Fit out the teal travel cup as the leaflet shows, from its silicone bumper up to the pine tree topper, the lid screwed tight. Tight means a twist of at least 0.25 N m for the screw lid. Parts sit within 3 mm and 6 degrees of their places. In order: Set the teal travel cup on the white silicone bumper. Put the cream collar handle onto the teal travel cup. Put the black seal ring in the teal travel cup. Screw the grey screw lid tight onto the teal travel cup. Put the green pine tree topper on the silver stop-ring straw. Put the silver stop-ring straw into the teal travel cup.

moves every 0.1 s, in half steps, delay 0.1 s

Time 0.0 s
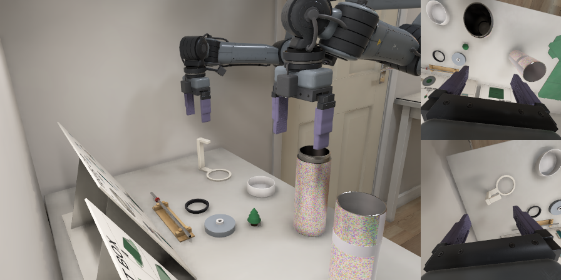C520 R487576505501600500550500414094e565532541 L539555395500600499552499414094e612522438

hold
B502503500
B509511500
B517521500
B525531500
B531539500
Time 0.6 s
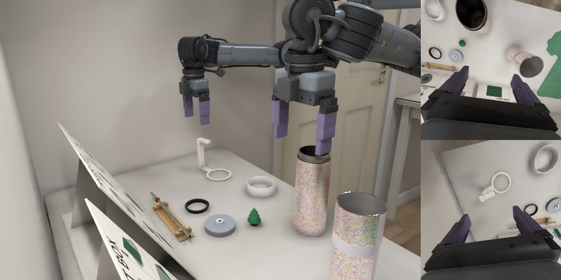C520 R486576497501600500550500414094e564532535 L538555387500600499551499414094e611522432

B535544499
B536547499
B536547499
B535544500
B531539500
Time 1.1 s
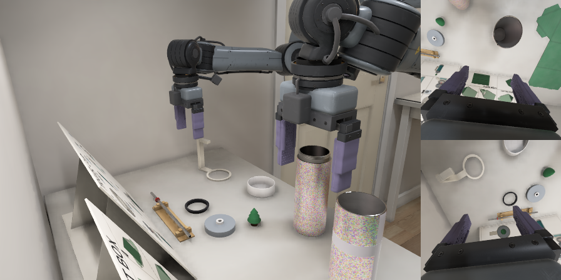C520 R482576465501600500550500413094e560532505 L534555355500600499551499414094e607522402

B525532500
B518522500
B510512500
hold
hold
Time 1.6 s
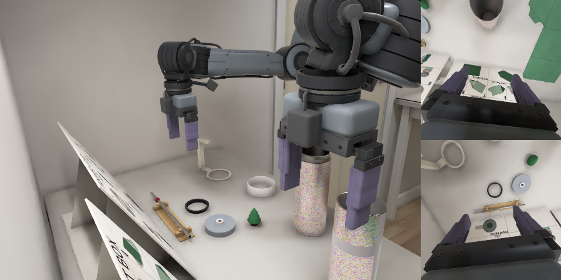C520 R479576448500600500550500413094e557532485 L531555338500600499551499414094e604522382

hold
hold
hold
hold
R498500501497500505500 L500502500495500507500
R497500503492500512500 L500504500492502515500
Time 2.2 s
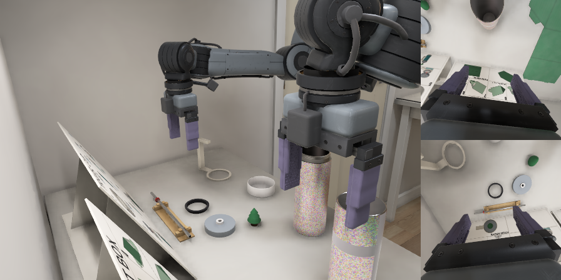C520 R479576449500600500550500413094e558533485 L531555339499600499551499414094e605523383

R498502507489502517500 L503510503488506520500
R496502508485504523500 L503508503482510525500
R498502513484508524500 L507508505481516527500
R500504516482510523497 L512506508482518525500
R500502518481510521500 L512502508481520524500
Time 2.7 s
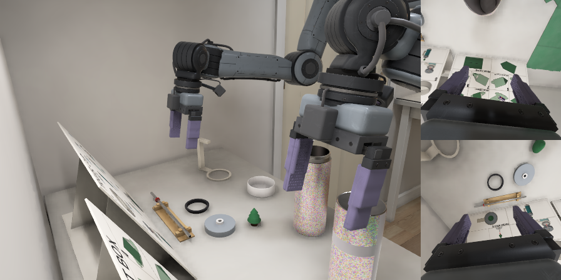C520 R479576451483598489547499412094e566538492 L532557339479597487544498410094e614531387

R501502523483512520495 L512500511481522521500
R501502523481514518500 L513498515483524517500
R501500523479514515500 L513498518483528514500
R501498523481518511500 L511498517482530510500
R504500520480520507500 L511496517482530507500
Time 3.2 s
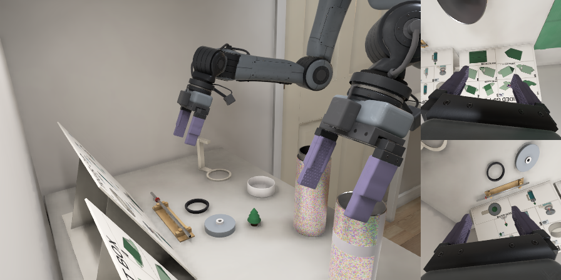C520 R479576457462589475535489407089e580544505 L536557343456587478522486403094e633540388

R502500521480522504500 L510496518481530505500
R505500522481522503497 L510498521481530505500
R505500522480522501507 L510498521481532503500
R505500522480522498500 L511498519483532501500
R504500520480522498500 L510496521481530503500e541498465
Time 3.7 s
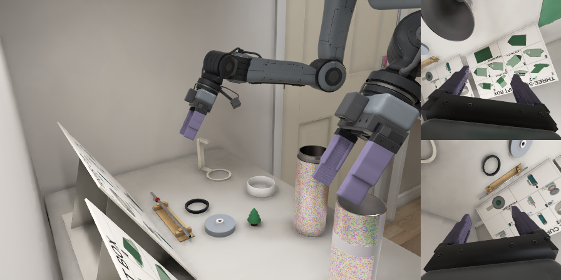C520 R480576462454583468518473405086e588545504 L539556348446581477496471404094e642542384

R505498519480522498500e528500487 L511498519481530503500
R507498520480522498500 L512498521481530503500
R505498522480522498497 L509498524481530503500
R507502520481520495500e519498479 L511500522481530503500
R505502519481520495496e514500491 L511498519480530504500
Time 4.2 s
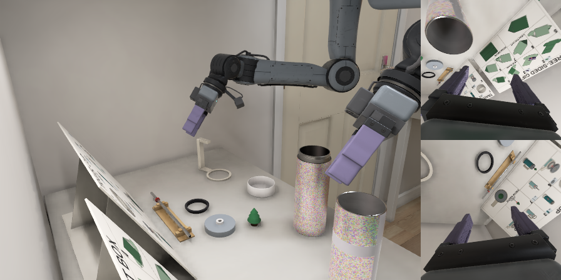C520 R482576468447576462495453412086e597545497 L542555355437575480468452418094e658539371

R505500519479520497506e513500502 L510496521479530502500
R508500519478520495500e512500508 L512496521479528502500
R507498520478520495500e510500512 L511498522480528504500
R507500520478518495500e509502516 L511500522480528504500
R507498523478518495500e507502520 L511498522478528505500
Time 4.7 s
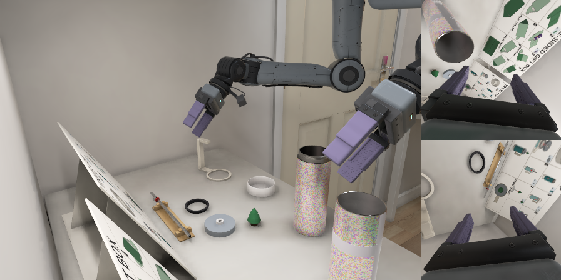C520 R483575473443571458479438424082e600545498 L545555360431570483451437439094e667535362

R505496525476518494496e508502522 L511498522478528505500
R508500522476516494500 L512500521478528505500
R507502523476516494500 L512500521478528505500
R508502522476516494500 L514500522477528507500
R508500522478516495500e512500511 L514502522478526505500
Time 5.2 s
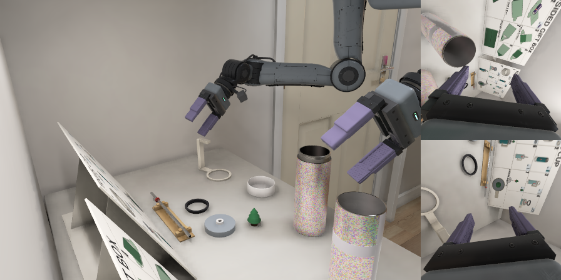C520 R485575480439564453464425445078e602545501 L548554366424564489442425469094e677528355

R506502513486510496500 L509500514487516503500
R501500504496502498503
hold
hold
hold
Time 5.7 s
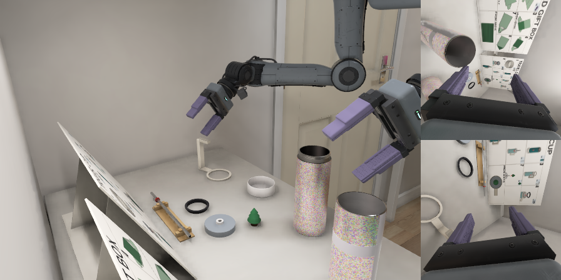C520 R486575483438561451458421456078e603545503 L550554369421560492441421484094e681526353

R500500500500500500503
R500500500500500500496
hold
hold
R506500510490508498508 L506502510490512503500
R514500522479514494500 L512502521481524505500
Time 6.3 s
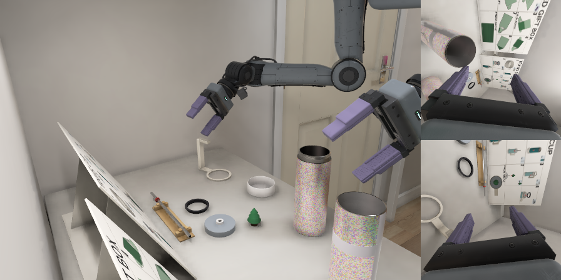C520 R486575483437560450457420457077e604545502 L550554369420560493441420486094e682525353

R519502529477516491500 L515502524477528507500
R513502528477516491500 L512500524477526507500
R512504527475516492500 L513502525477526507500
R512504527475516492493e515500511 L515502524476526509500
R511506525477516491500 L515504524476526509500
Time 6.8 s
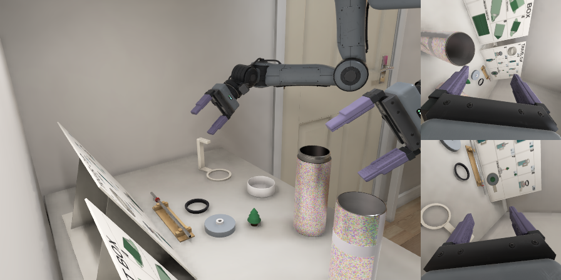C520 R490576490434554448447417481079e606545503 L554555376416555500446417515094e686521351

R509506526477516491491 L515506524478526508500
R509506524475514492500 L514504522476526509500
R510508521475514492500e510500518 L515506524476526509500
R508508522474514491500 L515506527476524509500
R507508520475512489496 L513506525475524511500
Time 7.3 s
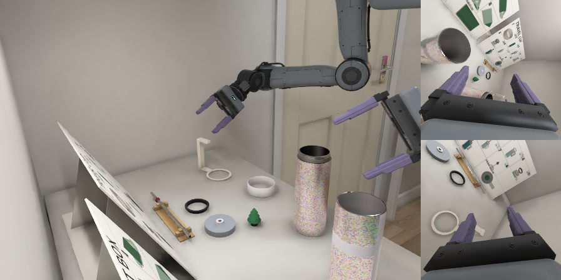C520 R493577497430547446440421509070e609545506 L558556382413548510461420546094e691518349

R505506519475512489500e506498516 L512506524476526512500
R504508517474512491500e509498524 L512506524476524512500
R501510517474512491500 L513508525476524512500
R500512516474512491496 L513512525476524512500
R499514514474510491500 L512512524476522512500
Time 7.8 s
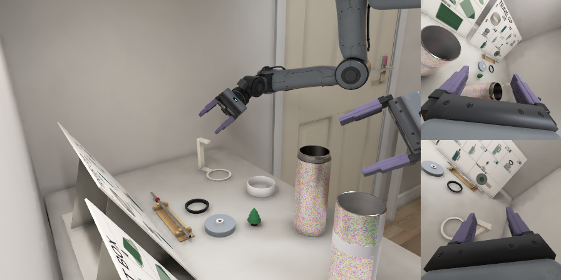C520 R494579502428540443435432535066e610545510 L562558389412542521484431571094e694515348

R501518517474510491500 L511512525475522513500
R501520517474510491500 L511514525475522513500
R502524514474508491495 L512516524476522515500
R502524514474506491500 L511516525476522515500
R500524516473506489500 L509518526476520515500
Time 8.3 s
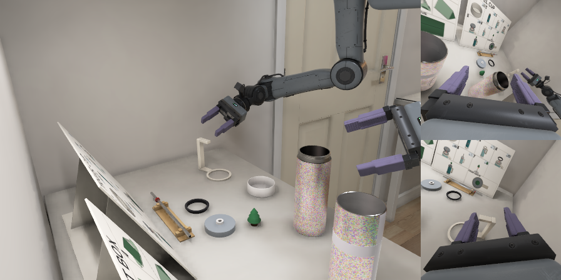C520 R494585507425531441434450557057e607545512 L565562396412536531509450586094e695515349

R500526513473506489500 L511522525476520515500
R499530511474506488497 L511524525476520518500
R501534510474506488500 L511526525476520518500
R499536508474506488500e479498531 L509530524476520518500
R497546505473504486500 L509534524476520518500
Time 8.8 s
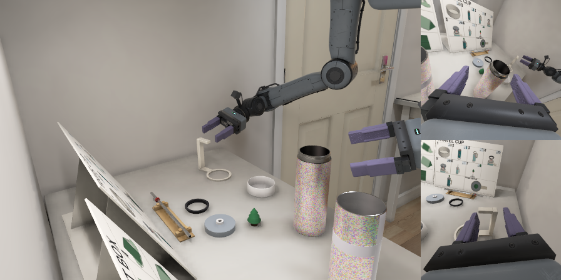C520 R494593510425523438434474571054e602546517 L568568403413530540533475591094e693517350

R491554505474502485500 L507536523477518517500
R484560500477502488500 L504532517480514514500
R483560496481502490500e430486551 L503526513485510510500
R492540496
R498516501499500496500 L500504503498502501500
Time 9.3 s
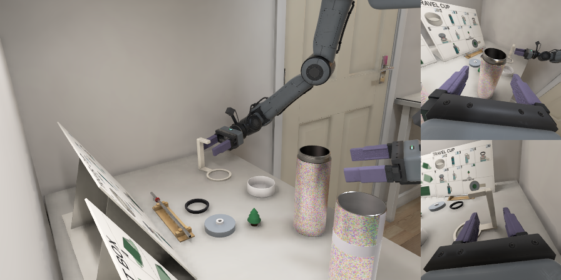C520 R491607511425516436435499576054e587543529 L570577409416526547549499587094e690520352

hold
hold
hold
hold
L502514499
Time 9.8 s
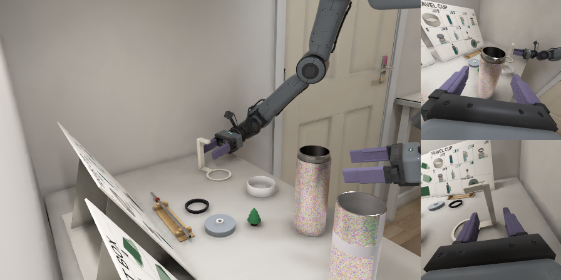C520 R491609511425517436435501576054e585543531 L570577409416526548549500587094e690521352

L500530500
L498544501
L497554503
L495560504
L491560508
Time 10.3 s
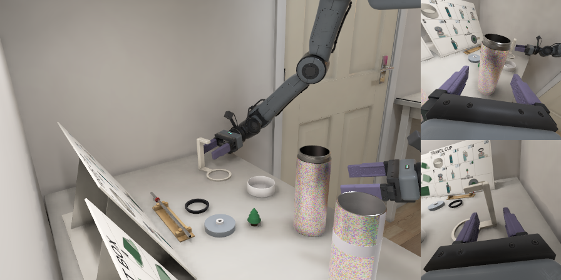C520 R491609511425517436435501576054e585543531 L570588409416526548549500587094e688524355

L486558509
L482556513
L474552516
L467546520
L460536521
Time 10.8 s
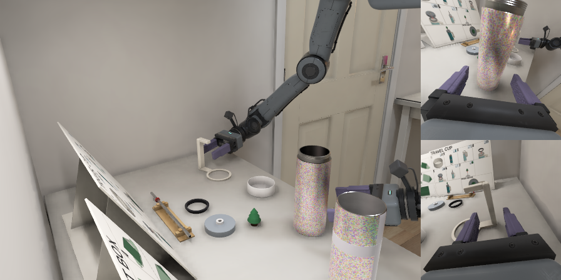C520 R491610511425517436435501576054e585543531 L564604413416526548549500587094e679533363

L456530522
L450522524e446518519
L448516525
L458510522e455508512
L473504518
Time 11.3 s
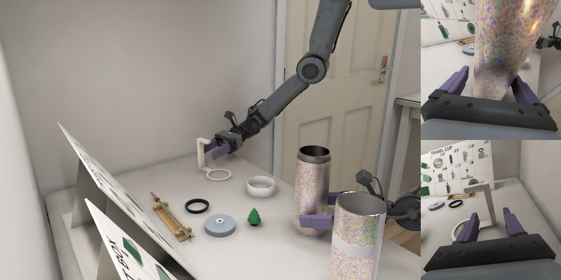C520 R491609511425517436435501576054e585543530 L551610420416526548549499587094e665539370

L487502506
L496500501e493498495
hold
hold
L500500500500500500460
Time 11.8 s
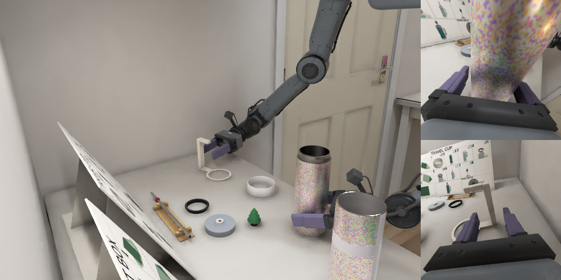C520 R491609511425517436435501576054e585543531 L548611421416526548549500587094e660539370

L500500500500500500460
L500500500500500500460
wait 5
L500500500500500500460
L500500500500500500490
L500500500500500500490
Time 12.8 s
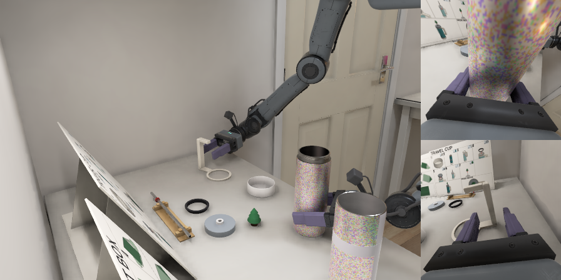C520 R491609511425517436435501576054e585543531 L549611421416526548549500587079e660539370

L500500500500500500490
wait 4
L500488500
L498476504
L493464511500504500500
L490458522500506500500
L484466534500510500500
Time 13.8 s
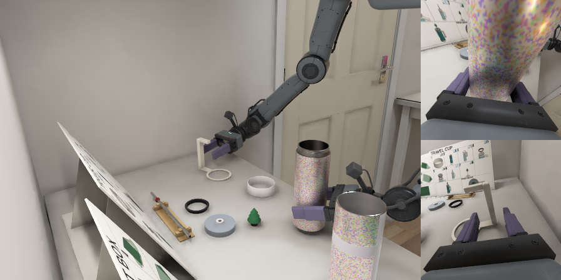C520 R491609511425517436435501576054e585543531 L548606422417526549550499586079e661538368

L481480545501512502500
L477484548501512502500
L477486551500512500500
L477488548500514500500
L479492546500514500500
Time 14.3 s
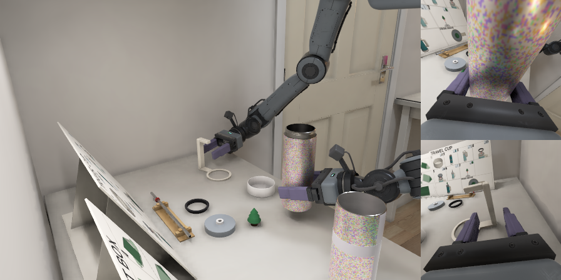C520 R491609511425517436435501576054e585543531 L542600436423526558560499580079e652538369

L480494548500514500500
L479496549500512500500
L480498551500512500500
L479498549500514500500
L478500552500514500500e446494517
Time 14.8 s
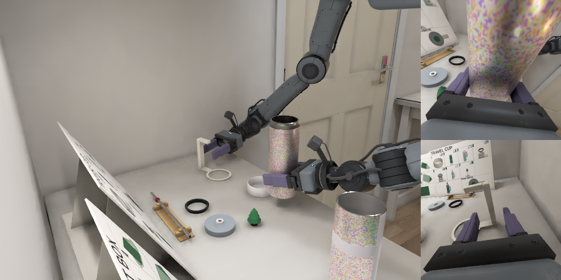C520 R491609511425517436435501576054e585543531 L537599448430526567569500573079e643539373

L477500551500512500500
L479500549500512500500
L482500550499512498500
L483500551499512498500
L482502547500510500500e449486530
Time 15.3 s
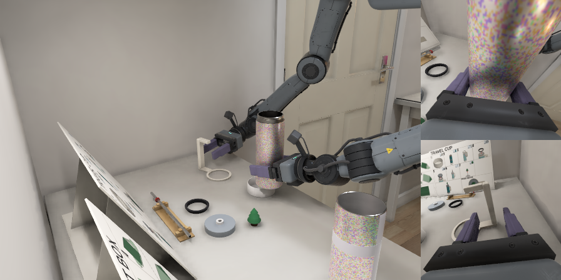C520 R491609511425517436435501576054e585543530 L532599463439526575578499563079e630537380

L486510536500508500500
L490514519
L499510508500502500500
L501502502
hold
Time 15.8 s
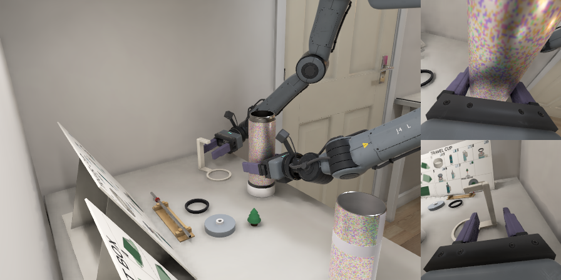C520 R491609511425517436435501576054e585542531 L529602471444526579581499558079e621535387

hold
L497502500
L497506500
L499508498
L499510498
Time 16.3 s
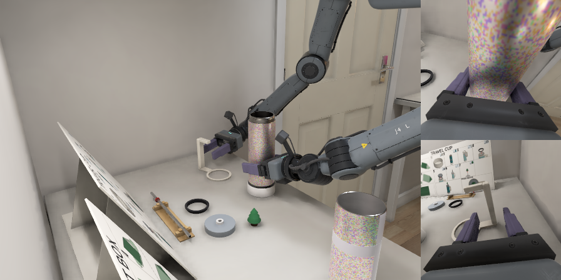C520 R491609511425517436435501576054e585542531 L528602471444526579581499558079e621535388

L499510498
L500508500
L500508500
L500508500
L500508500
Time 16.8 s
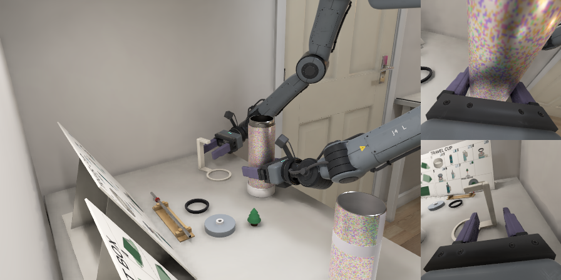C520 R491610511425517436435501576054e585542531 L528605471444526579581499558079e620535390

L500510497
L499510498
L500510500
L500510500
L500510500
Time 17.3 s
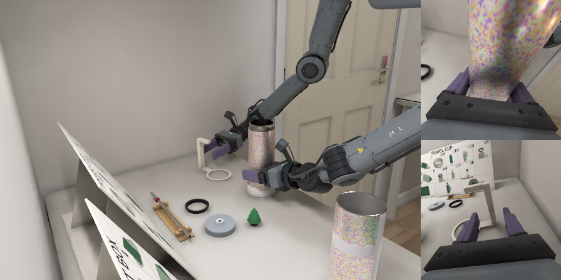C520 R491609511425517436435501576054e585542531 L528608470444526579581499558079e619535393

L500508500
L500506500
L502508499
L502508499
L502508499
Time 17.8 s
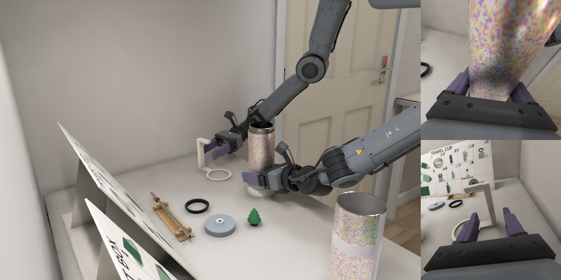C520 R491609511425517436435501576054e585542531 L528610470444526579581499558079e618534395

L502508499499500498500
hold
hold
L502510499
L502512499
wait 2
L502508499
L502502499
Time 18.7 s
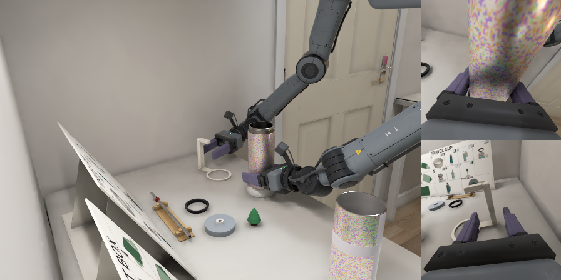C520 R491610511425517436435501576054e585542531 L528610471444525579581499558079e618534396

L502496499
L502490499
hold
hold
hold
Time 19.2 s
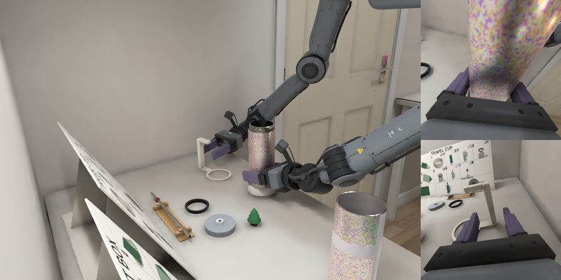C520 R491609511425517436435501576054e585542531 L528608470444526579581499558079e618535393

hold
R489502491500500500495 L500500500
R480502483500500500491 L500502500
R475502479 L497502500
R478504480500500500491 L500504500
R479504481 L500504500
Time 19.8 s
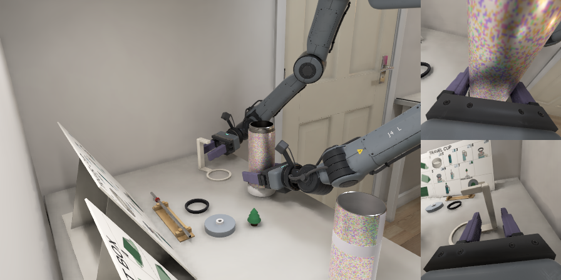C520 R488610508425517436435501576045e582542530 L528609470444526579581499558079e618534394

R480504483 L501504502
R487502490
R493500498
hold
R500500500
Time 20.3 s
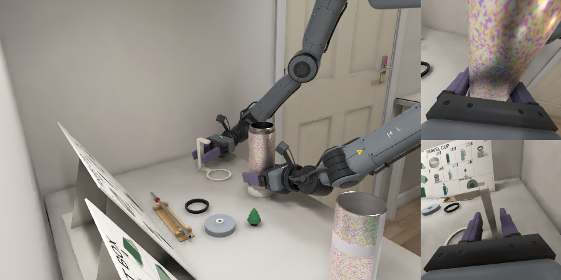C520 R484611505425517436435501576040e577541529 L529610470444526579581499558079e618534395

R500500500500500500460
hold
hold
hold
hold
hold
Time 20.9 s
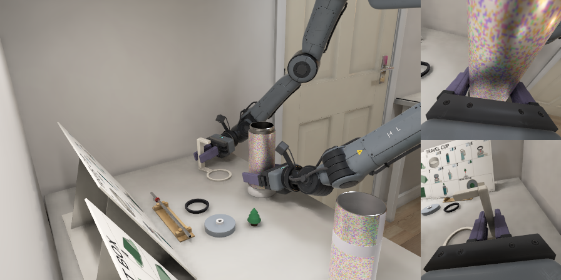C520 R483611505425517436435501576018e577541529 L529610470444526579581499558079e618534395

hold
hold
R500500500500500500514
R500500500500500500513
hold
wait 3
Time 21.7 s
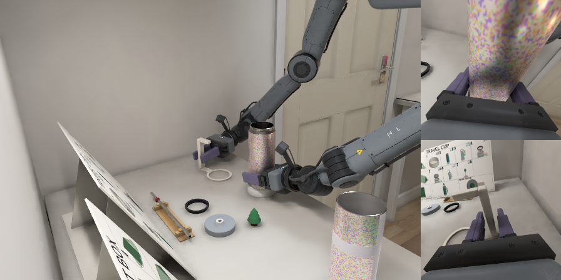C520 R483611504425517436435501576030e577541529 L528610470444526579581499558079e618534395

R497500497500498500500
R495500491500496500500
R491500486500494500500
R490504485500492500500
R487502485500492500500e455482515
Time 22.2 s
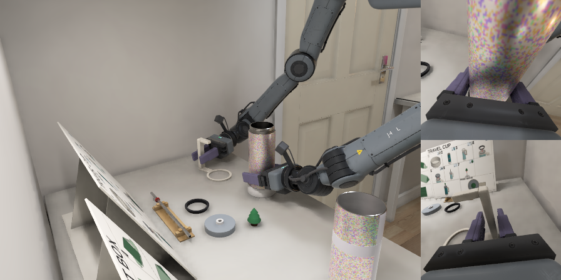C520 R483611503427517434433501574030e574540530 L529610470444526579581500558079e618534395

R489502483500492500500
R494504490500494500500
hold
hold
hold
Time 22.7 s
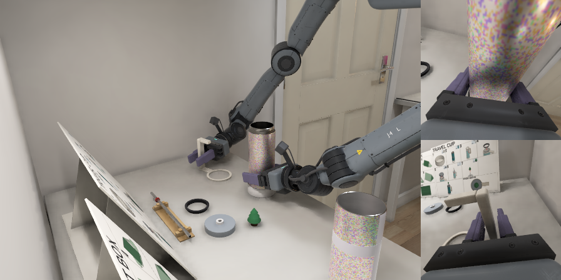C520 R480611500431516430429501570030e563535533 L528610470444526579581499558079e618535394

R500500500500500500470
hold
hold
hold
hold
hold
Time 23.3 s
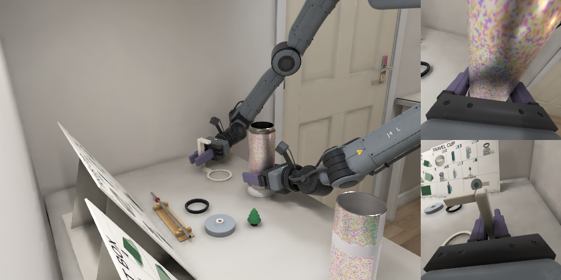C520 R480611500431517430429501570018e563535533 L528610470444526579581499558079e618535395

hold
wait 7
R502484493
R509474495500504503500
R521466503501506507500
R527444504503506510500
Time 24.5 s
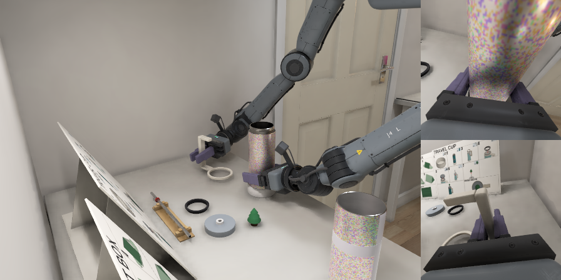C520 R482606499429515431430499572017e576542526 L528610470444526579581500558079e618535395

R528436500507504515500e598526452
R530446498514498522500
R524456498520494527500e554504499
R519464495523494528500
R519472495523494528500
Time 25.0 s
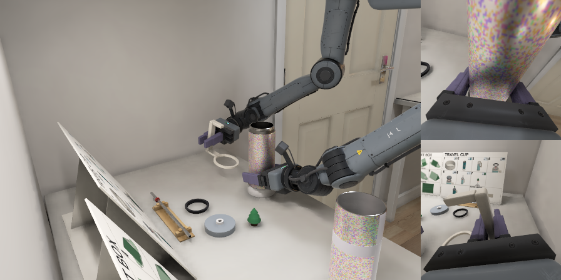C520 R489594499428512432431477569017e594546519 L528610470444526579581500558079e618535394

R516476494523494528500
R516478497523494528500
R516480497523494528500
R516482497523494528500
R516482497523494528500
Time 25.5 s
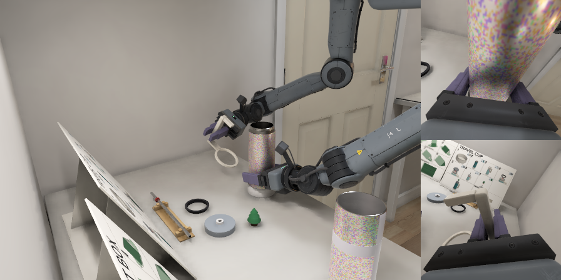C520 R494587497428509431438445556017e602545519 L528610470444526579581499558079e618535394

R519482497523494528500
R521484498522494526500
R521484498522494526500
R521482498522494529500
R520484499522492529500
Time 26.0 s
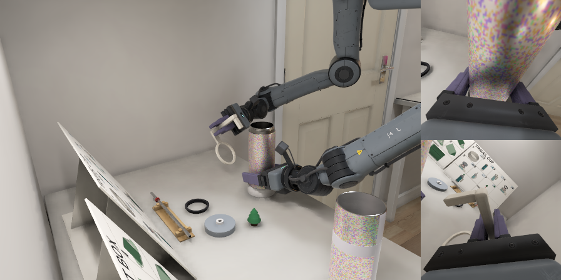C520 R499582496430507429454420538017e608545521 L528610470444526579581499558079e618535394

R520484499520492527500
R521484498519492529500
R523486496519490529500
R521488498519490529500e513490531
R521488498520492530500e516486541
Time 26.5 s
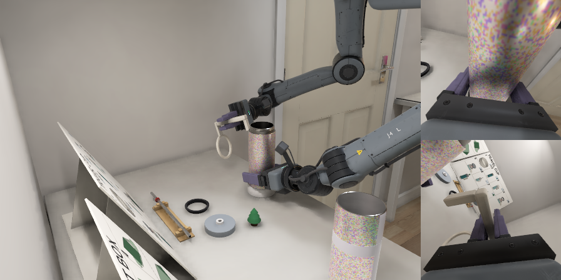C520 R505578495435503424476404517017e613543525 L528610470444526579581499558079e618535394

R521490498519492531500
R521492498517492530500
R521494498517492530500
R521494498517492530500
R521494498517490530500
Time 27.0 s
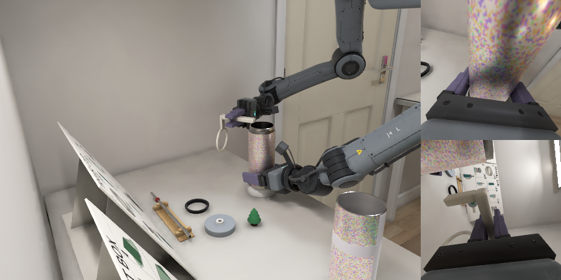C520 R512576494441499419507400496017e616540535 L528610470444526579581499558079e618535395

R521494498516490531500
R523496499516490531500
R524498498514490530500
R523496499513490531500
R523498499513490531500
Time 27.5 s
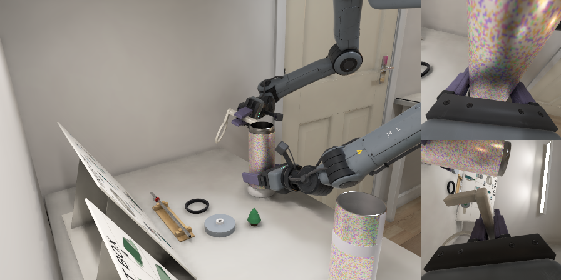C520 R518575494449495414534407485017e615538541 L528610470444526579581499558079e618534395

R524498498511490532500
R523496496511490532500
R523496496511488532500e488480544
R526496497510488533500
R526498497510488533500
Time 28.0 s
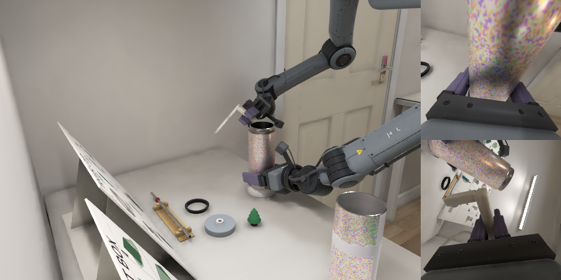C520 R525574493461492408563425480017e613534550 L528610470444526579581499558079e618535395

R528500492509488532500
R526498494507488533500
R526500494506488535500
R523500493504488533500
R523500493504490533500
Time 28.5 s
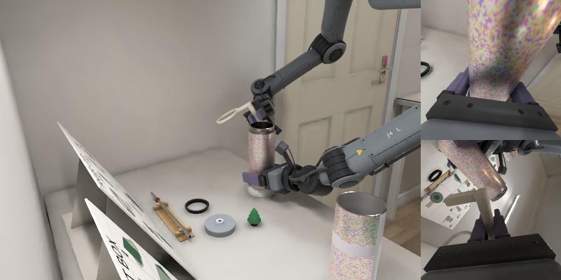C520 R532574491475488404586451483017e607530559 L528610470444526579581499558079e618535394

R526500494504488533500
R528502492503488534500
R526504491500488534500
R531504490500486531500
R523502493501488526500
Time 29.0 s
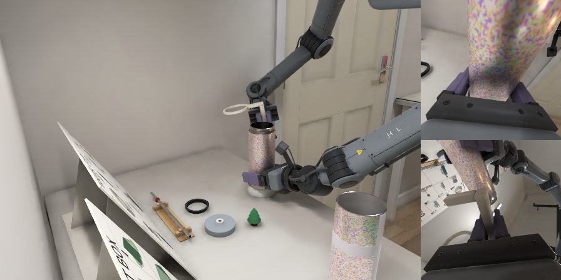C520 R539575489490484402598482493017e597526565 L528610470444526579581499558079e618535395

R510502497
R502502499500498503500
hold
R500498500
R510500494500494506500
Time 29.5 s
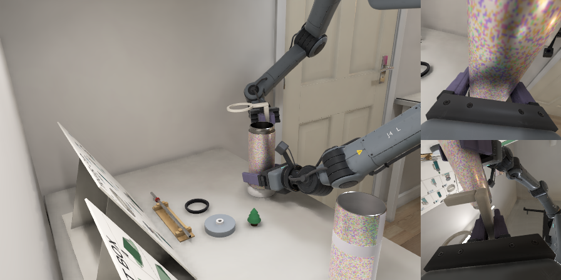C520 R542575488496484401599490497017e592524567 L528610470444526579581499558079e618535395

R526502484499482514500
R535504473497472515500
R537504466499466508500
R539506462501464502500
R540506461500464500500e420492476
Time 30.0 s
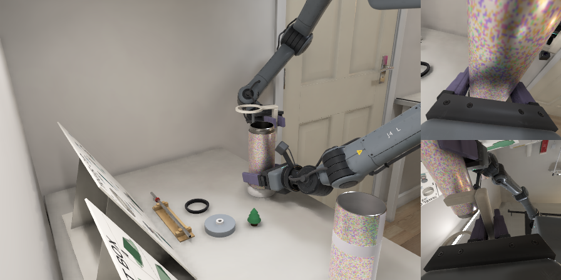C520 R550576482519483403598499519017e579522566 L528610470444526579581499558079e618535395

R538508458500464500500
R532510455500464500500
R518510456501468502500e423494449
R499508462501478502500
R492506475503488500500
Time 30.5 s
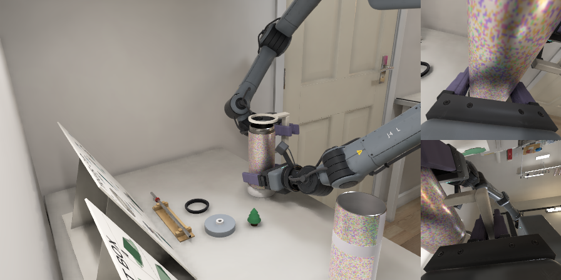C520 R557578470548483414587500549017e557521555 L528610470444526579581499558079e618535395

hold
R502500499500500500500
hold
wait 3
R503502500
hold
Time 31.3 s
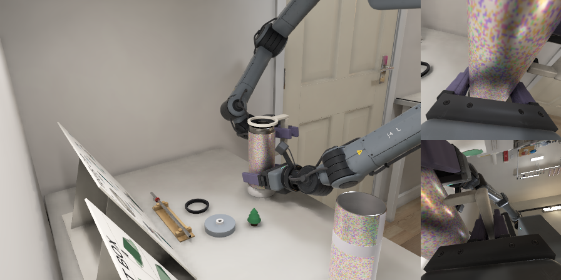C520 R556579467551483415586499552017e553521551 L528610470444526579581499558079e618535394

hold
hold
R497502497
R495502497
R495504497
R499506498
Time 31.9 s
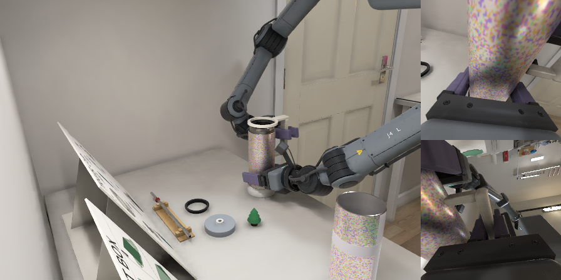C520 R556579467551483415586499552017e552521550 L528610470444526579581499558079e618535394

R502504499
R503506500
R500506500
R498506501
R498506501
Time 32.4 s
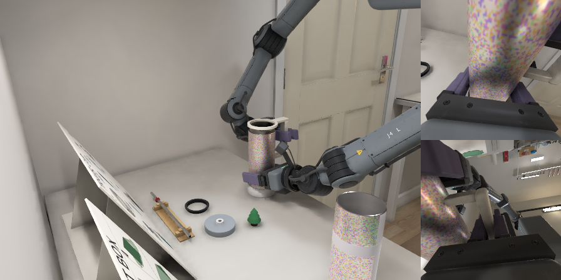C520 R556581467551483415586500551017e551522548 L528610470444526579581499558079e618535394

R500506500
hold
hold
hold
R500504500
R500506500
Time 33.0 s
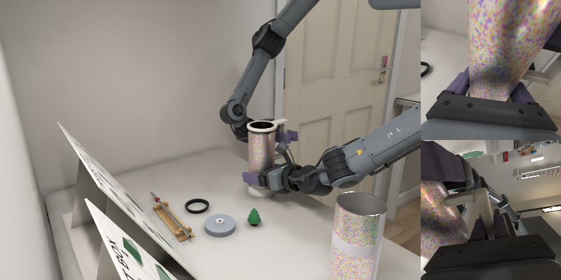C520 R555582467551483415586499551017e551522548 L528610470444526579581499558079e618535394

R500506500
R500506500
R502508499
R500508500
R500506500
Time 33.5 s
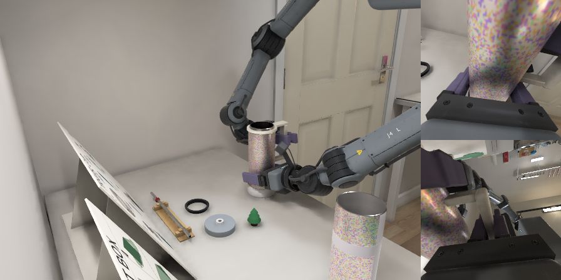C520 R555584467551483415586499551017e550522546 L528610470444526579581499558079e618535394

R500506500
R500506500
hold
hold
R500508500
R500510500
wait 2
R500506500
R500502500
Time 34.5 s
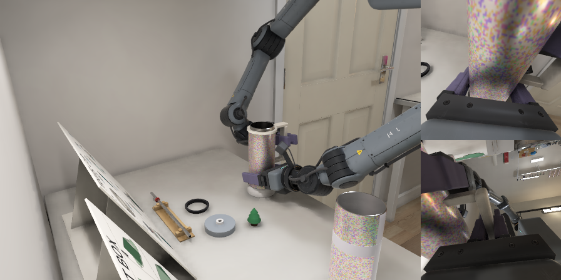C520 R555585467551484415586500551017e549522545 L528610470444526579581500558079e618535394

R500500500
R500498500
hold
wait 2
R500496500
hold
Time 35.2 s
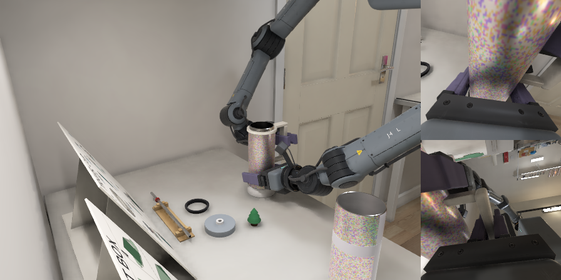C520 R555584467551483415586499552017e549522545 L528610470444526579581500558079e618535394

R501498502
hold
hold
hold
R500494500
R501488502
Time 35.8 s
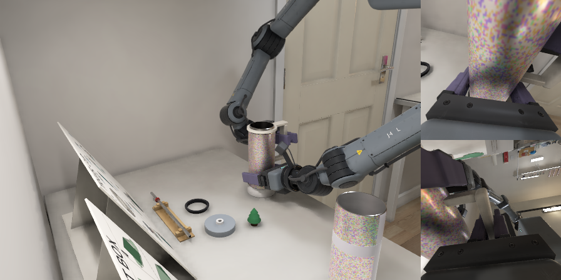C520 R555584467551483415586499552017e550522546 L528610470444526579581500558079e618535394

R501486502
R500486500
hold
hold
R502504499
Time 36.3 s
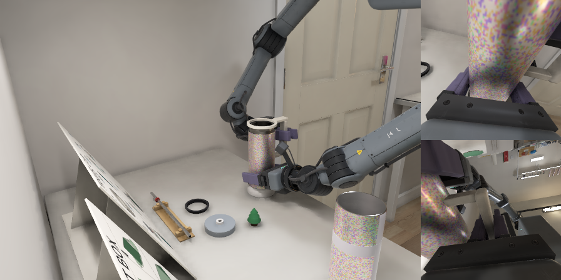C520 R555580467551484415586499552017e552521549 L528610470444526579581500558079e618535394

R502506499
R502508499
R501510502
R500510500
R500510500
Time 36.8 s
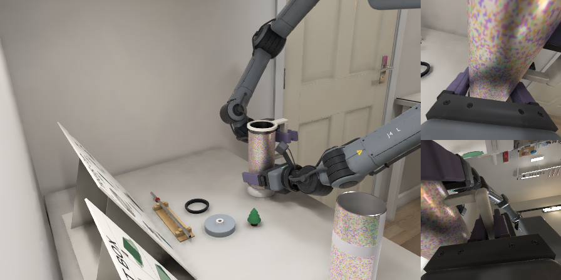C520 R556582467551483415586499551017e551522548 L528610470444526579581500558079e618535394

R500510500
R498510501
R500508500
R500506500
R501508502
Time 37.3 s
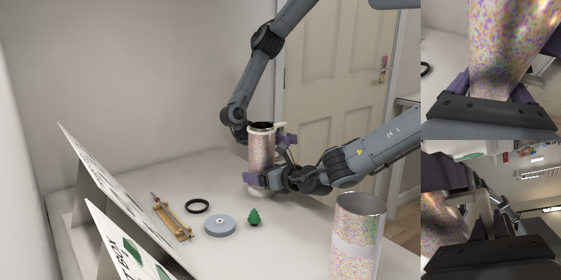C520 R555584467551483415586500552017e549522545 L528610470444526579581499558079e618535394

R500510500
R500514500
R500516500
hold
hold
R500508500
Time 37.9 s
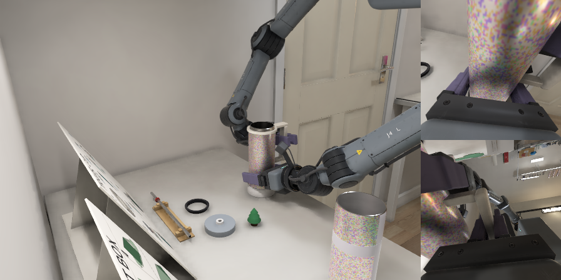C520 R555585467551483415586500551017e549522545 L528610470444526579581500558079e618535394

R500502500500500497515
R500500500
hold
hold
hold
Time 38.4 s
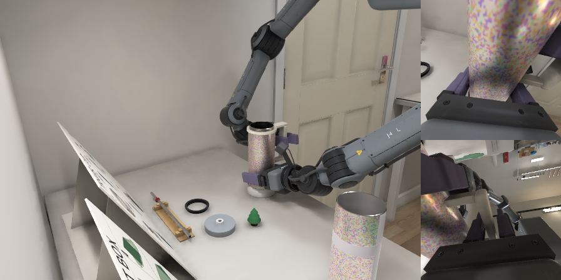C520 R555585467551483415586499551032e549522545 L528610470444526579581500558079e618535394

hold
R500500503
R493504516
R485508531
R478508536
R478506536
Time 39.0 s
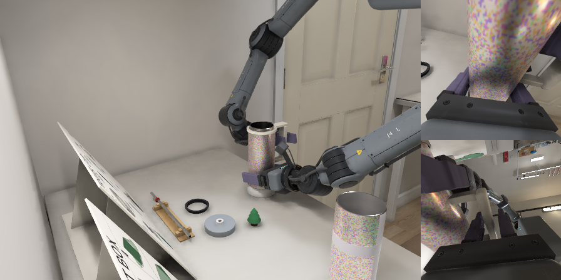C520 R553585471550483415586499551032e547521544 L528610470444526579581500558079e618535394

R478506536
R479508534
R488504520
hold
hold
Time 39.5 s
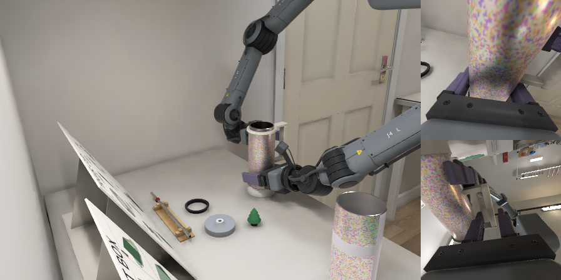C520 R548587479551483415586499551032e542517543 L528610470444526579581500558079e618535394

hold
R484502503505500503505
R465506508514500507506
R444510508522500513500
R433514501527500517505
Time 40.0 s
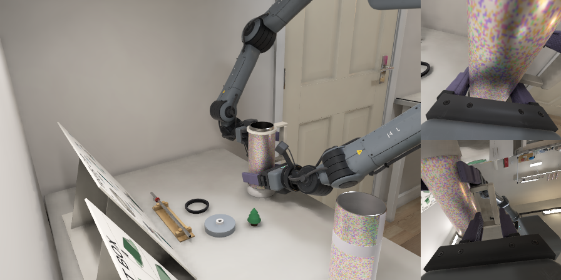C520 R541588481551494414586499551038e540515544 L528610470444526579581500558079e618535394

R433518486528500518500
R441522474530500520505
R443524467531500518500
R442522465531500518505
R443522464528500518500
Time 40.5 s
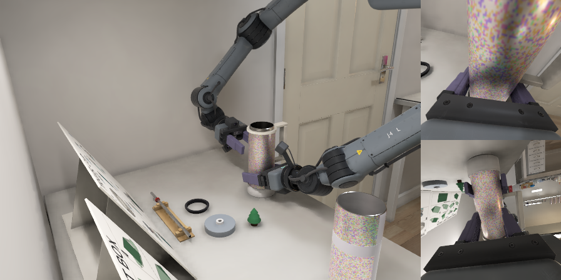C520 R525593475550524417586499551053e537512543 L528610470444526579581500558079e618535394

R446524464528500518504
R449526464531500518500
R448526466531500518504
R452524467530500520500
R459524469530500520505
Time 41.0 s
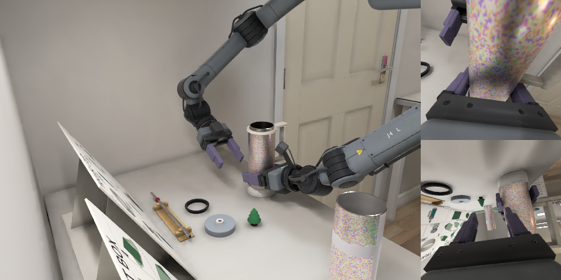C520 R510600465543554428586499551061e533510537 L528610470444526579581500558079e618535394

R461522470531502518500
R463520468531502518503
R464520470530500520500
R467520470528500518504
R470520473530500517500
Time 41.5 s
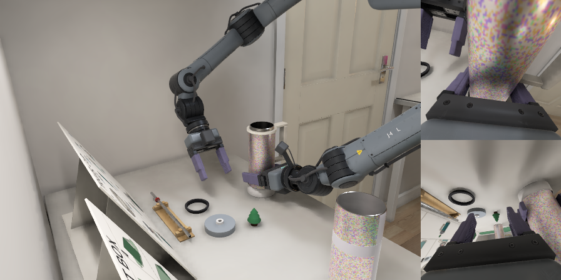C520 R498606456530581450586499550073e528508527 L528610470444526579581500558079e618535394

R471520475531500518503
R474520475531500518500
R475520477530500520503
R476520478530500520500
R477522482531500518500
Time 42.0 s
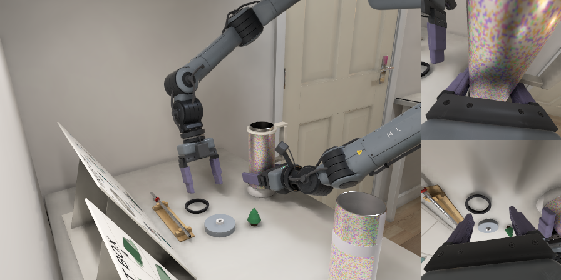C520 R491611451516595473586500550079e526508515 L528610470444526579581500558079e618535394

R477524482531500518500
R480524483528500518503
R485522489523500515500
R492516494516500510500
R496508498510500505500
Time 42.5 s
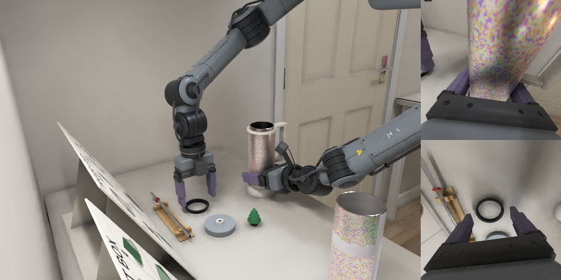C520 R486618446501600499587500550082e528507491 L528610470444526579581500558079e618535395

R499502498
hold
hold
R501508502500500500503
R500516503500500500495
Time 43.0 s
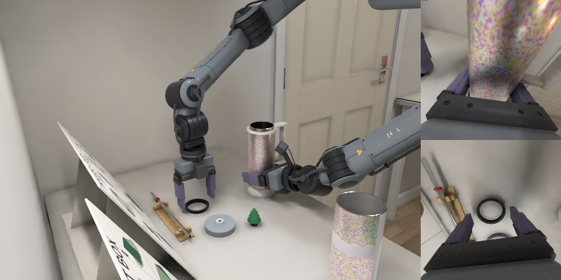C520 R485618446500600501587500550082e528507489 L528610470444526579581500558079e618535394

R500520500
R499518498
R500510500
R501504502
hold
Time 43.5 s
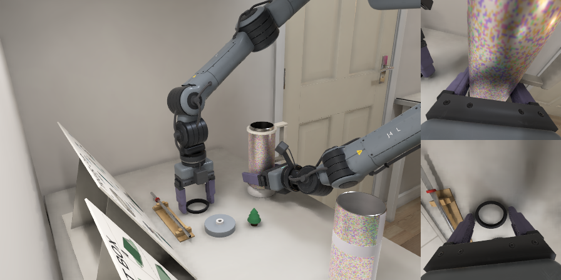C520 R485622447500600501586500550077e531509483 L528610470444526579581500558079e618535394

hold
hold
hold
R500500500500500500495
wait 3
R500500500500500500495
hold
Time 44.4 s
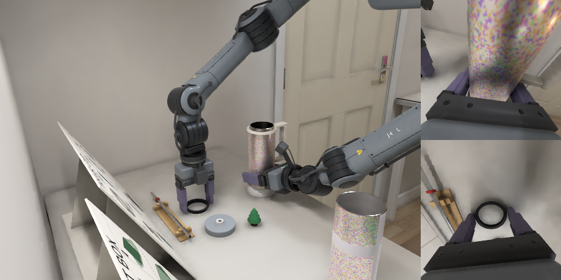C520 R485622447500600501586500550072e531509484 L528610470444526579581500558079e618535394

R502500499500500500495
hold
R500500500500500500495
hold
hold
hold
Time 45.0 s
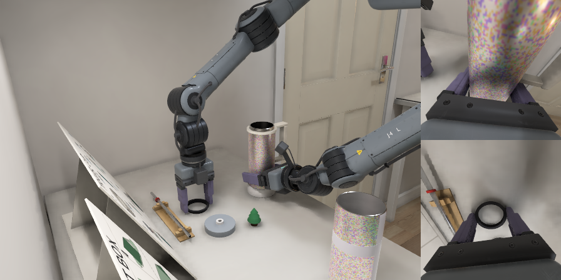C520 R485622446500600501586500550066e531509483 L528610470444526579581500558079e618535394

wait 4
R503486503
R505472503
R505466506
R505468503
R503480503
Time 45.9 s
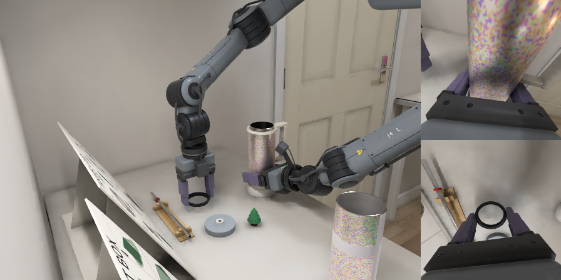C520 R486616447500600501586500550066e528507493 L528610470444526579581500558079e618535394

hold
hold
hold
R501484502
R503464500
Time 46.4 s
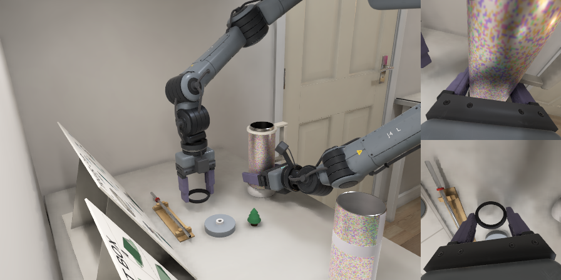C520 R486614447500600501586500550066e526506495 L528610470444526579581500558079e618535394

R506446500
R513436502
R515432506
R518434506
R521434506
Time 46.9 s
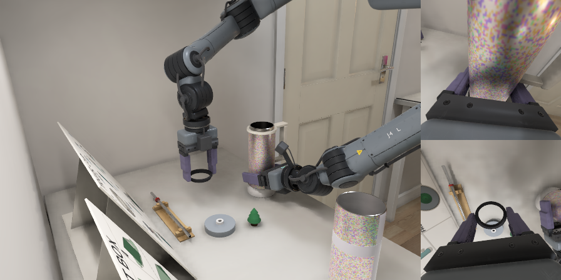C520 R489597448499600500586500550066e522502506 L528610470444526579581500558079e618535394

R525434508e481464534
R529434512e477450532 Le493496501
R533434514e480446532
R536436514e482446531
R540440516e485446529
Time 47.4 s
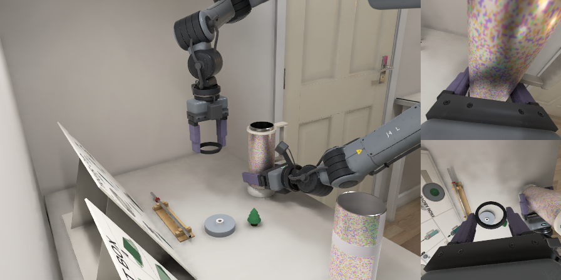C520 R498577451499600500586500550066e516488518 L528610470444526579581499558079e618535394

R547448518e488446529
R554456520e491448526
R561470522e493456526
R563480525e497460524
R567490530e498464523
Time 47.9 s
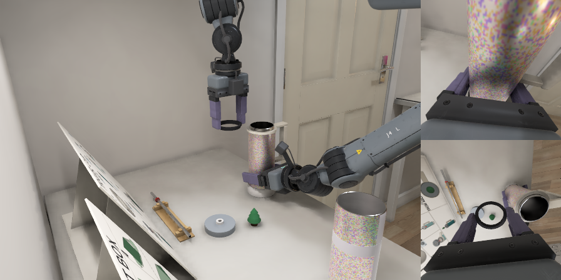C520 R511567456499600500587500550066e514477524 L528610470444526579581499558079e618534394

R566496528e499464517
R567502530e499476514 Le498502501
R561504529
R551512523
R536514514
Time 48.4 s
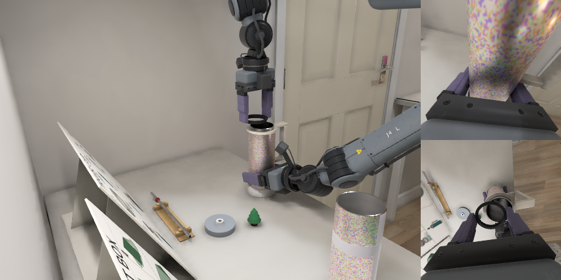C520 R529566464500600500587500550066e514470529 L528610470444526579581500558079e617534394

R519510507
hold
hold
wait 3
R497500500
hold
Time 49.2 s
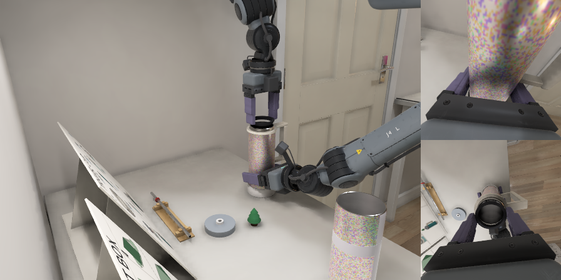C520 R533568465500600501586500550066e515472530 L528610470444526579581499558079e617534394

hold
hold
R501504502
R503508503
R503508503
R501506502
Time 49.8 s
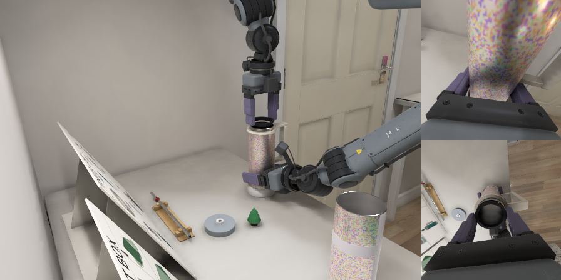C520 R532569466500600501586500550066e515472530 L528610470444526579581499558079e617534394

R500504500
R502504499
R502506499
hold
R500502500
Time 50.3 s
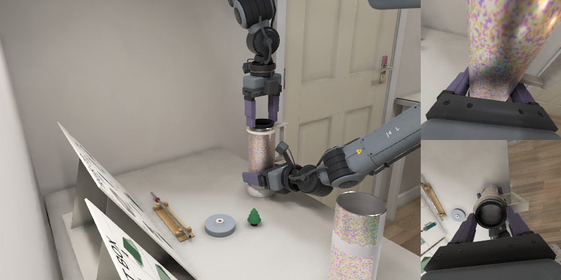C520 R533570466500600501586500550066e515473530 L528610470444526579581500558079e617534394

hold
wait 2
R500502500500500500492
R500504500
R500506500
R500506500
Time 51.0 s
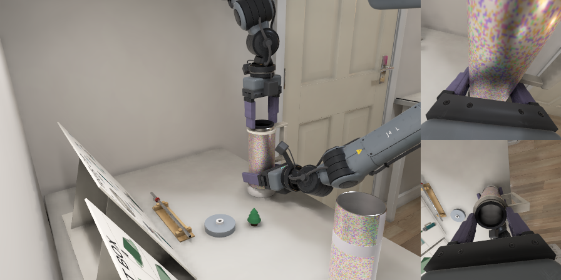C520 R533571466500600501586500550066e515473530 L528610470444526579581499558079e617534394

R502508499
R503510500
R501512502
R501514502
hold
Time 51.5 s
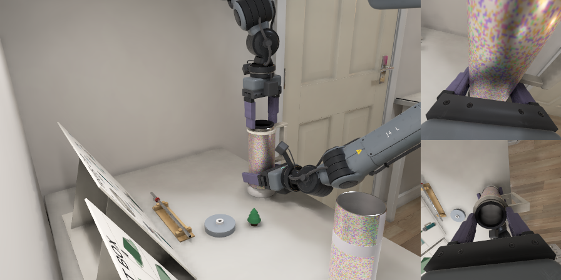C520 R532571466500600501586500550066e515473530 L528610470444526579581499558079e618534394

R503514500
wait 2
R503508500
R502500499500500500514
R500500500500500500509
R500500500
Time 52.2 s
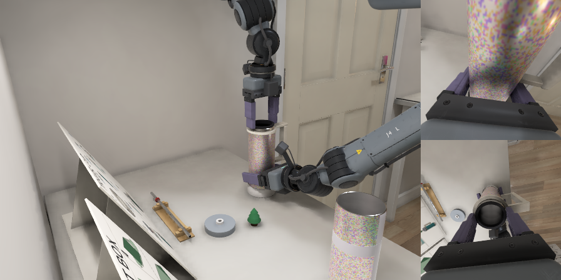C520 R533571466500600501586500550066e515474530 L528610470444526579581499558079e618534394

hold
hold
hold
hold
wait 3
Re497492497
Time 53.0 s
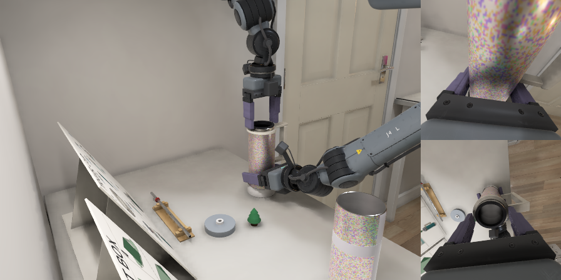C520 R533571466500600501586500550075e515473530 L528610470444526579581499558079e617534394

R500492500
R500486500
hold
R500498500
hold
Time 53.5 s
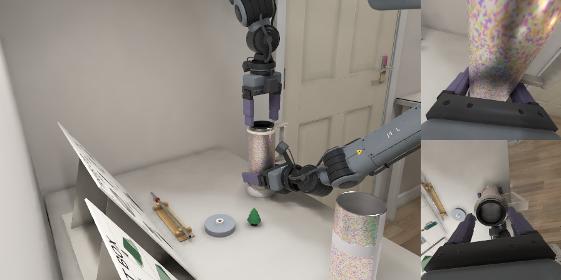C520 R532569466500600501586500550075e515472530 L528610470444526579581499558079e618535394

hold
R500500500500500500492
hold
R502500499500500500492
hold
R501502502
R501502502500500500492
R500500500
hold
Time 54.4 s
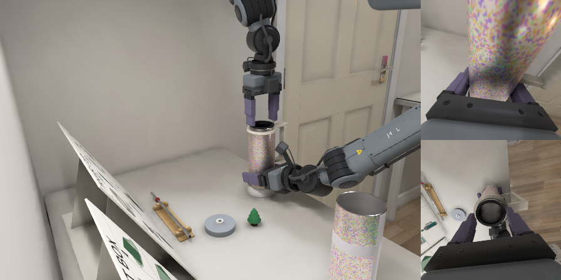C520 R533569466500600501586500550067e515472530 L528610470444526579581500558079e618535394

hold
hold
R500500500500500500494
hold
hold
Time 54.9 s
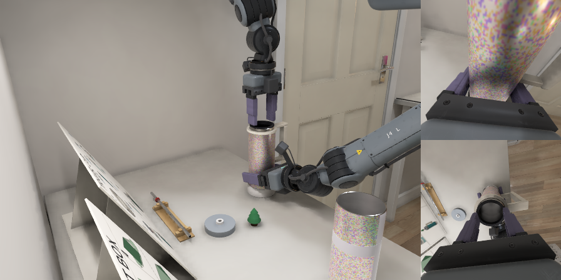C520 R532569465500600501586500550053e515472530 L528610470444526579581499558079e618535394

R500502500
R500504500
R500508500
R500510500
R501510502
R501512502
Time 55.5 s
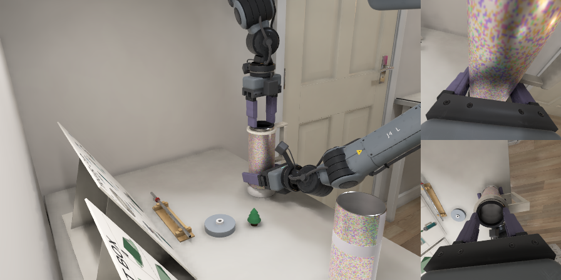C520 R532570465500600501586500550053e515472530 L528610470444526579581499558079e618535394

R503516500
R504520502
R503522503
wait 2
R503504500500496500506
R500490494500490500510
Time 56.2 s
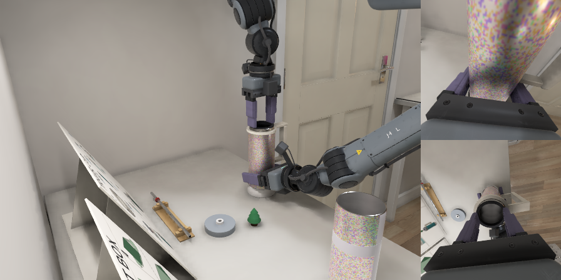C520 R532570465500600501586499550053e515473529 L528610470444526579581499558079e618535394

R492482481498478501500
R481480469498470501513
R472488461500466500500
R467494455500464500506
R464496452500464500500
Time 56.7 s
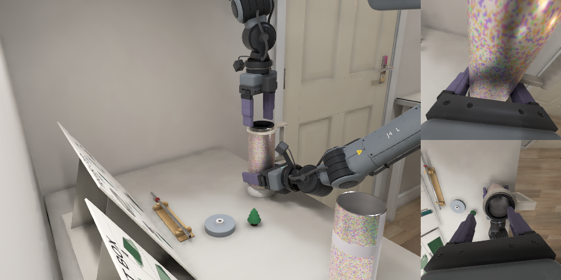C520 R528567459500600501573500568070e513471525 L528610470444526579581499558079e618535394

R466498453500466500504e494488453
R468500456500466500500 Le498496507
R470500458498466501504
R471508459498466501500
R472520461500464500503
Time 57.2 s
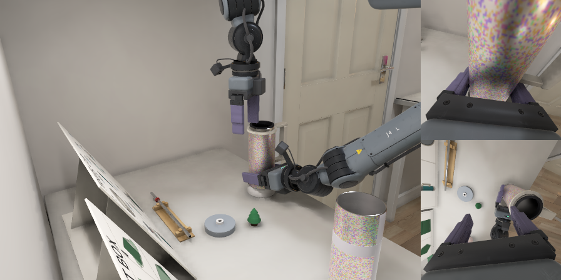C520 R518567445500600500543500590084e512468510 L528610470444526579581500558079e618534394

R471528459500464500500
R469536460500466500500
R472544464500466500500
R474550467498466501504
R477552467498466501500
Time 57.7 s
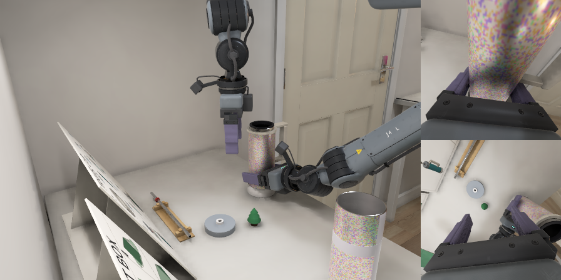C520 R510575436500600501514499599087e513471499 L528610470444526579581499558079e618534394

R477552470498464501500
R478554474498464501500
R482554479500466500500
R486556480500466500500
R486558480498466501500
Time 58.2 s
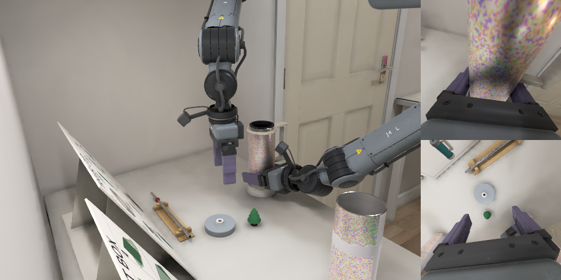C520 R504590428500600500480500598091e517478487 L528610470444526579581499558079e618534394

R489562483498466501500
R489566483498464501500
R488570486501464502500
R491568489501468502500
R495558494498474501500
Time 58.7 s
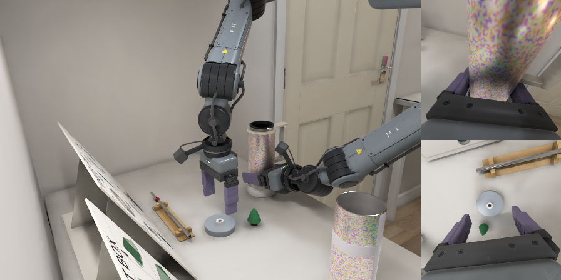C520 R500608423500600500448500585091e526490474 L528610470444526579581499558079e618534394

R497546500498480501500e534544482
R500524500
R502508499500498500500
hold
hold
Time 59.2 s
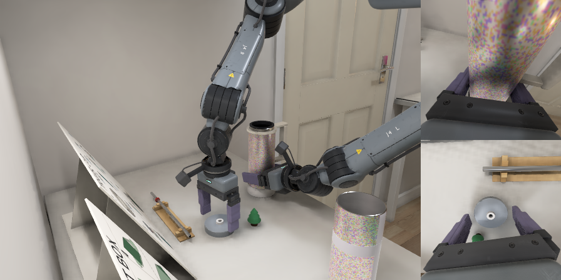C520 R499618422500600500435500576091e534499468 L528610470444526579581499558079e618534394

hold
hold
R501508502
R501516502500500500496
R503518500
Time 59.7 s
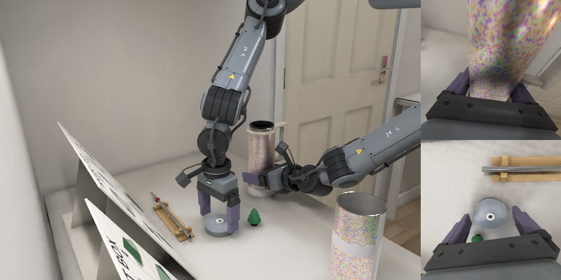C520 R499620422500600500436500576091e535501467 L528610470444526579581500558079e618534394

R502516499
R502510499500500500506
hold
hold
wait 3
R500502500500500500497
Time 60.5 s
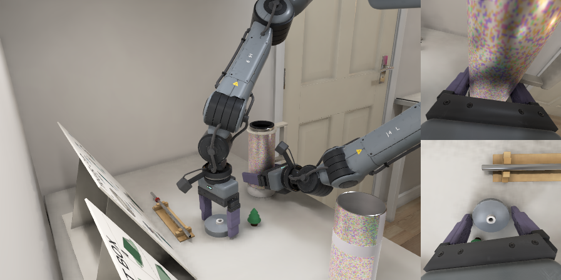C520 R499622422500600500436500576087e538503465 L528610470444526579581499558079e618534394

hold
hold
hold
R501500502500500500497
hold
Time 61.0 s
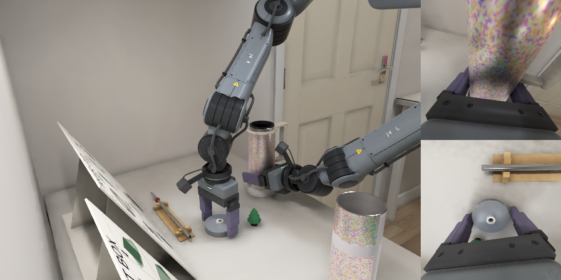C520 R500622422500600500435500576081e538503465 L528610470444526579581499558079e618534394

R500500500500500500497
hold
R500500500500500500497
hold
R500500500500500500497
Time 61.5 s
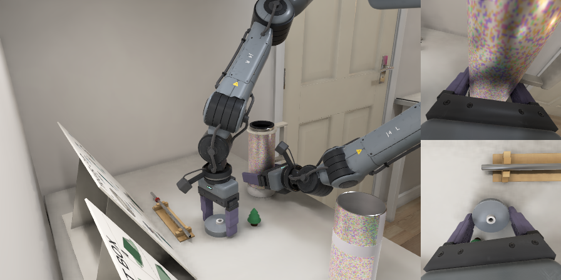C520 R499622422500600500436500576077e538503465 L528610470444526579581499558079e618534394

hold
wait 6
R500484500500496500500
R501466502500492500500
R500446506500484500500e445454541
R504434507500474500500
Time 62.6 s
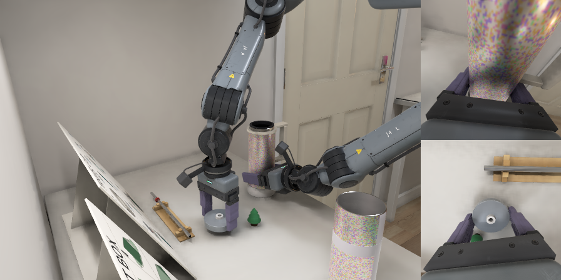C520 R500617422499600500432500573077e533499468 L528610470444526579581499558079e618534394

R505434509500468500500
R509442511500466500500
R510448512502464499500
R510450512502464499500
R513450512500464497500
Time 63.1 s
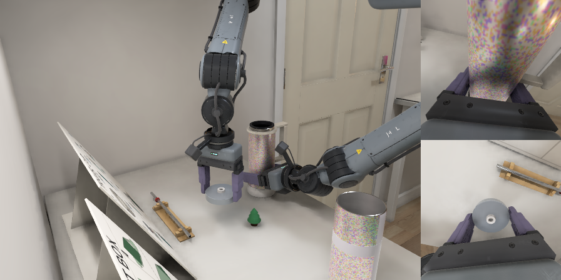C520 R501600425499600500412499548077e521484479 L528610470444526579581499558079e618534394

R513452512499466498500
R510452512500466500500
R512452514502464499500
R513452515502464499500
R514452522500464500500
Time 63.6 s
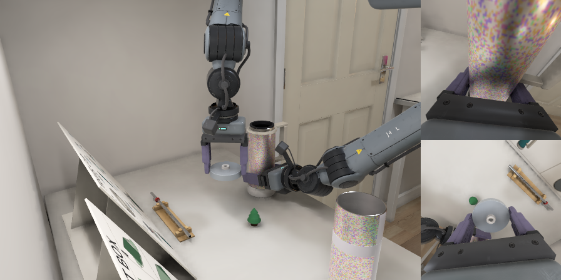C520 R505586428500600500401500515077e516471485 L528610470444526579581499558079e618534394

R515452524500464500500
R516452526500466500500
R520456527502466499500e491466533
R520460530502464499500e493478538
R519464526500464500500 Le498502501
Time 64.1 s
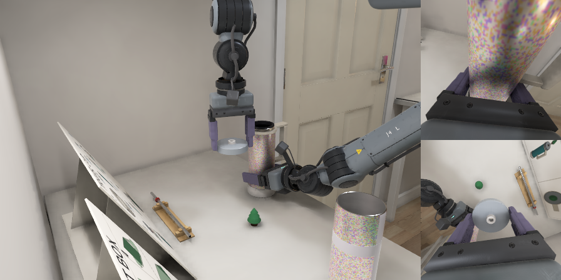C520 R510573435500600500402499481077e513459493 L528610470444526579581499558079e618534394

R518468524500464500500
R520476527502466499500
R519482526502466499500
R519488526500464500500e498492528
R520492527500464500500e496506535
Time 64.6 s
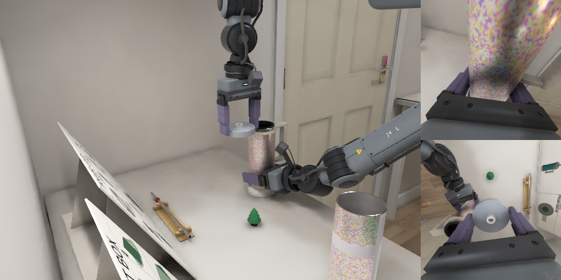C520 R516566443499600499416499445077e512452503 L528610470444526579581499558079e618534394

R520494530502466499500e495514538 Le498500501
R522496529502464499500e497514537
R524496532500464500500
R524496532500466500500
R523496530500466500500
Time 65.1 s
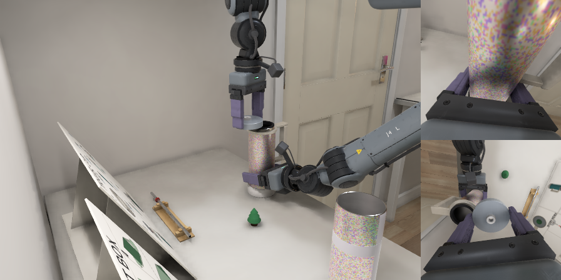C520 R523564452500600499440499420077e512454513 L528610470444526579581499558079e618534394

R523498530502464499500
R523498530502464499500e500504528
R523500530500464500500e501514536
R521506532500464500500
R522512529502466499500
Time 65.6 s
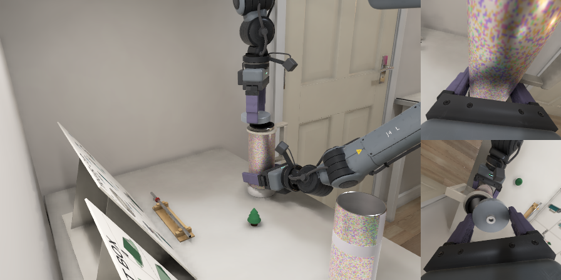C520 R529564459500600500468500405077e512454519 L528610470444526579581499558079e618534394

R519512523500474500500
R514510517500482500500
R508506509500490500500
hold
hold
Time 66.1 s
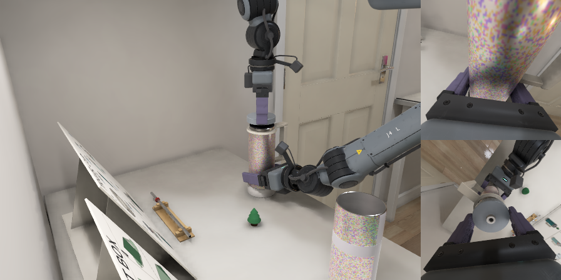C520 R533567464500600500486500401077e513456523 L528610470444526579581499558079e618534394

hold
R501504502
R501510502
R501512502
R501510502
R501508502
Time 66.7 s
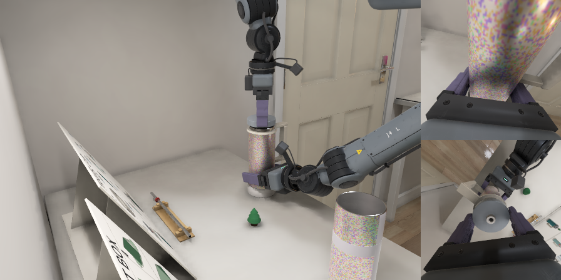C520 R533569464500600500486500401077e513457522 L528610470444526579581499558079e618534394

R501508502
R500508500
R500510500
R500508500
R500508500
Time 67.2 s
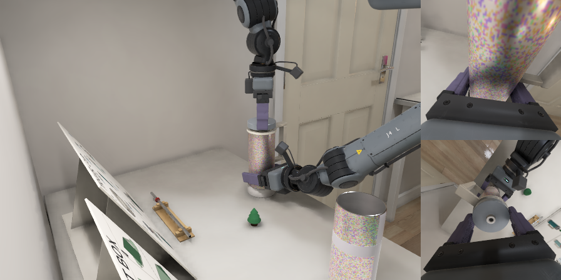C520 R533570464500600500486500401077e512458522 L528610470444526579581499558079e618534394

R500510500
hold
hold
R500508503500544500500
R500508503500588500500
R500508503500604500500
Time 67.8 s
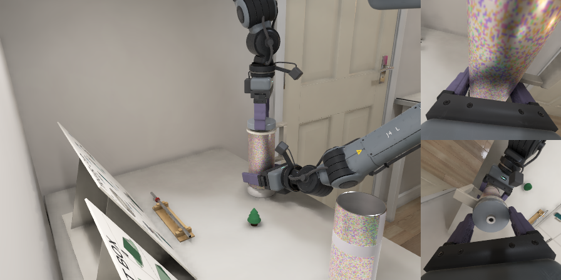C520 R533571464500600500464500407077e513459522 L528610470444526579581499558079e618534394

R500508503500606500500e502516509
R500508503500606500500 Le498500504
R500508503500606500500
R501506502500604500500
R501506502500604500500e502514506
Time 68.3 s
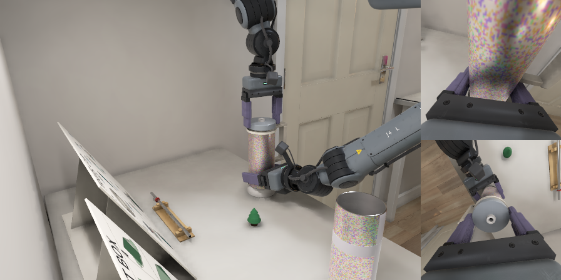C520 R532571464500600499401500490077e513465526 L528610470444526579581500558079e618534394

R501506502500606500500 Le498500501
R500506503500598500500
R501506504500562500500
hold
R501506502
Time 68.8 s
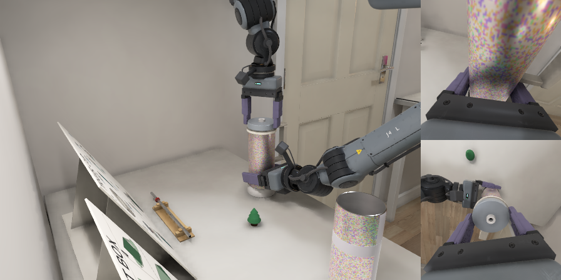C520 R532571465500600499416500554077e514467527 L528610470444526579581500558079e618534394

hold
R501506502500504500500
R503508503500516500500
R503510503500534500500
R503510503500566500500e502508499
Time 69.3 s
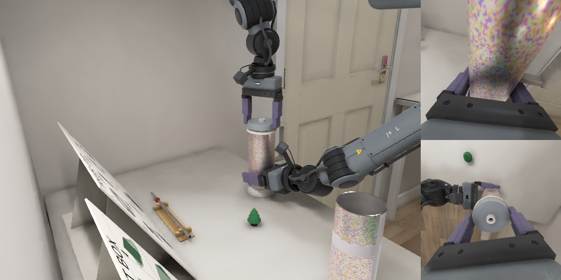C520 R532571465499600499424500564077e514468527 L528610470444526579581500558079e618534394

R503510503500594500500
R503510503502606499500
R503510503502610499500
R503510503500610500500e502514506
R503508503500610500500
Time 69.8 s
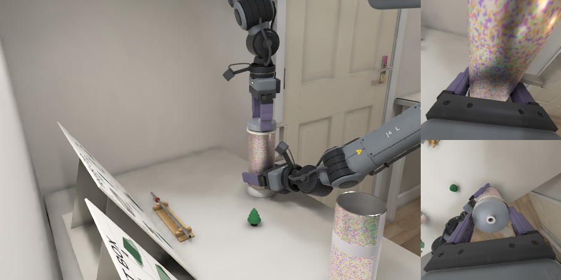C520 R532571465499600500500500600077e514470528 L528610470444526579581500558079e618534394

R503508503500608500500
R504508502500600500500
R503508500500562500500
R501508502499522498500
hold
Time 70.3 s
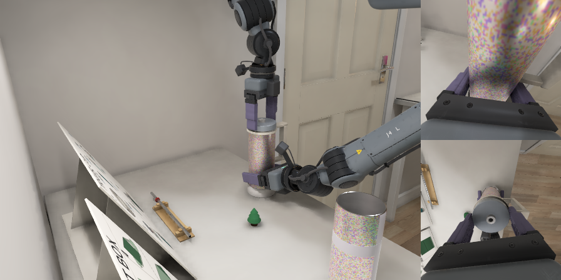C520 R532571466499600501571500570077e515473530 L528610470444526579581500558079e618534394

hold
R503508500500516500500e499500496
R503508500500536500500
R501508502500562500500
R501508502500584500500
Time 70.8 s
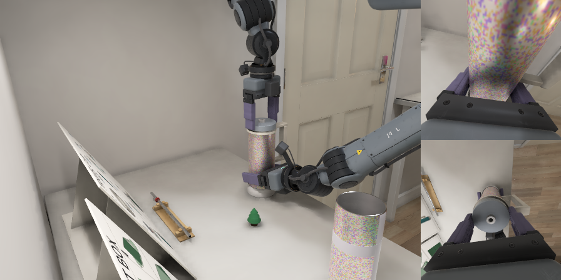C520 R532571466500600500584500555077e515473530 L528610470444526579581500558079e618535394

R501508502500592500500
R500508500500594500500e503508500
R500508500500596500500 Le498498504
R500508500500596500500
R503508500500596500500
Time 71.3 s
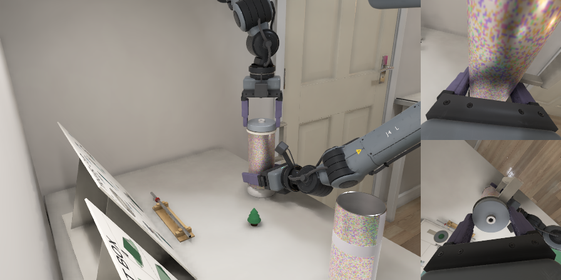C520 R533571465500600500595500470077e516475531 L528610470444526579581499558079e617534395

R503508500500596500500e501510502
R500508500500596500500
R500506500500588500500
R500506500500554500500
R500506500500520500500
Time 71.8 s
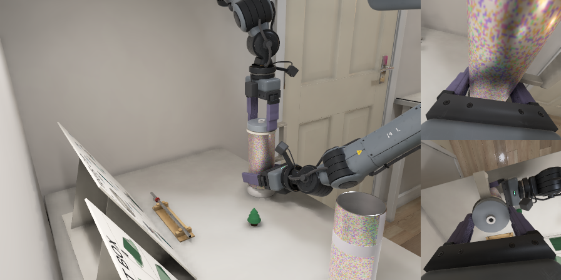C520 R533571465500600500542500409077e516478531 L528610470444526579581499558079e618535394

hold
hold
R500504500500500500511
R500502500
hold
R500502500500494500500
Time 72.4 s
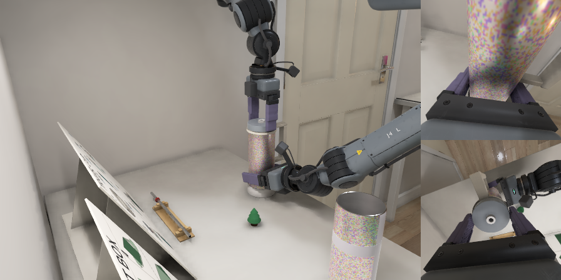C520 R533572465501600500538500408088e516479531 L528610470444526579581500558079e618535394

R500500500500454500500
R500500500500414500500e495476494
R500500500500398500500e491464489 Le495496507
R498500501500394500500
R501500502500392500500
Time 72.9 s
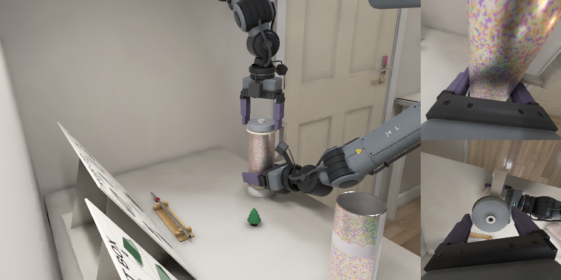C520 R533572465500600501591500459088e515474530 L528610470444526579581500558079e618534394

R500500500500392500500e496486495
R500500500500394500500
R502500499500394500500
R501500502500394500500e498486494
R500500500500394500500
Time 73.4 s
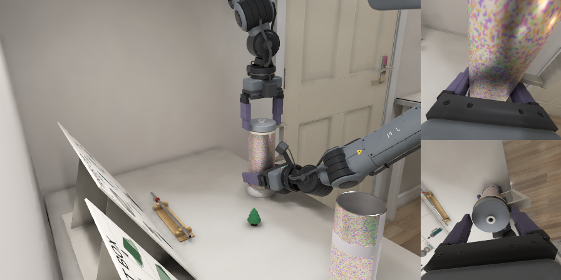C520 R533572466500600500588500548088e514472529 L528610470444526579581500558079e618535394

R500500500500394500500
R501502502502394499500
R501502502500392500500
R502500499500394500500
R502500499500394500500
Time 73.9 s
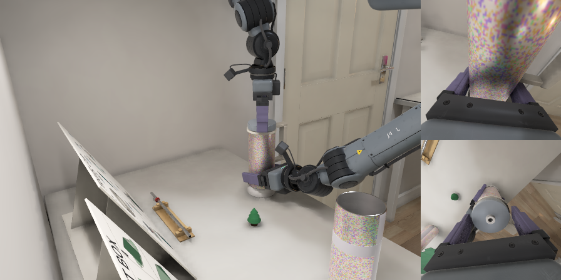C520 R532572466500600500503500600088e514469528 L528610470444526579581500558079e618535394

R500500500500392500500
R500500500500394500500e498484494
R500500500500394500500 Le498496507
R499500498500394500500
R500500500500394500500
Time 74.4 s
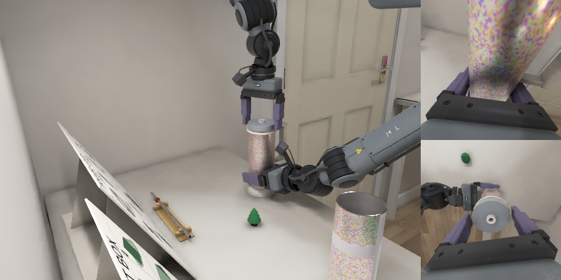C520 R532572465500600500411500546088e513465525 L528610470444526579581500558079e618534394

R500498500500392500500e499482493
R501500502500400500500 Le498500501
R500500500500440500500
hold
R500500500499498498500
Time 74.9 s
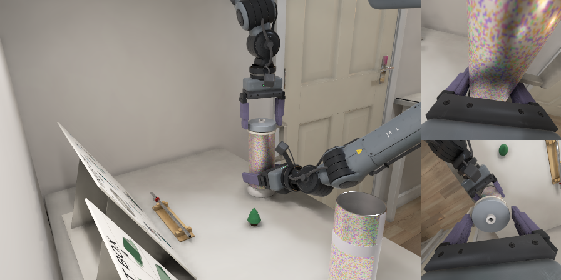C520 R532572464499600500402499479088e513462524 L528610470444526579581500558079e617534394

R500500500499500498497
R500500500500500500500
hold
hold
hold
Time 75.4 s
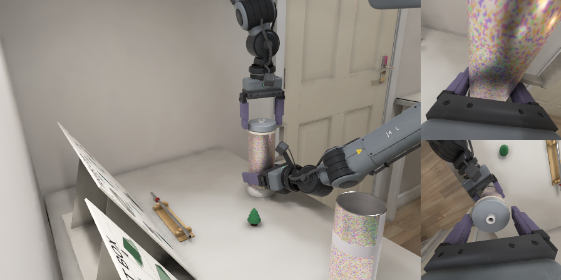C520 R532572464500600499402500479086e513462524 L528610470444526579581500558079e617534394

R500502500500500500497
hold
R501500502500500500497
hold
R500500500500500500497
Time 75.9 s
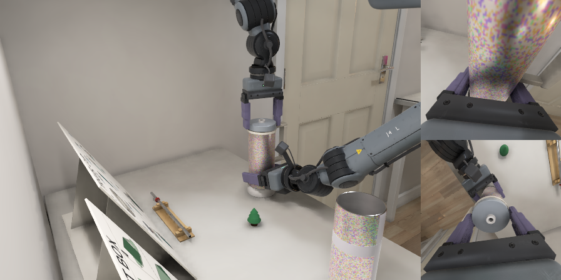C520 R532572464500600499402500479079e513462524 L528610470444526579581500558079e617534394

hold
R502500499500500500497
hold
hold
R500500500
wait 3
R500502500500516500500
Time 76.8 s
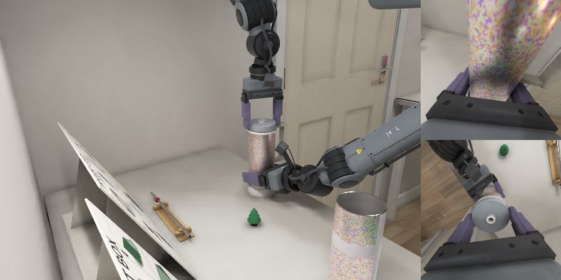C520 R532572464500600499402500479078e513462524 L528610470444526579581500558079e618534394

R500504500500536500500
R500504500500566500500e500506503
R500504500500594500500
R500504500500606500500
R500502500500608500500
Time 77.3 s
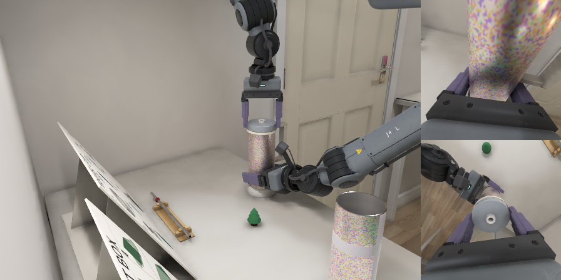C520 R532572465500600500407500536078e513465525 L528610470444526579581499558079e617534394

R500502500500610500500e502512506
R500502500500608500500 Le498502501
R500502500500608500500
R500502500500600500500
R500502500500560500500
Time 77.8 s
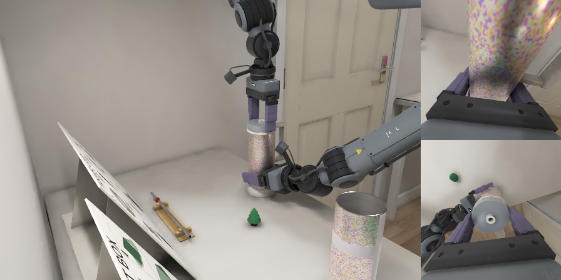C520 R532572465500600500474500597078e514468527 L528610470444526579581499558079e617534394

R500502500500520500500
hold
hold
R500502500500516500500
R501502502500536500500e500500500
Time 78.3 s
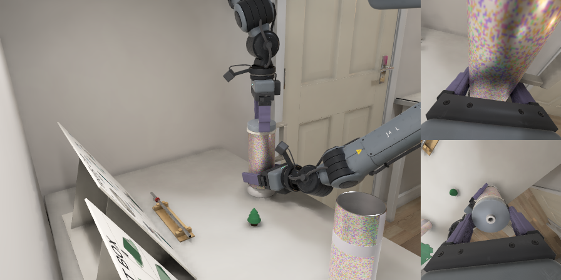C520 R532572465500600500503500600078e514470528 L528610470444526579581499558079e617534394

R501504502500566500500
R500502500500592500500
R500502500500604500500e502510506
R501502502500608500500
R501502502500608500500
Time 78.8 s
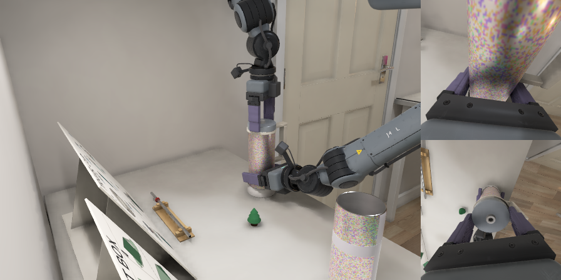C520 R533572466500600501572500569078e515472529 L528610470444526579581500558079e618534394

R498502501500598500500
R498502501500560500500
R500502500500520500500
hold
hold
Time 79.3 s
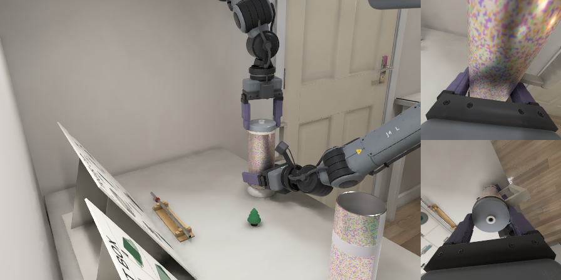C520 R533572465500600500598500517078e515474530 L528610470444526579581500558079e617534394

R501502502500514500500e499496498
R501502502500536500500
R501502502500566500500
R500502500500592500500
R500502500500604500500e501508502
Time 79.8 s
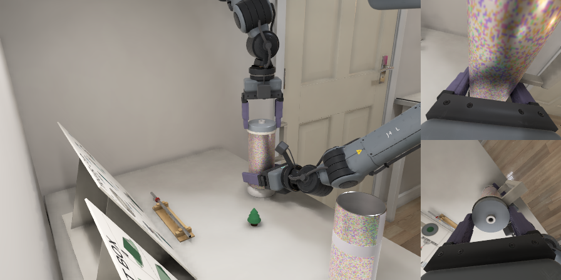C520 R533572465500600500599500489078e515475530 L528610470444526579581500558079e618534394

R501502502500598500500 Le498498504
R500500500500560500500
R499500498500524500497
hold
R500500500
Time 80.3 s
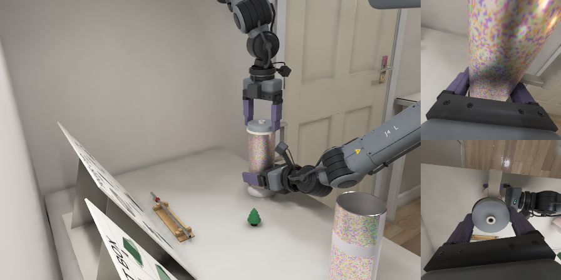C520 R533572465501600500572500431078e516476531 L529610471445526580582499557079e617534395

hold
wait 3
R500500500500510500495
R498502501500518500500
R498502501500522500500
R500502500500524500500
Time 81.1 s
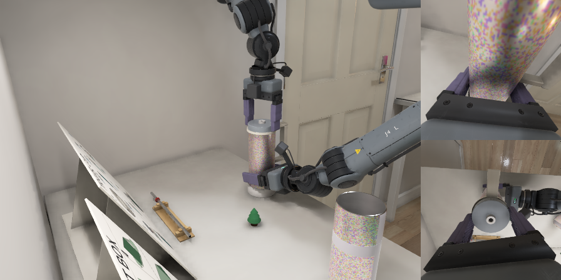C520 R533573465501600500568500427078e516476531 L529610471446526580582499557079e617534395

R500502500500524500500
R500500500500520500500
R500500500500514500500
hold
hold
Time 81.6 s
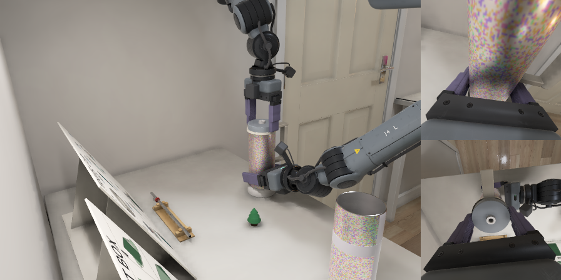C520 R533573465501600500557500418077e516477531 L529610471446526580583499556079e616534395

R497500500500506500514 L497502500500494500515
R497500500500506500513
hold
hold
hold
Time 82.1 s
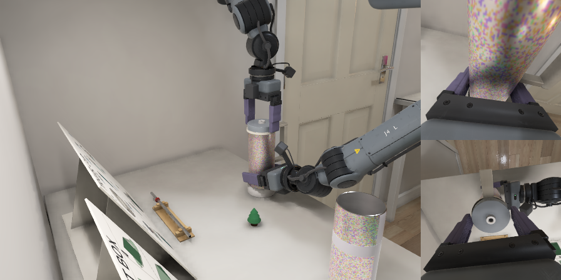C520 R533573465501600500556499417091e516477531 L529610471446526580582499557079e616534395

hold
hold
R503494500
R502486499500498500500 L502500499
R499478498500492500500e495478497 L508500491
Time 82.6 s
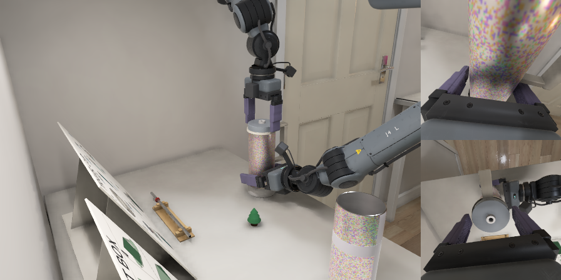C520 R533572465501600500555500416090e516477531 L528610470444526579581499558094e617534395

R499472498500484500500e492464494 L514500480
R500470500500476500500 L524498467
R500472500500472500500e496468495 L532496460
R500476500500468500500e496464493 L535498452
R500480500500466500500 L536496449
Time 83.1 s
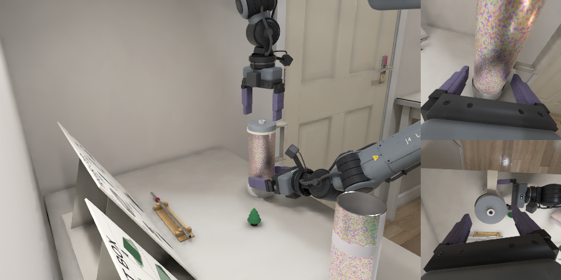C520 R533564465500600500571500429090e514469530 L535610462444527579581499558094e623536385

R500486500500468500500 L529494457
R501490502500474500500 L523494468
R498494501500484500500 L510494484
L503498495
hold
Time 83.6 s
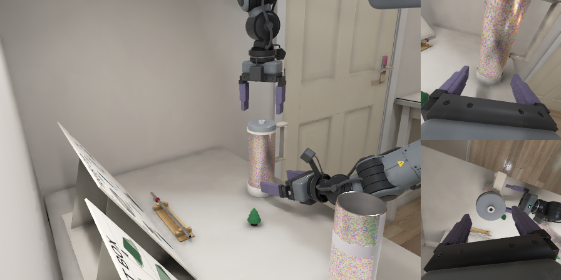C520 R533561465500600500585500448090e514465531 L540608453444526579581499558094e630535374

hold
R497500497502494499503 L499496496497498500500
R493502495500484500496 L498492488495496497494
R488502489500474500500 L499488480492494494500
R484502487501468502495e497492484 L501486476491492492490
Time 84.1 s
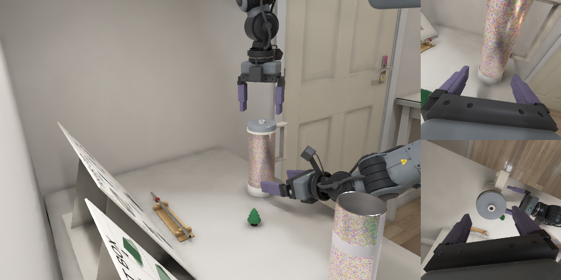C520 R531561464501600500591499458093e514465529 L540607451443531576580500560088e631534371

R481502484500466500495 L499486474491490492500
R481502487500466500500 L495488475491490492497
R480502488500466500496 L493490477489490491500
R481504487500464500500 L491490476489490491496
R481504487500464500495 L491492476489490491500
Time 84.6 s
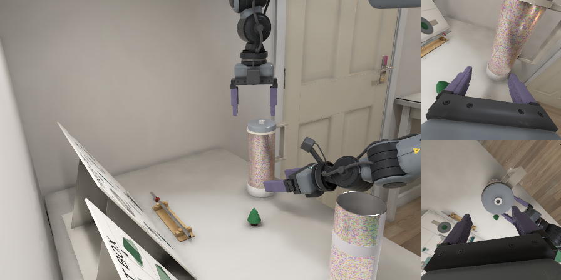C520 R526562461501600501599499487088e513464526 L539604445439542568574499567077e635531365

R480502486500466500500 L491494476492490491497
R478502487498466501495e497490487 L489498478492490491500
R480504488498464501495 L488500479491490489497
R480504488500466500495 L489500481491490489500
R480504486500466500500 L486500478491490492497
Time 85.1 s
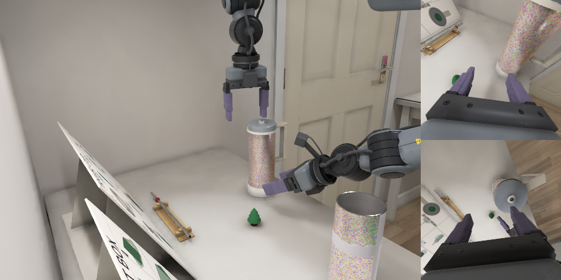C520 R521563457500600500598500521083e513462523 L536603439437553557567499574071e635531360

R478510487500466500495 L485502479492490491500
R477514488500466500495 L485500479491490489497
R474516491500464500500 L485500479491490489500
R474516491500464500500 L485504479494490490497
R474520491498466501500 L483504480494490490500
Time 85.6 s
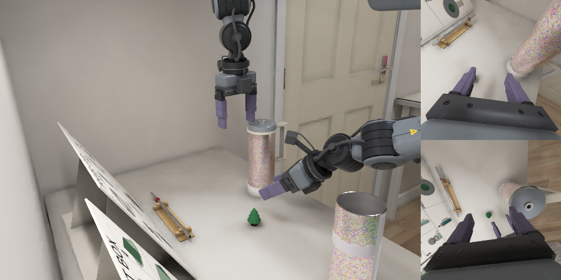C520 R513567454500600501583499556078e512463518 L532603432438564546559499581062e632529360

R472522492497466500500e498500486 L482502479493490488500
R471524493497466500500 L480502480493490488500
R471522493498466501500 L479502484494490490496
R476526497498464501500 L480506486494488490500
R477526498497464500495 L477506485494488490500
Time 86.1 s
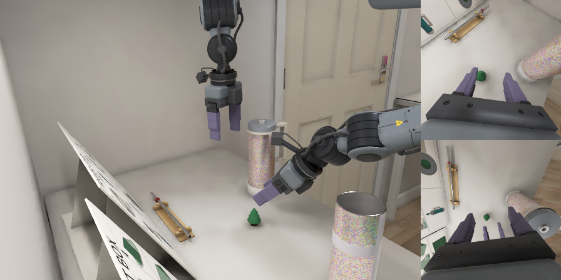C520 R506573452500600499562500578073e512464515 L527604427441572536551499586058e628527361

R480526501499466498500 L477510488494488490500
R483524499497468500495 L477512491494488490500
R487518500498472501500 L481510493496492493500
R491512502498480501496 L485506494496494495503
R496506498 L492504496497496497500
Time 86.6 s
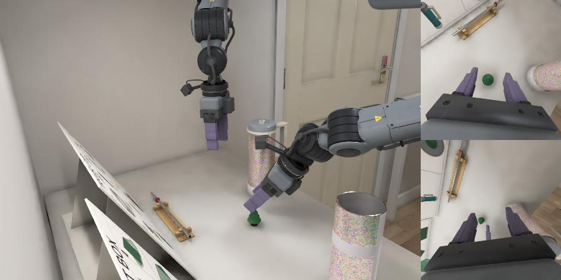C520 R501579452501600498535502594059e512466512 L520607424444579526542499591058e620527367

R498502501500498500500
hold
L500500500500500500496
hold
hold
L501510502500500500490
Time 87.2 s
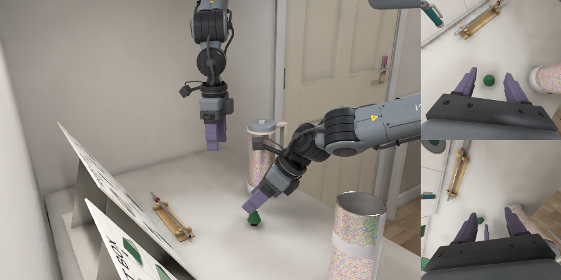C520 R501580452501600498534502594060e512466512 L520607424444579526541499591061e620527367

L500522503500500500491
L500532503
L498538501500500500497
L500540500
L500534503
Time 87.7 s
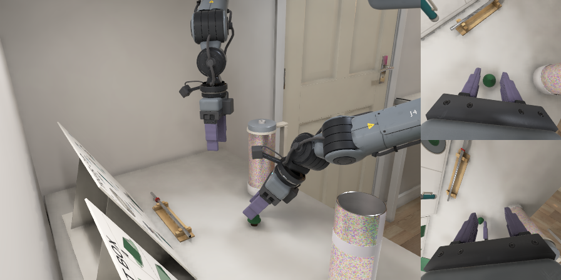C520 R501580452501600498534502594060e512466512 L520614425445579526541499591045e619528371

L500526500
L500518500
L500510500
hold
hold
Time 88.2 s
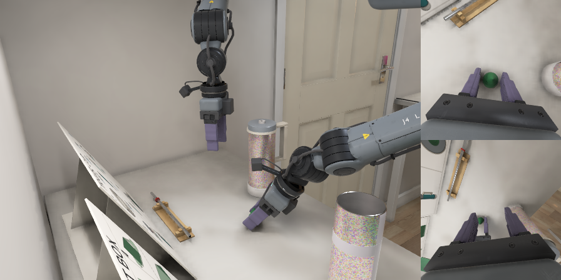C520 R501580452501600498534502594060e512466512 L520620425444579526541499591045e617529375

hold
L500500500500500500494
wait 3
L500500500500500500494
hold
L499500498500500500494
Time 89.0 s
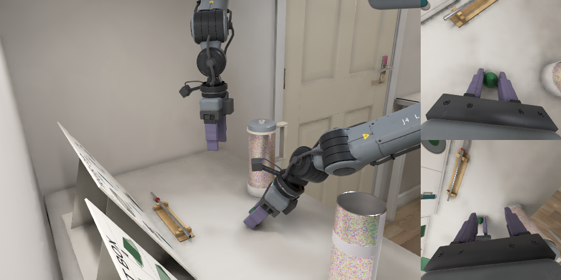C520 R501580452501600498534502594060e512466512 L520620425444579526541499591033e617529375

hold
L500500500500500500494
hold
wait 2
R497506500499492498500 L500492500
R494512502497484500503 L500482500
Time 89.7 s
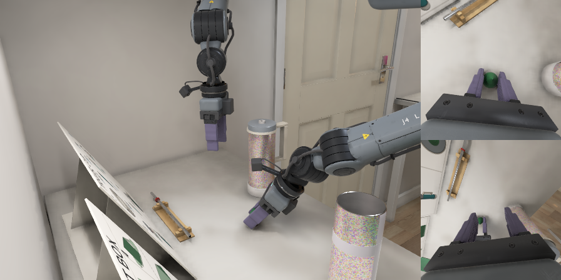C520 R501580452501600498534502594060e512466512 L520620425444579526541499591032e617529375

R493518504497474500500 L502474499e513500484
R490524506497466500496 L505470496
R490526506494464500500 L506466498
R491526508492464499494 L503464497
R489526509492466499495 L506466500
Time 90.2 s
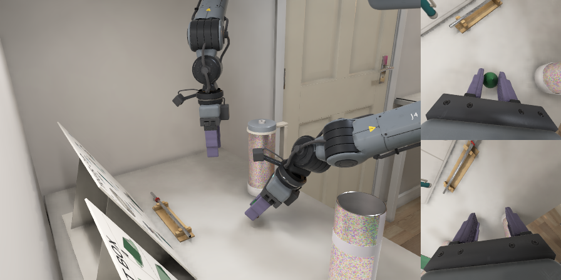C520 R498585453503600495508505600063e512468512 L520613424444579525541499591032e620528370

R489526509492466499500e502516512 L506466498
R491524508490464498500 L506466498501500502500
R492522509489466499497e503518516 L507468496
R491520508490466501500 L512468495501498502500
R491520511490466501495e503518513 L513468494501498504500
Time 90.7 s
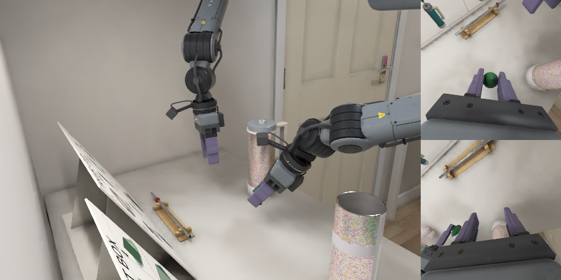C520 R495592456507599487472515595058e513473515 L522602424444578526541499591032e624526363

R492518509487466500500 L515470496
R493516514487466500500 L516470497503498503500
R492514512486466502497e505516519 L515468496
R495516510486466502494e508524525 L516470494501498504500
R496516514486468502500 L516472497
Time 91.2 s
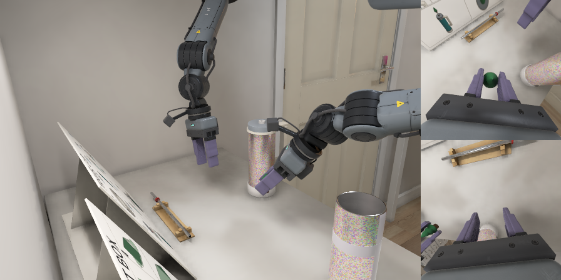C520 R493597459513597478442525578053e514478520 L527593422441576526539499592032e629525357

R499514514483468501500 L518472500503498503500
R496512514481468503500 L517468501501498504500
R496512514483468504500 L520470502501498504500
R497512515483470504500e506514516 L518470500503498503500
R500510516481470503496 L516470500501498504500
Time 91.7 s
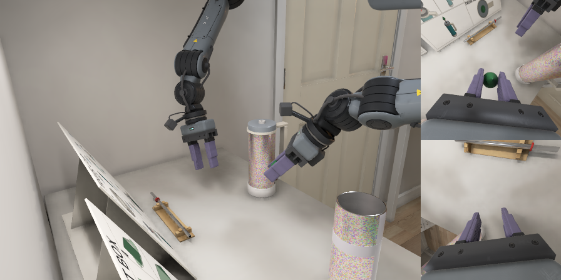C520 R492601462518593469422533554047e515480523 L531586422438574526537499593032e634525353

R499510517480470504500e509518516 L515470506501498504500
R497510515481470505500 L514470507503498503500e516500494
R497508515482470507500 L514470507503498503500
R497506515481470508500 L516472507501498504500
R497506515481470508500 L516472507501498504500
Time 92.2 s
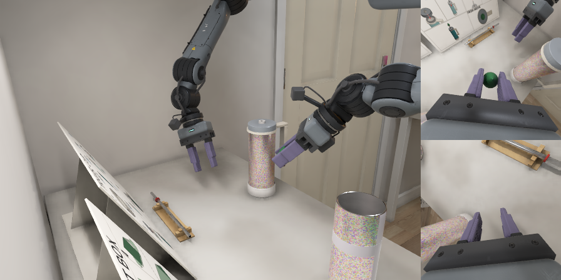C520 R492603466525587458408535519043e517484528 L536576424434571526535499594032e639524350

R500508516481472508497 L518472509501498504500
R500506513481472511500e506514510 L518470509
R501506517481472511496 L519472510503498503500
R500504516481472511500 L519474510501496504500
R500504516481472511500e506516508 L520474512
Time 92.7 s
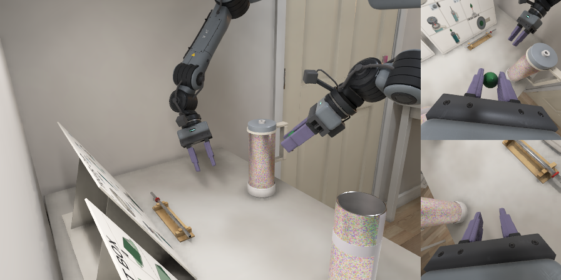C520 R492605470529581449404526486039e518487529 L541569426431568525533499594032e643523348

R500504516482472513500 L520474512501498504500
R500504516480474514500 L520474512
R500502516480474514503 L520476512503498503500
R500502516480474514500 L517476511501496504500
R502502512483480511500 L513480510
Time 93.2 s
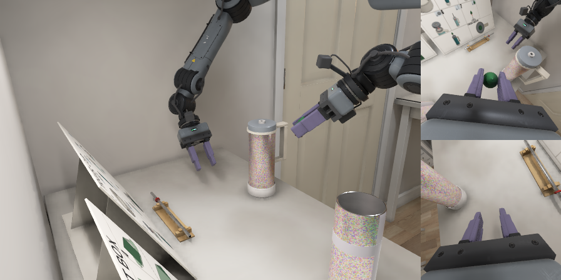C520 R492606474533576444409510461039e519490531 L547562429429566524532499595032e645523347

R503502510488486507500 L511486507501498502500
R498500504494492505503
R500500500498498501494
L500500500
hold
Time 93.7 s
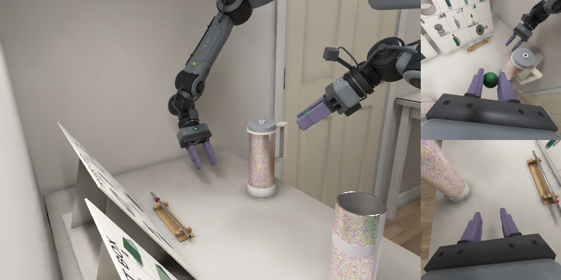C520 R492606476535573441414500450042e520492531 L549559430427565523530499595032e647523347

R500500500500500500504
hold
hold
B503500500
B514500500
B529500500
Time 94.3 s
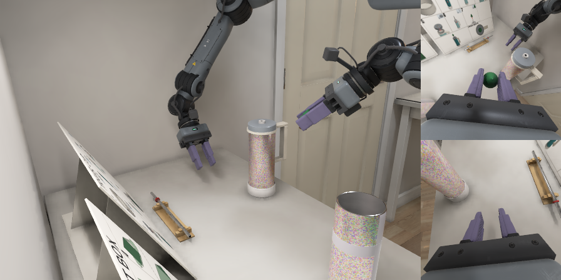C520 R492606476535573441414500450036e520492531 L549559430427565524530499595032e646523347

R495496497500500500500 B542500500
B552500500
B556500500
B556500500
B551500500
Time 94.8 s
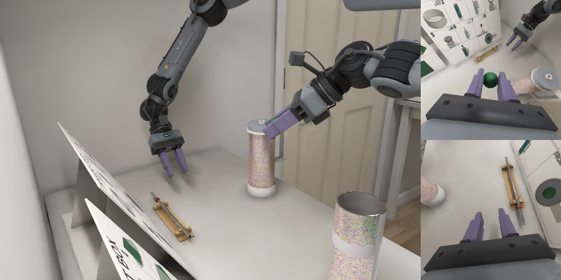C520 R469606463535573441414500450036e500491519 L526559416427565523530499595032e626523335

B542500500
B529500500
B515500500
hold
hold
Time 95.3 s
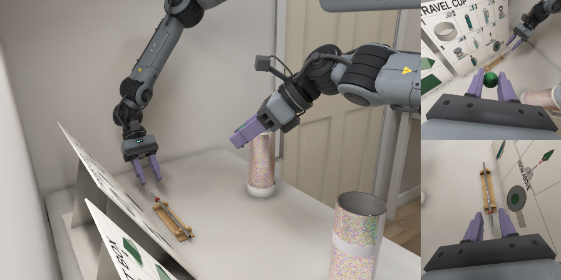C520 R454606454535573441414500450036e482491509 L510559407427565524530499595032e608523325

hold
hold
hold
hold
R500510500500500500494
R500522500
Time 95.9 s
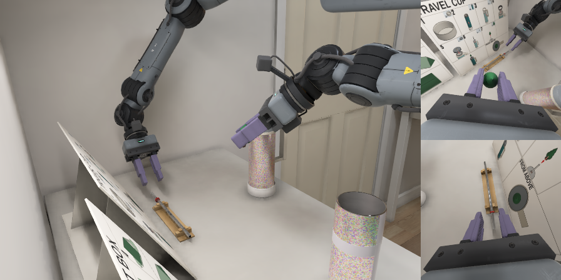C520 R455606454535573441414500450036e482491509 L511559408427565524530499595032e609523325

R502532499
R500538500
R500540500
R502538499500500500495
R502530499
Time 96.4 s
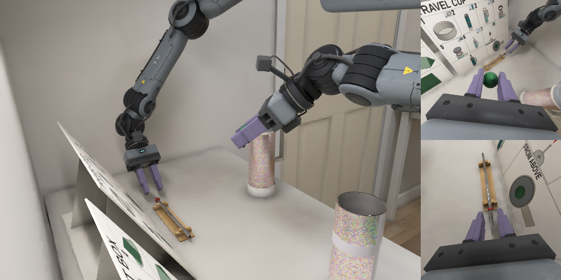C520 R455615454535573441414501449030e485501503 L511559408427565523530499595032e609523325

R502520499
R500510500
hold
hold
R500500500500500500503
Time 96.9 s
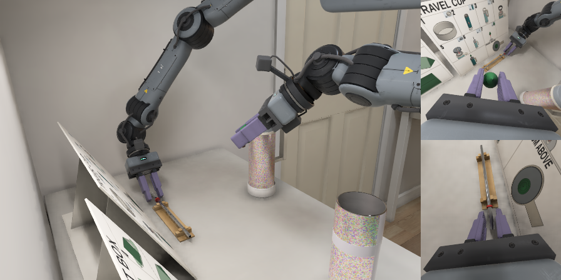C520 R455619454535573441414501449024e488506500 L511559408427565524530499595032e609523325

R500500500500500500494
hold
hold
R500500500500500500494
R500500500500500500494
hold
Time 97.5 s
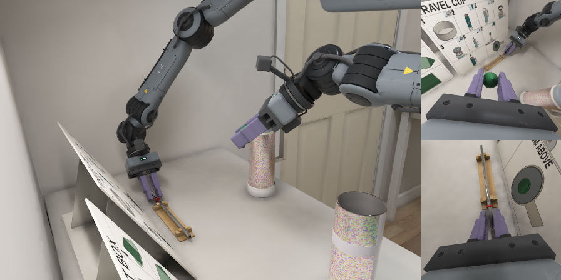C520 R455619454535573441414501449018e488506500 L511559408427565524530499595032e609523325

hold
R500500500500500500494
R500500500500500500494
R500500500500500500496
hold
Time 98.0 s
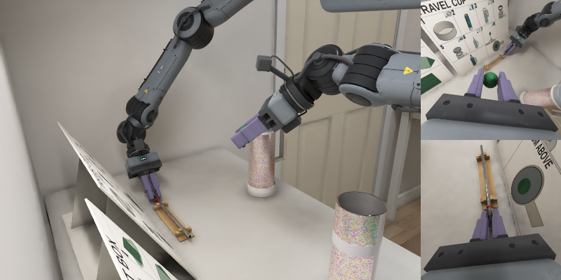C520 R455619454535573441414501449012e488506500 L511559408427565524530499595032e609523325

hold
R500500500500500500504
R500500500500500500504
hold
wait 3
R500496500
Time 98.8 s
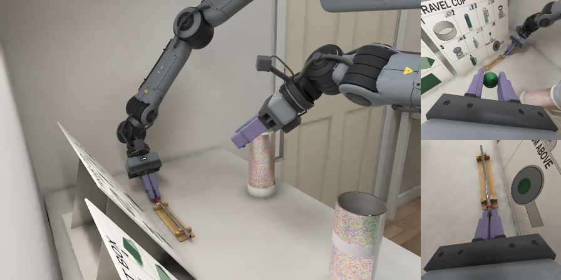C520 R455619454535573441414501449007e488506500 L511559408427565524530499595032e609523325

R499490498
R497482500
R498476501
R500468503
R501462502
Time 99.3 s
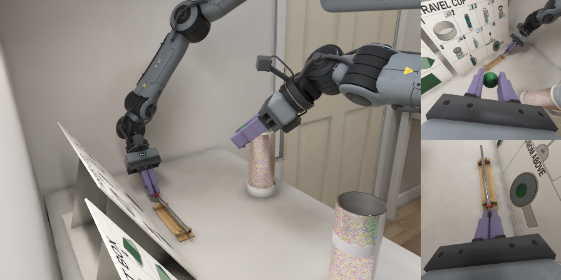C520 R455614454535573441414500450007e485500504 L511559408427565524530499595032e609523325

R500464500
R500472500
R500484500
hold
hold
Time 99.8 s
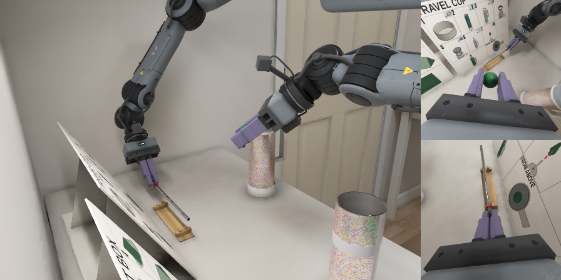C520 R455608454535573441414501449007e483493508 L511559408427565523530499595032e609523325

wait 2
B499500500
B493503500
B481508500
B469513500
B458518500
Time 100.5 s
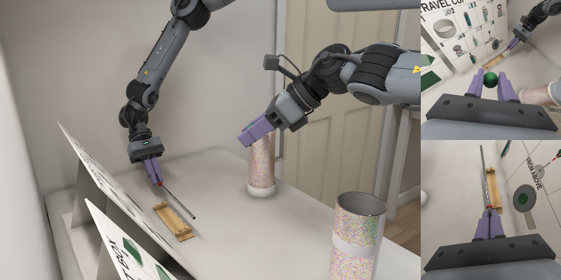C520 R460608455535573441414501449007e487493508 L517559409427565524530499595032e612523326

B451521501
B447523501
B445524500
B447523500
B453521500
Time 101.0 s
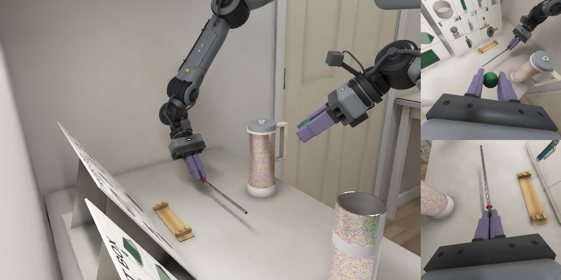C520 R491608458535573441414501449007e516493512 L548559412427565523530499595032e642523329

B461517500
B472512500
R497498500 B484507501
hold
hold
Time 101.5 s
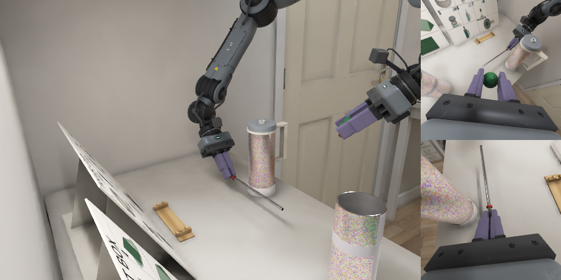C520 R510608460535573441414501449007e537493514 L566559415427565523530499596032e663523332

hold
hold
hold
hold
R499484498502506496500
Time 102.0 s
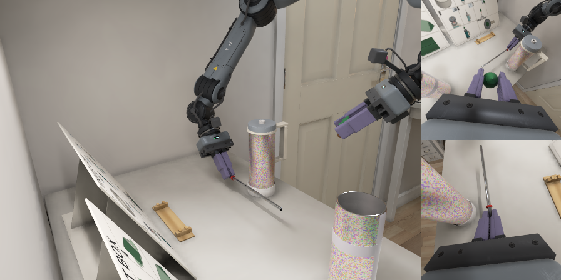C520 R509608460535573441414501449007e536493514 L565559414427565523530499596032e663523332

R497466497505512490500
R494448500508520485500
R495438497512524480500
R496436498512526477500
R499436496510528478500
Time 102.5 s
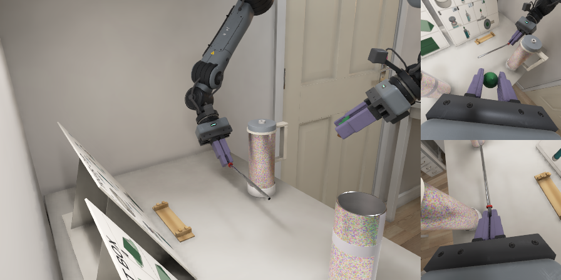C520 R508596459535573441408515465007e535485520 L565559414427565523530499595032e663523332

R502438499510528478500
R499440498510526478500
R497442500510526478500
R499444498512526477500
R500444500512526477500
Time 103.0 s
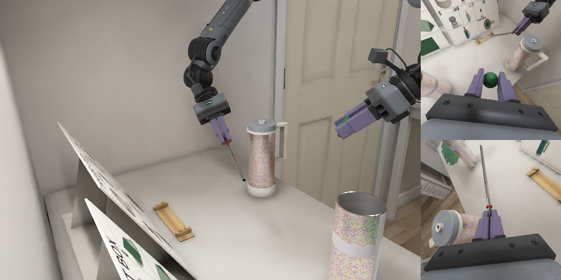C520 R507579459533572439407537493007e536474530 L565559414427565523530499595032e663523332

R500444500510526478500
R501446502510526478500
R503446500510526478500
R504446499510526478500
R506450500510528478500
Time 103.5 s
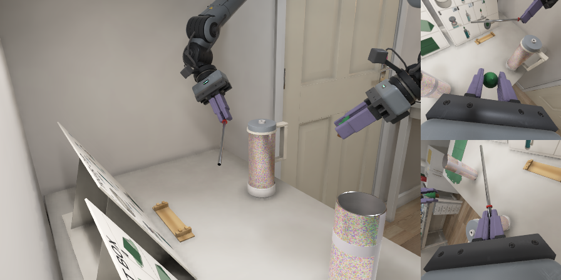C520 R508562460532571438421557524007e540467539 L565559414427565523530499595032e663523332

R507450499510528478500
R507450499510526478500
R507450499510526478500
R510452499512526477500
R512452498510526478500
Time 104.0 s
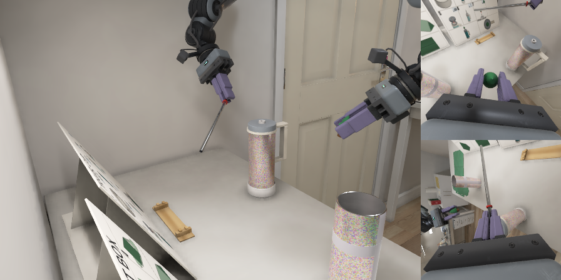C520 R510550460531571437441566547007e544464545 L565559414427565523530499595032e663523332

R513454497510526478500
R514456498510526478500
R512458498509526477500
R510460499509526477500 L497500505
R510460499510526478500 L492500509500502500500
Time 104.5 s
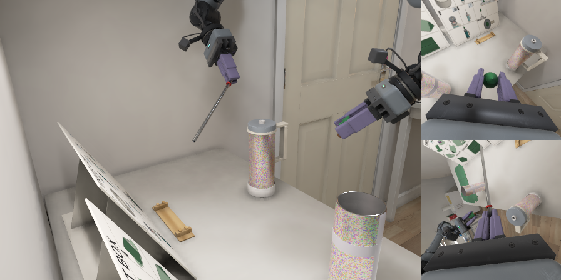C520 R513537459530571436475570566007e549462551 L565559415427565523530499595032e663523332

R510462499510526478500 L487500516501504502500
R511466501509526477500 L484500519501506502500
R514466501509526477500 L484502521500506503500
R514466501509526477500 L482500523500506503500
R514466504509526477500 L484500521501506502500
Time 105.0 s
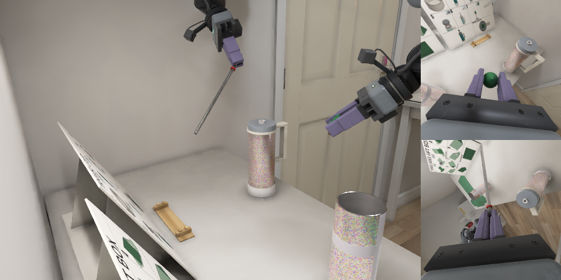C520 R517527460529571435505566575007e552461554 L561559420427563527534499594032e659525334

R515468503510526478500 L483500520501506502500
R518470503510526478500 L484502521501506502500
R517470504509526477500 L484504521500506500500
R518472506509526477500 L485502523500506500500
R519474505509526477500 L486502520501506502500
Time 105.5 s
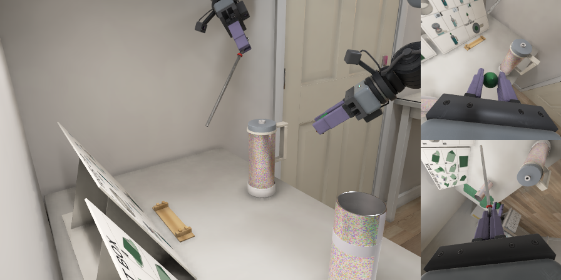C520 R521519461528570435538554575007e557460558 L557560426429563531539499592032e654526338

R518478506509526477500 L487504522501506502500
R518480506509526477500 L484504521500506503500
R517482504509526477500 L482500523500506503500
R515486503509526477500 L484500521501506502500
R515490503508526475500 L484500521501506502500
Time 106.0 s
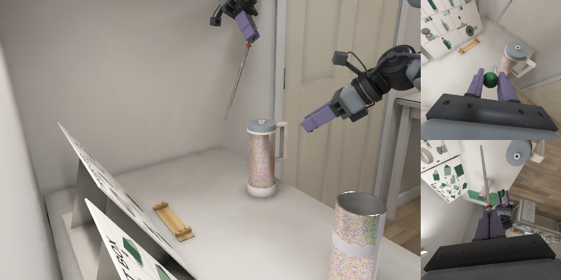C520 R527513462527570434567536565007e561461562 L552560432429561536545499589032e649527341

R515494503508526475500 L483502520501506502500
R515496503509526477500 L482502523501506502500
R514496504509526477500 L482502523500506500500
R512496505506524476500 L485500523501506502500
R511498504506524476500 L486500520501506502500
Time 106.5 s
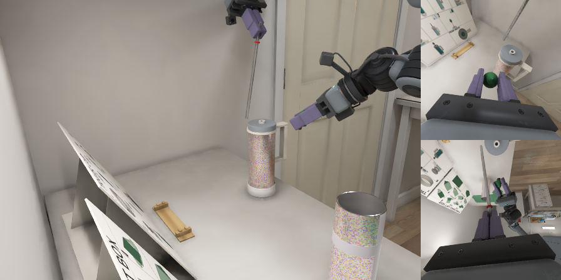C520 R531511463526569433588511545007e566461565 L547561439431560541550499586032e642527346

R510500502507520481500 L487502516
R505498503505514488500 L491500511500502500500
R501498502502508493500 L495500504500502500500
R500500500 L498500501
hold
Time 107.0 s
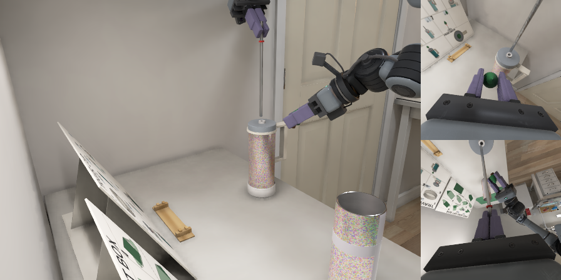C520 R533511464526569432594499535007e568461566 L545561441432559543553499585032e640527348

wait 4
R499500498
hold
hold
hold
L501502510500496500500
L501502523500490500500
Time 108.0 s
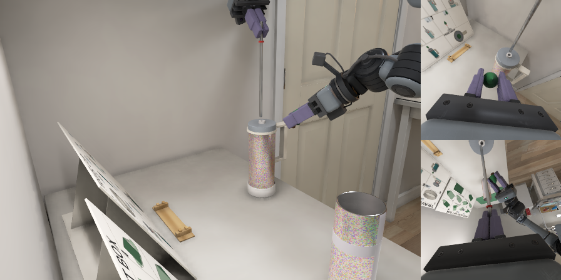C520 R533511464526569432594499535007e567461566 L545561441432559543552499585032e640527348

L502504537501484502500
L503506544498478501500
L504506549500476500500
L502504548500478500500e473508554
L502506548500478500500
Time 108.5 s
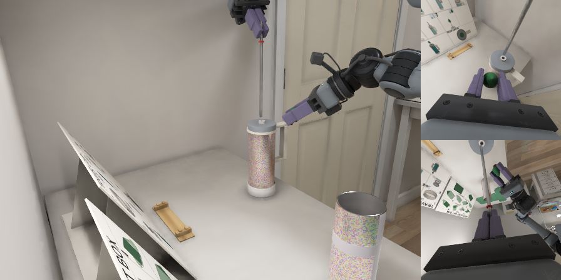C520 R533511464526569432594499535007e567461566 L546562451426559531538499592032e636530358

L503506547500478500500
L502504537498482501500
L501502526498486501500
L499500514
hold
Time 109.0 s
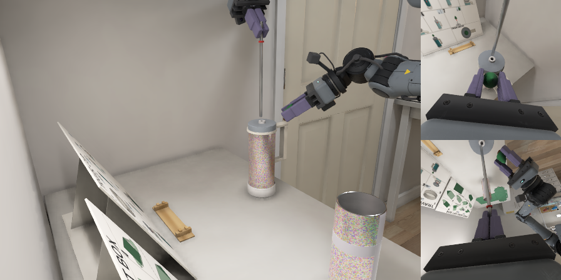C520 R533511464526569432594499535007e567461566 L547563463421559517520499598032e626528373

hold
hold
R504504502
R505508503
R505510503
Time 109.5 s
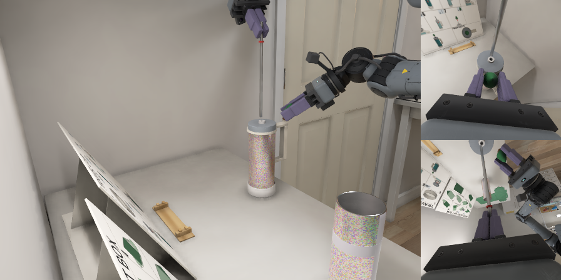C520 R533511464526569432594499535007e568461566 L546563463421559517520499598032e626528373

R504510502
hold
R500502500
hold
hold
R502502499
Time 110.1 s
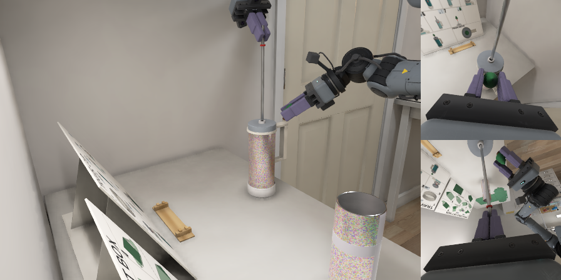C520 R534513464526569432594499535007e568462567 L546563463421559517520499598032e626528373

R502504499
R500504500
R497504500
R499506498
R500508500
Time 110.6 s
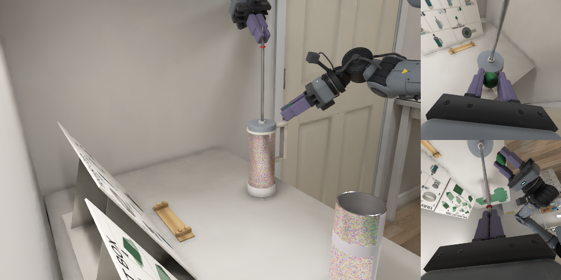C520 R534515464526569432594499535007e568462567 L546563463421559517520499598032e626528373

hold
hold
R500500500
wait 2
R500506500
R502514499
R502522499
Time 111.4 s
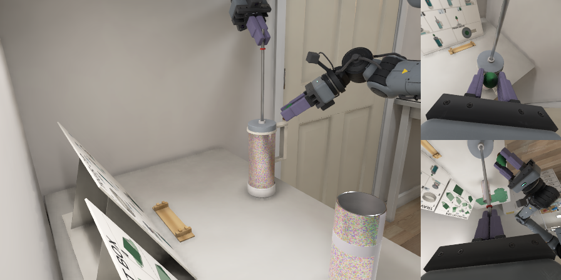C520 R534516464526569432594499535007e568462567 L546563463421559517520499598032e626528373

R500528500
R500536500
R502542499
R503544500
R501544502
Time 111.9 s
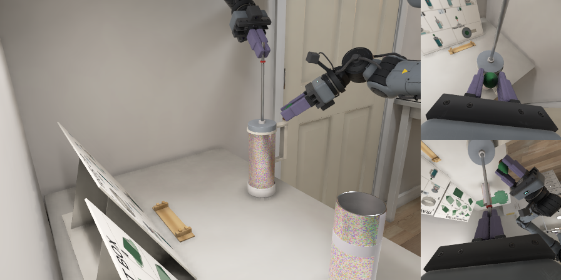C520 R534525464526569432594499535007e567462566 L546563463421559517520499598032e626528373

R500546500
R500548500
R500542500
R503538500
R501532502
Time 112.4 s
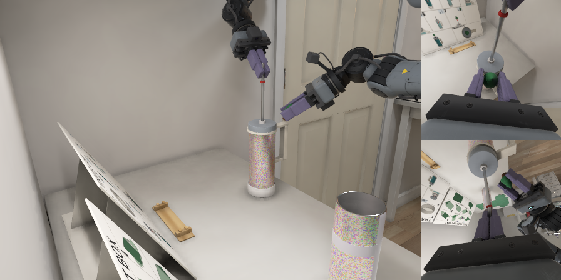C520 R534537464526569432594499535007e565463565 L546563463421559517520499598032e626528373

R501524502
R500512500
hold
hold
hold
R500508500
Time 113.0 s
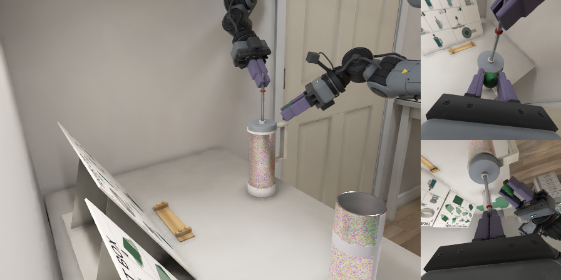C520 R534543464526569432594499535007e563464564 L546563463421559517520499598032e626528373

R499516498
R499528498
R498538501
R500544500
R499546498
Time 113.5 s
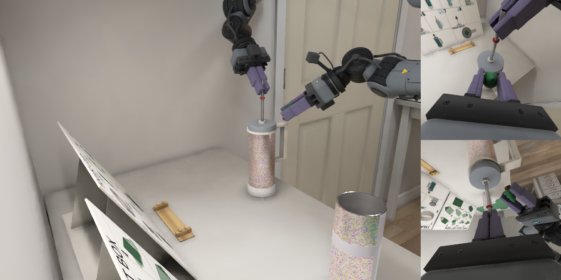C520 R534550464526568432594499535007e560465561 L546563463421559517520499598032e626528373

R500542500
R500538500
R500530500
R500522500
R500512500
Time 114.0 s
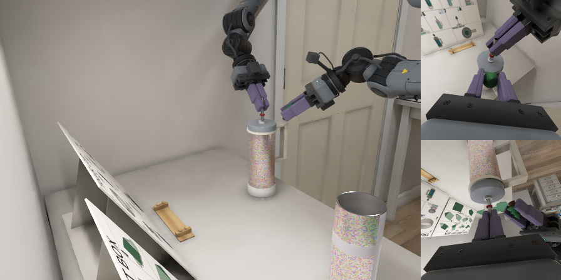C520 R534560464526569432594499535007e557467559 L546563463421559517520499598032e626528373

hold
hold
hold
R500502500
R498506501
R498510501
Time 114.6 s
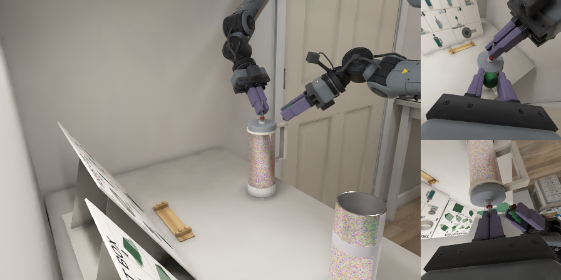C520 R533562464526569432594499535007e557468558 L546563463421559517520499598032e626528373

R499510498
R499506498
R502506499
R502508499
hold
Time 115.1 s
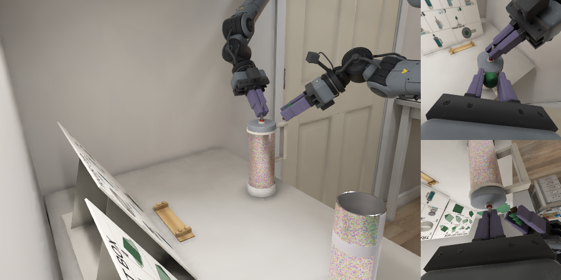C520 R533563464526568432594499535007e556468557 L546563463421559517520499598032e626528373

R502510499
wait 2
R502506499
R500504500
R500500500
R500498500
R500496500
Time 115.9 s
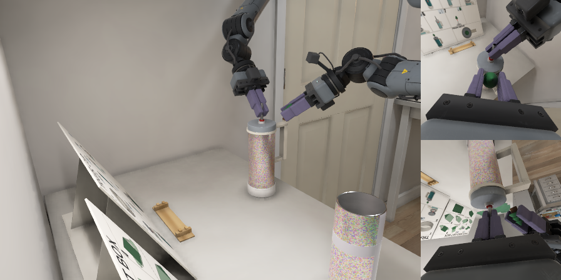C520 R533563464526568432594499535007e556469558 L546564463421559517520499598032e626528373

R500494500
hold
hold
R498496501
L500500500
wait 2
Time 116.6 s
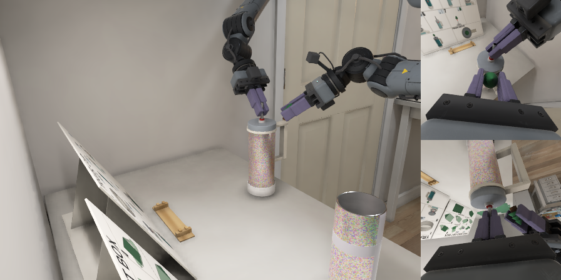C520 R533562464526569432594499535007e557468558 L547563463421559517520499598032e626528373

R500500500
R500502500
R498502501
R498502501
hold
R500500500500500500517
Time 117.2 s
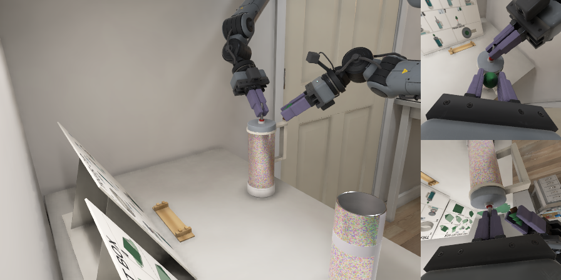C520 R533563464526569432594499535007e556468558 L546563463421559517520499598032e626528373

hold
hold
hold
hold
R498502504
R495502512500500500506
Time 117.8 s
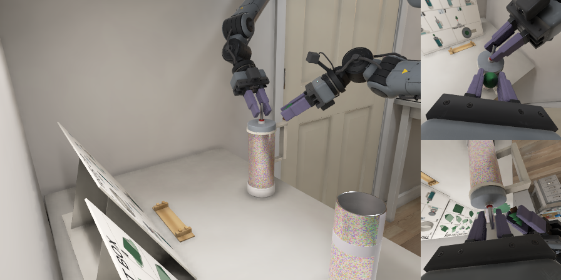C520 R533563464526569432594499535024e556468558 L547563463421559517520499598032e626528373

R491500523
R487498532500500500525
R486498536
R485498538500500500531
R487496534
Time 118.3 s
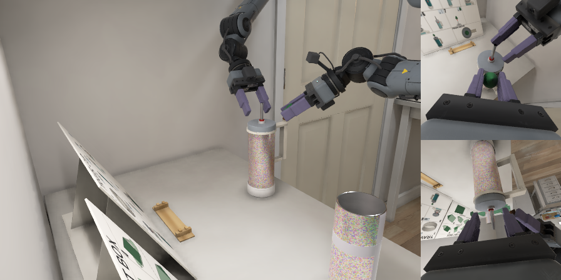C520 R531563471526569432594499535055e558468560 L547563463421559517520499598032e626528373

R491496526
R493496514
R497498505
hold
hold
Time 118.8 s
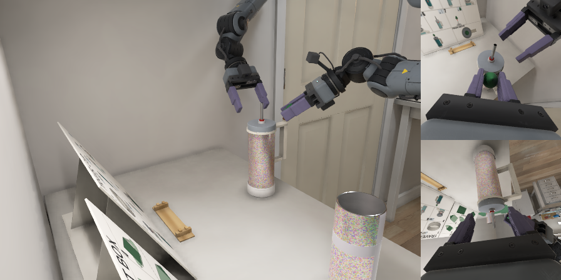C520 R528562477526569432594499535075e560467561 L547563463421559517520499598032e626528373

hold
Le480480488
Le459462479
Le455456481
Le460458484
Le461456488
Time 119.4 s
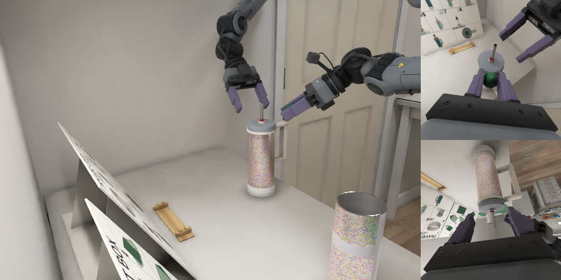C520 R528562477526569432594499535075e560467561 L546563463421559517520499598032e619521370

Le464456491
Le466458494
Le467458499
L501496502500500497500e479468500
L500488500499502496500
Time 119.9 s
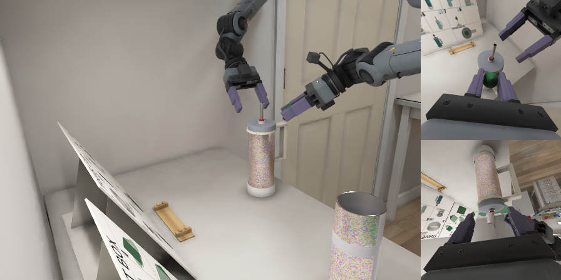C520 R528562477526569432594499535075e560467561 L547563463421559517520499598032e608509368

L498478501499508493500
L494466500499510490500
L489460499498514488500
L486464502495516488500
L480470501495516488500
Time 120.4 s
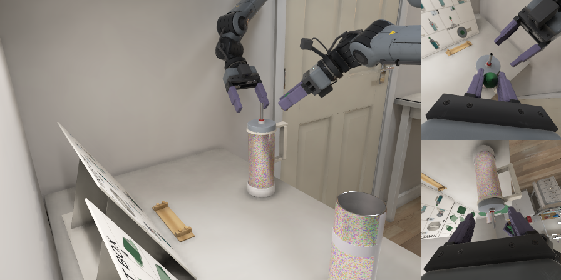C520 R528562477526569432594499535075e560467561 L544554463429567524531499595032e614515366

L474474503496516485500
L470480505496516485500
L465484506494516487500e479492541
L463490505493514488500
L462496508494516490500
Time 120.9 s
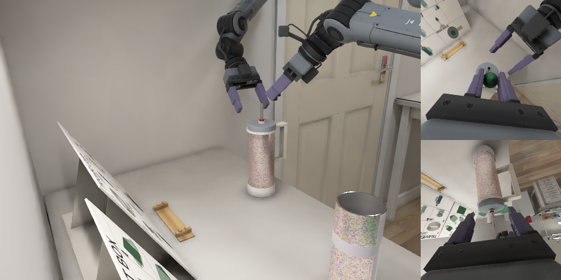C520 R528562477526569432594499535075e560467561 L537549464441575530544499590032e614518374

L469506510496514493500
L477510507499510496500
L485508504499506498500
L493504501
hold
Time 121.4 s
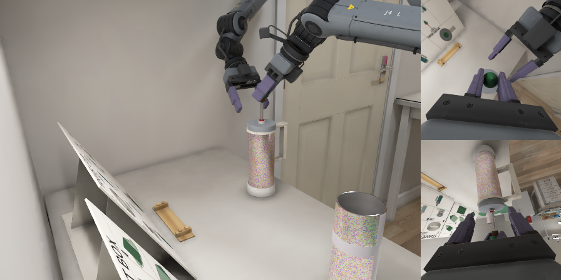C520 R528562477526569432594499535075e560467561 L530551466448579533552499585032e608512380

hold
hold
L500500503
L500502506
hold
L501504502
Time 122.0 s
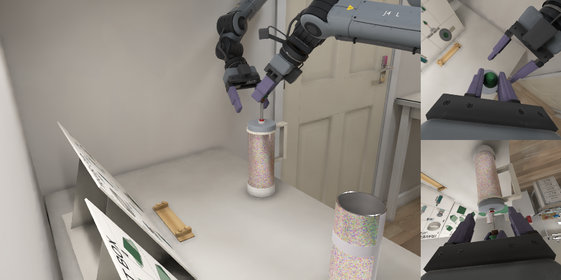C520 R528562477526569432594499535075e560467561 L530551467448579533552499585032e608512380

hold
hold
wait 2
L500502500
L498504501
L500506500
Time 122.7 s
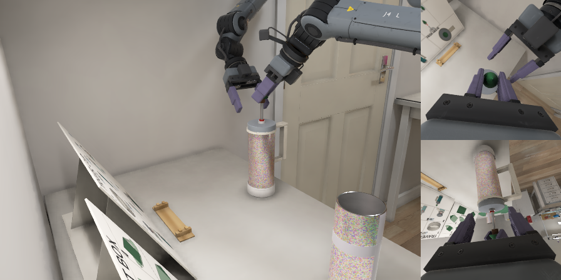C520 R528562477526569432594499535075e560467561 L530552467448579533552499585032e608512380

L500508500
L500508500
L500506500
hold
hold
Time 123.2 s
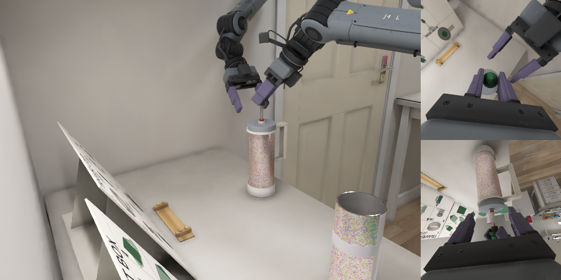C520 R528562477526569432594499535075e560467561 L530554467448579533552499585032e609513380

hold
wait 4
L499502498500500500492
L499504498
L499506498
L500508500
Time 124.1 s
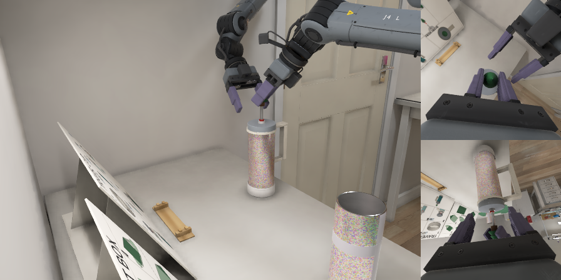C520 R528562477526569432594499535075e560467561 L530554467448579533552499585032e609513380

L500508500
L500508500
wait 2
L500506500
hold
L500510500
L500512500
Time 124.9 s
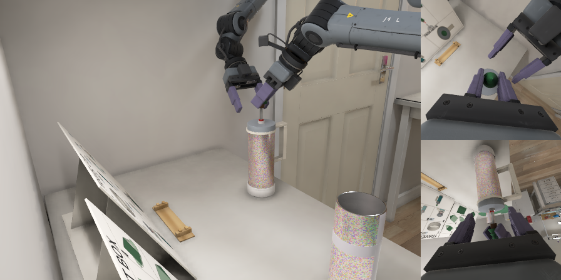C520 R528562477526569432594499535075e560467561 L530555467448579533552499585032e609513380

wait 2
L502508499
L502506499
L502502499
L502498499
L500496500
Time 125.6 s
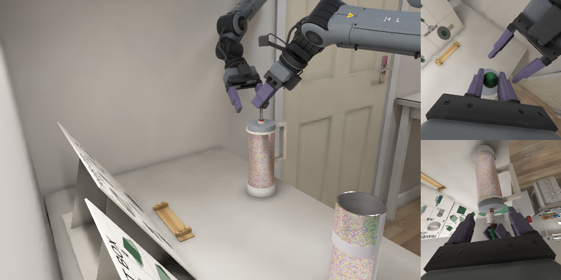C520 R528562477526569432594499535075e560467561 L530556467448579533552499585032e609513380

L498494501
hold
hold
L500500500
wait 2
L500496500
L500490500
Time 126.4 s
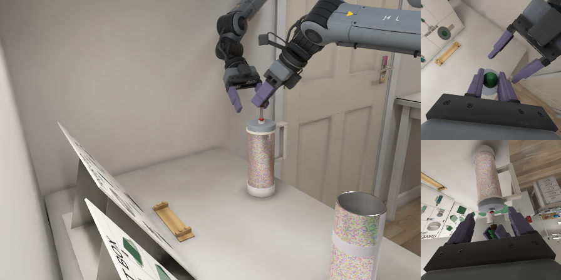C520 R528562477526569432594499535075e560467561 L530555467448579533552499585032e608513380

L500484500
L500482500
L500484500
L500486500
hold
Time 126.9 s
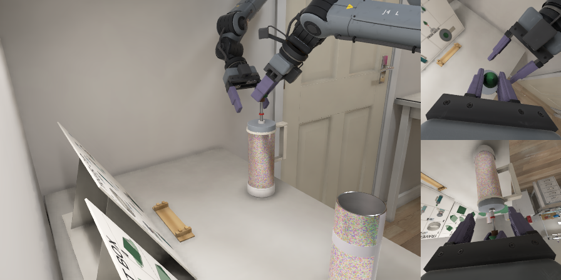C520 R528562477526569432594499535075e560467561 L530551467448579533552499585032e608512380

hold
hold
L500506500
L500512500
L500516500
L500518500e507510499
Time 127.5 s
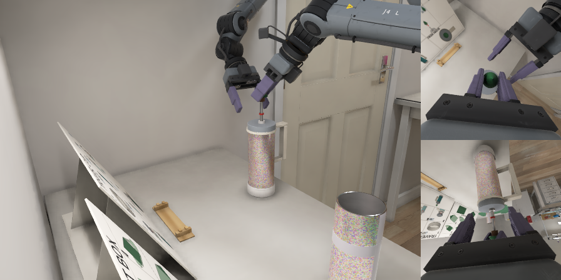C520 R528562477526569432594499535075e560467561 L530551467448579533552499585032e608512380

L502516499
L502514499
L500510500
L500508500
L500508500
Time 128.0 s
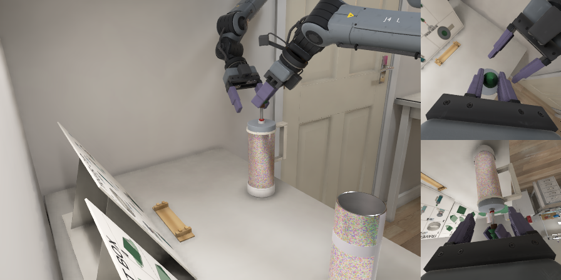C520 R528562477526569432594499535075e560467561 L530555467448579533552499585032e609513380

L500508500
L500510500
hold
L500512497
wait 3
L502508499
L502504499
L500502500
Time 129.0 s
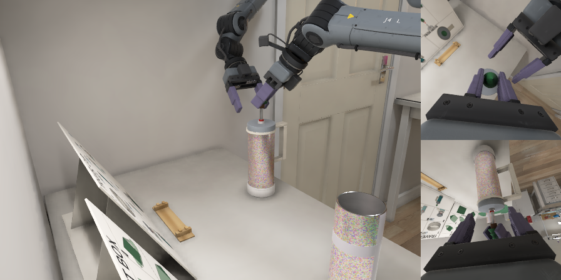C520 R528562477526569432594499535075e560467561 L530556467448579533552499585032e609513380

L500500500
hold
L500498500
hold
hold
hold
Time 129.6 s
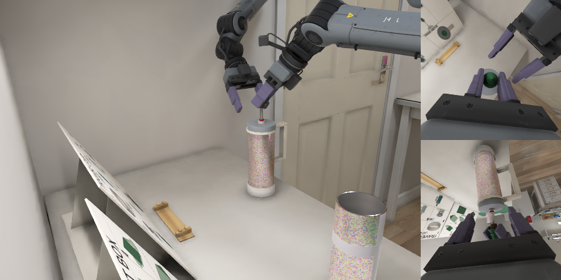C520 R528562477526569432594499535075e560467561 L530555467448579533552499585032e609513380

L500502500
L500502500500500500520
hold
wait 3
L500502500
L503500500500500500504
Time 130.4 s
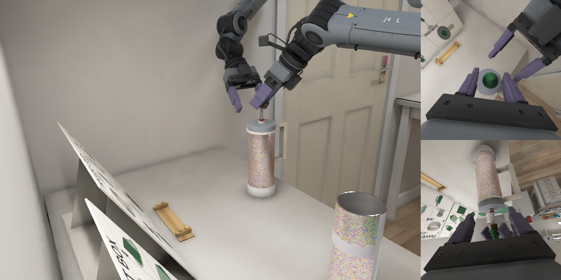C520 R528562477526569432594499535075e560467561 L530556467448579533552499585052e609513380

L506492498
L510484494500500500506
L517472489
L526462484500500500508
L533454477
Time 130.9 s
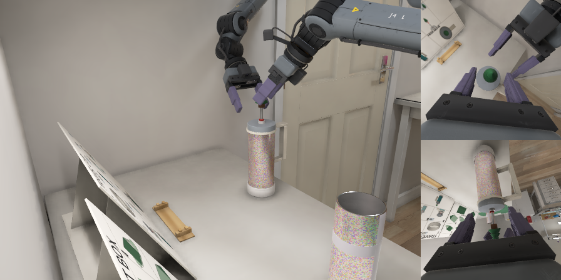C520 R528562477526569432594499535075e560467561 L533551465448579533552499585069e610514378

L540450469502500499505
L543448464
L547450463499500498503e495486475
L543456464e481462461
L535460468e475450455
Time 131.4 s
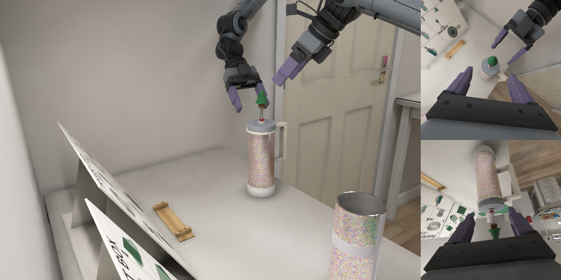C520 R528562477526569432594499535075e560467561 L545537456448579533552499585078e611514373

L529470476e478452458
L521480485e482456466
L511492491
L503498497
hold
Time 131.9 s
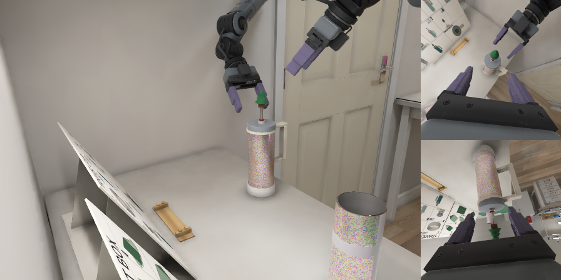C520 R528562477526569432594499535075e560466561 L551531451448579533552499585078e607504364

hold
R502504493500500500494
R504508486
R509512479
R512512474
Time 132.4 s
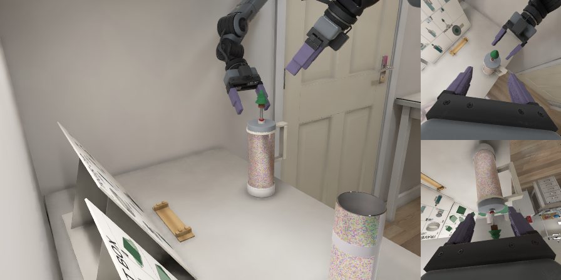C520 R529563474526569432594499535075e560467560 L550531451448579533552499585078e606504364

R512510471
R511506473500500500494
R509504477
R507502481500500500494
R505500488
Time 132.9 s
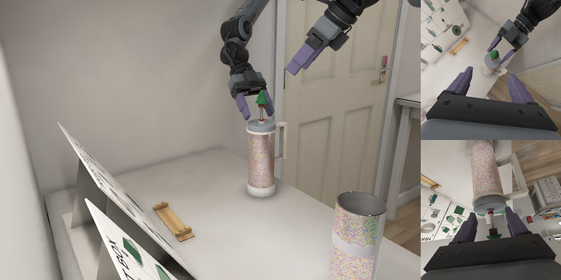C520 R532565467526569432594499535057e556469558 L551531451448579533552499585078e606504364

R504500492500500500494
R502500496
R500500497500500500494
hold
R500500500500500500494
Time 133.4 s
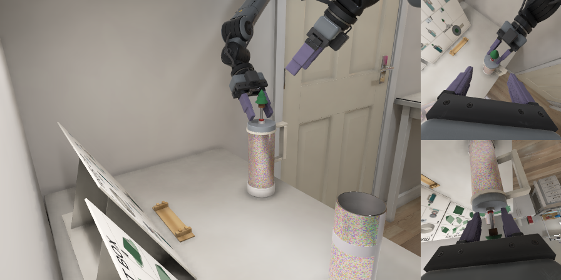C520 R533565466526569432594499535045e556469557 L550531451448579533552499585078e606504364

R500498500 L500498500
R500498500500500500494
hold
R501500502500500500492
hold
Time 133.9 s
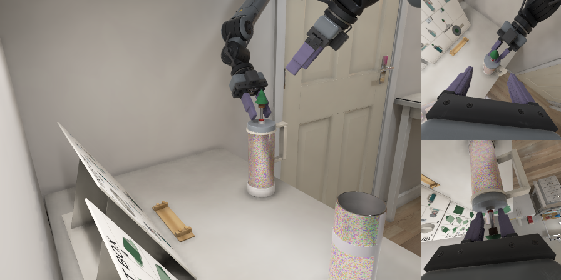C520 R533565466526569432594499535026e556469557 L550531451448579533552499585078e606503364

R500502503
R500502503500500500492
hold
R500500500500500500493
hold
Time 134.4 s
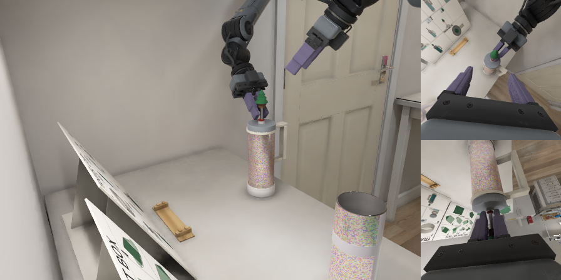C520 R533565466526569432594499535010e556469558 L550531451448579533552499585078e606503364

R500500500500500500497
hold
R500500500500500500497
hold
hold
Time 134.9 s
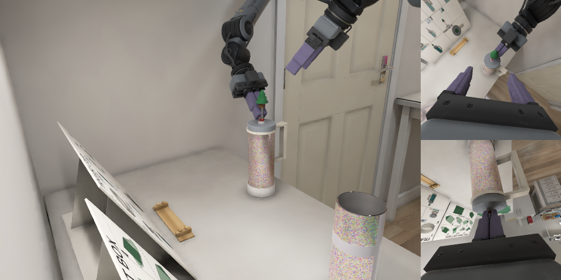C520 R533565466526569432594499535006e556469558 L550531451448579533552499585078e606503364

hold
R499498498
hold
R500496500
R500496500
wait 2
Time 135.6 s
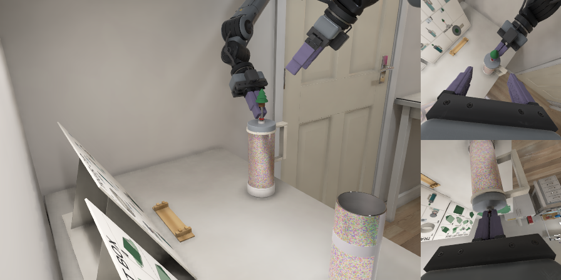C520 R532565466526569432594499535006e556469558 L551531451448579533552499585078e606503364

hold
R498490501
R498480501
R500472500 L500500500
R500466500
R500466500
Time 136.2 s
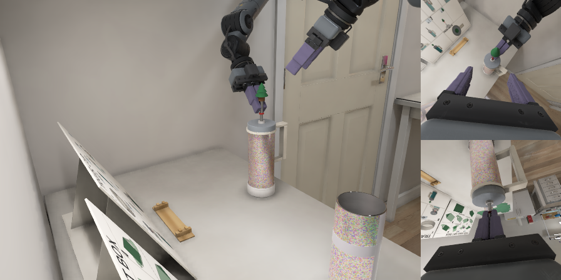C520 R532559466526569432594499535006e559467560 L551531451448579533552499585078e606503364

R500470500
R502478499
R500488500
R500496500
R500500500
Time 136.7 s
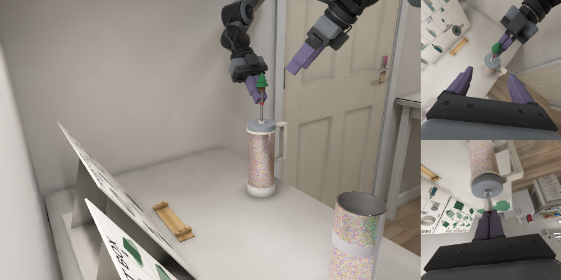C520 R532554466526569432594499535006e560466561 L551531451448579533552499585078e606504364

R500508500
R500516500
R500522500
R499528498
R500530497
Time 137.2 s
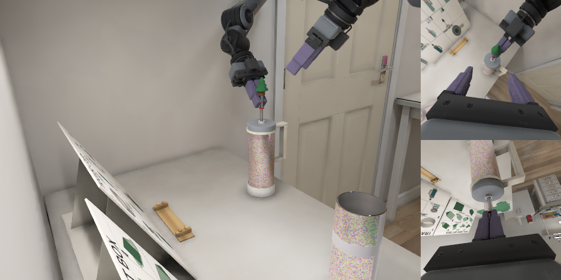C520 R532558466526569432594499535006e559467560 L551531451448579533552499585078e606503364

R500528500
R500522500
R500518500
R498512501
R500510500
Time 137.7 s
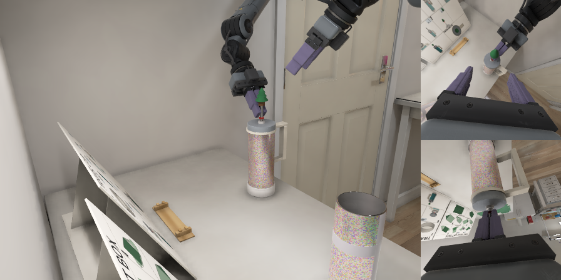C520 R532564466526569432594499535006e557469558 L551531451448579533552499585078e606503364

R502508499
R502508499
R502508499
R502510499
hold
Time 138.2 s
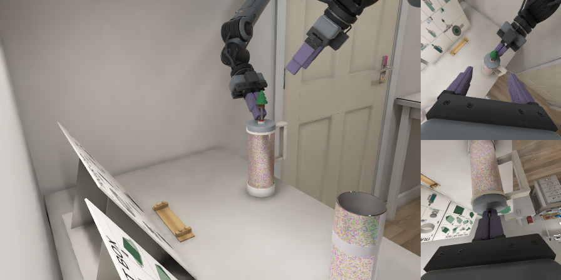C520 R532566466526568432594499535006e556469557 L550531451448579533552499585078e606503364

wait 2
R503508500
R503506500
R503502500
R500500500
hold
R500498500
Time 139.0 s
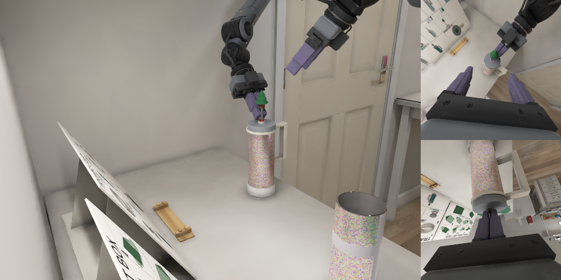C520 R532566466526568432594499535006e556469557 L551531450448579533552499585078e606504364

R500496500
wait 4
R500498500
R500500500
R500502500
R500502500
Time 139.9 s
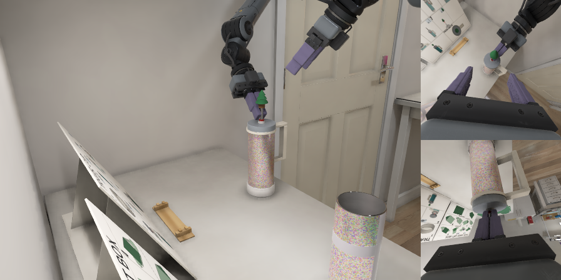C520 R532566466526569432594499535006e556469557 L551531451448579533552499585078e606503364

hold
R500502500500500500534
hold
hold
R502502499
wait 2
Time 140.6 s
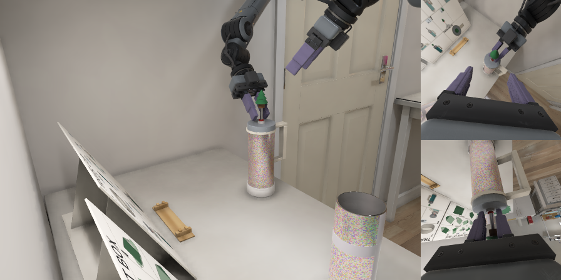C520 R532566466526569432594499535032e556469557 L551531451448579533552499585078e606504364

R498500501500500500509
R496500508
R493500516500500500513
R490498529
R485494538500500500511
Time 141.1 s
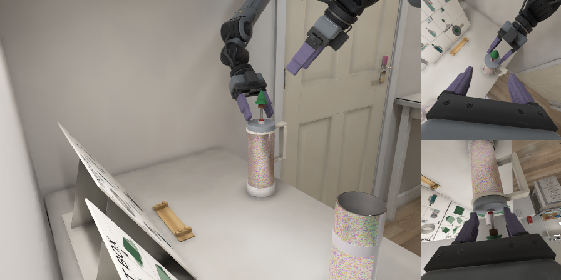C520 R532566468526569432594499535063e557469558 L551531451448579533552499585078e606503364

R482488547
R480484551500500500506
R480482554
R483484548
R485486538
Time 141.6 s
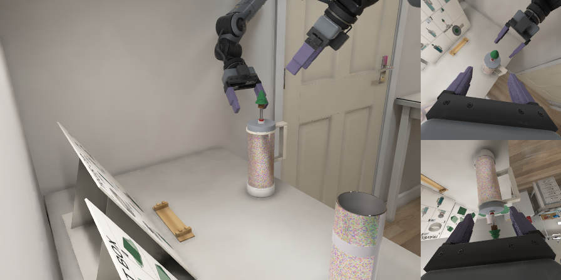C520 R526562482526569432594499535080e562466562 L551531451448579533552499585078e606504364

R488486529
R491490521
R496494511
R498498504
hold
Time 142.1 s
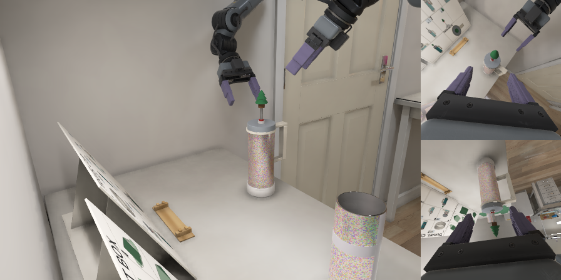C520 R524559488526569432594499535080e563465564 L551531451448579533552499585078e606504364

hold
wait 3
R500502500
hold
hold
hold
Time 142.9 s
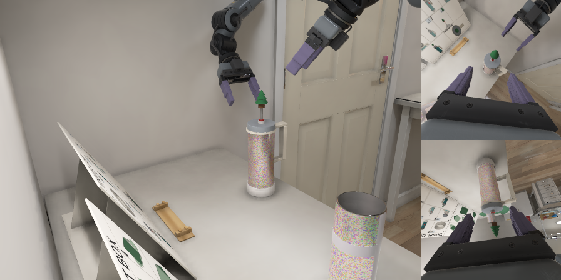C520 R524560488526569432594499535080e563465563 L551531451448579533552499585078e606503364

hold
hold
hold
hold
hold
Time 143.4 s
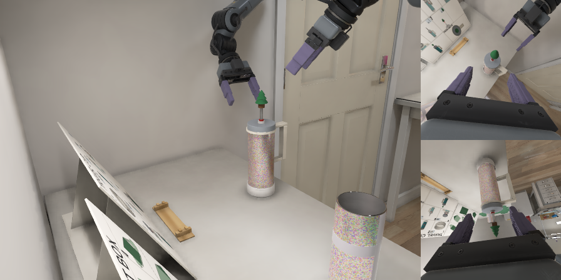C520 R524560488526569432594499535080e563465563 L551531451448579533552499585078e606503364

hold
hold
hold
hold
hold
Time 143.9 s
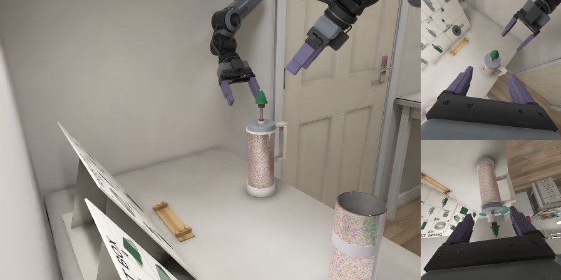C520 R524560488526569432594499535080e563465563 L551531451448579533552499585078e606503364

done
